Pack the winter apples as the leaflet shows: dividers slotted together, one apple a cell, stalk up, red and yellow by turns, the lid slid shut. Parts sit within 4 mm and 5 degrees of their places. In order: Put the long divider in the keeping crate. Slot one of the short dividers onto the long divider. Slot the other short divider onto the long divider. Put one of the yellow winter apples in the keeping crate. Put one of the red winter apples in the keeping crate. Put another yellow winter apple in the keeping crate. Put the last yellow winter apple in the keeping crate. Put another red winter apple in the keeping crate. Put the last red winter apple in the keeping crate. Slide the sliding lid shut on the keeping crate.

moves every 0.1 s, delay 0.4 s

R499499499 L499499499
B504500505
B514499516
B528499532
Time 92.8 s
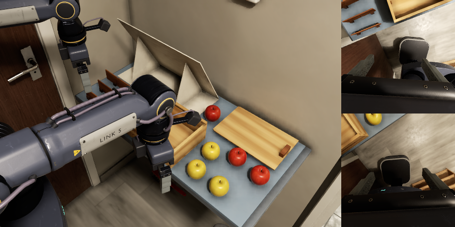C546 R491653351500600500538500407110e434584298 L436643424500600500538500407110e360586402

B541499548
B550499560
B558499569
B561499571
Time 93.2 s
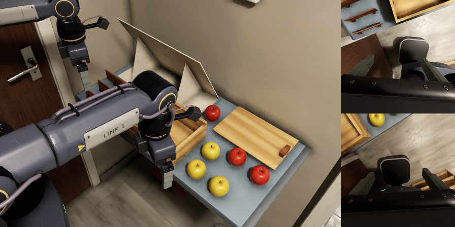C546 R494653358500600500542500409110e441584302 L436643428500600500542500409110e362586403

B560499571
B557500568
B549500558
B538499545
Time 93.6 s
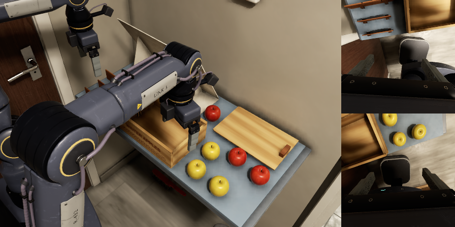C546 R508653388500600500558500419110e465584323 L438643445500600500559500419110e369586407

B526498531
B512499514
hold
hold
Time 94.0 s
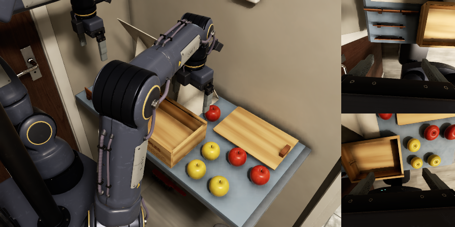C546 R515653417500600500572500430110e484583345 L435643462500600500572500430110e374586411

hold
hold
hold
hold
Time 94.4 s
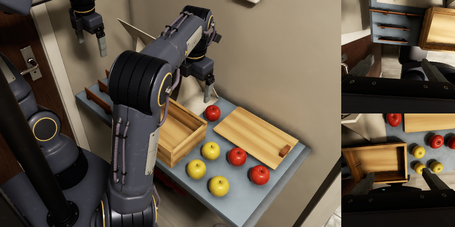C546 R515653421500600500573500432110e486583349 L434643463500600500573500432110e375586412

hold
L501499499500502500500
L503499499500505500500
L506499499500509500500
L508498500501513500460
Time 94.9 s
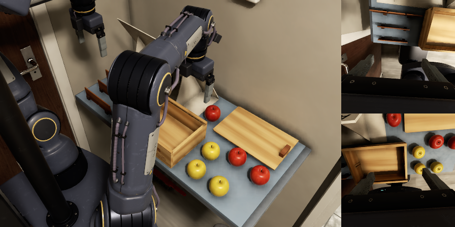C546 R515653421500600500573500432110e486584349 L435643464500600500573500432110e375586413

L510497500501516499460
L511497500501518499460
L512498500500520500460
L512498500500520500460
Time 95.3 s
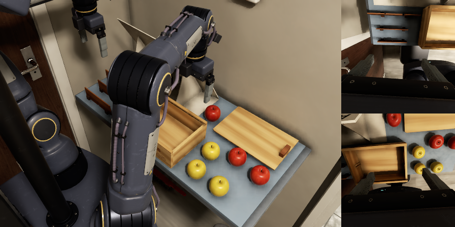C546 R515653421500600500573500432110e486584349 L437643464500600500565500424110e377586414

L511498499501519500460
L511497499501520499472
L512497499501520499500
L513498500501519500500
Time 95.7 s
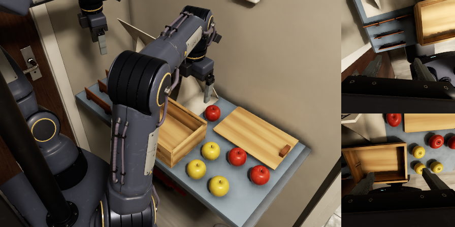C546 R515653421500600500573500432110e486584349 L442642465500600500541500409060e379586417

L513498500501519500500
L513497500501519500500
L512497499501519500500
L512498500501519500500
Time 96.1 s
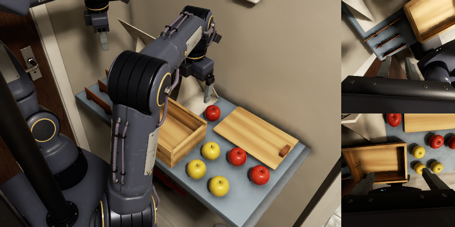C546 R515653421500600500573500432110e486584349 L447641465501600501514501401032e382586420

L511498500501520500500
L511498500501520500500
L511497499501519500500
L513497499501519500500
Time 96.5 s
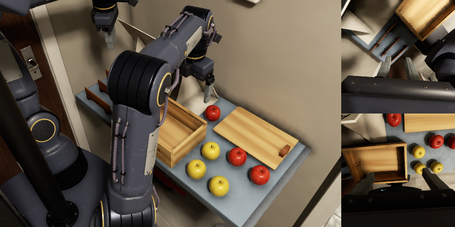C546 R515653421500600500573500432110e486584349 L452640465502600502485502401032e385586423

L513497499501519500500
L513498500501519500500
L512498501501520500500
L512497501501520500500
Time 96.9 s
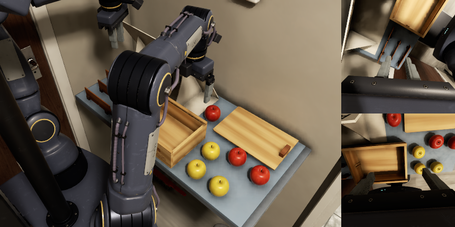C546 R515653421500600500573500432110e486584349 L457639466502600503458503409032e389586425

L512497500501519500500
L512498500501519500500
L512498500501519500500
L512498499501519500500
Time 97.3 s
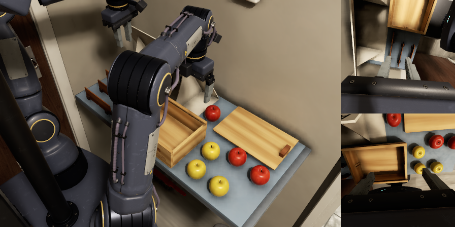C546 R515653421500600500573500432110e486584349 L463639467502600503434504425032e392587428

L512498499501519500500
L512498500501519500500
L512497500501519500500
L512497499501519500500
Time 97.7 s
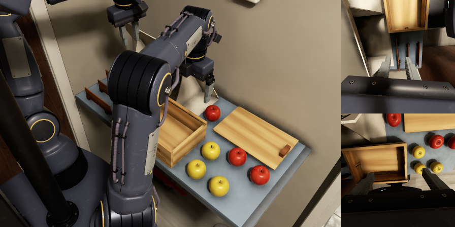C546 R515653421500600500573500432110e486584349 L468638467503600503415504447032e396587431

L512497499502519500500
L513497500502520500500
L512497500502519500500
L512498500501519501500
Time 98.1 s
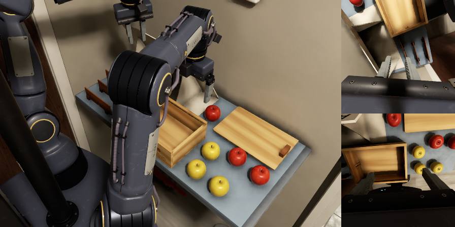C546 R515653421500600500573500432110e486584349 L474637467504600504403505476032e400589434

L513499500501519501500
L514500501502520500500
L516500501502520500500
L518499501502520500500
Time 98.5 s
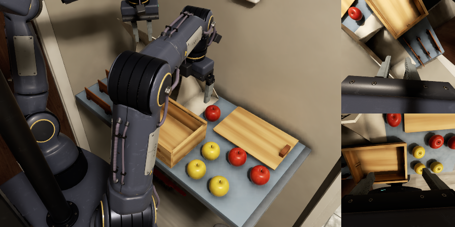C546 R515653421500600500573500432110e486584349 L479636468504600505400504501032e404590436

L519499503502519500500
L519499505502519500500
L521501506502519500500
L524504506502519500500
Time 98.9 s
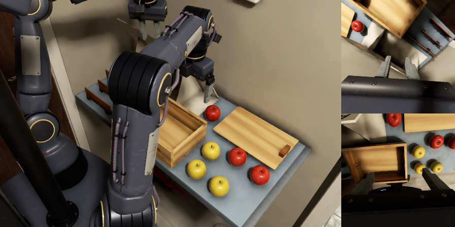C546 R515653421500600500573500432110e486584349 L486636469505600506405503530032e410592440

L525510509503518500500
L524516512502516500500
L521523513501512500500
L518528514501507500500
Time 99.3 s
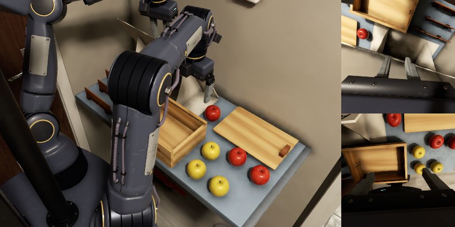C546 R515653421500600500573500432110e486583349 L495637471506600507416502555032e419596443

L516529514
L513525513
L509517510
L505509506
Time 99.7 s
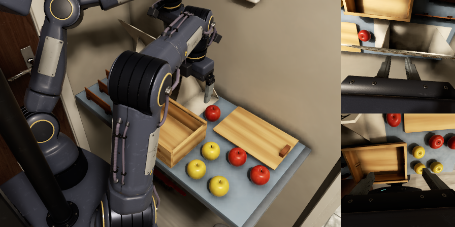C546 R515653421500600500573500432110e486583349 L504647477507599507428500569032e427602447

L502503502
hold
L499499499
hold
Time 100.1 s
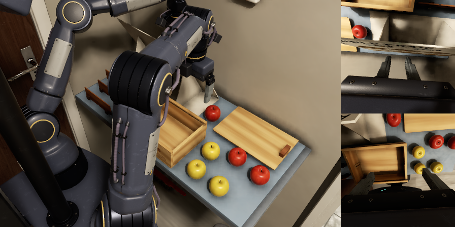C546 R515653421500600500573500432110e486583349 L509655482507599507428500569032e431606450

hold
hold
L499499498
L498498498
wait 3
L499497497
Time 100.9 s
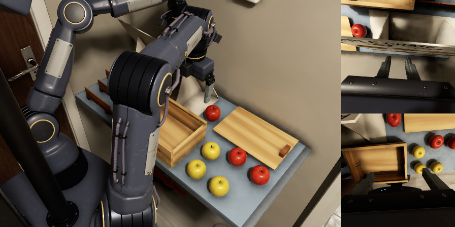C546 R515653421500600500573500432110e486583349 L509655482507599508428500569032e431606450

L497492495
L492485491
L488479488
L484472484500499500500
L482470482500496500500
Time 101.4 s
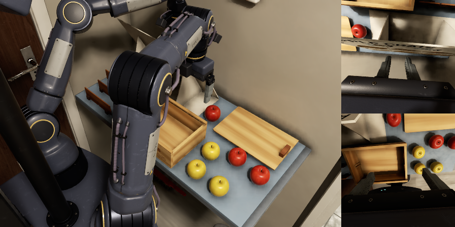C546 R515653421500600500573500432110e486583349 L508654481507599508428500569032e431605450

L479473483499491500500
L474478485498487500500
L472487489498484500500
L471493492497482500500
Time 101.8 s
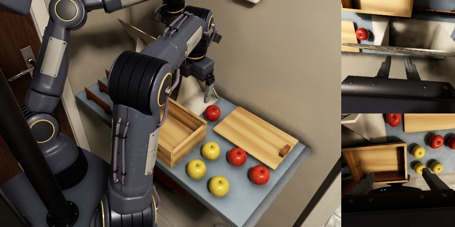C546 R515653421500600500573500432110e486583349 L503645476507599508427500568032e425600446

L473497494497482500500
L473498494497481501500
L475501495498481501500
L475504497498481501500
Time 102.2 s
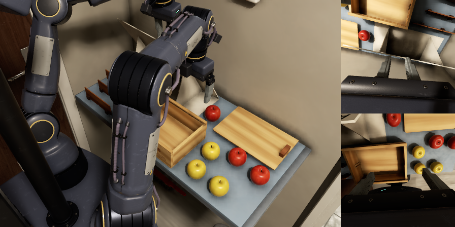C546 R515653421500600500573500432110e486584349 L491637471506600506413502550032e415594442

L477508501498481501500
L479511503498481500500
L480513504498481500500
L480513505499481500500
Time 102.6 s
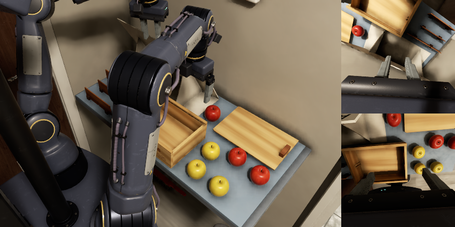C546 R515653421500600500573500432110e486584349 L482637469504600505404503527032e406591438

L481513506499482501500
L481514507499482501500
L481514508499481500500
L481514508499481500500
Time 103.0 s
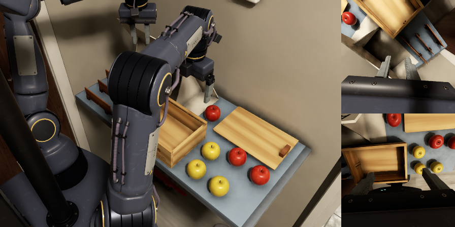C546 R515653421500600500573500432110e486584349 L472643471503600503400503496032e400589436

L482515507499482501500
L481516507499482501500
L481518509499482501500
L481521511499482500500
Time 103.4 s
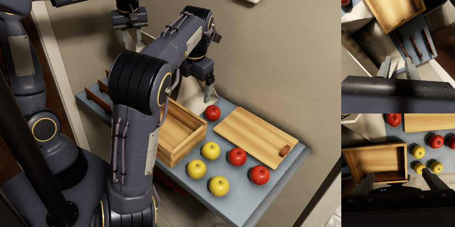C546 R515653421500600500573500432110e486584349 L465648474502600502404502472032e396589434

L482527512500483500500
L484530511500485500500
L487530511500488501500
L490526511500491500500
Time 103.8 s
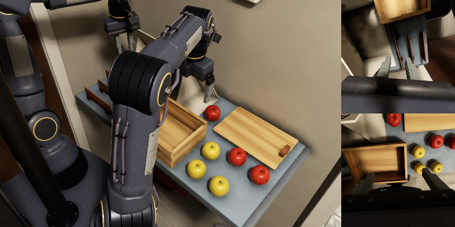C546 R515653421500600500573500432110e486584349 L457656478500600500415500448032e393589433

L493518507500494500500
L495510503500496500500
L498505500
hold
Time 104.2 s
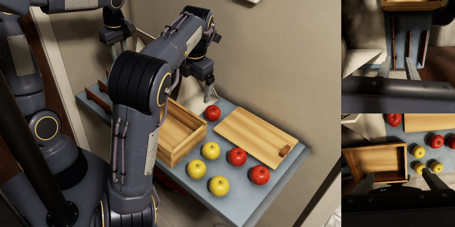C546 R515653421500600500573500432110e486584349 L451669483500600500427500432032e393590435

L500499499
hold
hold
L500501499
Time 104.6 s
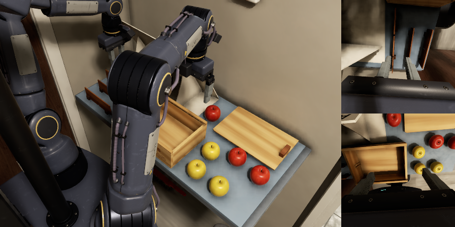C546 R515653421500600500573500432110e486584349 L450673485500600500431500428032e394590436

L501505500
L501511500
L502516501
L502522502
L502525502
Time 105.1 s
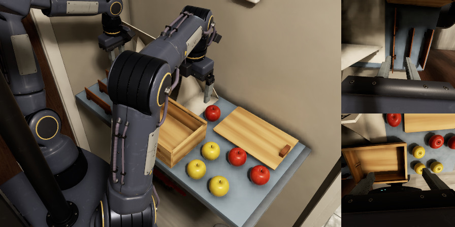C546 R515653421500600500573500432110e486584349 L450674485500600500430500428032e394590436

L502524503501499500500
L503524503
L502526503
L501527503
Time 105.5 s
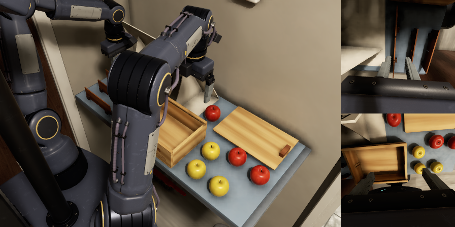C546 R515653421500600500573500432110e486584349 L451684487500600500430500428032e396592440

L501526501
L502526499
L500523499
L498519500
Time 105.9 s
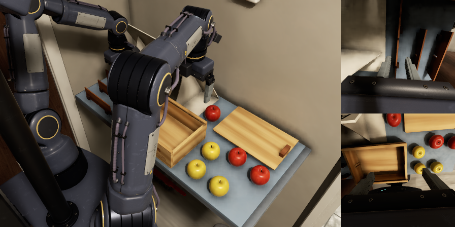C546 R515653421500600500573500432110e486584349 L452694488500600500431500428032e400595445

L498514500
L500509499
hold
hold
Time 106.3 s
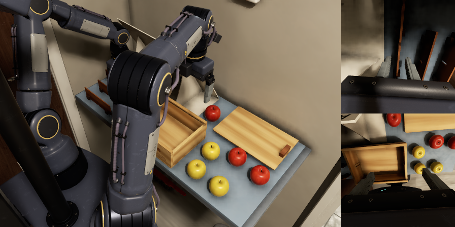C546 R515653421500600500573500432110e486584349 L452704489500600500431500428032e403598449

L500499499
hold
L500499499500500500468
hold
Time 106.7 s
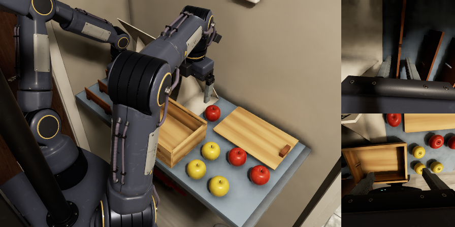C546 R515653421500600500573500432110e486584349 L452707489500600500431500428032e404599450

hold
hold
hold
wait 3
R501501497500502500500 L500496498
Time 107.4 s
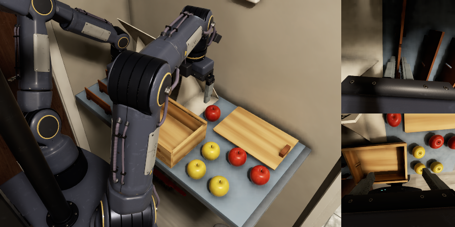C546 R515653421500600500573500432110e486584349 L452707489500600500431500428004e404599450

R502503495500504500474 L500491498
R503507491500507500500 L500483498
R504510488500510500500 L500475499
R505512485500513500500 L500468499
R505514484500515500500 L500465500
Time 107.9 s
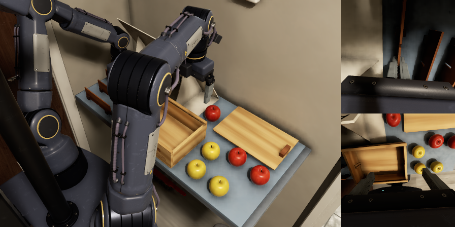C546 R516654420500600500571500430110e486583349 L452705489500600500431500428004e403598450

R505515482500516500500 L500463500
R505515482501516500500 L501464499
R505515482501515500500 L503468493
R505515482500515500500 L505474486
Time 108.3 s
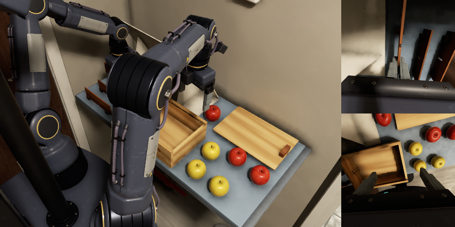C546 R518659415500600499558500419085e487583346 L452693489500600500431500428004e400595445

R506514482500516500500 L509484477
R506513482500516500500 L512495469
R506514482500515500500 L512501466
R505515483500515500500 L511501466
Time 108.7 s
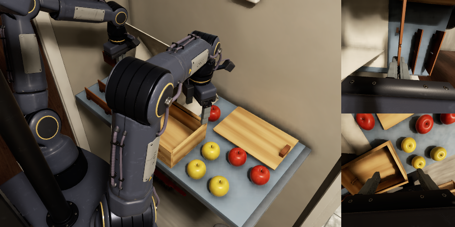C546 R520666408500600500538500407084e487582341 L453680486500600500431500428004e397592440

R505514484500514500500 L513501467
R504511487500512499500 L514502467
R503508490500509499500 L516502467
R502505494500505500500 L517502467
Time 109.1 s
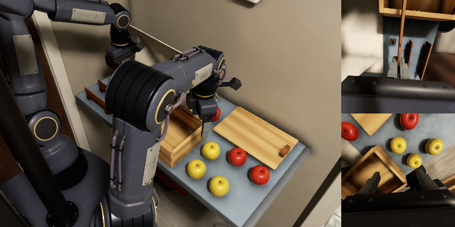C546 R523672401499600500516500401084e488582338 L458679473500600501431500428004e396590436

R501502497500502500500 L518501469
R500500499500501500500 L519502470
L520502472
L521503474
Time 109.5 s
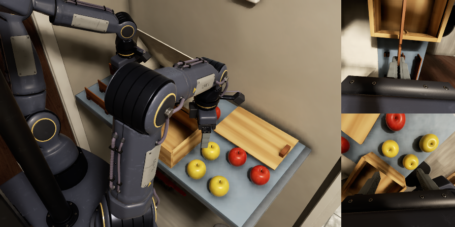C546 R524676397500600500503500400084e488582337 L465680460500600501431500427004e398589434

L520503477
L518502481
R499500499 L512501486
L507501490
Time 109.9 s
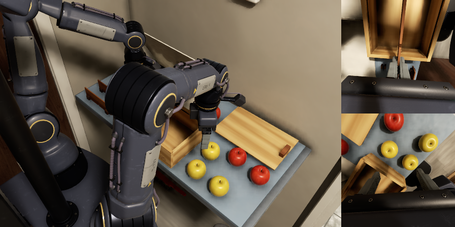C546 R524676397500600500502500400084e488582337 L474681449500600500431500428004e404589435

hold
hold
hold
hold
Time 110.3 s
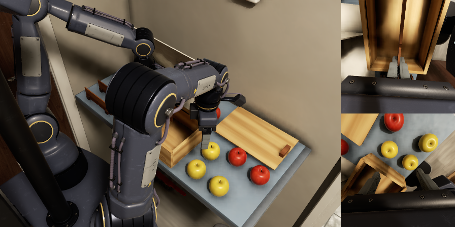C546 R524676397500600500502500400084e488582337 L479682443500600500431500428004e409590435

hold
R499499499
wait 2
R499499499 L501500498
L503500496
L506499492
L508499489
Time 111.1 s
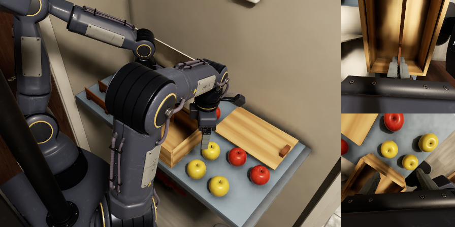C546 R524676397500600500502500400084e488582337 L480683442500600500431500428004e409590435

L510500487
L510500488
L509500490
L509499490
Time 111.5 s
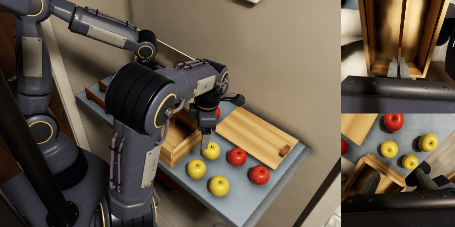C546 R524676397500600500502500400084e488582337 L483683439500600500431500428004e412590435

L509500490
L509500489
L510501489
L509502490
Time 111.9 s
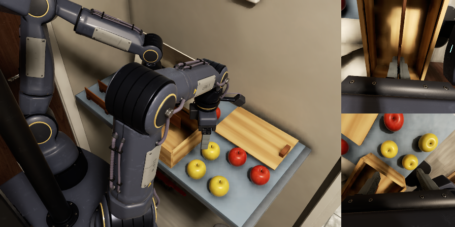C546 R524676397500600500502500400084e488582337 L486683435500600500431500428004e416591435

L506507493
L501510497
L499510499
L499506500
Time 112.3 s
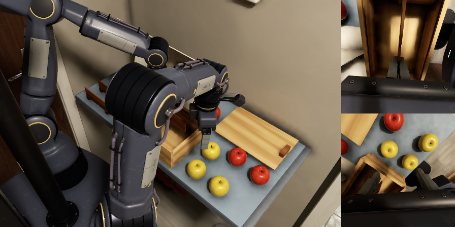C546 R524676397500600500502500400084e488582337 L491684431500600500431500428004e420591435

hold
L500500500
hold
hold
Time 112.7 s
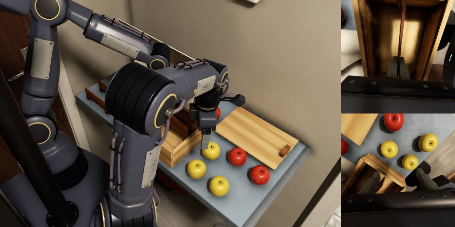C546 R524676397500600500502500400084e488582337 L491687431500600500431500428004e422592435

L499500500
hold
L499502500
L499505499e502503505
L499506499
L499506500
L499506500
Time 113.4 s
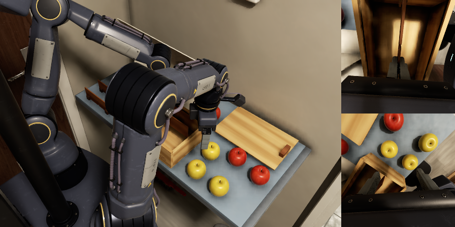C546 R524676397500600500502500400084e488582337 L492688431500600500431500428004e423592435

L499506500
L499505499
L499505499
L499504499
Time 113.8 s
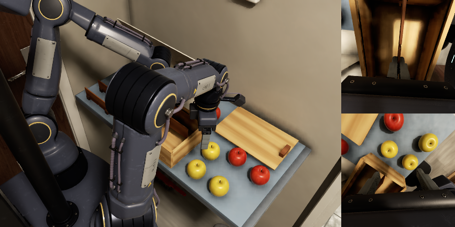C546 R524676397500600500502500400084e488582337 L491691431500600500431500428004e424594437

L499504500
L499504500
L499503500
hold
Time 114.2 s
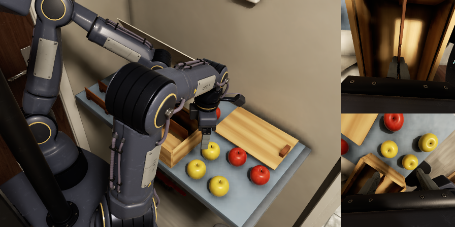C546 R524676397500600500502500400084e488582337 L491693431499600501431500428004e425594437

hold
hold
L498500500
hold
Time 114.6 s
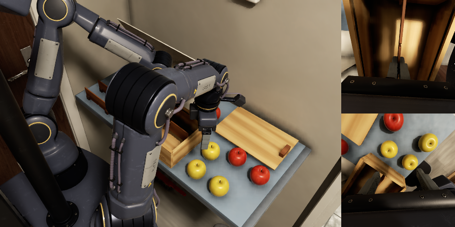C546 R524676397500600500502500400084e488582337 L492694431499600501431500428004e425594437

hold
L498501500499499499500
L498502500
L498503500498500499500
L498503500498500498500
L498503500
L498504500498500498500
L498505499
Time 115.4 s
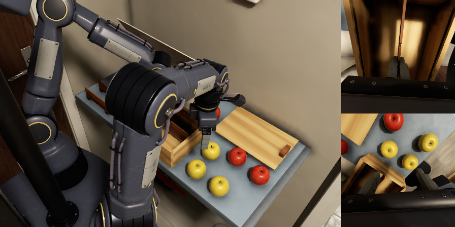C546 R524676397500600500502500400084e488582337 L492694431500600500431500428004e425594437

L498506499
L497506499
hold
hold
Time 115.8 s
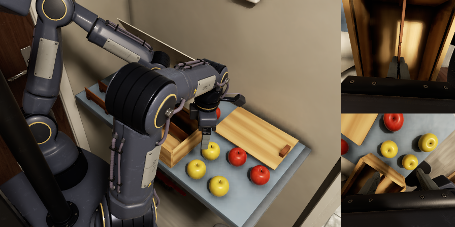C546 R524676397500600500502500400084e488582337 L492695430502600499431500428004e424594438

L498500500
L498496500500500500500
L499493500
L499491499499500499500
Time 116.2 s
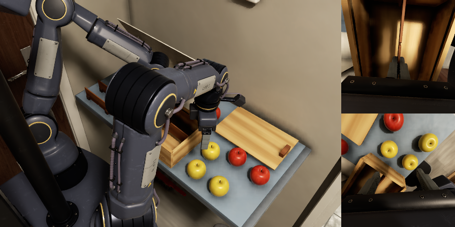C546 R524676397500600500502500400084e488582337 L492696430503600497431500428004e424595439

L499493499498500498500
L499495499498500498500
L500496498
L500496498499500499500
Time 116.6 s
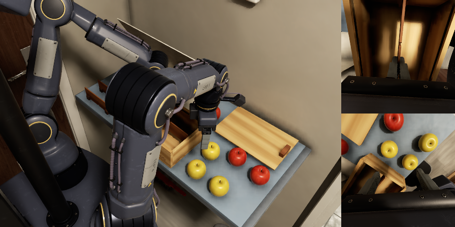C546 R524676397500600500502500400084e488582337 L491694430504600497431500427004e423594438

hold
hold
hold
L500501499
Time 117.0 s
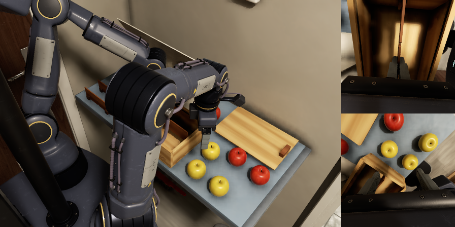C546 R524676397500600500502500400084e488582337 L491692430506600495431500427004e421594439

hold
L499502499
L499502500
L499502500500500500500
L500502500
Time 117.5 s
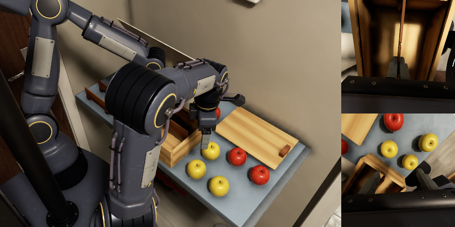C546 R524676397500600500502500400084e488582337 L492692430506600494431500427004e421594439

L500501500499500499500
hold
L499501499
hold
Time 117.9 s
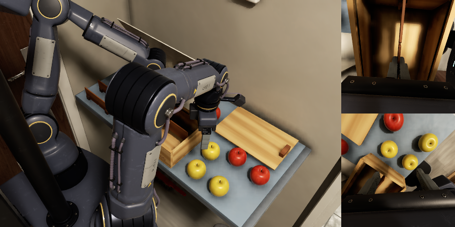C546 R524676397500600500502500400084e488582337 L491693430506600494431500427004e421594439

L499502500
hold
hold
hold
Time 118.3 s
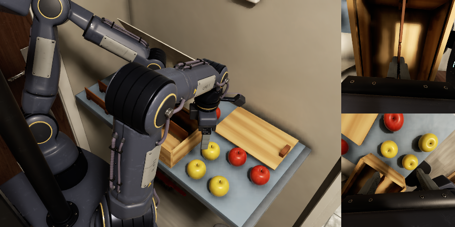C546 R524676397500600500502500400084e488582337 L491693430506600494431500427004e421594439

L500501500
hold
hold
hold
hold
L500500500
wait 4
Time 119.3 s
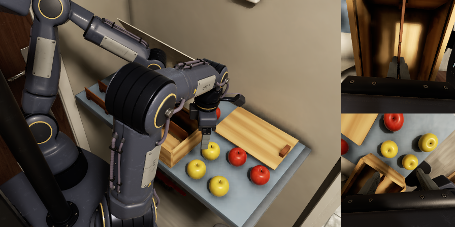C546 R524676397500600500502500400084e488582337 L492694430506600494431500427004e422594439

hold
L499500500
L499501500500500499500
L499502500
L499503500499500499500
L499504499
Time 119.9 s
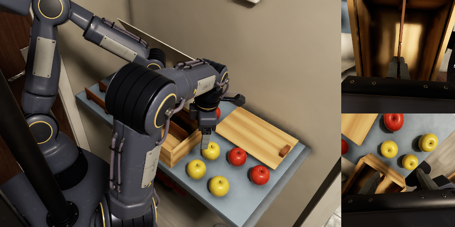C546 R524676397500600500502500400084e488582337 L492694430507600493431500427004e421594440

L499504499499500499500
L499504499
L499505499
hold
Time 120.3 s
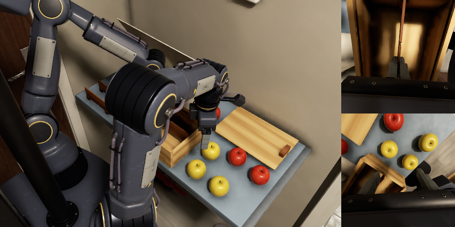C546 R524676397500600500502500400084e488582337 L492695431508599492431500427004e421595440

hold
L499499500
hold
hold
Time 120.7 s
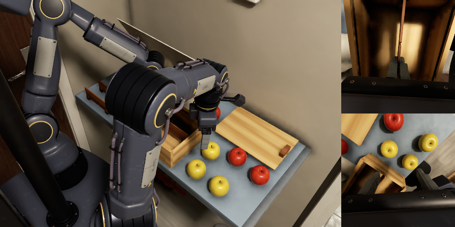C546 R524676397500600500502500400084e488582337 L492697430508599492431500427004e422595441

L499501499
L499504500
L500506499
L500506499
L500506499
L499506500
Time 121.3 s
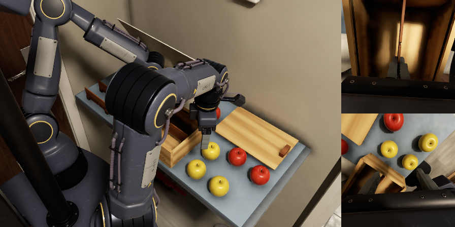C546 R524676397500600500502500400084e488582337 L491698431508599492431500427004e422595441

L499506499
L499506499
L499506499
L499505499
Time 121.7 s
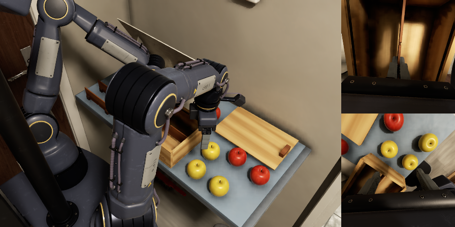C546 R524676397500600500502500400084e488582337 L492701431508599492431500427004e424596442

L499504499
L499504499
L500504500
L499503500
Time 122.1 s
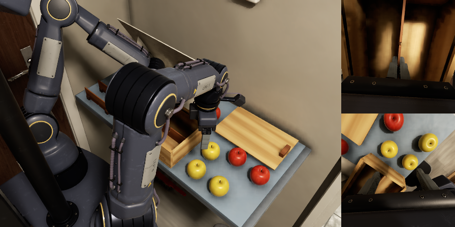C546 R524676397500600500502500400084e488582337 L492704430508599492431500427004e425597442

hold
hold
L499503500501500500523
hold
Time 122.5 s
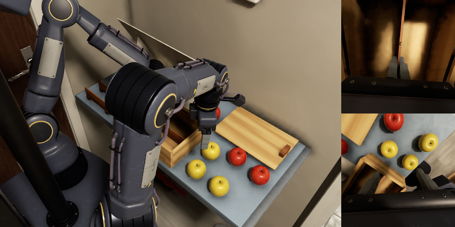C546 R524676397500600500502500400084e488582337 L492705430509599491431500427004e426598443

hold
L499503500500500501500
hold
hold
hold
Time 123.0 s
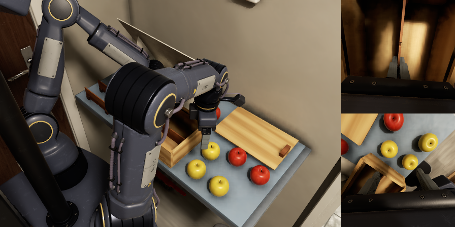C546 R524676397500600500502500400084e488582337 L492705430509599492431500427005e426598442

hold
hold
L499495499
L499489500
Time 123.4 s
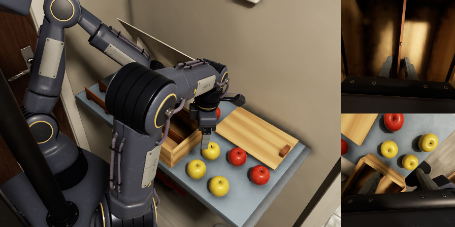C546 R524676397500600500502500400084e488582337 L492706431509599491431500427027e426598443

L499480500501500500500
L499472500501500501500
L499465500501500501500
L498463502501500501500
L493463507501500501500
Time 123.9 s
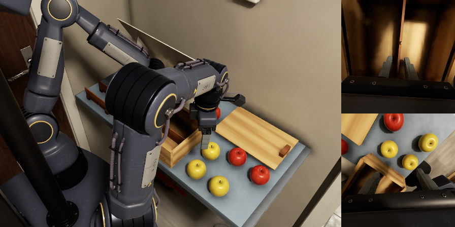C546 R524676397500600500502500400084e488582337 L491700431508599492431500427027e424596442

L486467512501500502500
L478479520501500502500
L474490526501500501500
L470497527501500501500
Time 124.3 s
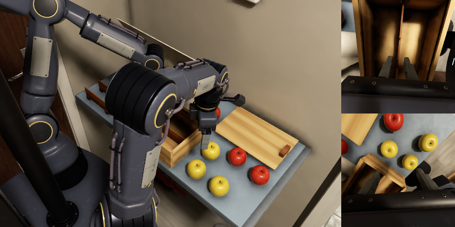C546 R524676397500600500502500400084e488582337 L490687432507600493431500427027e416592438

L468498526502500501500
L467499525
L467500526501500502500
L467502527501500502500
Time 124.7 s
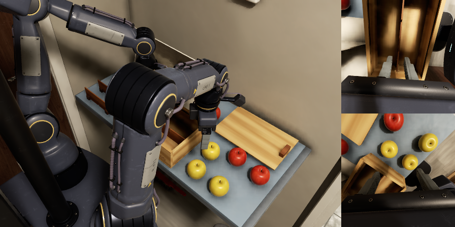C546 R524676397500600500502500400084e488582337 L480681442505600495431500427027e406590436

L468501528
L470501526502500501500
L471502526
L472504526501500501500
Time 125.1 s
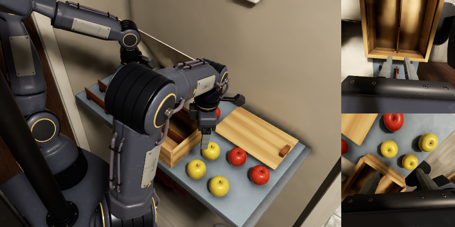C546 R524676397500600500502500400084e488582337 L466681453503600496431500427027e397589434

L471506527501500502500
L472510526
L473515525
L474519523
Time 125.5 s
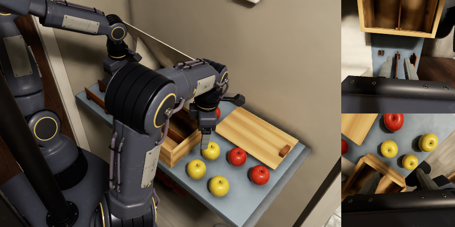C546 R524676397500600500502500400084e488582337 L454682465502600498431500427027e391588432

L474522521501500501500
L478527518
L484531513
L490530507
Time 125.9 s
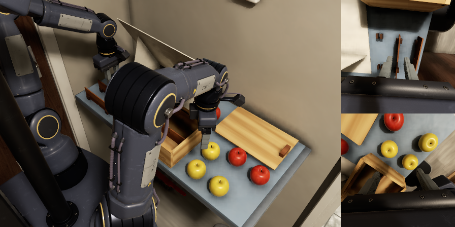C546 R524676397500600500502500400084e488582337 L443688475501600498431500427027e390589434

L495528502
L499520500501499500500
L500512500
L500504500501500500500
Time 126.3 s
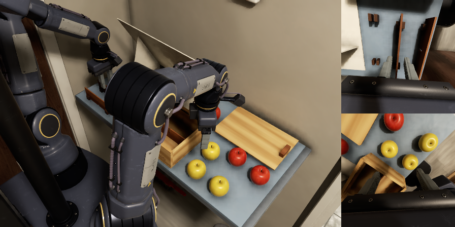C546 R524676397500600500502500400084e488582337 L435701482500600499431499427027e391592440

L500501499
hold
hold
hold
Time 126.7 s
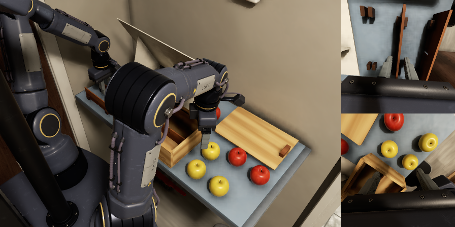C546 R524676397500600500502500400084e488582337 L435707482500600499432500427027e393594443

hold
hold
L500499499
hold
hold
L500499499500500500474
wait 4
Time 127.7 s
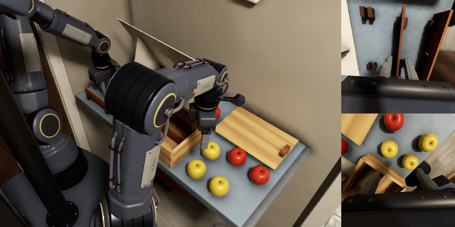C546 R524676397500600500502500400084e488582337 L435707482500600500431500427027e393594443

hold
hold
hold
R499500498 L500495498
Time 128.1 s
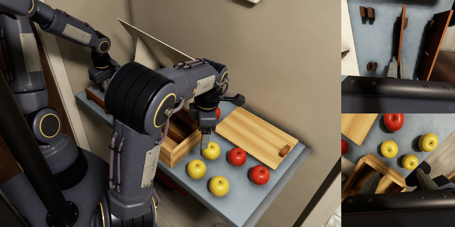C546 R524676397500600500502500400084e488582337 L435707482500600500431500427004e393594444

R499501496500500500492 L500489498
R499503495 L500481498
R498505493 L500473498500499500500
R497507491 L501467495500497500500
R497507491 L504463491500494500500
R497507491 L509464488500491500500
R498507492 L513467485500488500500
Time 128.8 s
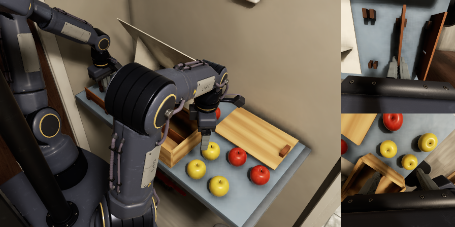C546 R524677396500600500502500400084e488582336 L435702482500600500431500427004e391592439

R498508492 L518475481500485500500
R498507492 L523483477500483500500
R498507492 L525491475500483500500
R498507491 L526495474500483500500
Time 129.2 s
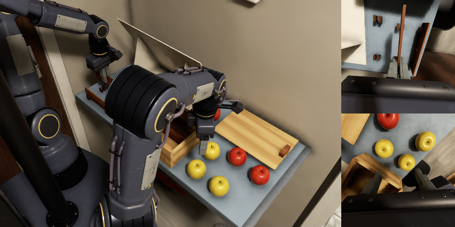C546 R523680393500600500502500400076e488582334 L438687478500600500439500421004e388588431

R498507490 L525498473500483500500
R498507491 L524499471500483500500
R497506492 L524500471500482500500
R497505494 L525500472499483499500
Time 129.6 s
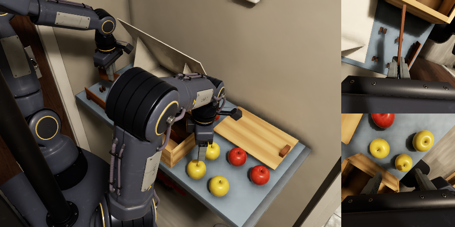C546 R522684389500600500502500400076e489582333 L449681468500600500463500407004e390587430

R498503496 L526500472499483499500
R499502497 L525499472500482500500
L525499472500482500500
L526499472500483499500
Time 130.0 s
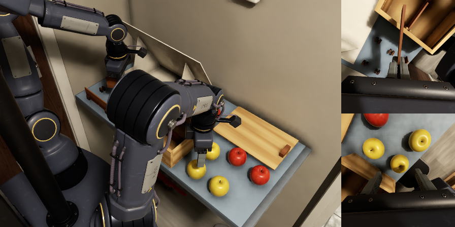C546 R521686386500600500502500400076e489582331 L458681458499600501484500401004e394587431

L527499473500483499500
L527500472500483500500
L527502472500483500500
L527503472500484499500
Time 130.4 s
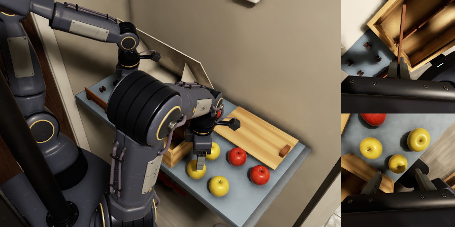C546 R521687386500600500502500400076e489582331 L469681446500600500509500400004e401588432

L527504472499485499500
L526504473499486499500
L522504475500488500500
L518504478500490500500
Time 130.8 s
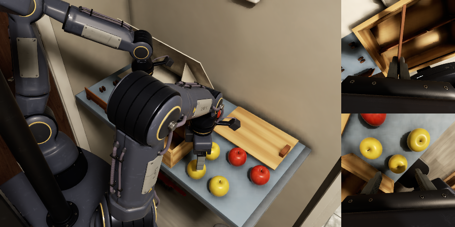C546 R521687386500600500502500400076e489582331 L481681435500600501533501406004e412588432

L512503484500493499500
L507501490500495499500
L503500495
hold
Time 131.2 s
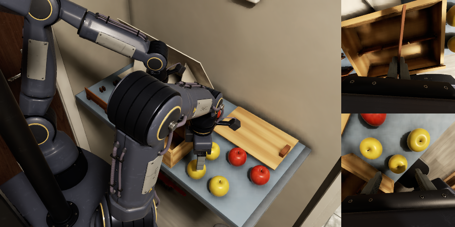C546 R521687386500600500502500400076e489582331 L492684423499600500552500415004e423590429

hold
hold
hold
hold
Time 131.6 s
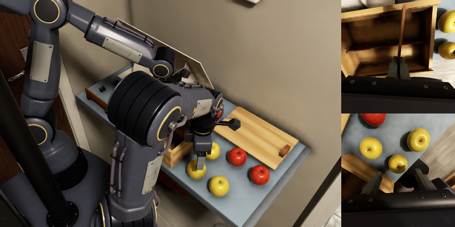C546 R521687386500600500502500400076e489582331 L495684420500600500556500417004e425590428

hold
L498499500
hold
L499500500
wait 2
L499501500
L499503499
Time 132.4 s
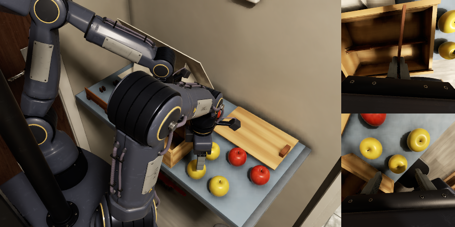C546 R521687386500600500502500400076e489582331 L494684421500600500556500417004e425590428

L499506499
L500508499
L500509499500499500500
L499509499500498500500
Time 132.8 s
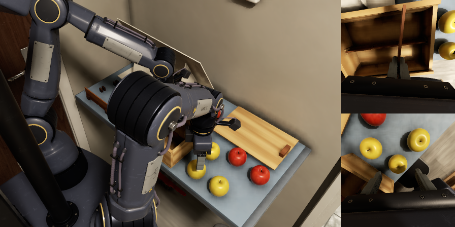C546 R521687386500600500502500400076e489582331 L494685421500600500556500417004e425590429

L500508499500494500500
L501507498500491500500
L502506497500489500500
L501505497500489499500
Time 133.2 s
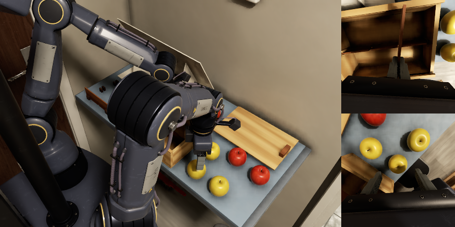C546 R521687386500600500502500400076e489582331 L495689420500600500558500418004e427591429

L500504498500491499500
L499503498500494500500
L499502499500497500500
hold
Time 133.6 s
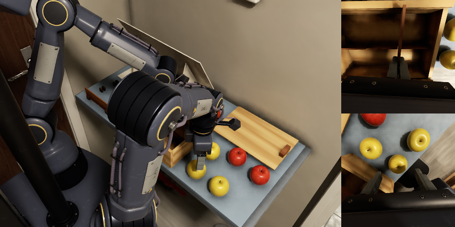C546 R521687386500600500502500400076e489582331 L496692420500600500569500427004e430591428

L499500500
hold
hold
L499500500
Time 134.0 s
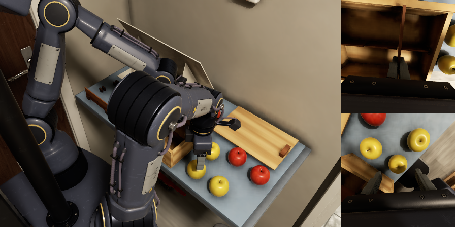C546 R521687386500600500502500400076e489582331 L496693419500600500573500431004e430591427

L498501501
L498503501
L499505500
L499507500
L498508500
L498508500
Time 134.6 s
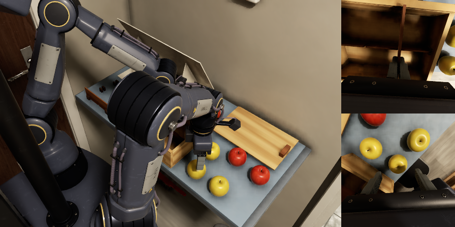C546 R521687386500600500502500400076e489582331 L495694420500600500573500431004e430591428

L499507499
L499506499
L499505499
L499505499
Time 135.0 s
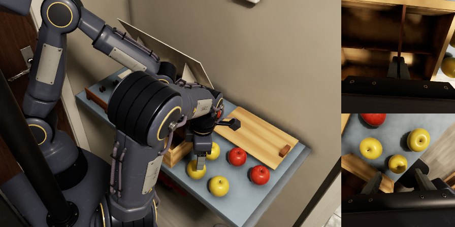C546 R521687386500600500502500400076e489582331 L495697420500600500573500431004e432592428

L499505500
L499504500
L499503500
hold
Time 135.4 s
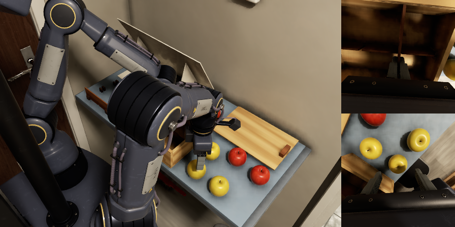C546 R521687386500600500502500400076e489582331 L495700420500600500573500431004e433593428

hold
hold
L500501499501499501500
L500503499
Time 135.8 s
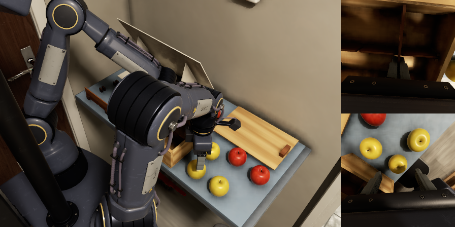C546 R521687386500600500502500400076e489582331 L495701420501600500572500431004e434593428

L500505499e504504504
L499506500e503504505
L499506500
L499507500
L500506500
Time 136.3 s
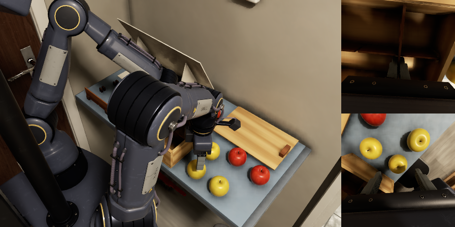C546 R521687386500600500502500400076e489582331 L495703420499600501573501432004e436594428

L500505499
L500504499
L500505500
hold
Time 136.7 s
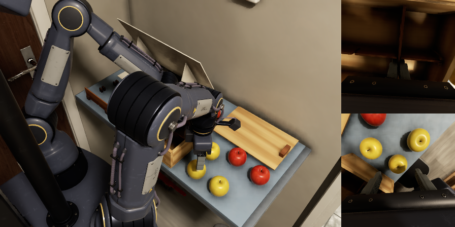C546 R521687386500600500502500400076e489582331 L495705420499600501573501432004e437595429

hold
L500504500499500499523
L500503499
hold
L500502499500500500500
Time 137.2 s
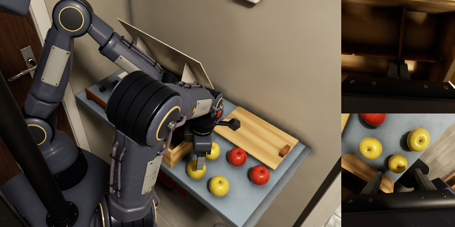C546 R521687386500600500502500400076e489582332 L495705420499600501573501432004e437595429

hold
hold
hold
hold
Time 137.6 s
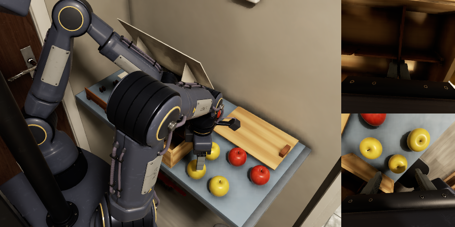C546 R521687386500600500502500400076e489582331 L495706420500600500573500432012e438596429

hold
L499500500
hold
hold
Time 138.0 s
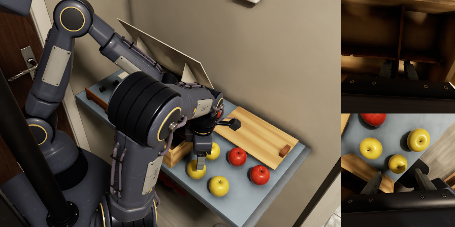C546 R521687386500600500502500400076e490582331 L496706420500600500573500432027e438596429

hold
L498495500
L498488500
L499478500
L498471500500501500500
L494465503500504500500
L490462506500508500500
L483466510500512500500
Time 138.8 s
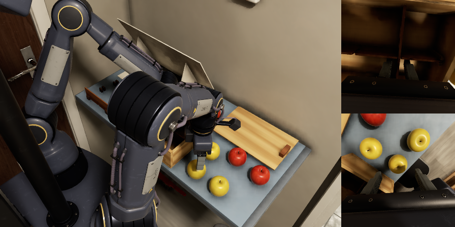C546 R521687386500600500502500400076e489582331 L495703420500600500573500432027e435594429

L478472513500516500500
L475482516500518500500
L474490518500518500500
L472496519500519501500
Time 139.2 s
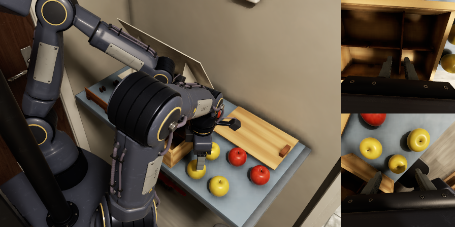C546 R521687386500600500502500400076e489582331 L493688422500600500567500426027e423590429

L471499519500518501500
L470500519500518500500
L469500519500519500500
L470500519501518500500
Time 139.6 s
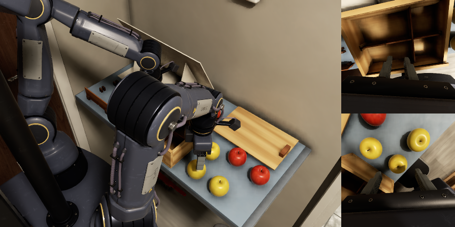C546 R521687386500600500502500400076e489582331 L482681429501600500546500411027e411588430

L470500520501518500500
L472500519500518500500
L473500519500519501500
L473500518500519501500
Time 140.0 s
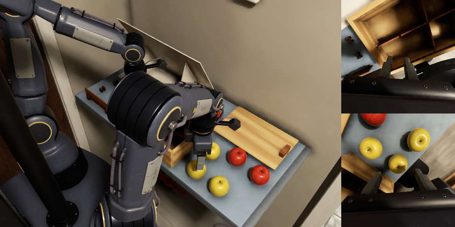C546 R521687386500600500502500400076e490582331 L468682438500600500517500402027e399587429

L471500518500519500500
L471500518501518500500
L471501520501518500500
L471501522500518500500
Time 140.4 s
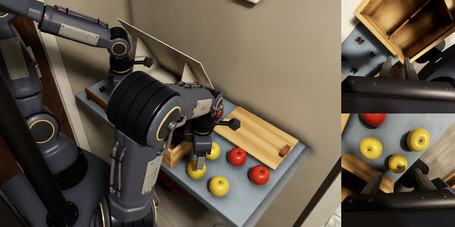C546 R521687386500600500502500400076e489582331 L458682445500600500494500400027e390586427

L471503522500518500500
L470507522500518501500
L471512522501518501500
L472516522501516500500
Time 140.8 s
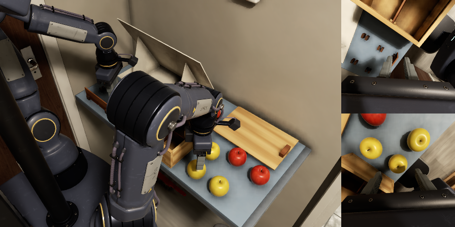C546 R521687386500600500502500400076e489582331 L446682454500600500468500405027e384586422

L472520521500514500500
L475526519500512500500
L481530516500510500500
L489531508
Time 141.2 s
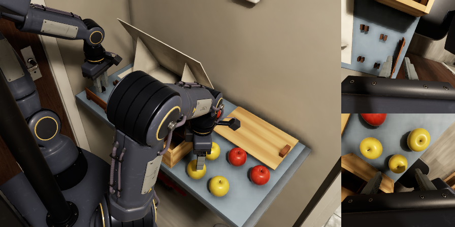C546 R521687386500600500502500400076e489582331 L434686463500600500444500417027e382586421

L496530502501502500500
L500523499
L500514498
L499506498
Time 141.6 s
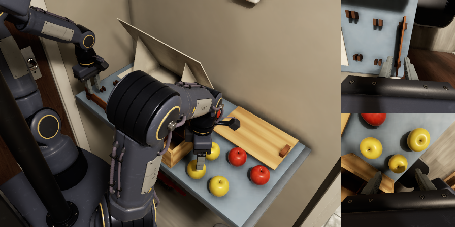C546 R521687386500600500502500400076e489582331 L425698471500600499432499427027e386588428

hold
L500499499
hold
hold
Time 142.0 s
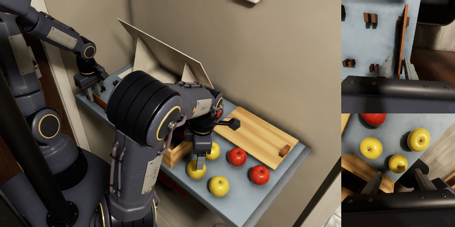C546 R521687386500600500502500400076e489582331 L424707471500600500431500427027e388589433

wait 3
L501499499
hold
L500500499
hold
L499499498
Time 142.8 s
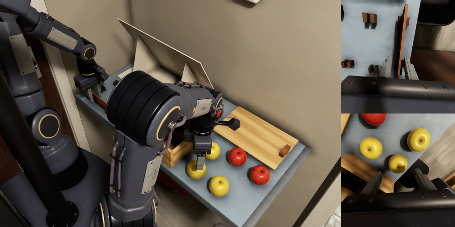C546 R521687386500600500502500400076e489582331 L425707471500600500431500427027e388589433

L498499497
L498499497500500500474
hold
L499499498
hold
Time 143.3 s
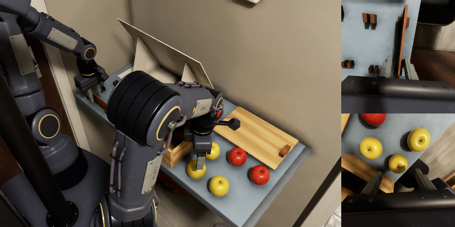C546 R521687386500600500502500400076e489582331 L424707470500600500431500427027e388589433

hold
hold
hold
hold
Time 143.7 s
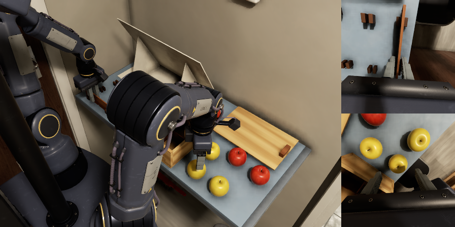C546 R521687386500600500502500400076e489582331 L424707470500600500431500427004e388589433

L500496500
L500491500
L500482500
L500475499500499500500
L502468496500496500500
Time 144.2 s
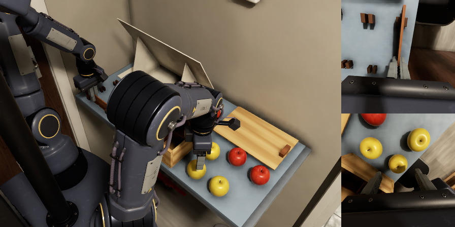C546 R521687386500600500502500400076e489582331 L424706470500600500431500427004e388589432

L506464493500493500500
L511463491500489500500
L516467491500487500500
L519475490500484500500
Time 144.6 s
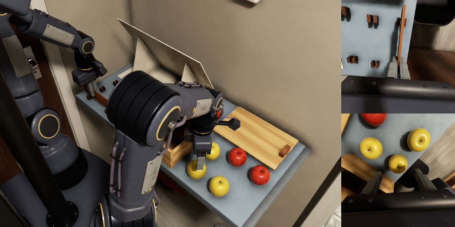C546 R521687386500600500502500400076e489582331 L424697470500600500433500426004e384587426

L521482487500483500500
L525490484500482500500
L528495482500482500500
L529499481500482500500
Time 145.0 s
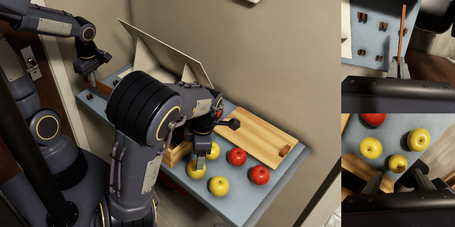C546 R521687386500600500502500400076e489582331 L432682466500600500451500413004e381586419

L527500482500482499500
L526499483500482499500
L525498483499482500500
L524498482499482500500
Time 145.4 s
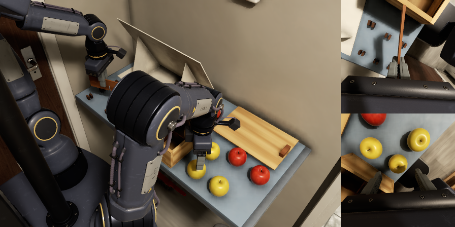C546 R521687386500600500502500400076e489582331 L442681460499600501472500404004e383586422

L524498481500482499500
L525499482500483499500
L526501483500483500500
L527502482500482500500
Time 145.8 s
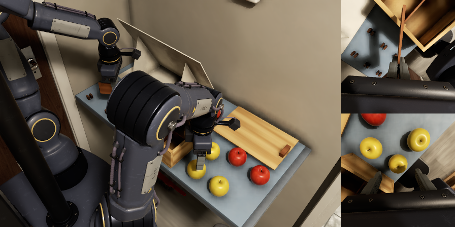C546 R521687386500600500502500400076e489582331 L453680453499600500498500400004e389586426

L528502481500482500500
L528503480500482499500
L525505480500483499500
L523506481500483499500
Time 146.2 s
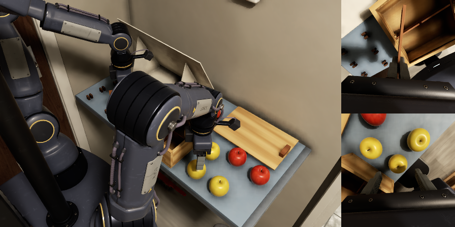C546 R521687386500600500502500400076e489582331 L464681446499600500523500403004e396587429

L518506484500486500500
L513504488500490500500
L508502492500494499500
L503500496
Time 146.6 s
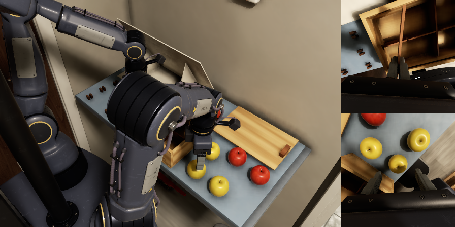C546 R521687386500600500502500400076e489582331 L475683438500600500547500412004e406588431

hold
hold
hold
hold
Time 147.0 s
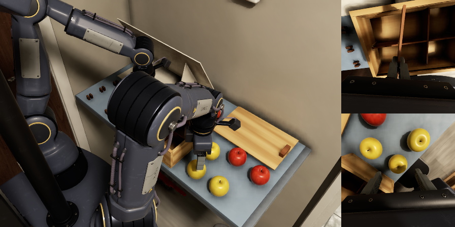C546 R521687386500600500502500400076e489582331 L479684434500600500556500417004e410588431

hold
L498500500
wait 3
L501500500500499501500
L502502500
L502505500
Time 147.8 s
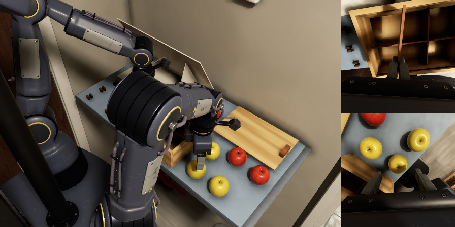C546 R521687386500600500502500400076e489582331 L479684434500600500556500417004e410588431

L500507499
L499508499500499500500
L499509498500498500500
L500508497500494500500
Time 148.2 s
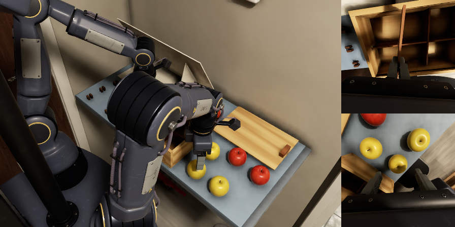C546 R521687386500600500502500400076e489582331 L480685435499600500557500418004e412588432

L500507497500491500500
L501506497500489499500
L501505498500489499500
L500504499500491500500
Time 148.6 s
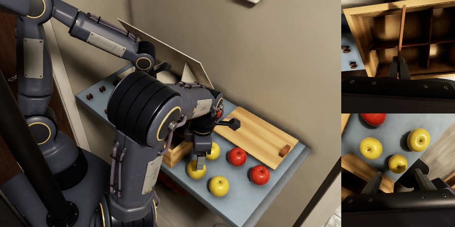C546 R521687386500600500502500400076e489582331 L480689434499600500560500420004e414589432

L500503499500494500500
L500502499
hold
L499500500
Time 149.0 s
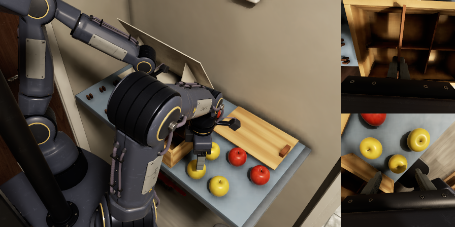C546 R521687386500600500502500400076e489582331 L480692434500600500571500430004e416589432

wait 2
L499500500
L499501501501500500500
L499503501
L499505500
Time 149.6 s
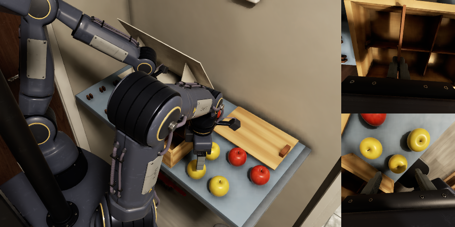C546 R521687386500600500502500400076e489582331 L481693434500600500573500432004e416589432

L499507499
L499508499
L500508499
L500507499
L499507500
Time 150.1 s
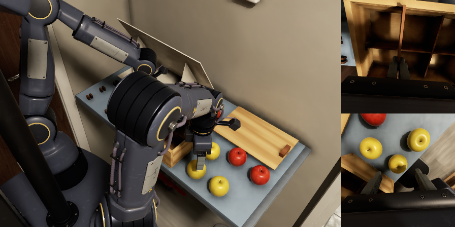C546 R521687386500600500502500400076e489582331 L480694434500600501573501432004e417590432

L499506500
L499504500
L499503499
L499504499
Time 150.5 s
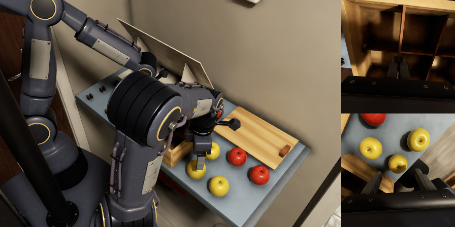C546 R521687386500600500502500400076e489582331 L481698434500600500573501432004e420591433

L499504500
L500502500
hold
hold
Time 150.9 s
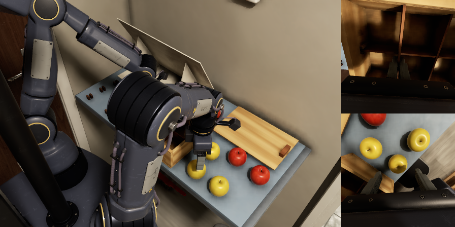C546 R521687386500600500502500400076e489582331 L480700434500600500573501432004e421591434

hold
L499500499
L498501500
L498504500
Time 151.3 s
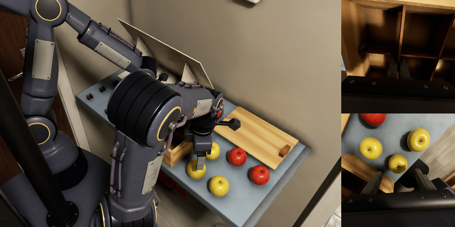C546 R521687386500600500502500400076e489582331 L480701434500600500573501432004e421591434

L499506500
L499507499
L499506499
L499505499
L499504499
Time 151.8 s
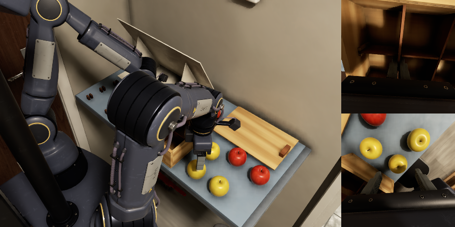C546 R521687386500600500502500400076e489582331 L480703434500600501573501432004e422592434

L498503499
hold
L498504500
hold
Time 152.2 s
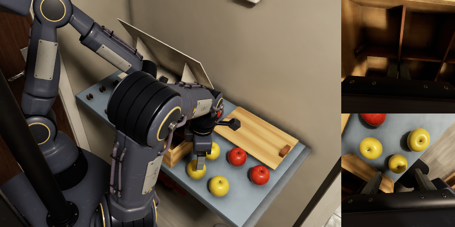C546 R521687386500600500502500400076e489582331 L480705434500600500573500432004e423592435

hold
L498503499500500500523
L498501499
hold
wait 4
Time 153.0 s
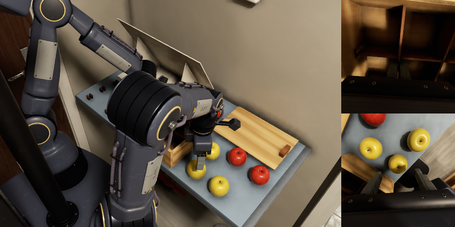C546 R521687386500600500502500400076e489582331 L480705434500600500573500432012e423592435

hold
R499500499 L499496499
R499501499 L499490499
R498503500e497499507 L500481500
R499506500e497500509 L500474500
R500508500e498500510 L499467501
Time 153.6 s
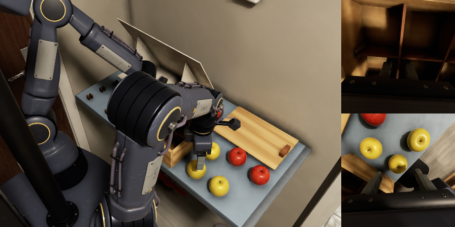C546 R521687386500600500502500400076e489582331 L480705434500600500573500432027e423592434

R500509500500499500500 L497463502
R499508500 L492463505500502500500
R498508499 L487467510500504500500
R499509499 L481475515500507500500
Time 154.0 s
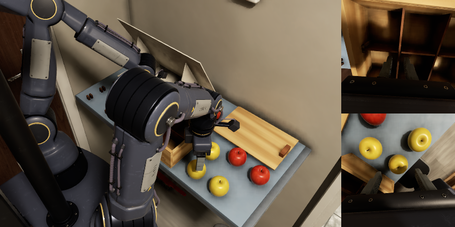C546 R521690386500600500502500400076e489582334 L480694434500600500573500432027e417589432

R499509500 L477483519500508501500
R499508500 L473489521500509501500
R499508499 L470491522500510500500
R499508498 L468491522500510500500
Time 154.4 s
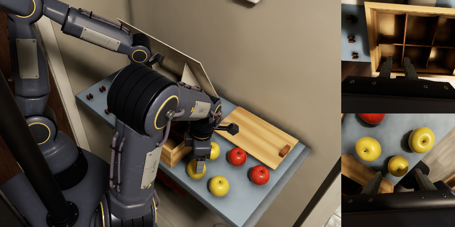C546 R521694386500600500503500400076e489582338 L475681438501600500569500427027e405587429

R499508498 L469491522500510500500
R499508499 L470491522500510500500
R499507499 L469492523500510501500
R500507499 L468492523501510501500
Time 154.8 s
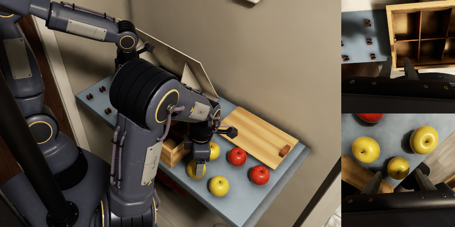C546 R521697386500600500503500400076e489583341 L463677447500600500558500419027e394586427

R501508500 L469491523501510500500
R500508499 L469491523500510500500
R499508499 L470492524500509500500
R499507499 L472492522500508500500
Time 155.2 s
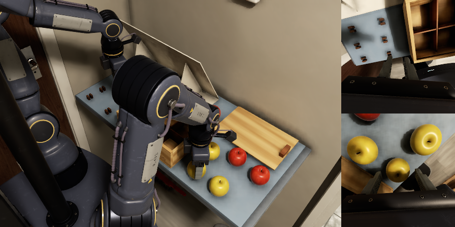C546 R521701386500600500503500400076e490583344 L450673457500600500546500411027e386586423

R500506500 L475493518500508500500
R500504499 L481494513501506501500
R500502499 L489496506501503501500
R500501499 L495497502
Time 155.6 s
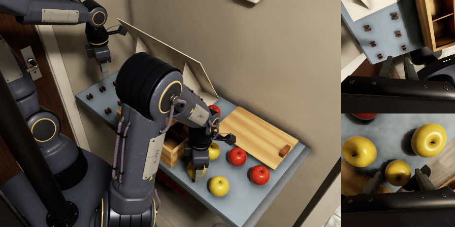C546 R521704386500600500503500400076e491584348 L438670467501600500533499406027e381586419

hold
L500499499500500500500
hold
R500499499500500500496
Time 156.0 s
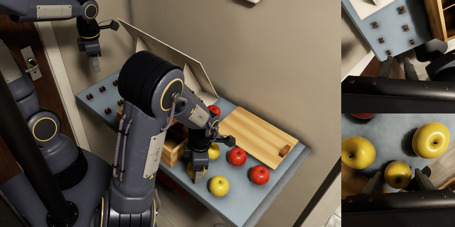C546 R521706386500600500503500400076e491584349 L432668471500600500528500404027e380586418

hold
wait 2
R500500499500500500496
hold
R499500499500500500496
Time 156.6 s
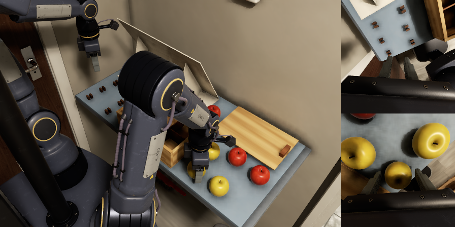C546 R521706386500600500503500400072e491584349 L432668471500600500528500404027e380586418

hold
R500499499500500500496
hold
R500500499501500500496
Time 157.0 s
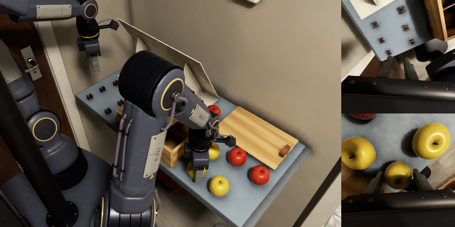C546 R521706386500600500503500400064e491585349 L432668471500600500528500404027e380586418

R499500499
R499500499500500500496
hold
hold
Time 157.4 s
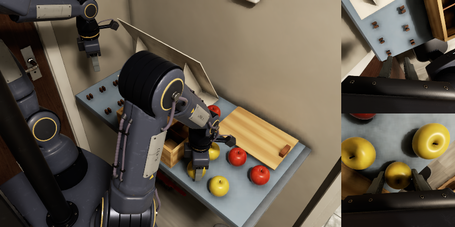C546 R521706386500600500503500400057e491584349 L432668471500600500528500404027e380585418

hold
R499496499500500500506
R499490499
R500481499
R501473499
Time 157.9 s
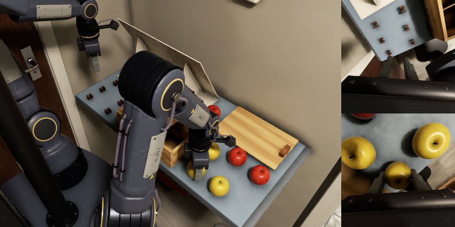C546 R521706386500600500503500400057e491584349 L432668471500600500528500404027e380586418

R500464499
R500458500
R496458504
R491460510
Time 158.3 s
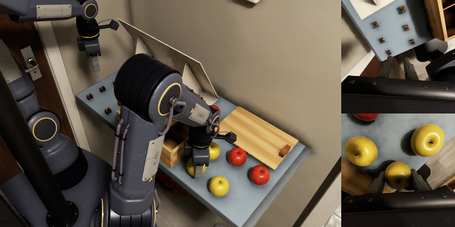C546 R521699386500600500503500400056e490583342 L432668471500600500528500404027e380586418

R483470518
R476483525
R472493529
R471497530e482499525
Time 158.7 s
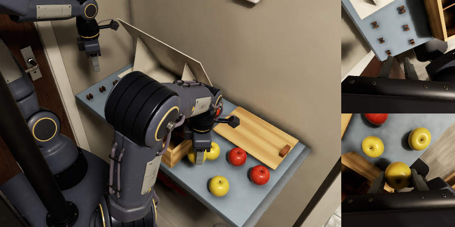C546 R519681388500600500503500400056e489582329 L432668471500600500528500404027e380586418

R471500529
R470501530501499500500
R470500530
R469498530
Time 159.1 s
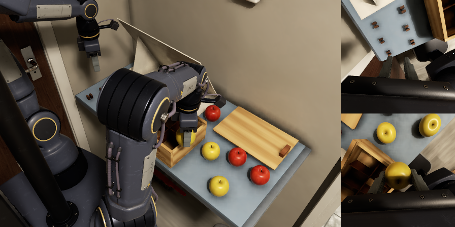C546 R509677399500600499503499400056e483581335 L432668471500600500528500404027e380586418

R470500529
R472506527
R477517521
R484527514
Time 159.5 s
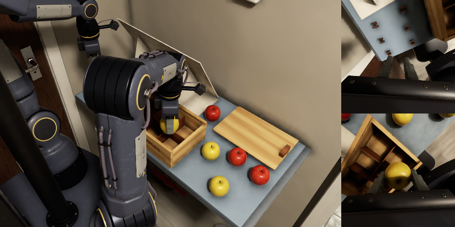C546 R496677412500600500503500400056e476582346 L432668471500600500528500404027e380586418

R492532507
R496531502
R499523499
R500513498
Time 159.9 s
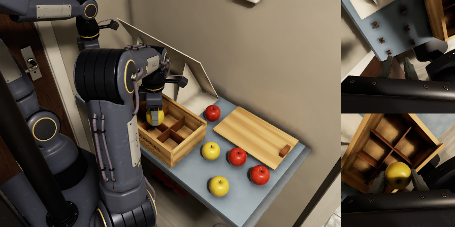C546 R486684422500600500503500400056e470585357 L432668471500600500528500404027e380586418

R500505498
hold
hold
hold
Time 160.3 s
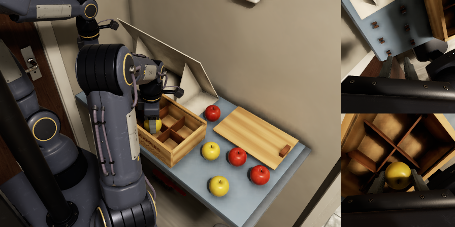C546 R485694423500600500503500400056e469588363 L432668471500600500528500404027e380586418

hold
R501499498
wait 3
R500500499
R499502500
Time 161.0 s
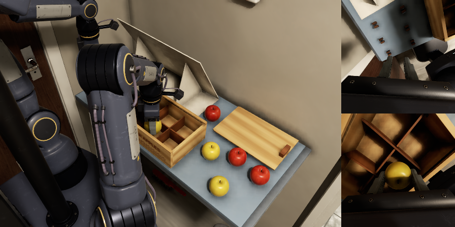C546 R485695423500600500503500400056e469588363 L432668471500600500528500404027e380586418

R499505500
R500508500
R500511499
R500513498
R500513497
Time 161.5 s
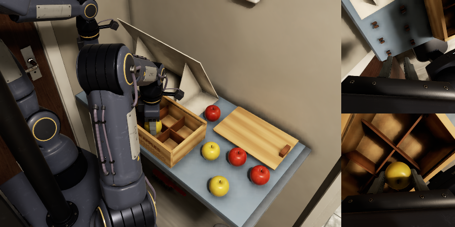C546 R485695423500600500503500400056e469588364 L432668471500600500528500404027e380586418

R500511498
R500508499
R500506499
R500503499
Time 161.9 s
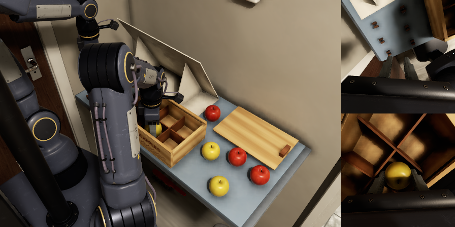C546 R485701423500600500503500400056e469590367 L432668471500600500528500404027e380586418

R500502499
hold
hold
R500503498500500500514
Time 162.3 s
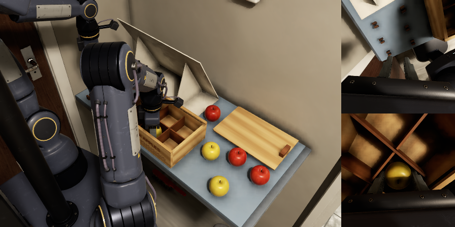C546 R485704423500600500503500400056e469590369 L432668471500600500528500404027e380585418

R500503498500500500506
hold
hold
hold
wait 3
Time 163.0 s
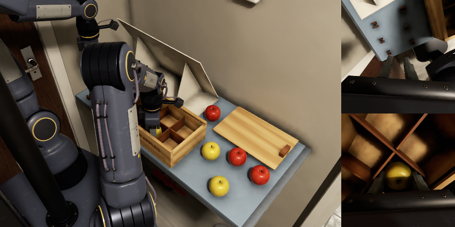C546 R485704423500600500503500400062e469591369 L432668471500600500528500404027e380586418

R499495499
R499489500
R498479500
R498472499500500500514e496492483
R500465498e497491480
R503461498
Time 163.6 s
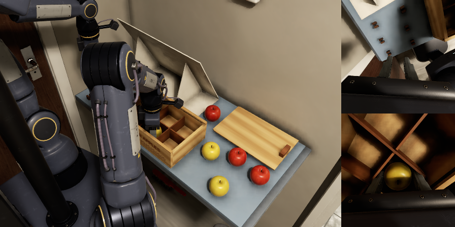C546 R485703423500600500503500400062e469590368 L432668471500600500528500404027e380586418

R513464495
R524471490
R533484487
R537494485
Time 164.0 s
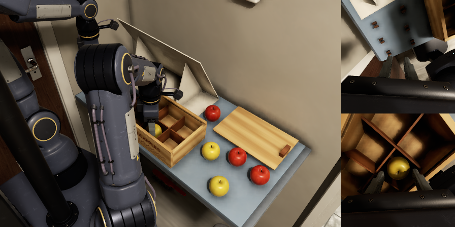C546 R484691423500600500503500400076e469586360 L432668471500600500528500404027e380586418

R539499483
R539500483
R541499484
R540497485
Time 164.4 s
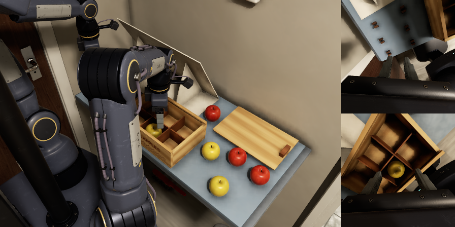C546 R495681420500600500503500400076e475584354 L432668471500600500528500404027e380586418

R539499485
R539501484
R539501484
R539500484
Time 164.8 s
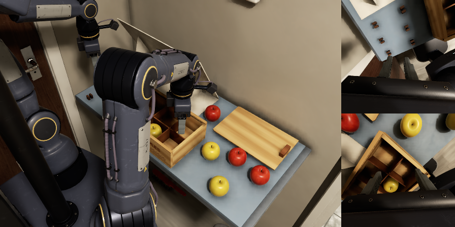C546 R514681413500600500504500400076e483584352 L432668471500600500528500404027e380586418

R540500483
R541499484
R541500484e515505506
R539503485
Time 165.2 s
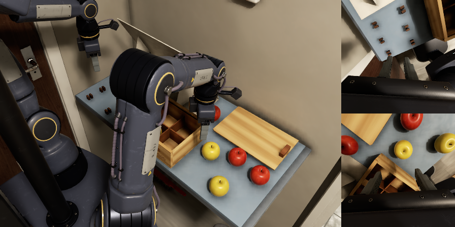C546 R529681407500600500503500400076e490585351 L432668471500600500528500404027e380586418

R533513486
R525525489
R514534493
R506540496
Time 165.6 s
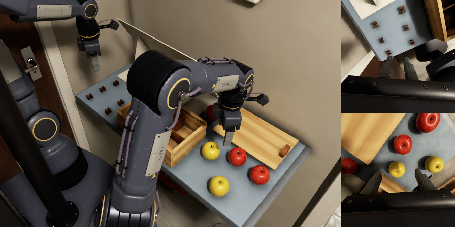C546 R546681401500600500503500400076e497587353 L432668471500600500528500404027e380585418

R501537498
R501532499
R501522500
R500513500
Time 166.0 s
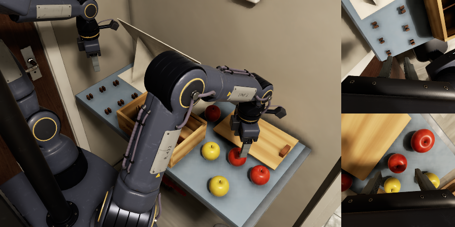C546 R555693397499600500503500400076e504591360 L432668471500600500528500404027e380585418

R499506499
hold
hold
hold
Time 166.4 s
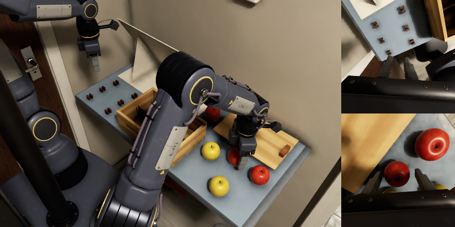C546 R556705397500600500503500400076e507595364 L432668471500600500528500404027e380585418

hold
R498500500501500500496
R497500501
R497500501500500500500
R499499500500500500496
hold
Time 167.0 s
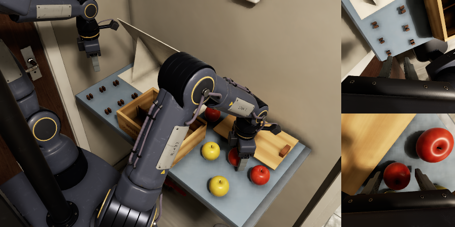C546 R556706397500600500503500400076e507595364 L432668471500600500528500404027e380585418

R500499499500500500496
hold
R499500500500500500496
hold
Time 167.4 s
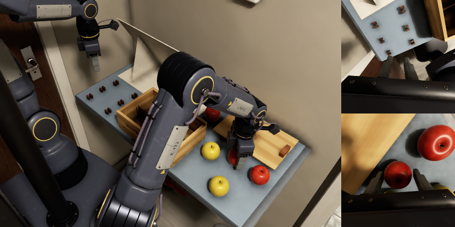C546 R555706398500600500503500400068e507595364 L432668471500600500528500404027e380585418

R499499499500500500496
hold
R500499499500500500496
hold
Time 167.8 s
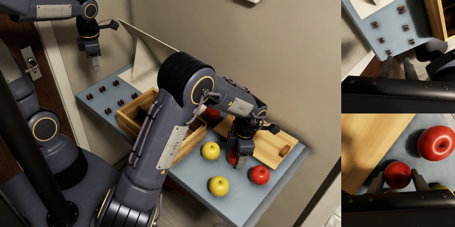C546 R555706398500600500503500400060e507595365 L432668471500600500528500404027e380585418

hold
hold
hold
hold
R499499499
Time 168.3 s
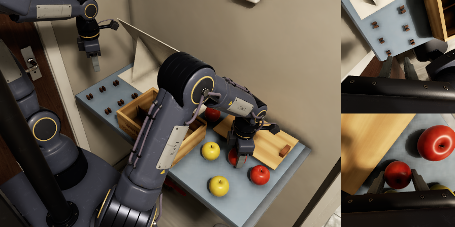C546 R555706398500600500503500400058e507595365 L432668471500600500528500404027e380585418

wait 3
R499495500
R499489501
R499478501
R500469500
R500461499
R499458500
R492457503
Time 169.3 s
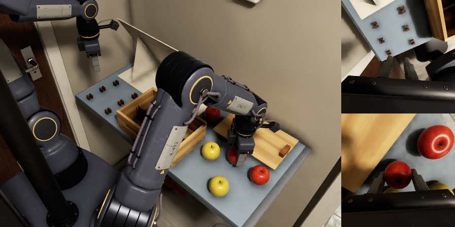C546 R555702399500600500503500400058e506594363 L432668471500600500528500404027e380585418

R484461506e482490487
R473473511
R464485516
R459494517
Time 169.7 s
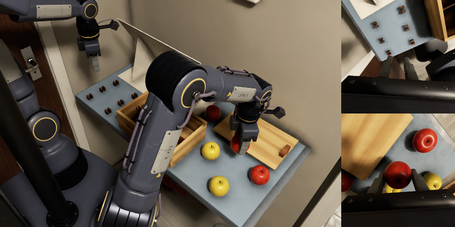C546 R553683399500600500503500400058e501589355 L432668471500600500528500404027e380585418

R458498517
R459500517
R459500519
R458500520
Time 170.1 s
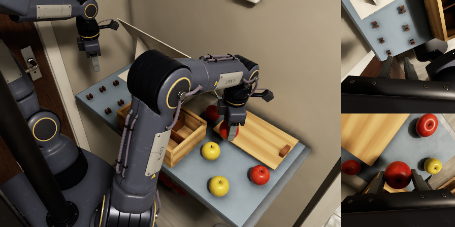C546 R538677406500600500503500400058e493586352 L432668471500600500528500404027e380586418

R458500519
R458500518
R460499517
R459499517e480501508
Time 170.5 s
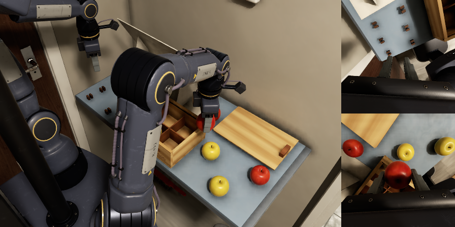C546 R521678414500600500503500400058e486585353 L432668471500600500528500404027e380586418

R459498518
R459499518
R460499518
R459498518
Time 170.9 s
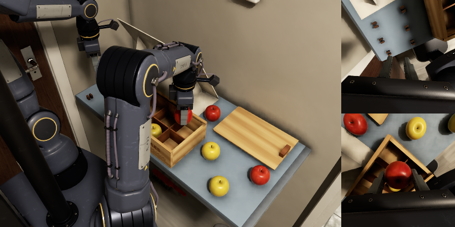C546 R505678421500600500503500400058e478585356 L432668471500600500528500404027e380586418

R459497518
R460499518
R463504516
R469517514
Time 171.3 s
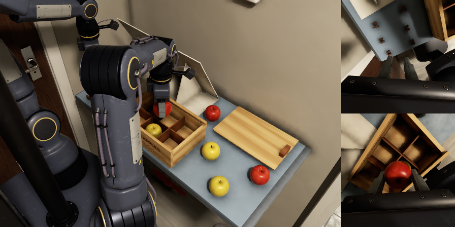C546 R488677429500600500503500400058e470586360 L432668471500600500528500404027e380585418

R476528511
R486534505
R494532500
R499523497 L500499498
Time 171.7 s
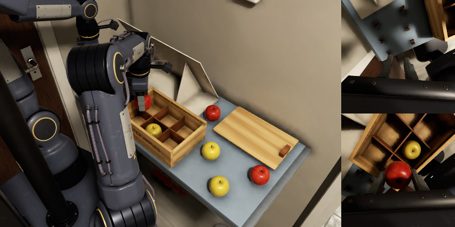C546 R473680436500600500503500400058e463589365 L432668471500600500528500404027e380585418

R500514498
hold
R501501499
hold
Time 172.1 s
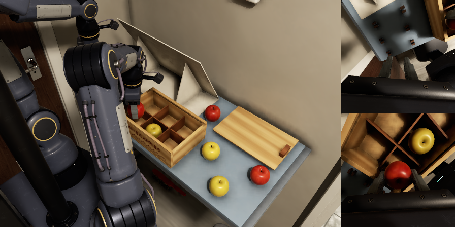C546 R469693438500600500503500400058e460593372 L432668471500600500528500404027e380585418

hold
R502500497
R503501496
R503503496
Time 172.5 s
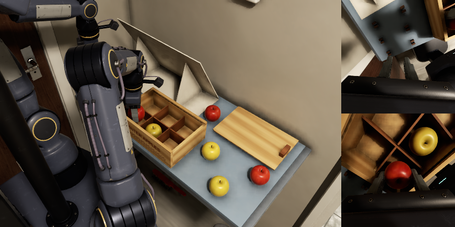C546 R469695438500600500503500400058e460594372 L432668471500600500528500404027e380585418

R502504498
R501507499
R500509499
R500510498
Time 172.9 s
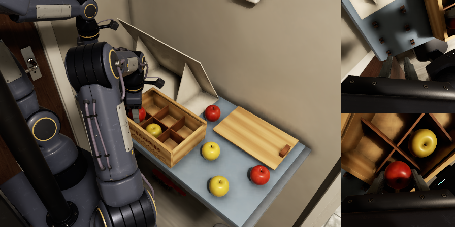C546 R470696437500600500503500400058e461594372 L432668471500600500528500404027e380585418

R500509498
R500509498e496504505
R500508498
R500506498
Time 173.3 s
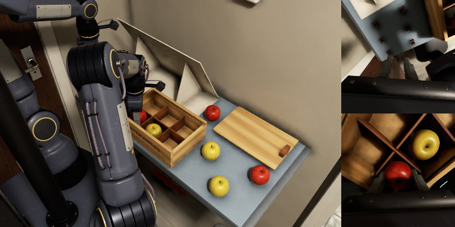C546 R470700437500600500503500400058e461595374 L432668471500600500528500404027e380585418

R500504498
hold
R500500499
hold
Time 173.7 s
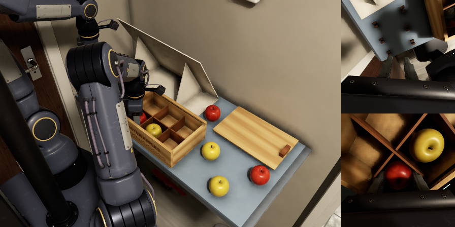C546 R470703437500600500503500400058e459596376 L432668471500600500528500404027e380585418

hold
R500500499500500500515
R500500499500500500505
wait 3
R500499498
hold
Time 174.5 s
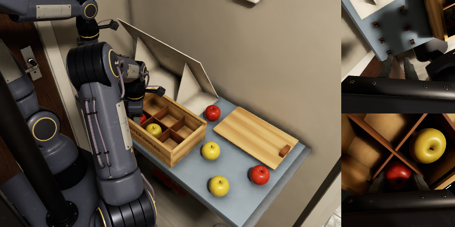C546 R470704437500600500503500400058e459597377 L432668471500600500528500404027e380585418

hold
hold
R500500499500500500496
hold
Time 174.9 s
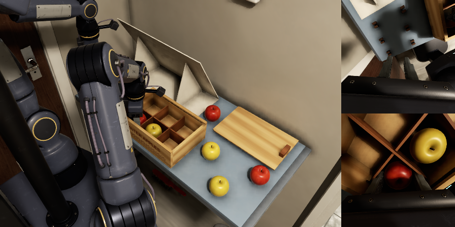C546 R470704437500600500503500400063e459596376 L432668471500600500528500404027e380585418

hold
R500499498500500500496
hold
R500499499500500500496
hold
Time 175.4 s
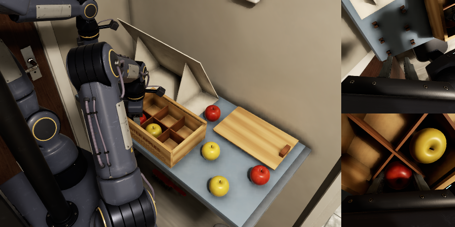C546 R470704437500600500503500400059e459597377 L432668471500600500528500404027e380585418

R500498499
R500498499
R499499500
R498500500
hold
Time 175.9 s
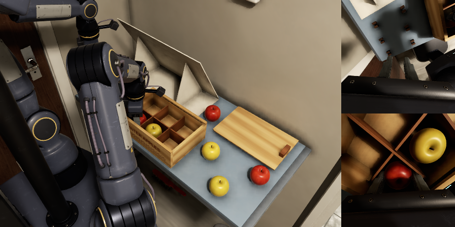C546 R470704437500600500503500400058e459597377 L432668471500600500528500404027e380585418

R500500499
hold
hold
R500500499501500500514
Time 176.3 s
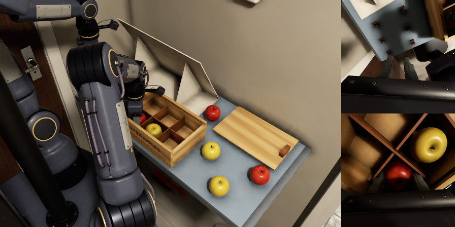C546 R470704437500600500503500400058e459597377 L432668471500600500528500404027e380585418

R500500499501500500505
hold
hold
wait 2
R500500498
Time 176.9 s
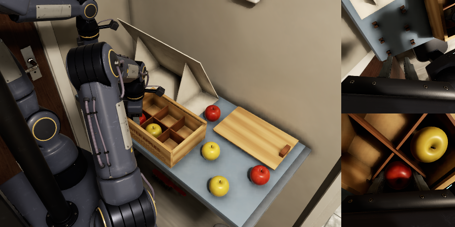C546 R470704437500600500503500400063e459597377 L432668471500600500528500404027e380585418

hold
hold
hold
R499495499
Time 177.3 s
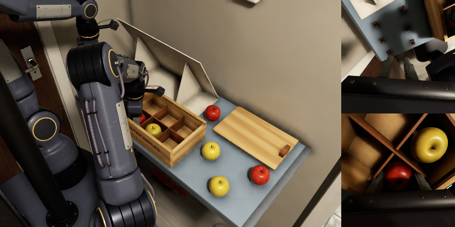C546 R470704437500600500503500400063e459597377 L432668471500600500528500404027e380585418

R499489499500501500500
R499478499
R499469498500500500513
R500461498
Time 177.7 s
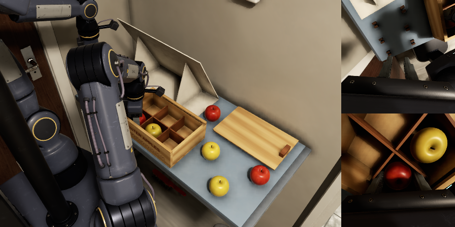C546 R470704437500600500503500400063e459597376 L432668471500600500528500404027e380585418

R502457496
R513463491
R526474485
R537487480
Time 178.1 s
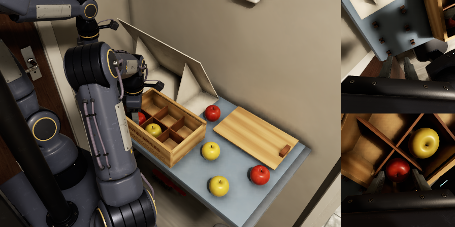C546 R469695437500600500503500400063e460593371 L432668471500600500528500404027e380585418

R542496477
R542499477
R541499479
R541499479
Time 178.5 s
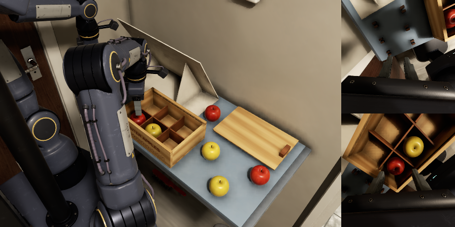C546 R476681433500600500503500400063e466588363 L432668471500600500528500404027e380585418

R540500479
R540500479e514498492
R540499479
R539500480
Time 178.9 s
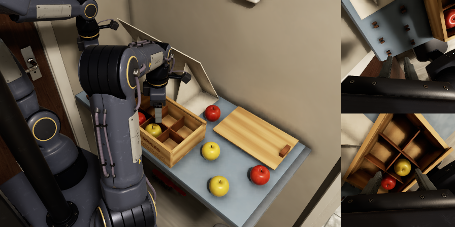C546 R494681424499600500503500400076e475585358 L432668471500600500528500404027e380585418

R540501479
R540502478
R538503478
R535512480
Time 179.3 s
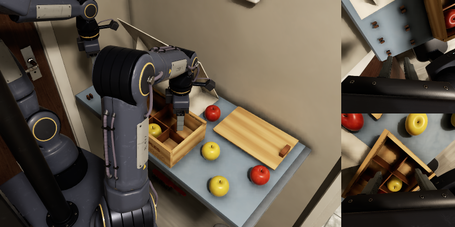C546 R513681415499600500503500400076e482585354 L432668471500600500528500404027e380586418

R528523484
R516535489
R507540494
R501540497
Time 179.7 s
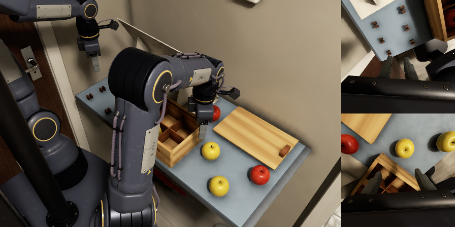C546 R528682408499600500503500400076e489585353 L432668471500600500528500404027e380586418

R500535499
R499524500
R499515499
R499506499
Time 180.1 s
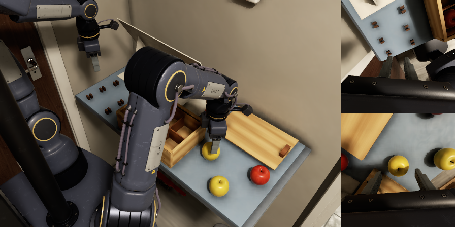C546 R534697404499600500503500400076e494589361 L432668471500600500528500404027e380586418

hold
hold
R500496499500500500496
R501494499
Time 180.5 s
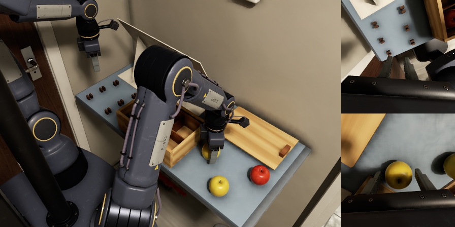C546 R534707404500600500503500400076e496592365 L432668471500600500528500404027e380586418

hold
hold
R499499499500500500496
hold
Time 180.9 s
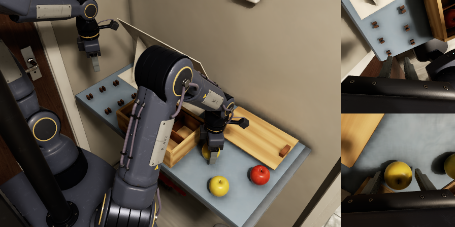C546 R534706404500600500503500400076e496591365 L432668471500600500528500404027e380586418

R499499499500500500496
hold
R500500499501500500496
hold
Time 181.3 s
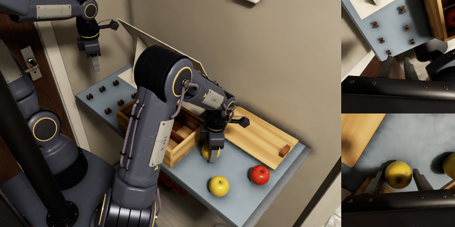C546 R534706404500600500503500400068e496591365 L432668471500600500528500404027e380586418

R500499499500500500496
hold
R500499499500500500496
hold
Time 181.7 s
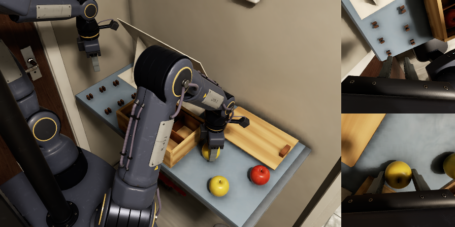C546 R534706404500600500503500400060e496591364 L432668471500600500528500404027e380586418

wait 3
R499496499
R499490499
R500481498
R500473498
R500465497
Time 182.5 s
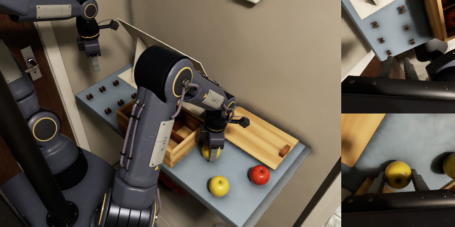C546 R534706404499600500503500400057e496591364 L432668471500600500528500404027e380586418

R500461497
R497460501
R493462505e488493487
R486470513
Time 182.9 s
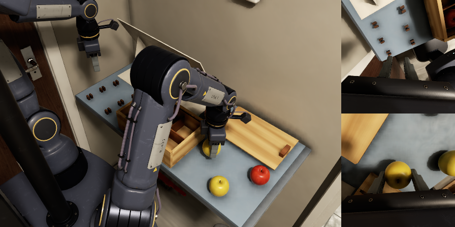C546 R534697404499600500503500400057e494588357 L432668471500600500528500404027e380586418

R479478520
R474488525
R471496526
R470503525
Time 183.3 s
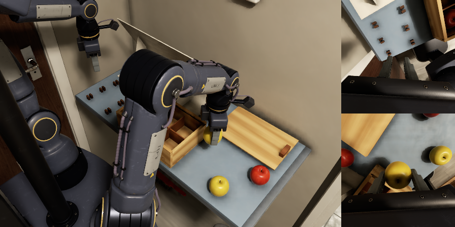C546 R532681405500600500503500400057e489584351 L432668471500600500528500404027e380585418

R472509524
R478518519
R485526513
R493529506
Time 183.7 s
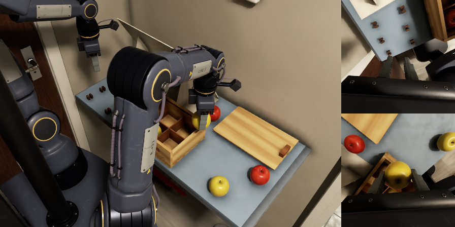C546 R521677416500600500503500400057e484585356 L432668471500600500528500404027e380585418

R499527502
R501520500
R501513499
hold
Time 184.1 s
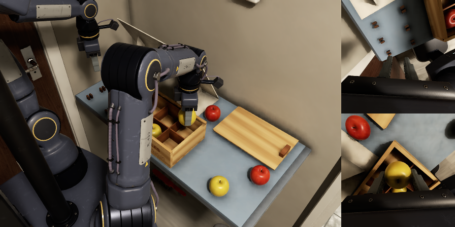C546 R513686423500600500503500400057e481588364 L432668471500600500528500404027e380585418

hold
hold
R500500498
R500501498
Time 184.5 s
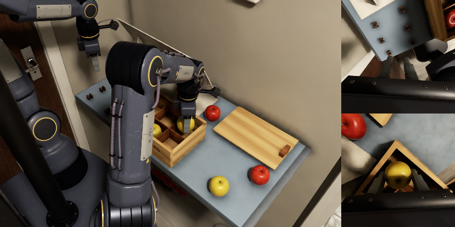C546 R513694424499600500503500400057e482590368 L432668471500600500528500404027e380585418

R500503498
R500505498
R500508499
R500510499
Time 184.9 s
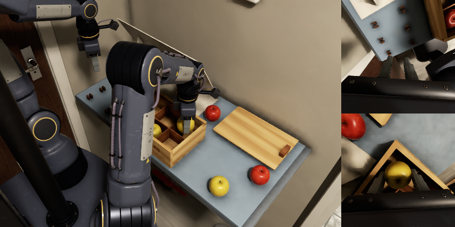C546 R513694424499600500503500400057e482590368 L432668471500600500528500404027e380585418

R500511499
R500511498
R500509498
R500508498
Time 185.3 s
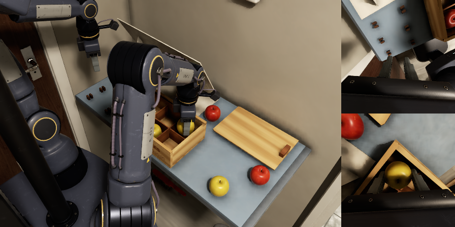C546 R513697424499600500503500400057e483591369 L432668471500600500528500404027e380585418

R500506498
R500505499
hold
R500501499
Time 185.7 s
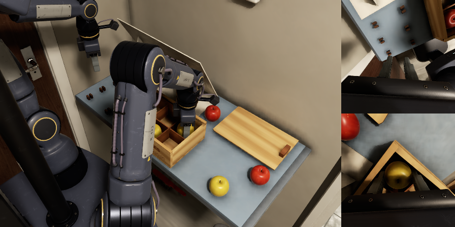C546 R513702423499600500503500400057e483592372 L432668471500600500528500404027e380585418

hold
hold
hold
R500500499500500500515
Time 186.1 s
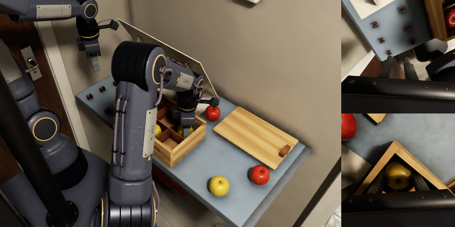C546 R513704423499600500503500400057e484593373 L432668471500600500528500404027e380585418

R500500499500500500505
hold
hold
R501499498500500500496
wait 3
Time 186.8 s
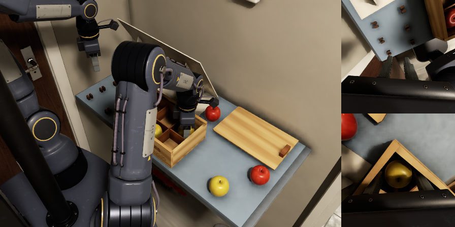C546 R513704424500600500503500400069e484593373 L432668471500600500528500404027e380585418

R499499499500500500497
hold
R500500499
hold
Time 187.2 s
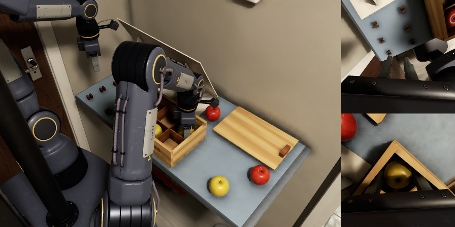C546 R513704423500600500503500400065e484593373 L432668471500600500528500404027e380585418

hold
hold
R500495499
R500489499
R500479499
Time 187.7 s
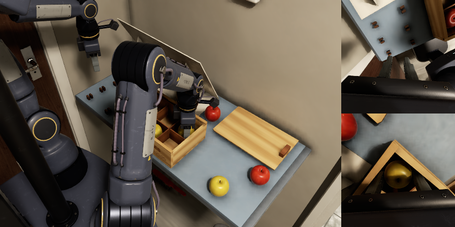C546 R513704424500600500503500400062e484593373 L432668471500600500528500404027e380585418

R500470500500499500514
R500462500500497500500
R500460498500494500500
R502466492500489500500
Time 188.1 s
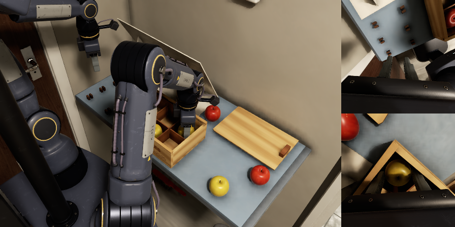C546 R513700424499600500503500400062e483592370 L432668471500600500528500404027e380585418

R505476485500484500500e503492478
R509488478500481500500
R511494474500481500500
R513497471500481500500
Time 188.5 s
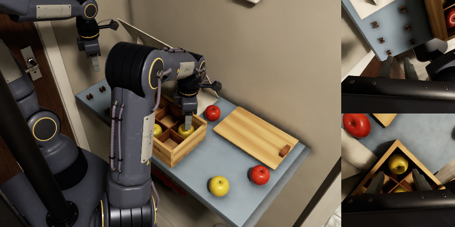C546 R513684423500600500512500401076e483587361 L432668471500600500528500404027e380585418

R513498469500481500500
R513498468500481500500
R513499468500481500500
R514499469500481500500
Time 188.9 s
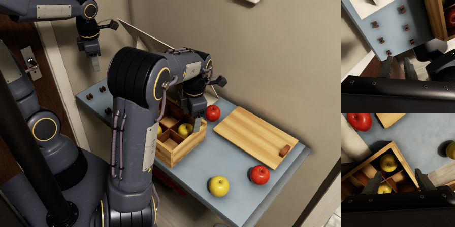C546 R519681411500600500542500409076e487584351 L432668471500600500528500404027e380586418

R514499469500481499500
R515499469500481499500
R514501470500481500500
R513501470499481500500
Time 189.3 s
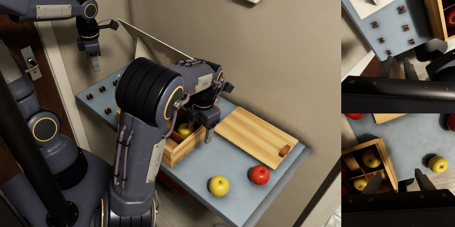C546 R525680399499600501566501425076e492583340 L432668471500600500528500404027e380586418

R511500470499481500500
R510500470500481500500
R511501471500482499500
R511504472500481499500
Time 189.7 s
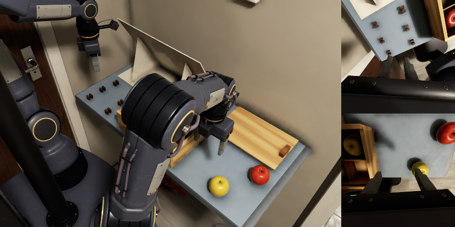C546 R530681388500600500582501443076e495583329 L432668471500600500528500404027e380586418

R510509476500481500500
R506516481500481500500
R504523486499481500500
R502531493499482499500
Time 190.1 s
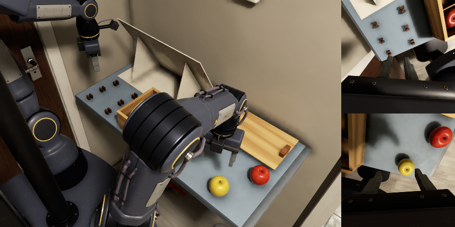C546 R535682376500600501595500467076e497584319 L432668471500600500528500404027e380586418

R501536498500484499500
R501537501501490500500
R501533501e511504536
R500523500e508503526
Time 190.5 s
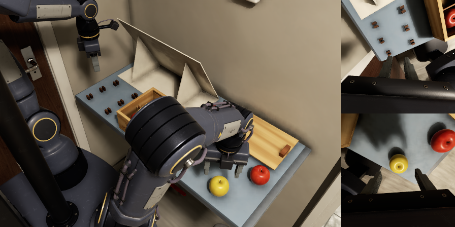C546 R537691370500600500600500494076e498584323 L432668471500600500528500404027e380586418

R498513499e504502513
R498505498e502502504
Re501501501
hold
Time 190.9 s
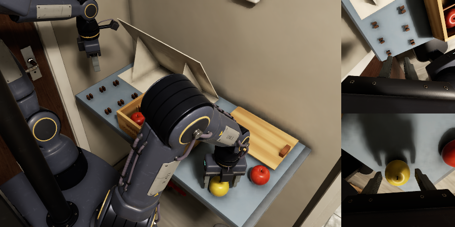C546 R537705371500600500600500503076e502585336 L433668471500600500528500404027e380585418

R500500499
hold
R499500499500500500496
R499499500
hold
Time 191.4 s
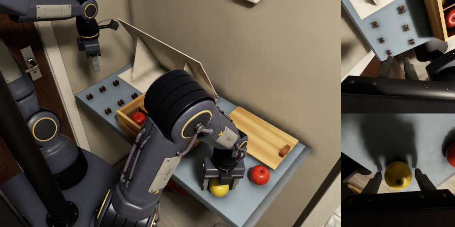C546 R537706370500600501600500503076e503586337 L432668471500600500528500404027e380585418

hold
R500499499500500500496
hold
R500500499500500500496
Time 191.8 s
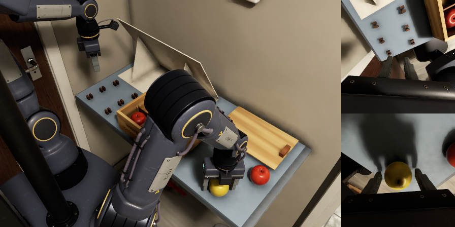C546 R537706371500600500600500503072e503586337 L432668471500600500528500404027e380585418

hold
R499500499500500500496
R499499499
R499499499500500500496
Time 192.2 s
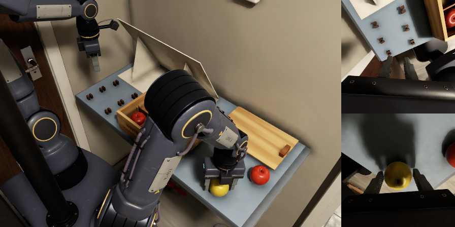C546 R537706370500600500600500503064e503586337 L432668471500600500528500404027e380585418

hold
hold
hold
R500495500500500500496
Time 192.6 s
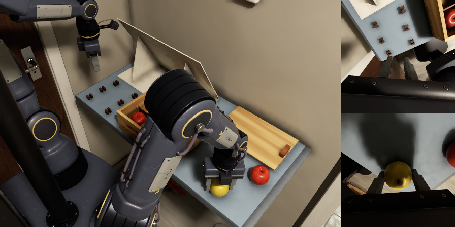C546 R537706370500600500600500503058e503586337 L432668471500600500528500404027e380585418

R500488499
R500479498
R499471498
R499463499
R499459500
R497460504
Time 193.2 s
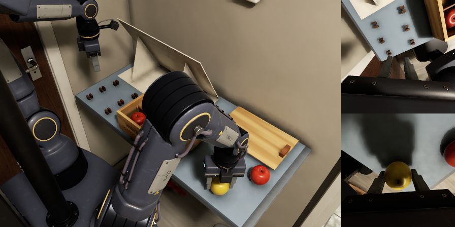C546 R537702370500600500600500503058e501585333 L432668471500600500528500404027e380585418

R493462510
R487471520
R482481529
R478490535
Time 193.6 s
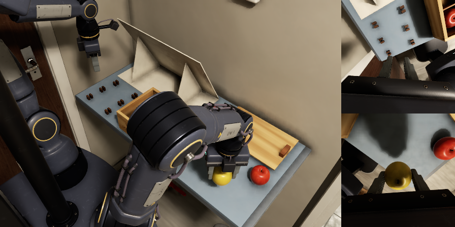C546 R537686371500600500600500503058e497584319 L432668471500600500528500404027e380585418

R477496536
R476499535
R475499535
R475499534
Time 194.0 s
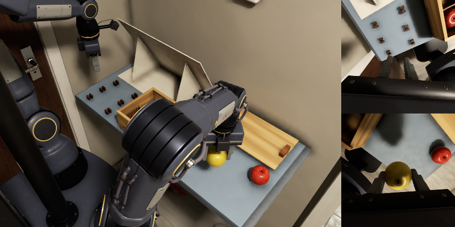C546 R530677382500600500600500503058e496584321 L432668471500600500528500404027e380585418

R475498535e490499529
R476498534
R477499534
R477499534
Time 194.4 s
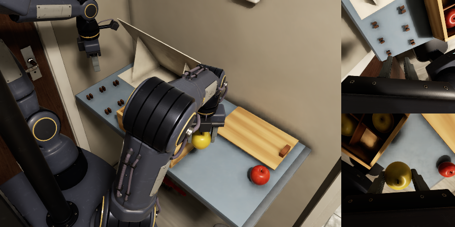C546 R519677399500600500600500503058e495583332 L432668471500600500528500404027e380585418

R475499535
R475499535
R476499535
R476498536
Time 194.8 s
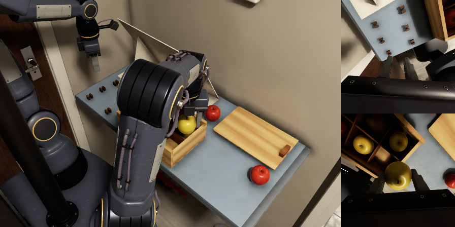C546 R510677412500600500600500503058e490583345 L432668471500600500528500404027e380585418

R477498535
R476499535
R476501535
R475503533
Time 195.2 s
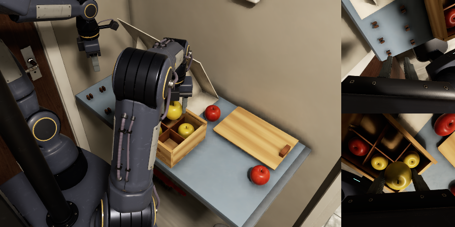C546 R500676427500600500600500503058e486586357 L432668471500600500528500404027e380585418

R476507531e484514528
R482518526
R489529519
R496533510
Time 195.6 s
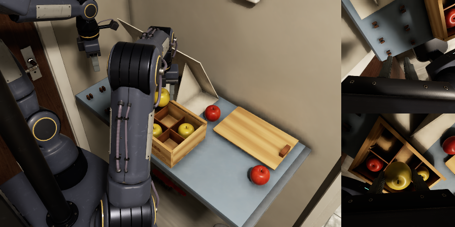C546 R489677442500600500600500503058e481591369 L432668471500600500528500404027e380585418

R499529503
R500521499
R500512498
R500505498
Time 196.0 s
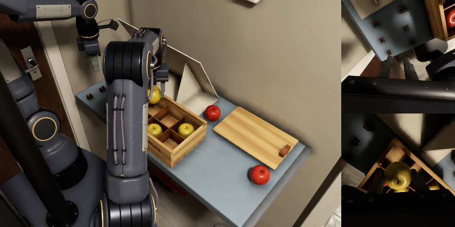C546 R484689451500600500600500503058e477597380 L432668471500600500528500404027e380585418

hold
hold
hold
hold
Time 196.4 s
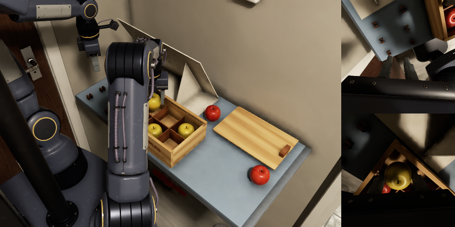C546 R484694451500600500600500503058e477599382 L432668471500600500528500404027e380585418

R500499500
R500501501
R500503500
R500505499
R500508499
R500510499
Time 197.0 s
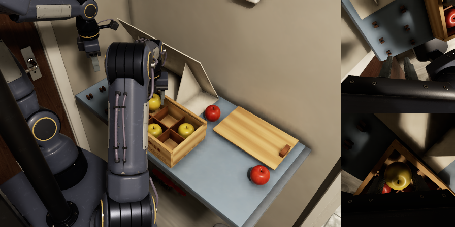C546 R484695452500600500600500503058e477599383 L432668471500600500528500404027e380585418

R499510499
R498510499
R499510499
R500509499
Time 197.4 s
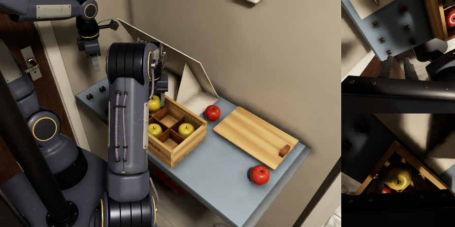C546 R484698452500600500600500503058e477600384 L432668471500600500528500404027e380585418

R500507499
R500505499
R500503499
R501502498
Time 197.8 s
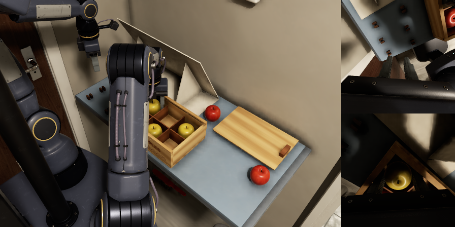C546 R483703452500600500600500503058e477602386 L432668471500600500528500404027e380585418

hold
hold
R501500498500500500514
R501500498500500500505
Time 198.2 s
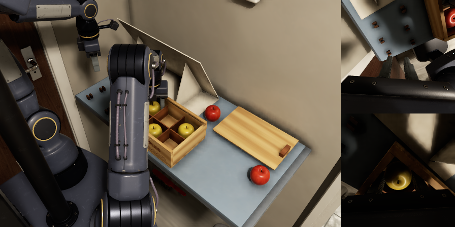C546 R483704452499600500600501503058e477603387 L432668471500600500528500404027e380585418

hold
hold
hold
hold
hold
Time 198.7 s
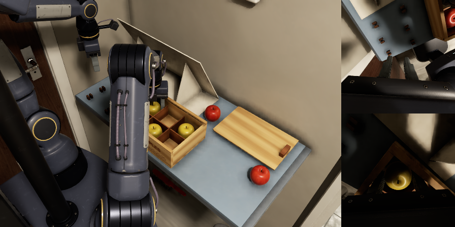C546 R483704452499600500600501503058e477603386 L432668471500600500528500404027e380585418

R500495499
R500489499
R500479499
R500471499500500499513
R501463499
R504460497
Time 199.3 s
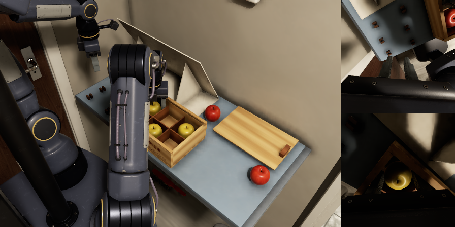C546 R483704452499600500600501503063e477602386 L432668471500600500528500404027e380585418

R513463491
R521472483
R528483477e511488481
R531494473e512490481
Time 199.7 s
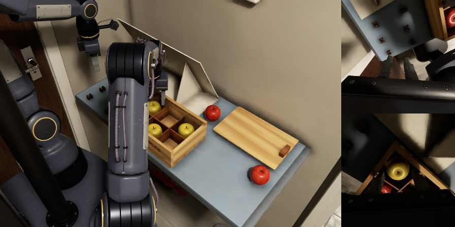C546 R484691452500600500600500503063e478597380 L432668471500600500528500404027e380585418

R530500472e514492482
R531501471e515492481
R531500471e514492482
R532499472e514494482
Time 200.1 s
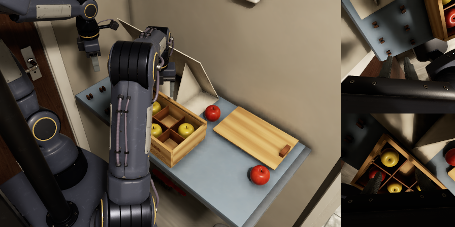C546 R493681445500600500600500503076e482592372 L432668471500600500528500404027e380585418

R533499472e514495483
R532500471e513496483
R531500471
R531498472
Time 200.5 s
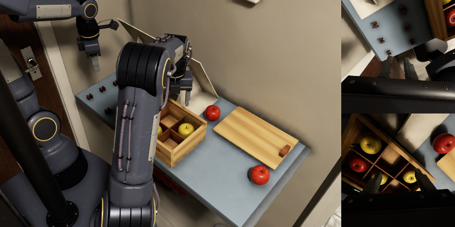C546 R506681434500600500600500503076e489589364 L432668471500600500528500404027e380585418

R532497472
R532498471
R532500471
R532501471
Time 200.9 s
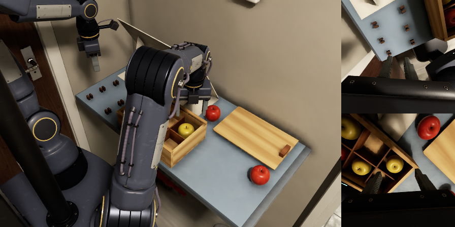C546 R520681422500600500600500503076e494587356 L432668471500600500528500404027e380586418

R532501472
R533500472
R534499471
R533499471
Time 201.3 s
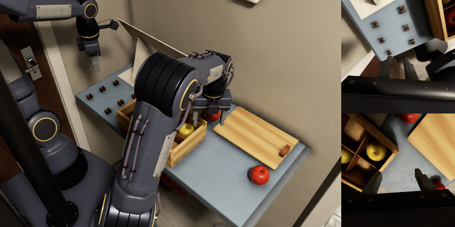C546 R534681411500600500600500503076e499587349 L432668471500600500528500404027e380586418

R531499472
R532499470e508502495
R532501470
R532506471
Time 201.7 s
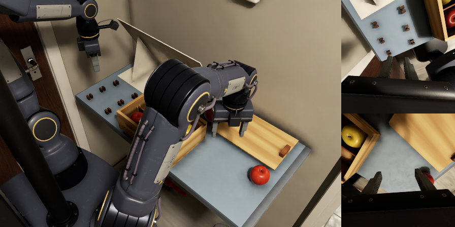C546 R548681399500600500600500503076e504587344 L432668471500600500528500404027e380586418

R529516475
R524525481
R514533488
R504535494
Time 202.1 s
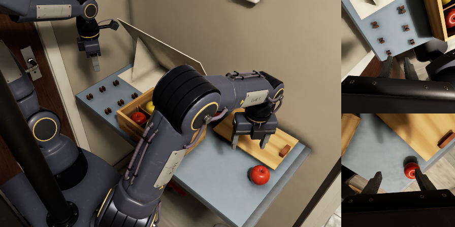C546 R561682387500600500600500503076e508588342 L432668471500600500528500404027e380586418

R499535497
R499531500
R499522501
R500513501
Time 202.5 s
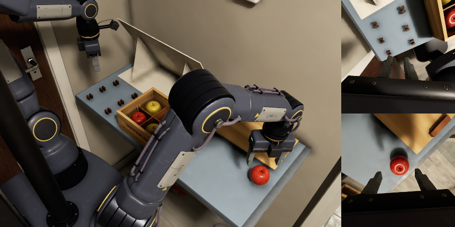C546 R570695380500600500600500503076e515592346 L432668471500600500528500404027e380586418

R500505500
hold
hold
R500499499500500500496
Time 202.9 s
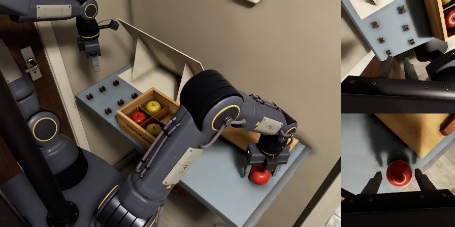C546 R570705381500600500600500503076e519596350 L432668471500600500528500404027e380586418

hold
hold
R500500499500500500496
hold
R499499499500500500496
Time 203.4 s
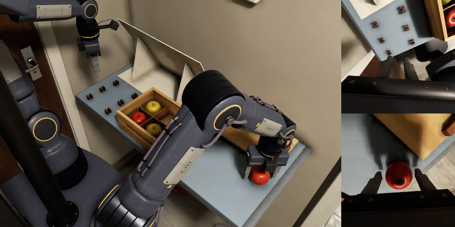C546 R570706381500600500600500503072e519596350 L432668471500600500528500404027e380586418

R499499499
R499499499500500500496
hold
R500499499500500500496
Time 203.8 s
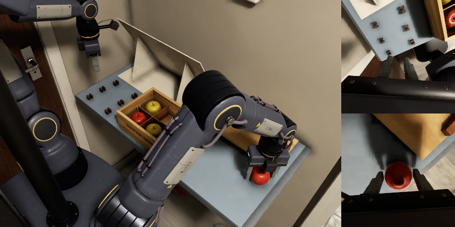C546 R570706381500600500600500503064e519596350 L432668471500600500528500404027e380586418

hold
R499499499500500500496
hold
hold
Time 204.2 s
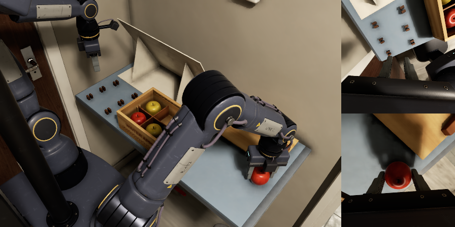C546 R570706380500600500600500503059e519596350 L432668471500600500528500404027e380586418

R500499500
hold
hold
R499495499
R499489498
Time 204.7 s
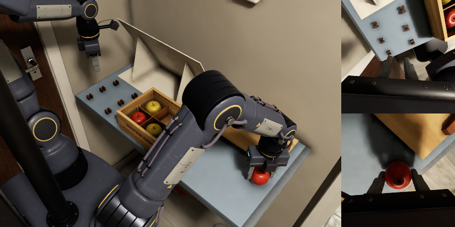C546 R570706380500600500600500503059e519596350 L432668471500600500528500404027e380586418

R500479499
R500471500
R499463500
R498459499
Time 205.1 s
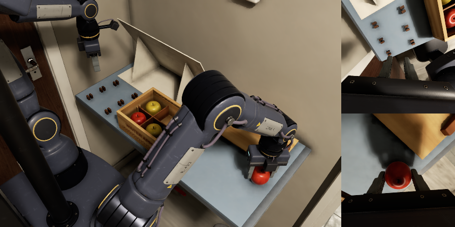C546 R570704380500600500600500503059e518595349 L432668471500600500528500404027e380586418

R495459501e485490489
R490462503
R480470508
R469480511
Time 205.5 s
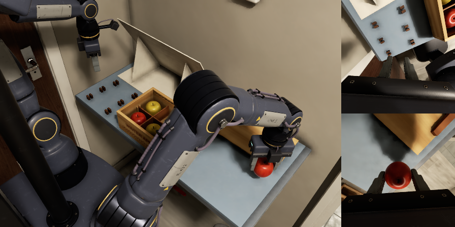C546 R570690380500600500600500503059e513591344 L432668471500600500528500404027e380586418

R462490514
R460494515
R460498515
R460499514
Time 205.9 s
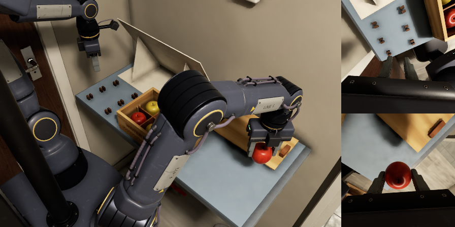C546 R563677383500600500600500503059e506587339 L432668471500600500528500404027e380586418

R460499516
R460499517
R460500516
R459501514
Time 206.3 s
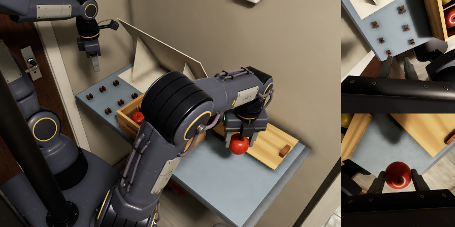C546 R546676390500600500600500503059e501585334 L432668471500600500528500404027e380586418

R459501514
R459501514
R461500515e489498507
R462500516
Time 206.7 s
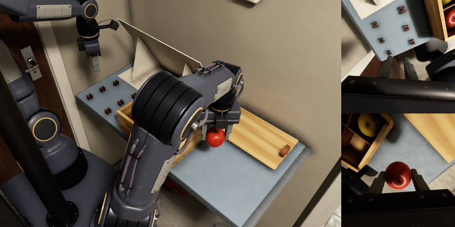C546 R527677397500600500600500503059e497584334 L432668471500600500528500404027e380586418

R461502516
R463507515
R470518511
R480528508
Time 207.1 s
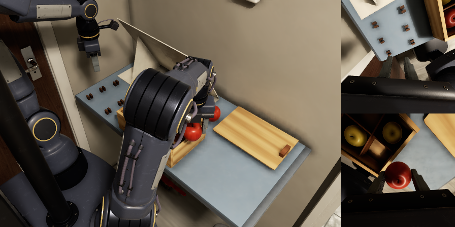C546 R512677403500600500600500503059e493583336 L432668471500600500528500404027e380586418

R490531503
R498528500
R501520499
R500512500
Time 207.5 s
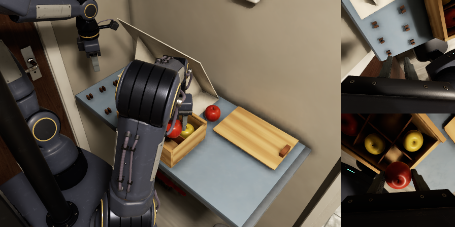C546 R500684409500600499600500503059e490583344 L432668471500600500528500404027e380586418

hold
R500501499
hold
hold
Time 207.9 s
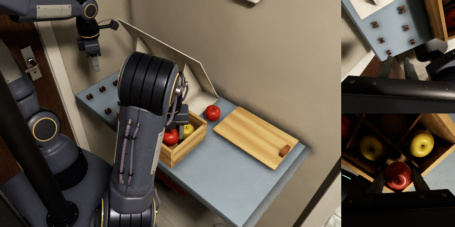C546 R499694409500600500600500503059e490585350 L432668471500600500528500404027e380586418

R500500498
R501501497
R501504497
R502506499
R501508499
R501509499
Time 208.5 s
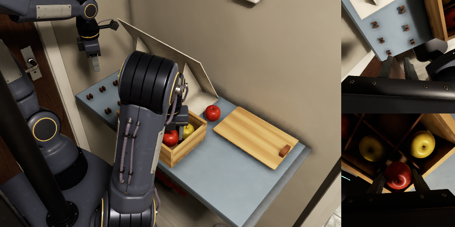C546 R499694409500600500600500503059e490585350 L432668471500600500528500404027e380586418

R500510499
R500510499
R500509499
R500509499
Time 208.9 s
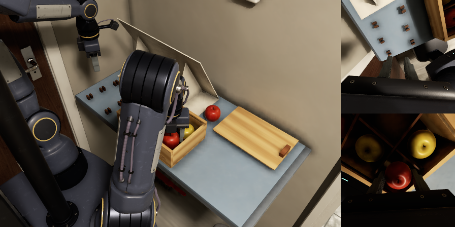C546 R500697409500600500600500503059e491585353 L432668471500600500528500404027e380586418

R500507499
R500504499
R500502499
R500501499
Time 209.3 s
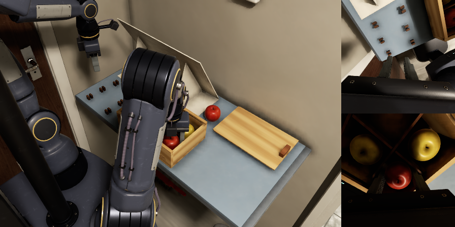C546 R500702409500600500600500503059e491587356 L432668471500600500528500404027e380586418

hold
hold
R499500499500500500514
R498500499500500500505
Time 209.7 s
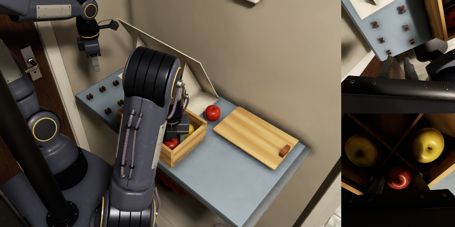C546 R500704409500600500600500503059e491587357 L432668471500600500528500404027e380586418

hold
hold
hold
hold
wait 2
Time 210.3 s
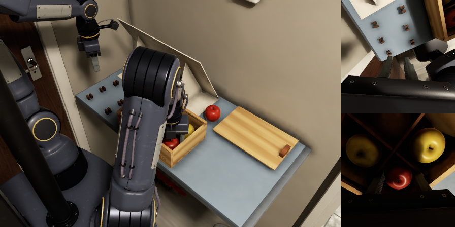C546 R500704409500600499600500503064e491587357 L432668471500600500528500404027e380586418

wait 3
R501497499
R501494499
R501486498
R500479497
R500472499
R499468501501499500513e496493480
R502466501501496500500
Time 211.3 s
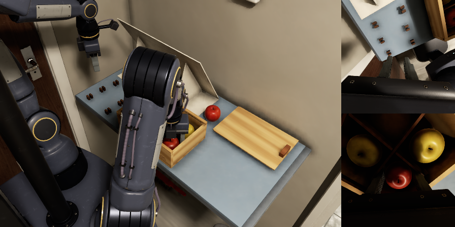C546 R500702409500600499600500503063e491586355 L432668471500600500528500404027e380586418

R506467502500494501500
R515476509501490501500
R523485516502487502500
R529493520502487502500
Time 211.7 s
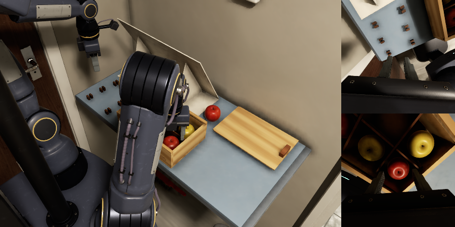C546 R500690409500600500600500504064e490583346 L432668471500600500528500404027e380585418

R530497521502487501500
R528499522503487501500
R526499522503488501500
R528499523503488501500
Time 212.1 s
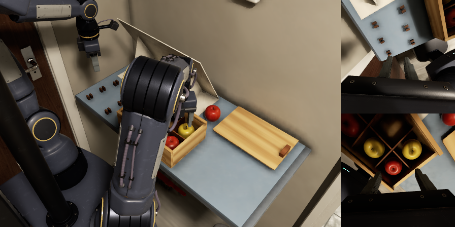C546 R507681414497600502598502519077e494585348 L432668471500600500528500404027e380585418

R529499523503487501500
R528499521503488501500
R528499522503488501500
R527499523503488501500
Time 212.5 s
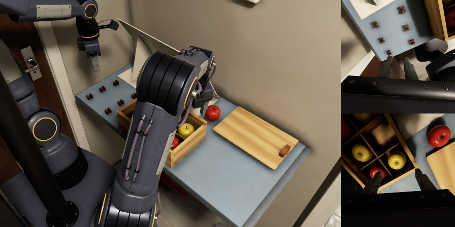C546 R519681424495600504593503537077e500589356 L432668471500600500528500404027e380585418

R527502525503487500500
R525508525503487500500e514521524
R521516524503488500500
R514525518503490500500
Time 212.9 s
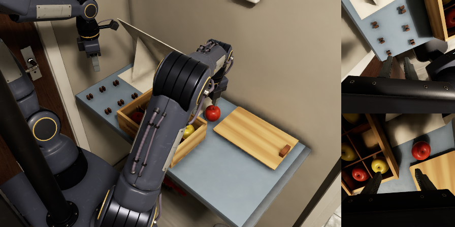C546 R531681434492599507584503553077e508595364 L432668471500600500528500404027e380585418

R506532512502492499500
R500535507501495499500
R496534505501497499500
R496528503
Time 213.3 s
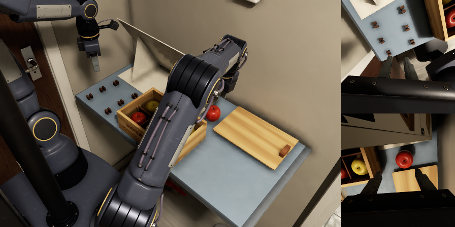C546 R541687445490599509572501569077e514604373 L432668471500600500528500404027e380585418

R497522501
R498514500
R498508500
R499503499
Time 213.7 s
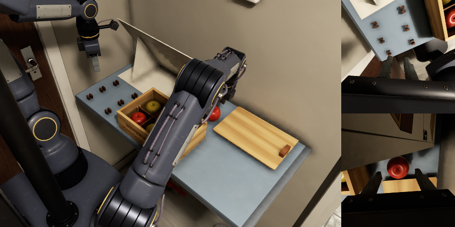C546 R541700448490599509568500573077e516610378 L432668471500600500528500404027e380585418

hold
hold
hold
R500499499500500500496
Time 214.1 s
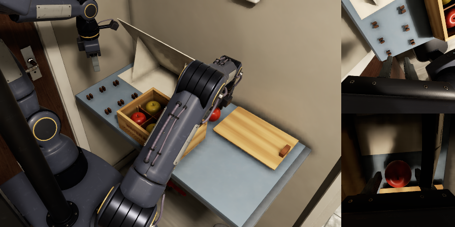C546 R540706449490599510569500573077e516611380 L432668471500600500528500404027e380585418

hold
hold
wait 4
R499500499500500500496
hold
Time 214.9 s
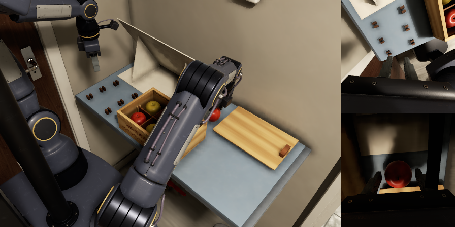C546 R540706448490599510569500573077e516611380 L432668471500600500528500404027e380585418

R500499499500500500496
R500499499
R500499499500500500496
hold
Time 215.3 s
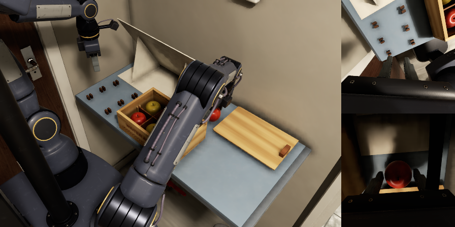C546 R540706448490599509569500573065e516611380 L432668471500600500528500404027e380585418

R500499499501500500496
hold
R500500499500500500496
hold
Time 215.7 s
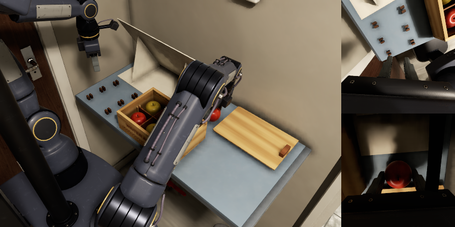C546 R540706448490599509569500573061e516611380 L432668471500600500528500404027e380585418

hold
hold
hold
R500496498
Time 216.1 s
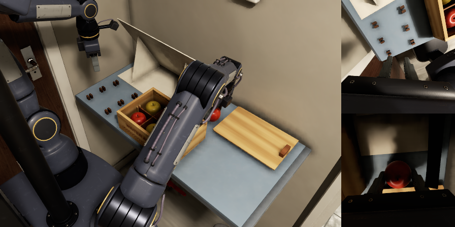C546 R540706449490599509569500573057e517611380 L432668471500600500528500404027e380585418

R501490497
R502481496
R503473495
R503466495
R503461495
R501461494
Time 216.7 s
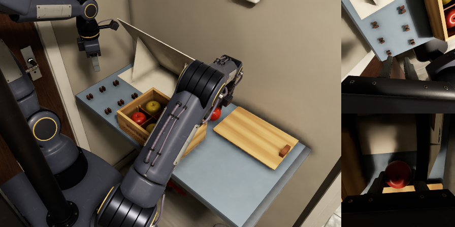C546 R541701448490599510569500573057e516610378 L432668471500600500528500404027e380585418

R498461493500502500500
R492466488500506500500
R486475482500511500500
R478486477500515500500e481478478
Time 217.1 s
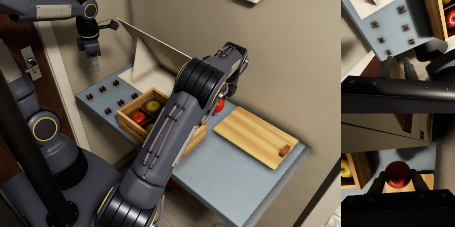C546 R542685446490599510569500573057e515605373 L432668471500600500528500404027e380585418

R474495475499517500500e480479478
R473499473499517501500e481481477
R475499473500517501500e483483475
R473499474500518500500
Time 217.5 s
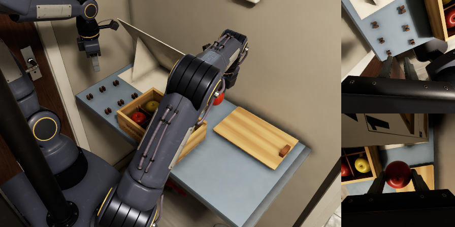C546 R536677439492599511578499562057e509596365 L432668471500600500528500404027e380586418

R471498478500518500500
R468499488500517500500
R465500498500516500500
R464500510500514500500
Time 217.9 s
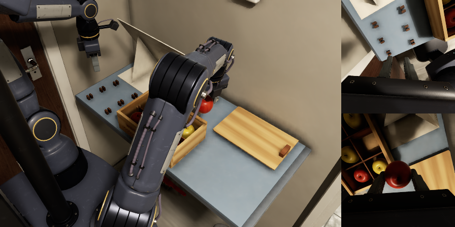C546 R525677429495599513592500540057e501589354 L432668471500600500528500404027e380586418

R466500519500512501500
R470503523500510501500
R473509522500508500500
R480520516500506500500
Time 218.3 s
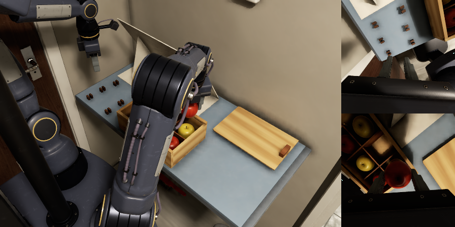C546 R511677428498599514598499518057e494586351 L432668471500600500528500404027e380586418

R487529510500504500500
R495531504
R498528500
R500520498
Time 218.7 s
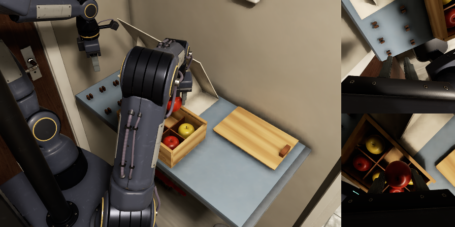C546 R500681437499599513600500505057e489587360 L432668471500600500528500404027e380586418

R501512497
R502505498
hold
R500499499
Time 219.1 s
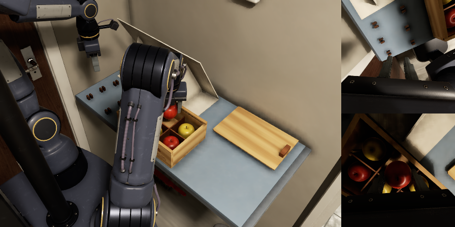C546 R499693438500599513600500504057e489590366 L432668471500600500528500404027e380586418

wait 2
R499499500
R499500501
R499503500
R500505499
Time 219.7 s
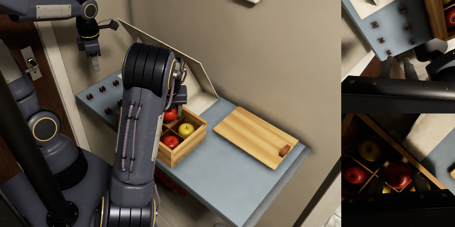C546 R499695438500599513600500504057e489591367 L432668471500600500528500404027e380586418

R501507498
R501509498
R500510499
R499510499
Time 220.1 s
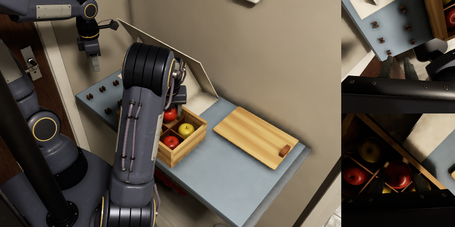C546 R499696438500599513600500504057e489591368 L432668471500600500528500404027e380586418

R500509499
R500508499
R500506499
R500504499
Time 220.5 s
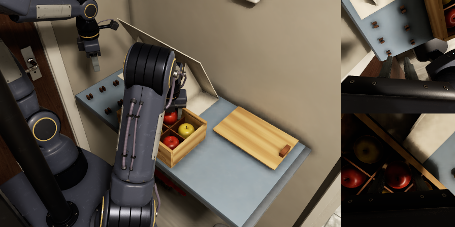C546 R499701438499599513600500504057e489593370 L432668471500600500528500404027e380586418

R500502499
R499501499
hold
hold
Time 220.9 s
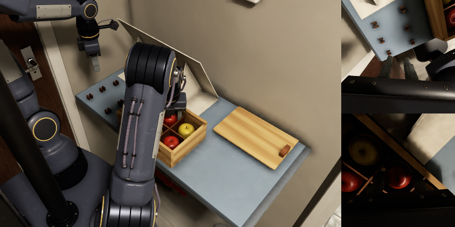C546 R499704438500599513600500504057e490594372 L432668471500600500528500404027e380586418

hold
R499500498
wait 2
R499500498
hold
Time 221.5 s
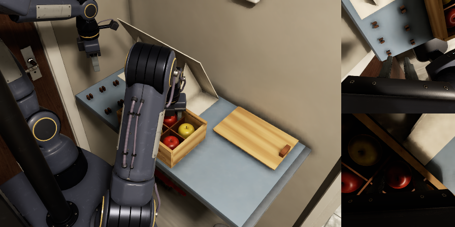C546 R499704438500599514600500504057e489594372 L432668471500600500528500404027e380586418

hold
R500500499500500500515
R500500499500500500505
hold
hold
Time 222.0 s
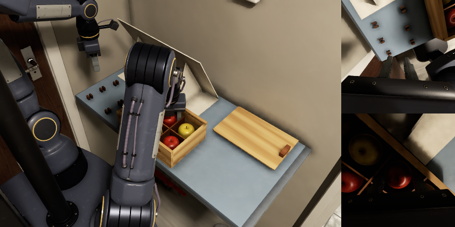C546 R498704438500599513600500504057e489594372 L432668471500600500528500404027e380586418

hold
hold
hold
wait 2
R500499498
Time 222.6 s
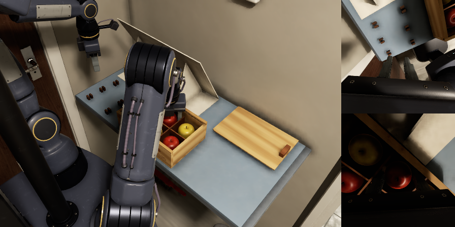C546 R498704438499599513600500504062e489594372 L432668471500600500528500404027e380586418

R500497498
R501493498
R501486499
R501479500
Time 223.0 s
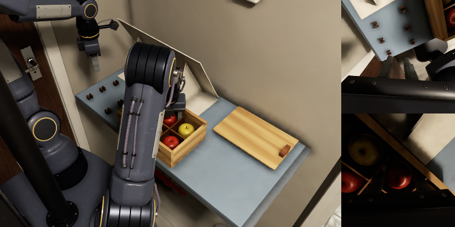C546 R498704438499599513600500504062e489594372 L432668471500600500528500404027e380586418

R501472500
R501466499500501500496e495491484
R505462495500502500500e496490481
R510463491499504501500
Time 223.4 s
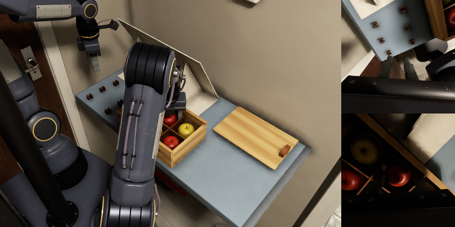C546 R499700438500599513600500504062e489592369 L432668471500600500528500404027e380586418

R521474486498506501500
R530487483498507501500
R534496481498508501496
R535499479498508501500
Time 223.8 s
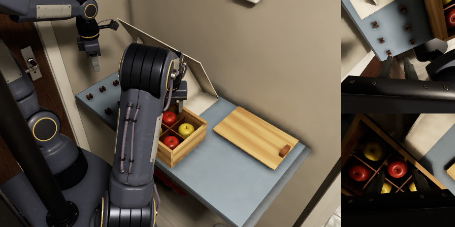C546 R500686437500599513600500502062e488588361 L432668471500600500528500404027e380586418

R537500478498509501496
R536501481498508500500
R538501483498508500496
R538501483499508500500
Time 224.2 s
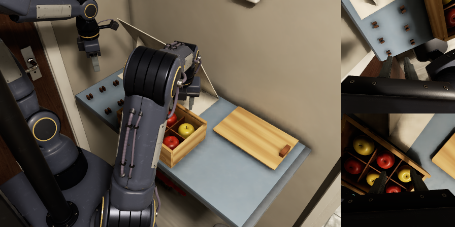C546 R513681430499599511600502491054e493587357 L432668471500600500528500404027e380586418

R539502483499509501496
R537502485499509501500
R537502487498509500496
R538501488498509500500
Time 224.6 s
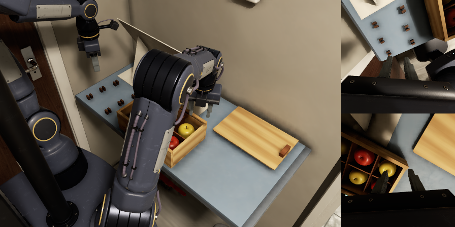C546 R528681423500600508598502479046e498588355 L432668471500600500528500404027e380586418

R539501491499508500496e512509512
R540502492499509500500
R539502491499509500500
R538502489498509500500
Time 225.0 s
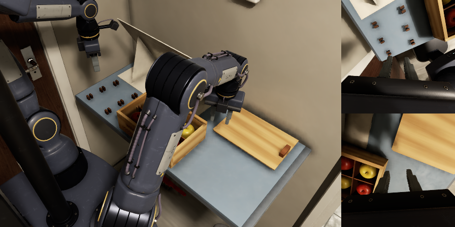C546 R546682417499600505594503465038e504591357 L432668471500600500528500404027e380586418

R538502487499509500500
R538503486499509500500
R539502487499509500500
R539502490499508499500
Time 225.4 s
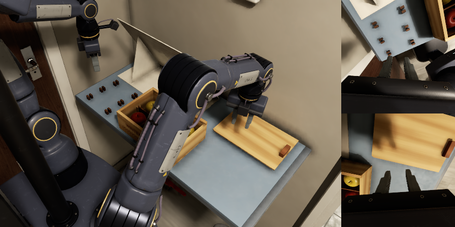C546 R563683413499600503588502453034e510595361 L432668471500600500528500404027e380585418

R539505490499508499500
R538510490499509500500
R533519492499508500500
R526527494499506500500
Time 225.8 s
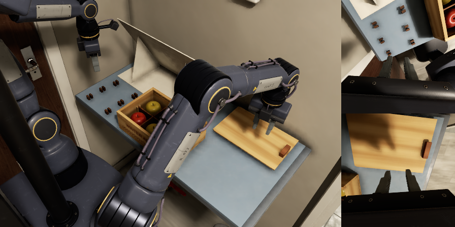C546 R577684409499600502582502443034e519602364 L432668471500600500528500404027e380585418

R517531495500505499500
R510532496
R504528498
R501523499500501500500
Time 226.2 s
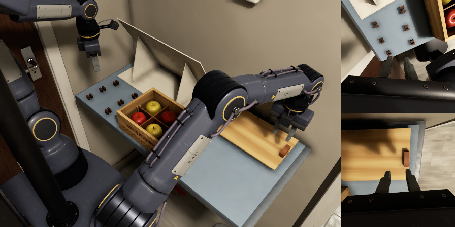C546 R593691406499600500575501434034e529613368 L432668471500600500528500404027e380585418

R500515499
R499508499
hold
R499500499
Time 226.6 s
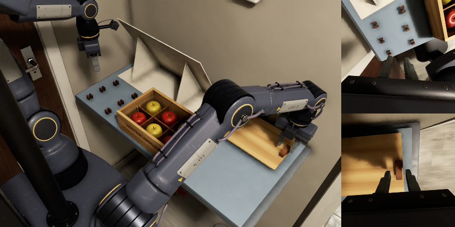C546 R597703405500600500573500432034e532618370 L432668471500600500528500404027e380585417

hold
hold
R499499500
hold
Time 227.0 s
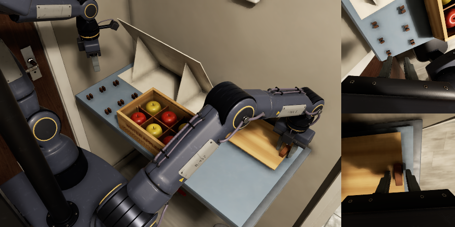C546 R597707405500600500572500431034e533619370 L432668471500600500528500404027e380585417

R498499501
hold
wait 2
R500500499500499500490
R501500498500499500466
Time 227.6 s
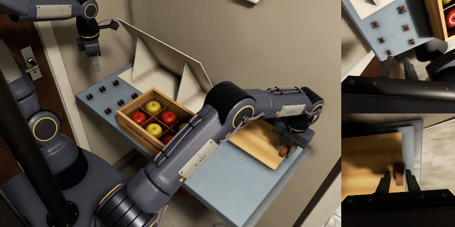C546 R596707405500600500572500431034e532619370 L432668471500600500528500404027e380585418

R501500498
hold
hold
hold
hold
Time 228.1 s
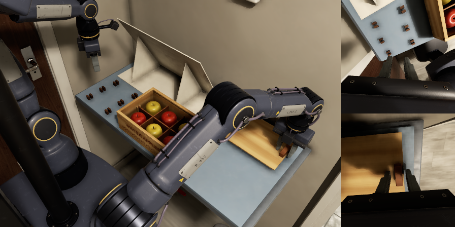C546 R597707405500600500573500432034e533619370 L432668471500600500528500404027e380585418

hold
hold
hold
hold
hold
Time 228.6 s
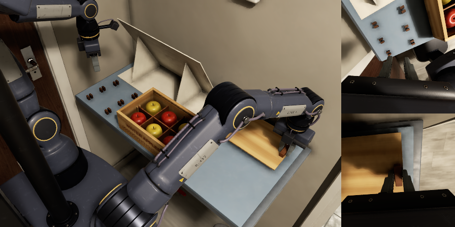C546 R597707405500600500573500432016e533619370 L432668471500600500528500404027e380585418

hold
R500499499
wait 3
R499498499
R499496499
R499493499
R499491498
R500489498
R501488499
R500487500
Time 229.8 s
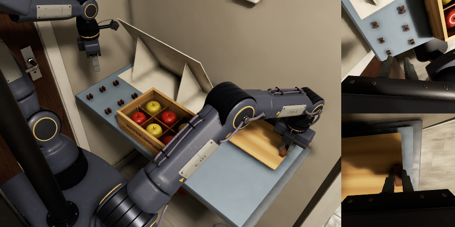C546 R597706405500600500573500432016e533619370 L432668471500600500528500404027e380585417

R499487499
R499488499
R499490499
R499493500
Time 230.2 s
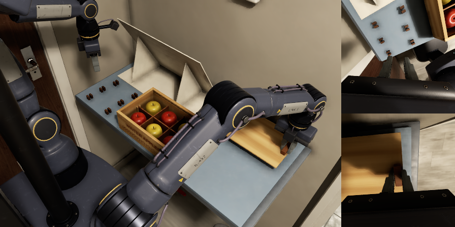C546 R597702404500600500573500432016e532617369 L432668471500600500528500404027e380585417

R499495500
R499497499
R499498499
hold
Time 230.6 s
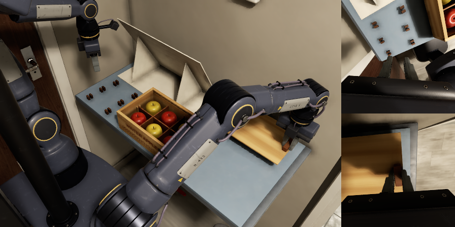C546 R597698404500600500573500432016e531616368 L432668471500600500528500404027e380585417

hold
R499497497
R499495494
R498492491
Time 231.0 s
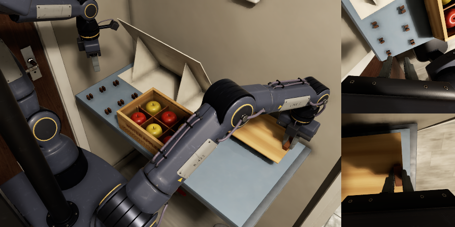C546 R597697405500600500573500432016e531616368 L432668471500600500528500404027e380585418

R497490489501500501500
R494487484
R491487480e490484490
R486490478
R482495479
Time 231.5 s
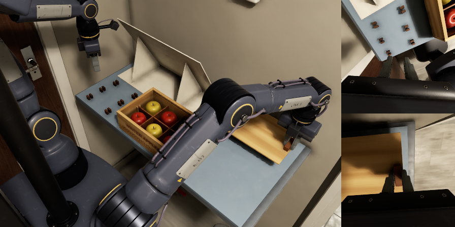C546 R597695401500600500573500432016e530613366 L432668471500600500528500404027e380585417

R480497479
R479498478
R479499478
R479499479
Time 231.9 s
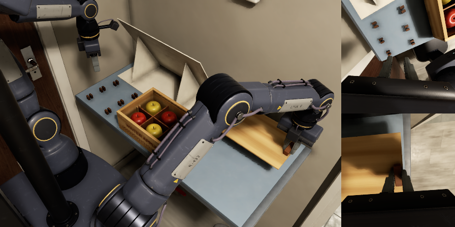C546 R592691393500600500573501432016e525605361 L432668471500600500528500404027e380586418

R480498481
R480498481
R480499480
R480500478
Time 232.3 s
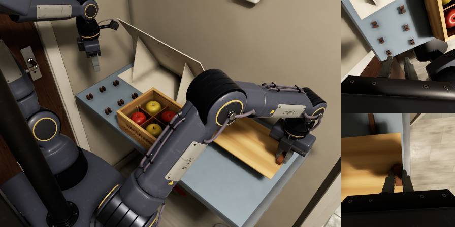C546 R584691384500600500573500432016e520598354 L432668471500600500528500404027e380586418

R479500477
R479500478
R478500481
R477499482
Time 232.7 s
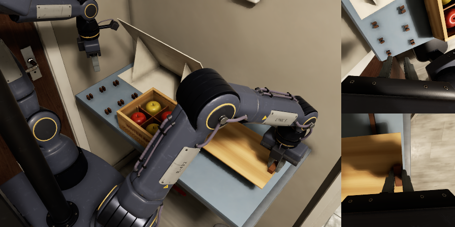C546 R575691376500600500573500432016e515592346 L432668471500600500528500404027e380586418

R479498487
R483498491
R488500495
R492500496
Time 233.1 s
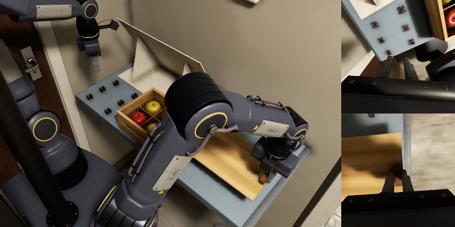C546 R567691368500600500573500432016e509588338 L432668471500600500528500404027e380586418

hold
hold
hold
R499499501
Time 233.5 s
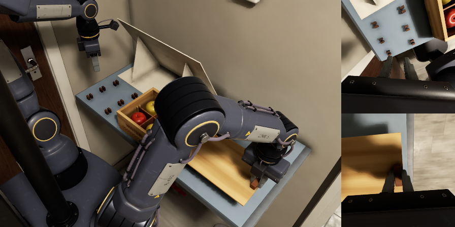C546 R562691365499600500573501432016e506587334 L432668471500600500528500404027e380586418

R498499501
R498498502
R498498501
hold
R499499500
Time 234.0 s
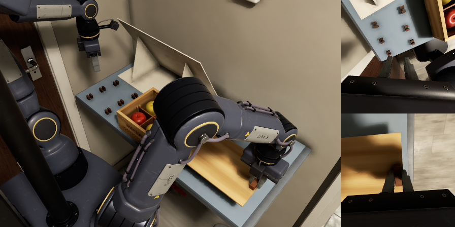C546 R561691365499600500573501432016e506587334 L432668471500600500528500404027e380586418

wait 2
R498499500
R497498500
R497498500
R497498500
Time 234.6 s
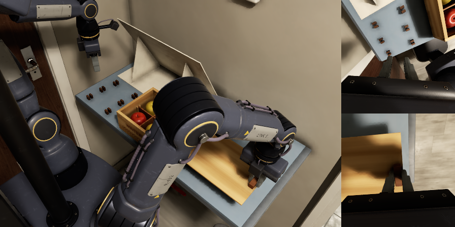C546 R561691366499600500573501432016e506587334 L432668471500600500528500404027e380586418

R497499501501500500500
R497499501
R497499502
R497499502
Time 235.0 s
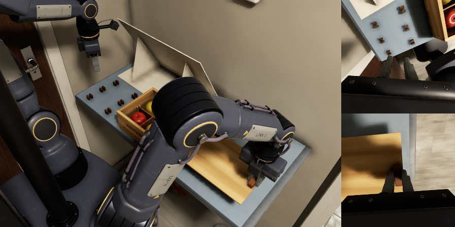C546 R560691366500600500573500432016e506586333 L432668471500600500528500404027e380586418

hold
hold
hold
R498499501
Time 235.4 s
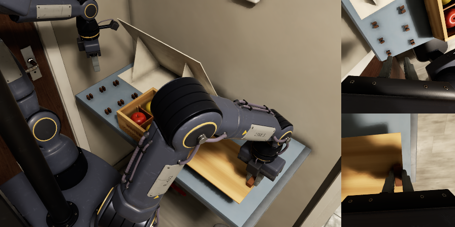C546 R559691367500600501573501432016e505586333 L432668471500600500528500404027e380586418

R495499503
R491499506
R489499509
R487499510
R488499510
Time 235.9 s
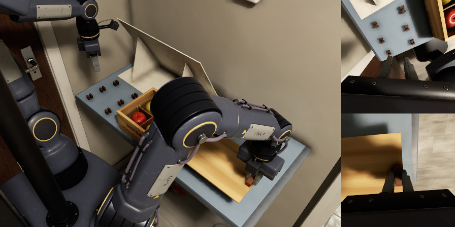C546 R558691368500600501573501432016e505586333 L432668471500600500528500404027e380586418

R488499510
R488499510
R490499507e496499505
R494500504e497499505
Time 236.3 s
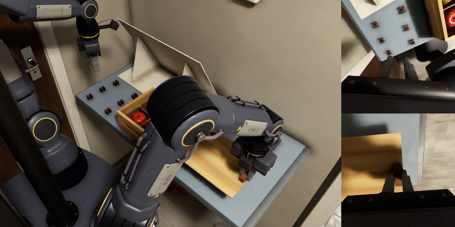C546 R554691372500600501573501432016e504586333 L432668471500600500528500404027e380586418

R497500502e499500503
hold
hold
hold
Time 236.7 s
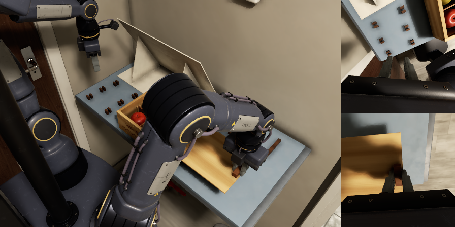C546 R550691375500600501573501432016e502585335 L432668471500600500528500404027e380585418

R498499501
R496499503
R492499506500500500500
R489499509
R487499510
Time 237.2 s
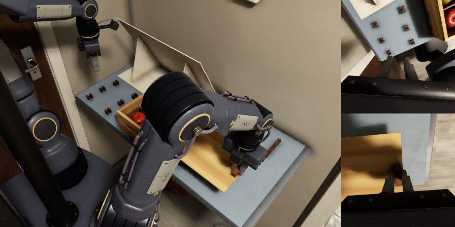C546 R550691376500600501573501432016e502585335 L432668471500600500528500404027e380586418

R487499510
R488499510
R488499511
R487499511
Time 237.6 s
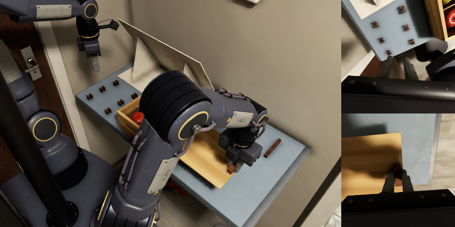C546 R546691379500600500573500432016e501585336 L432668471500600500528500404027e380586418

R487499511
R487499511
R487499510
R487499510
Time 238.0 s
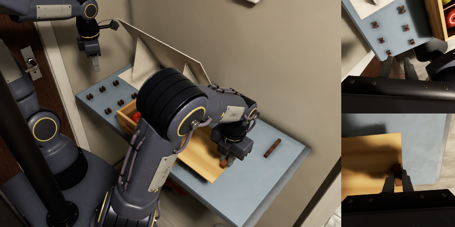C546 R541691384500600500573500432016e500585337 L432668471500600500528500404027e380586418

R487499510
R490499508
R493499505
R496499502
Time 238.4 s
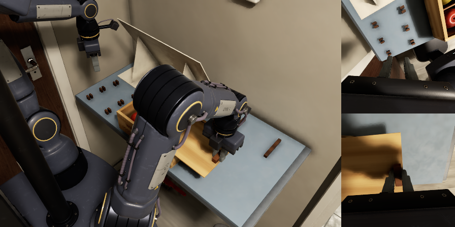C546 R535691389500600500573500432016e498584339 L432668471500600500528500404027e380586418

hold
hold
hold
R498499501
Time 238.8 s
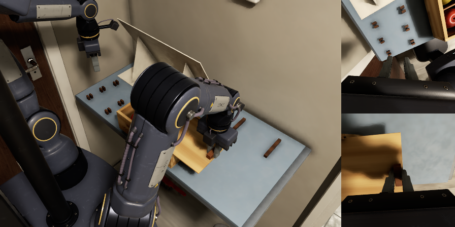C546 R533691391500600500573500432016e497584340 L432668471500600500528500404027e380586418

R495499503
R492499507
R489498509
R488498511
R488498511
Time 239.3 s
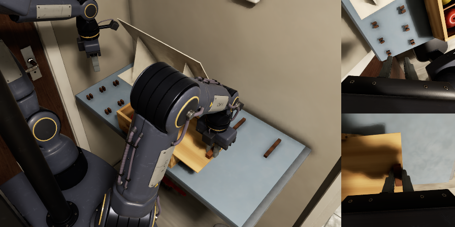C546 R532691392500600500573500432016e497584341 L432668471500600500528500404027e380586418

R487499512
R487499512
R486499511
R486499510
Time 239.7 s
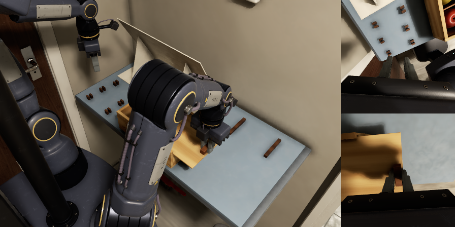C546 R527691397500600500573500432016e496584343 L432668471500600500528500404027e380586418

R487499510
R487498511
R487499511
R488499511
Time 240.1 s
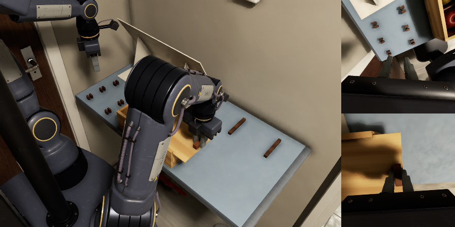C546 R522691402500600500573500432016e494584346 L432668471500600500528500404027e380586418

R491499508
R494499505
hold
hold
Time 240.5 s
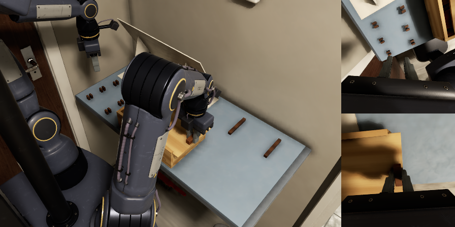C546 R517691407500600500573500432016e492585349 L432668471500600500528500404027e380586418

hold
hold
hold
hold
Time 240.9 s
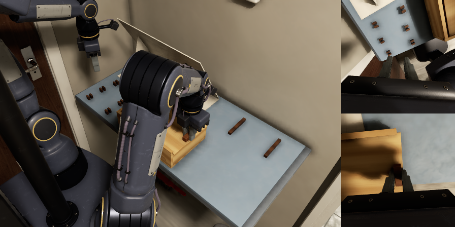C546 R515691408500600500573500432016e491585350 L432668471500600500528500404027e380586418

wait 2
R498499500
R497499502
R496499503
R497499502
R498499501
R498499500
R498499500
hold
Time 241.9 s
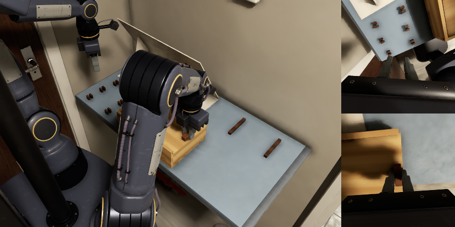C546 R514691409500600500573500432016e491585351 L432668471500600500528500404027e380586418

hold
R499499500500500500527
hold
hold
hold
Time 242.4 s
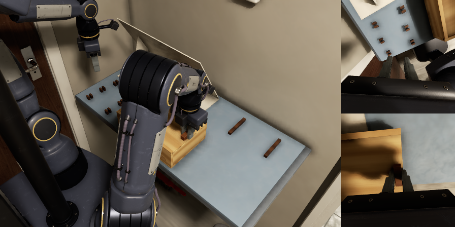C546 R514691410500600500573500432016e491585351 L432668471500600500528500404027e380586418

hold
R500500498
hold
hold
hold
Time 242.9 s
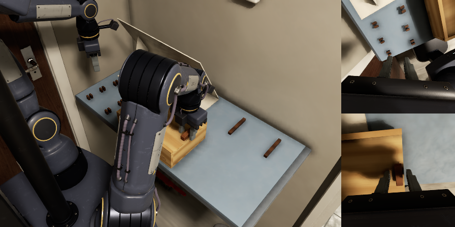C546 R513691410500600500573500432043e491585351 L432668471500600500528500404027e380586418

R500495498
R500488498
R500478499
R501470498
R507464491
R513464483
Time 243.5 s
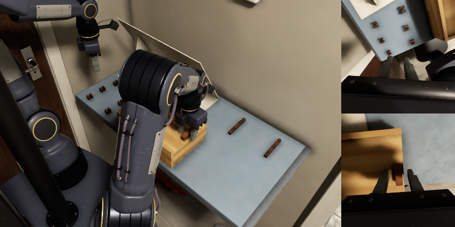C546 R513689410500600500573500432043e491584350 L432668471500600500528500404027e380586418

R519470475
R523478470500501500500
R526482466
R526483465
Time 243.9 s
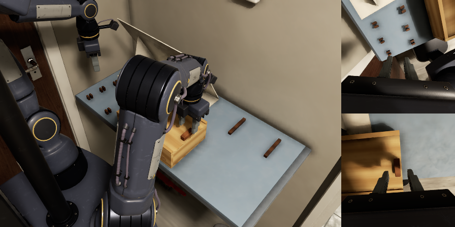C546 R515677407500600500573500432043e491583340 L432668471500600500528500404027e380586418

R522484467
R518485472499501500500
R513489480
R508494487
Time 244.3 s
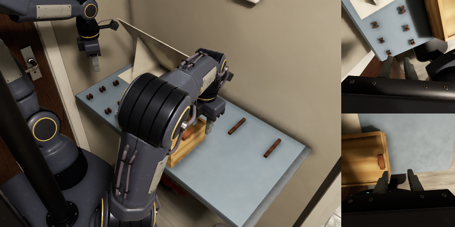C546 R525667395500600501572501431043e494583326 L432668471500600500528500404027e380586418

R503498493
hold
hold
hold
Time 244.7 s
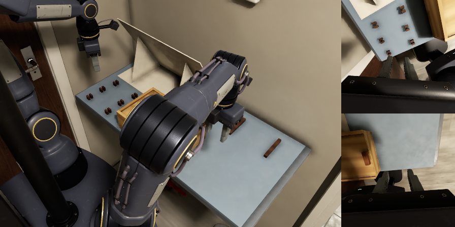C546 R533662385500600500572500430043e496584319 L432668471500600500528500404027e380586418

hold
hold
hold
hold
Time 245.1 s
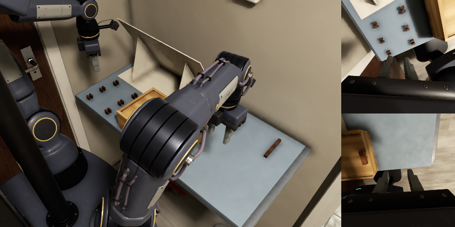C546 R533662384500600500572500430043e496584318 L432668471500600500528500404027e380586418

hold
hold
hold
hold
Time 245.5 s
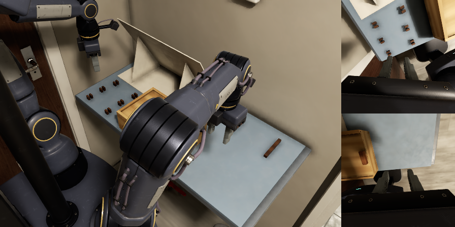C546 R533662384500600500572500430043e496584318 L432668471500600500528500404027e380586418

hold
hold
hold
hold
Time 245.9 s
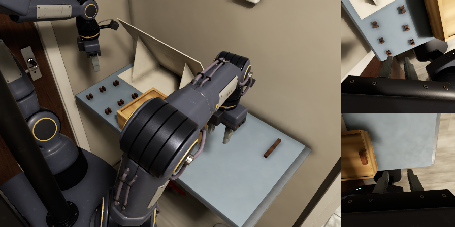C546 R533662384500600500572500430043e496584318 L432668471500600500528500404027e380586418

done
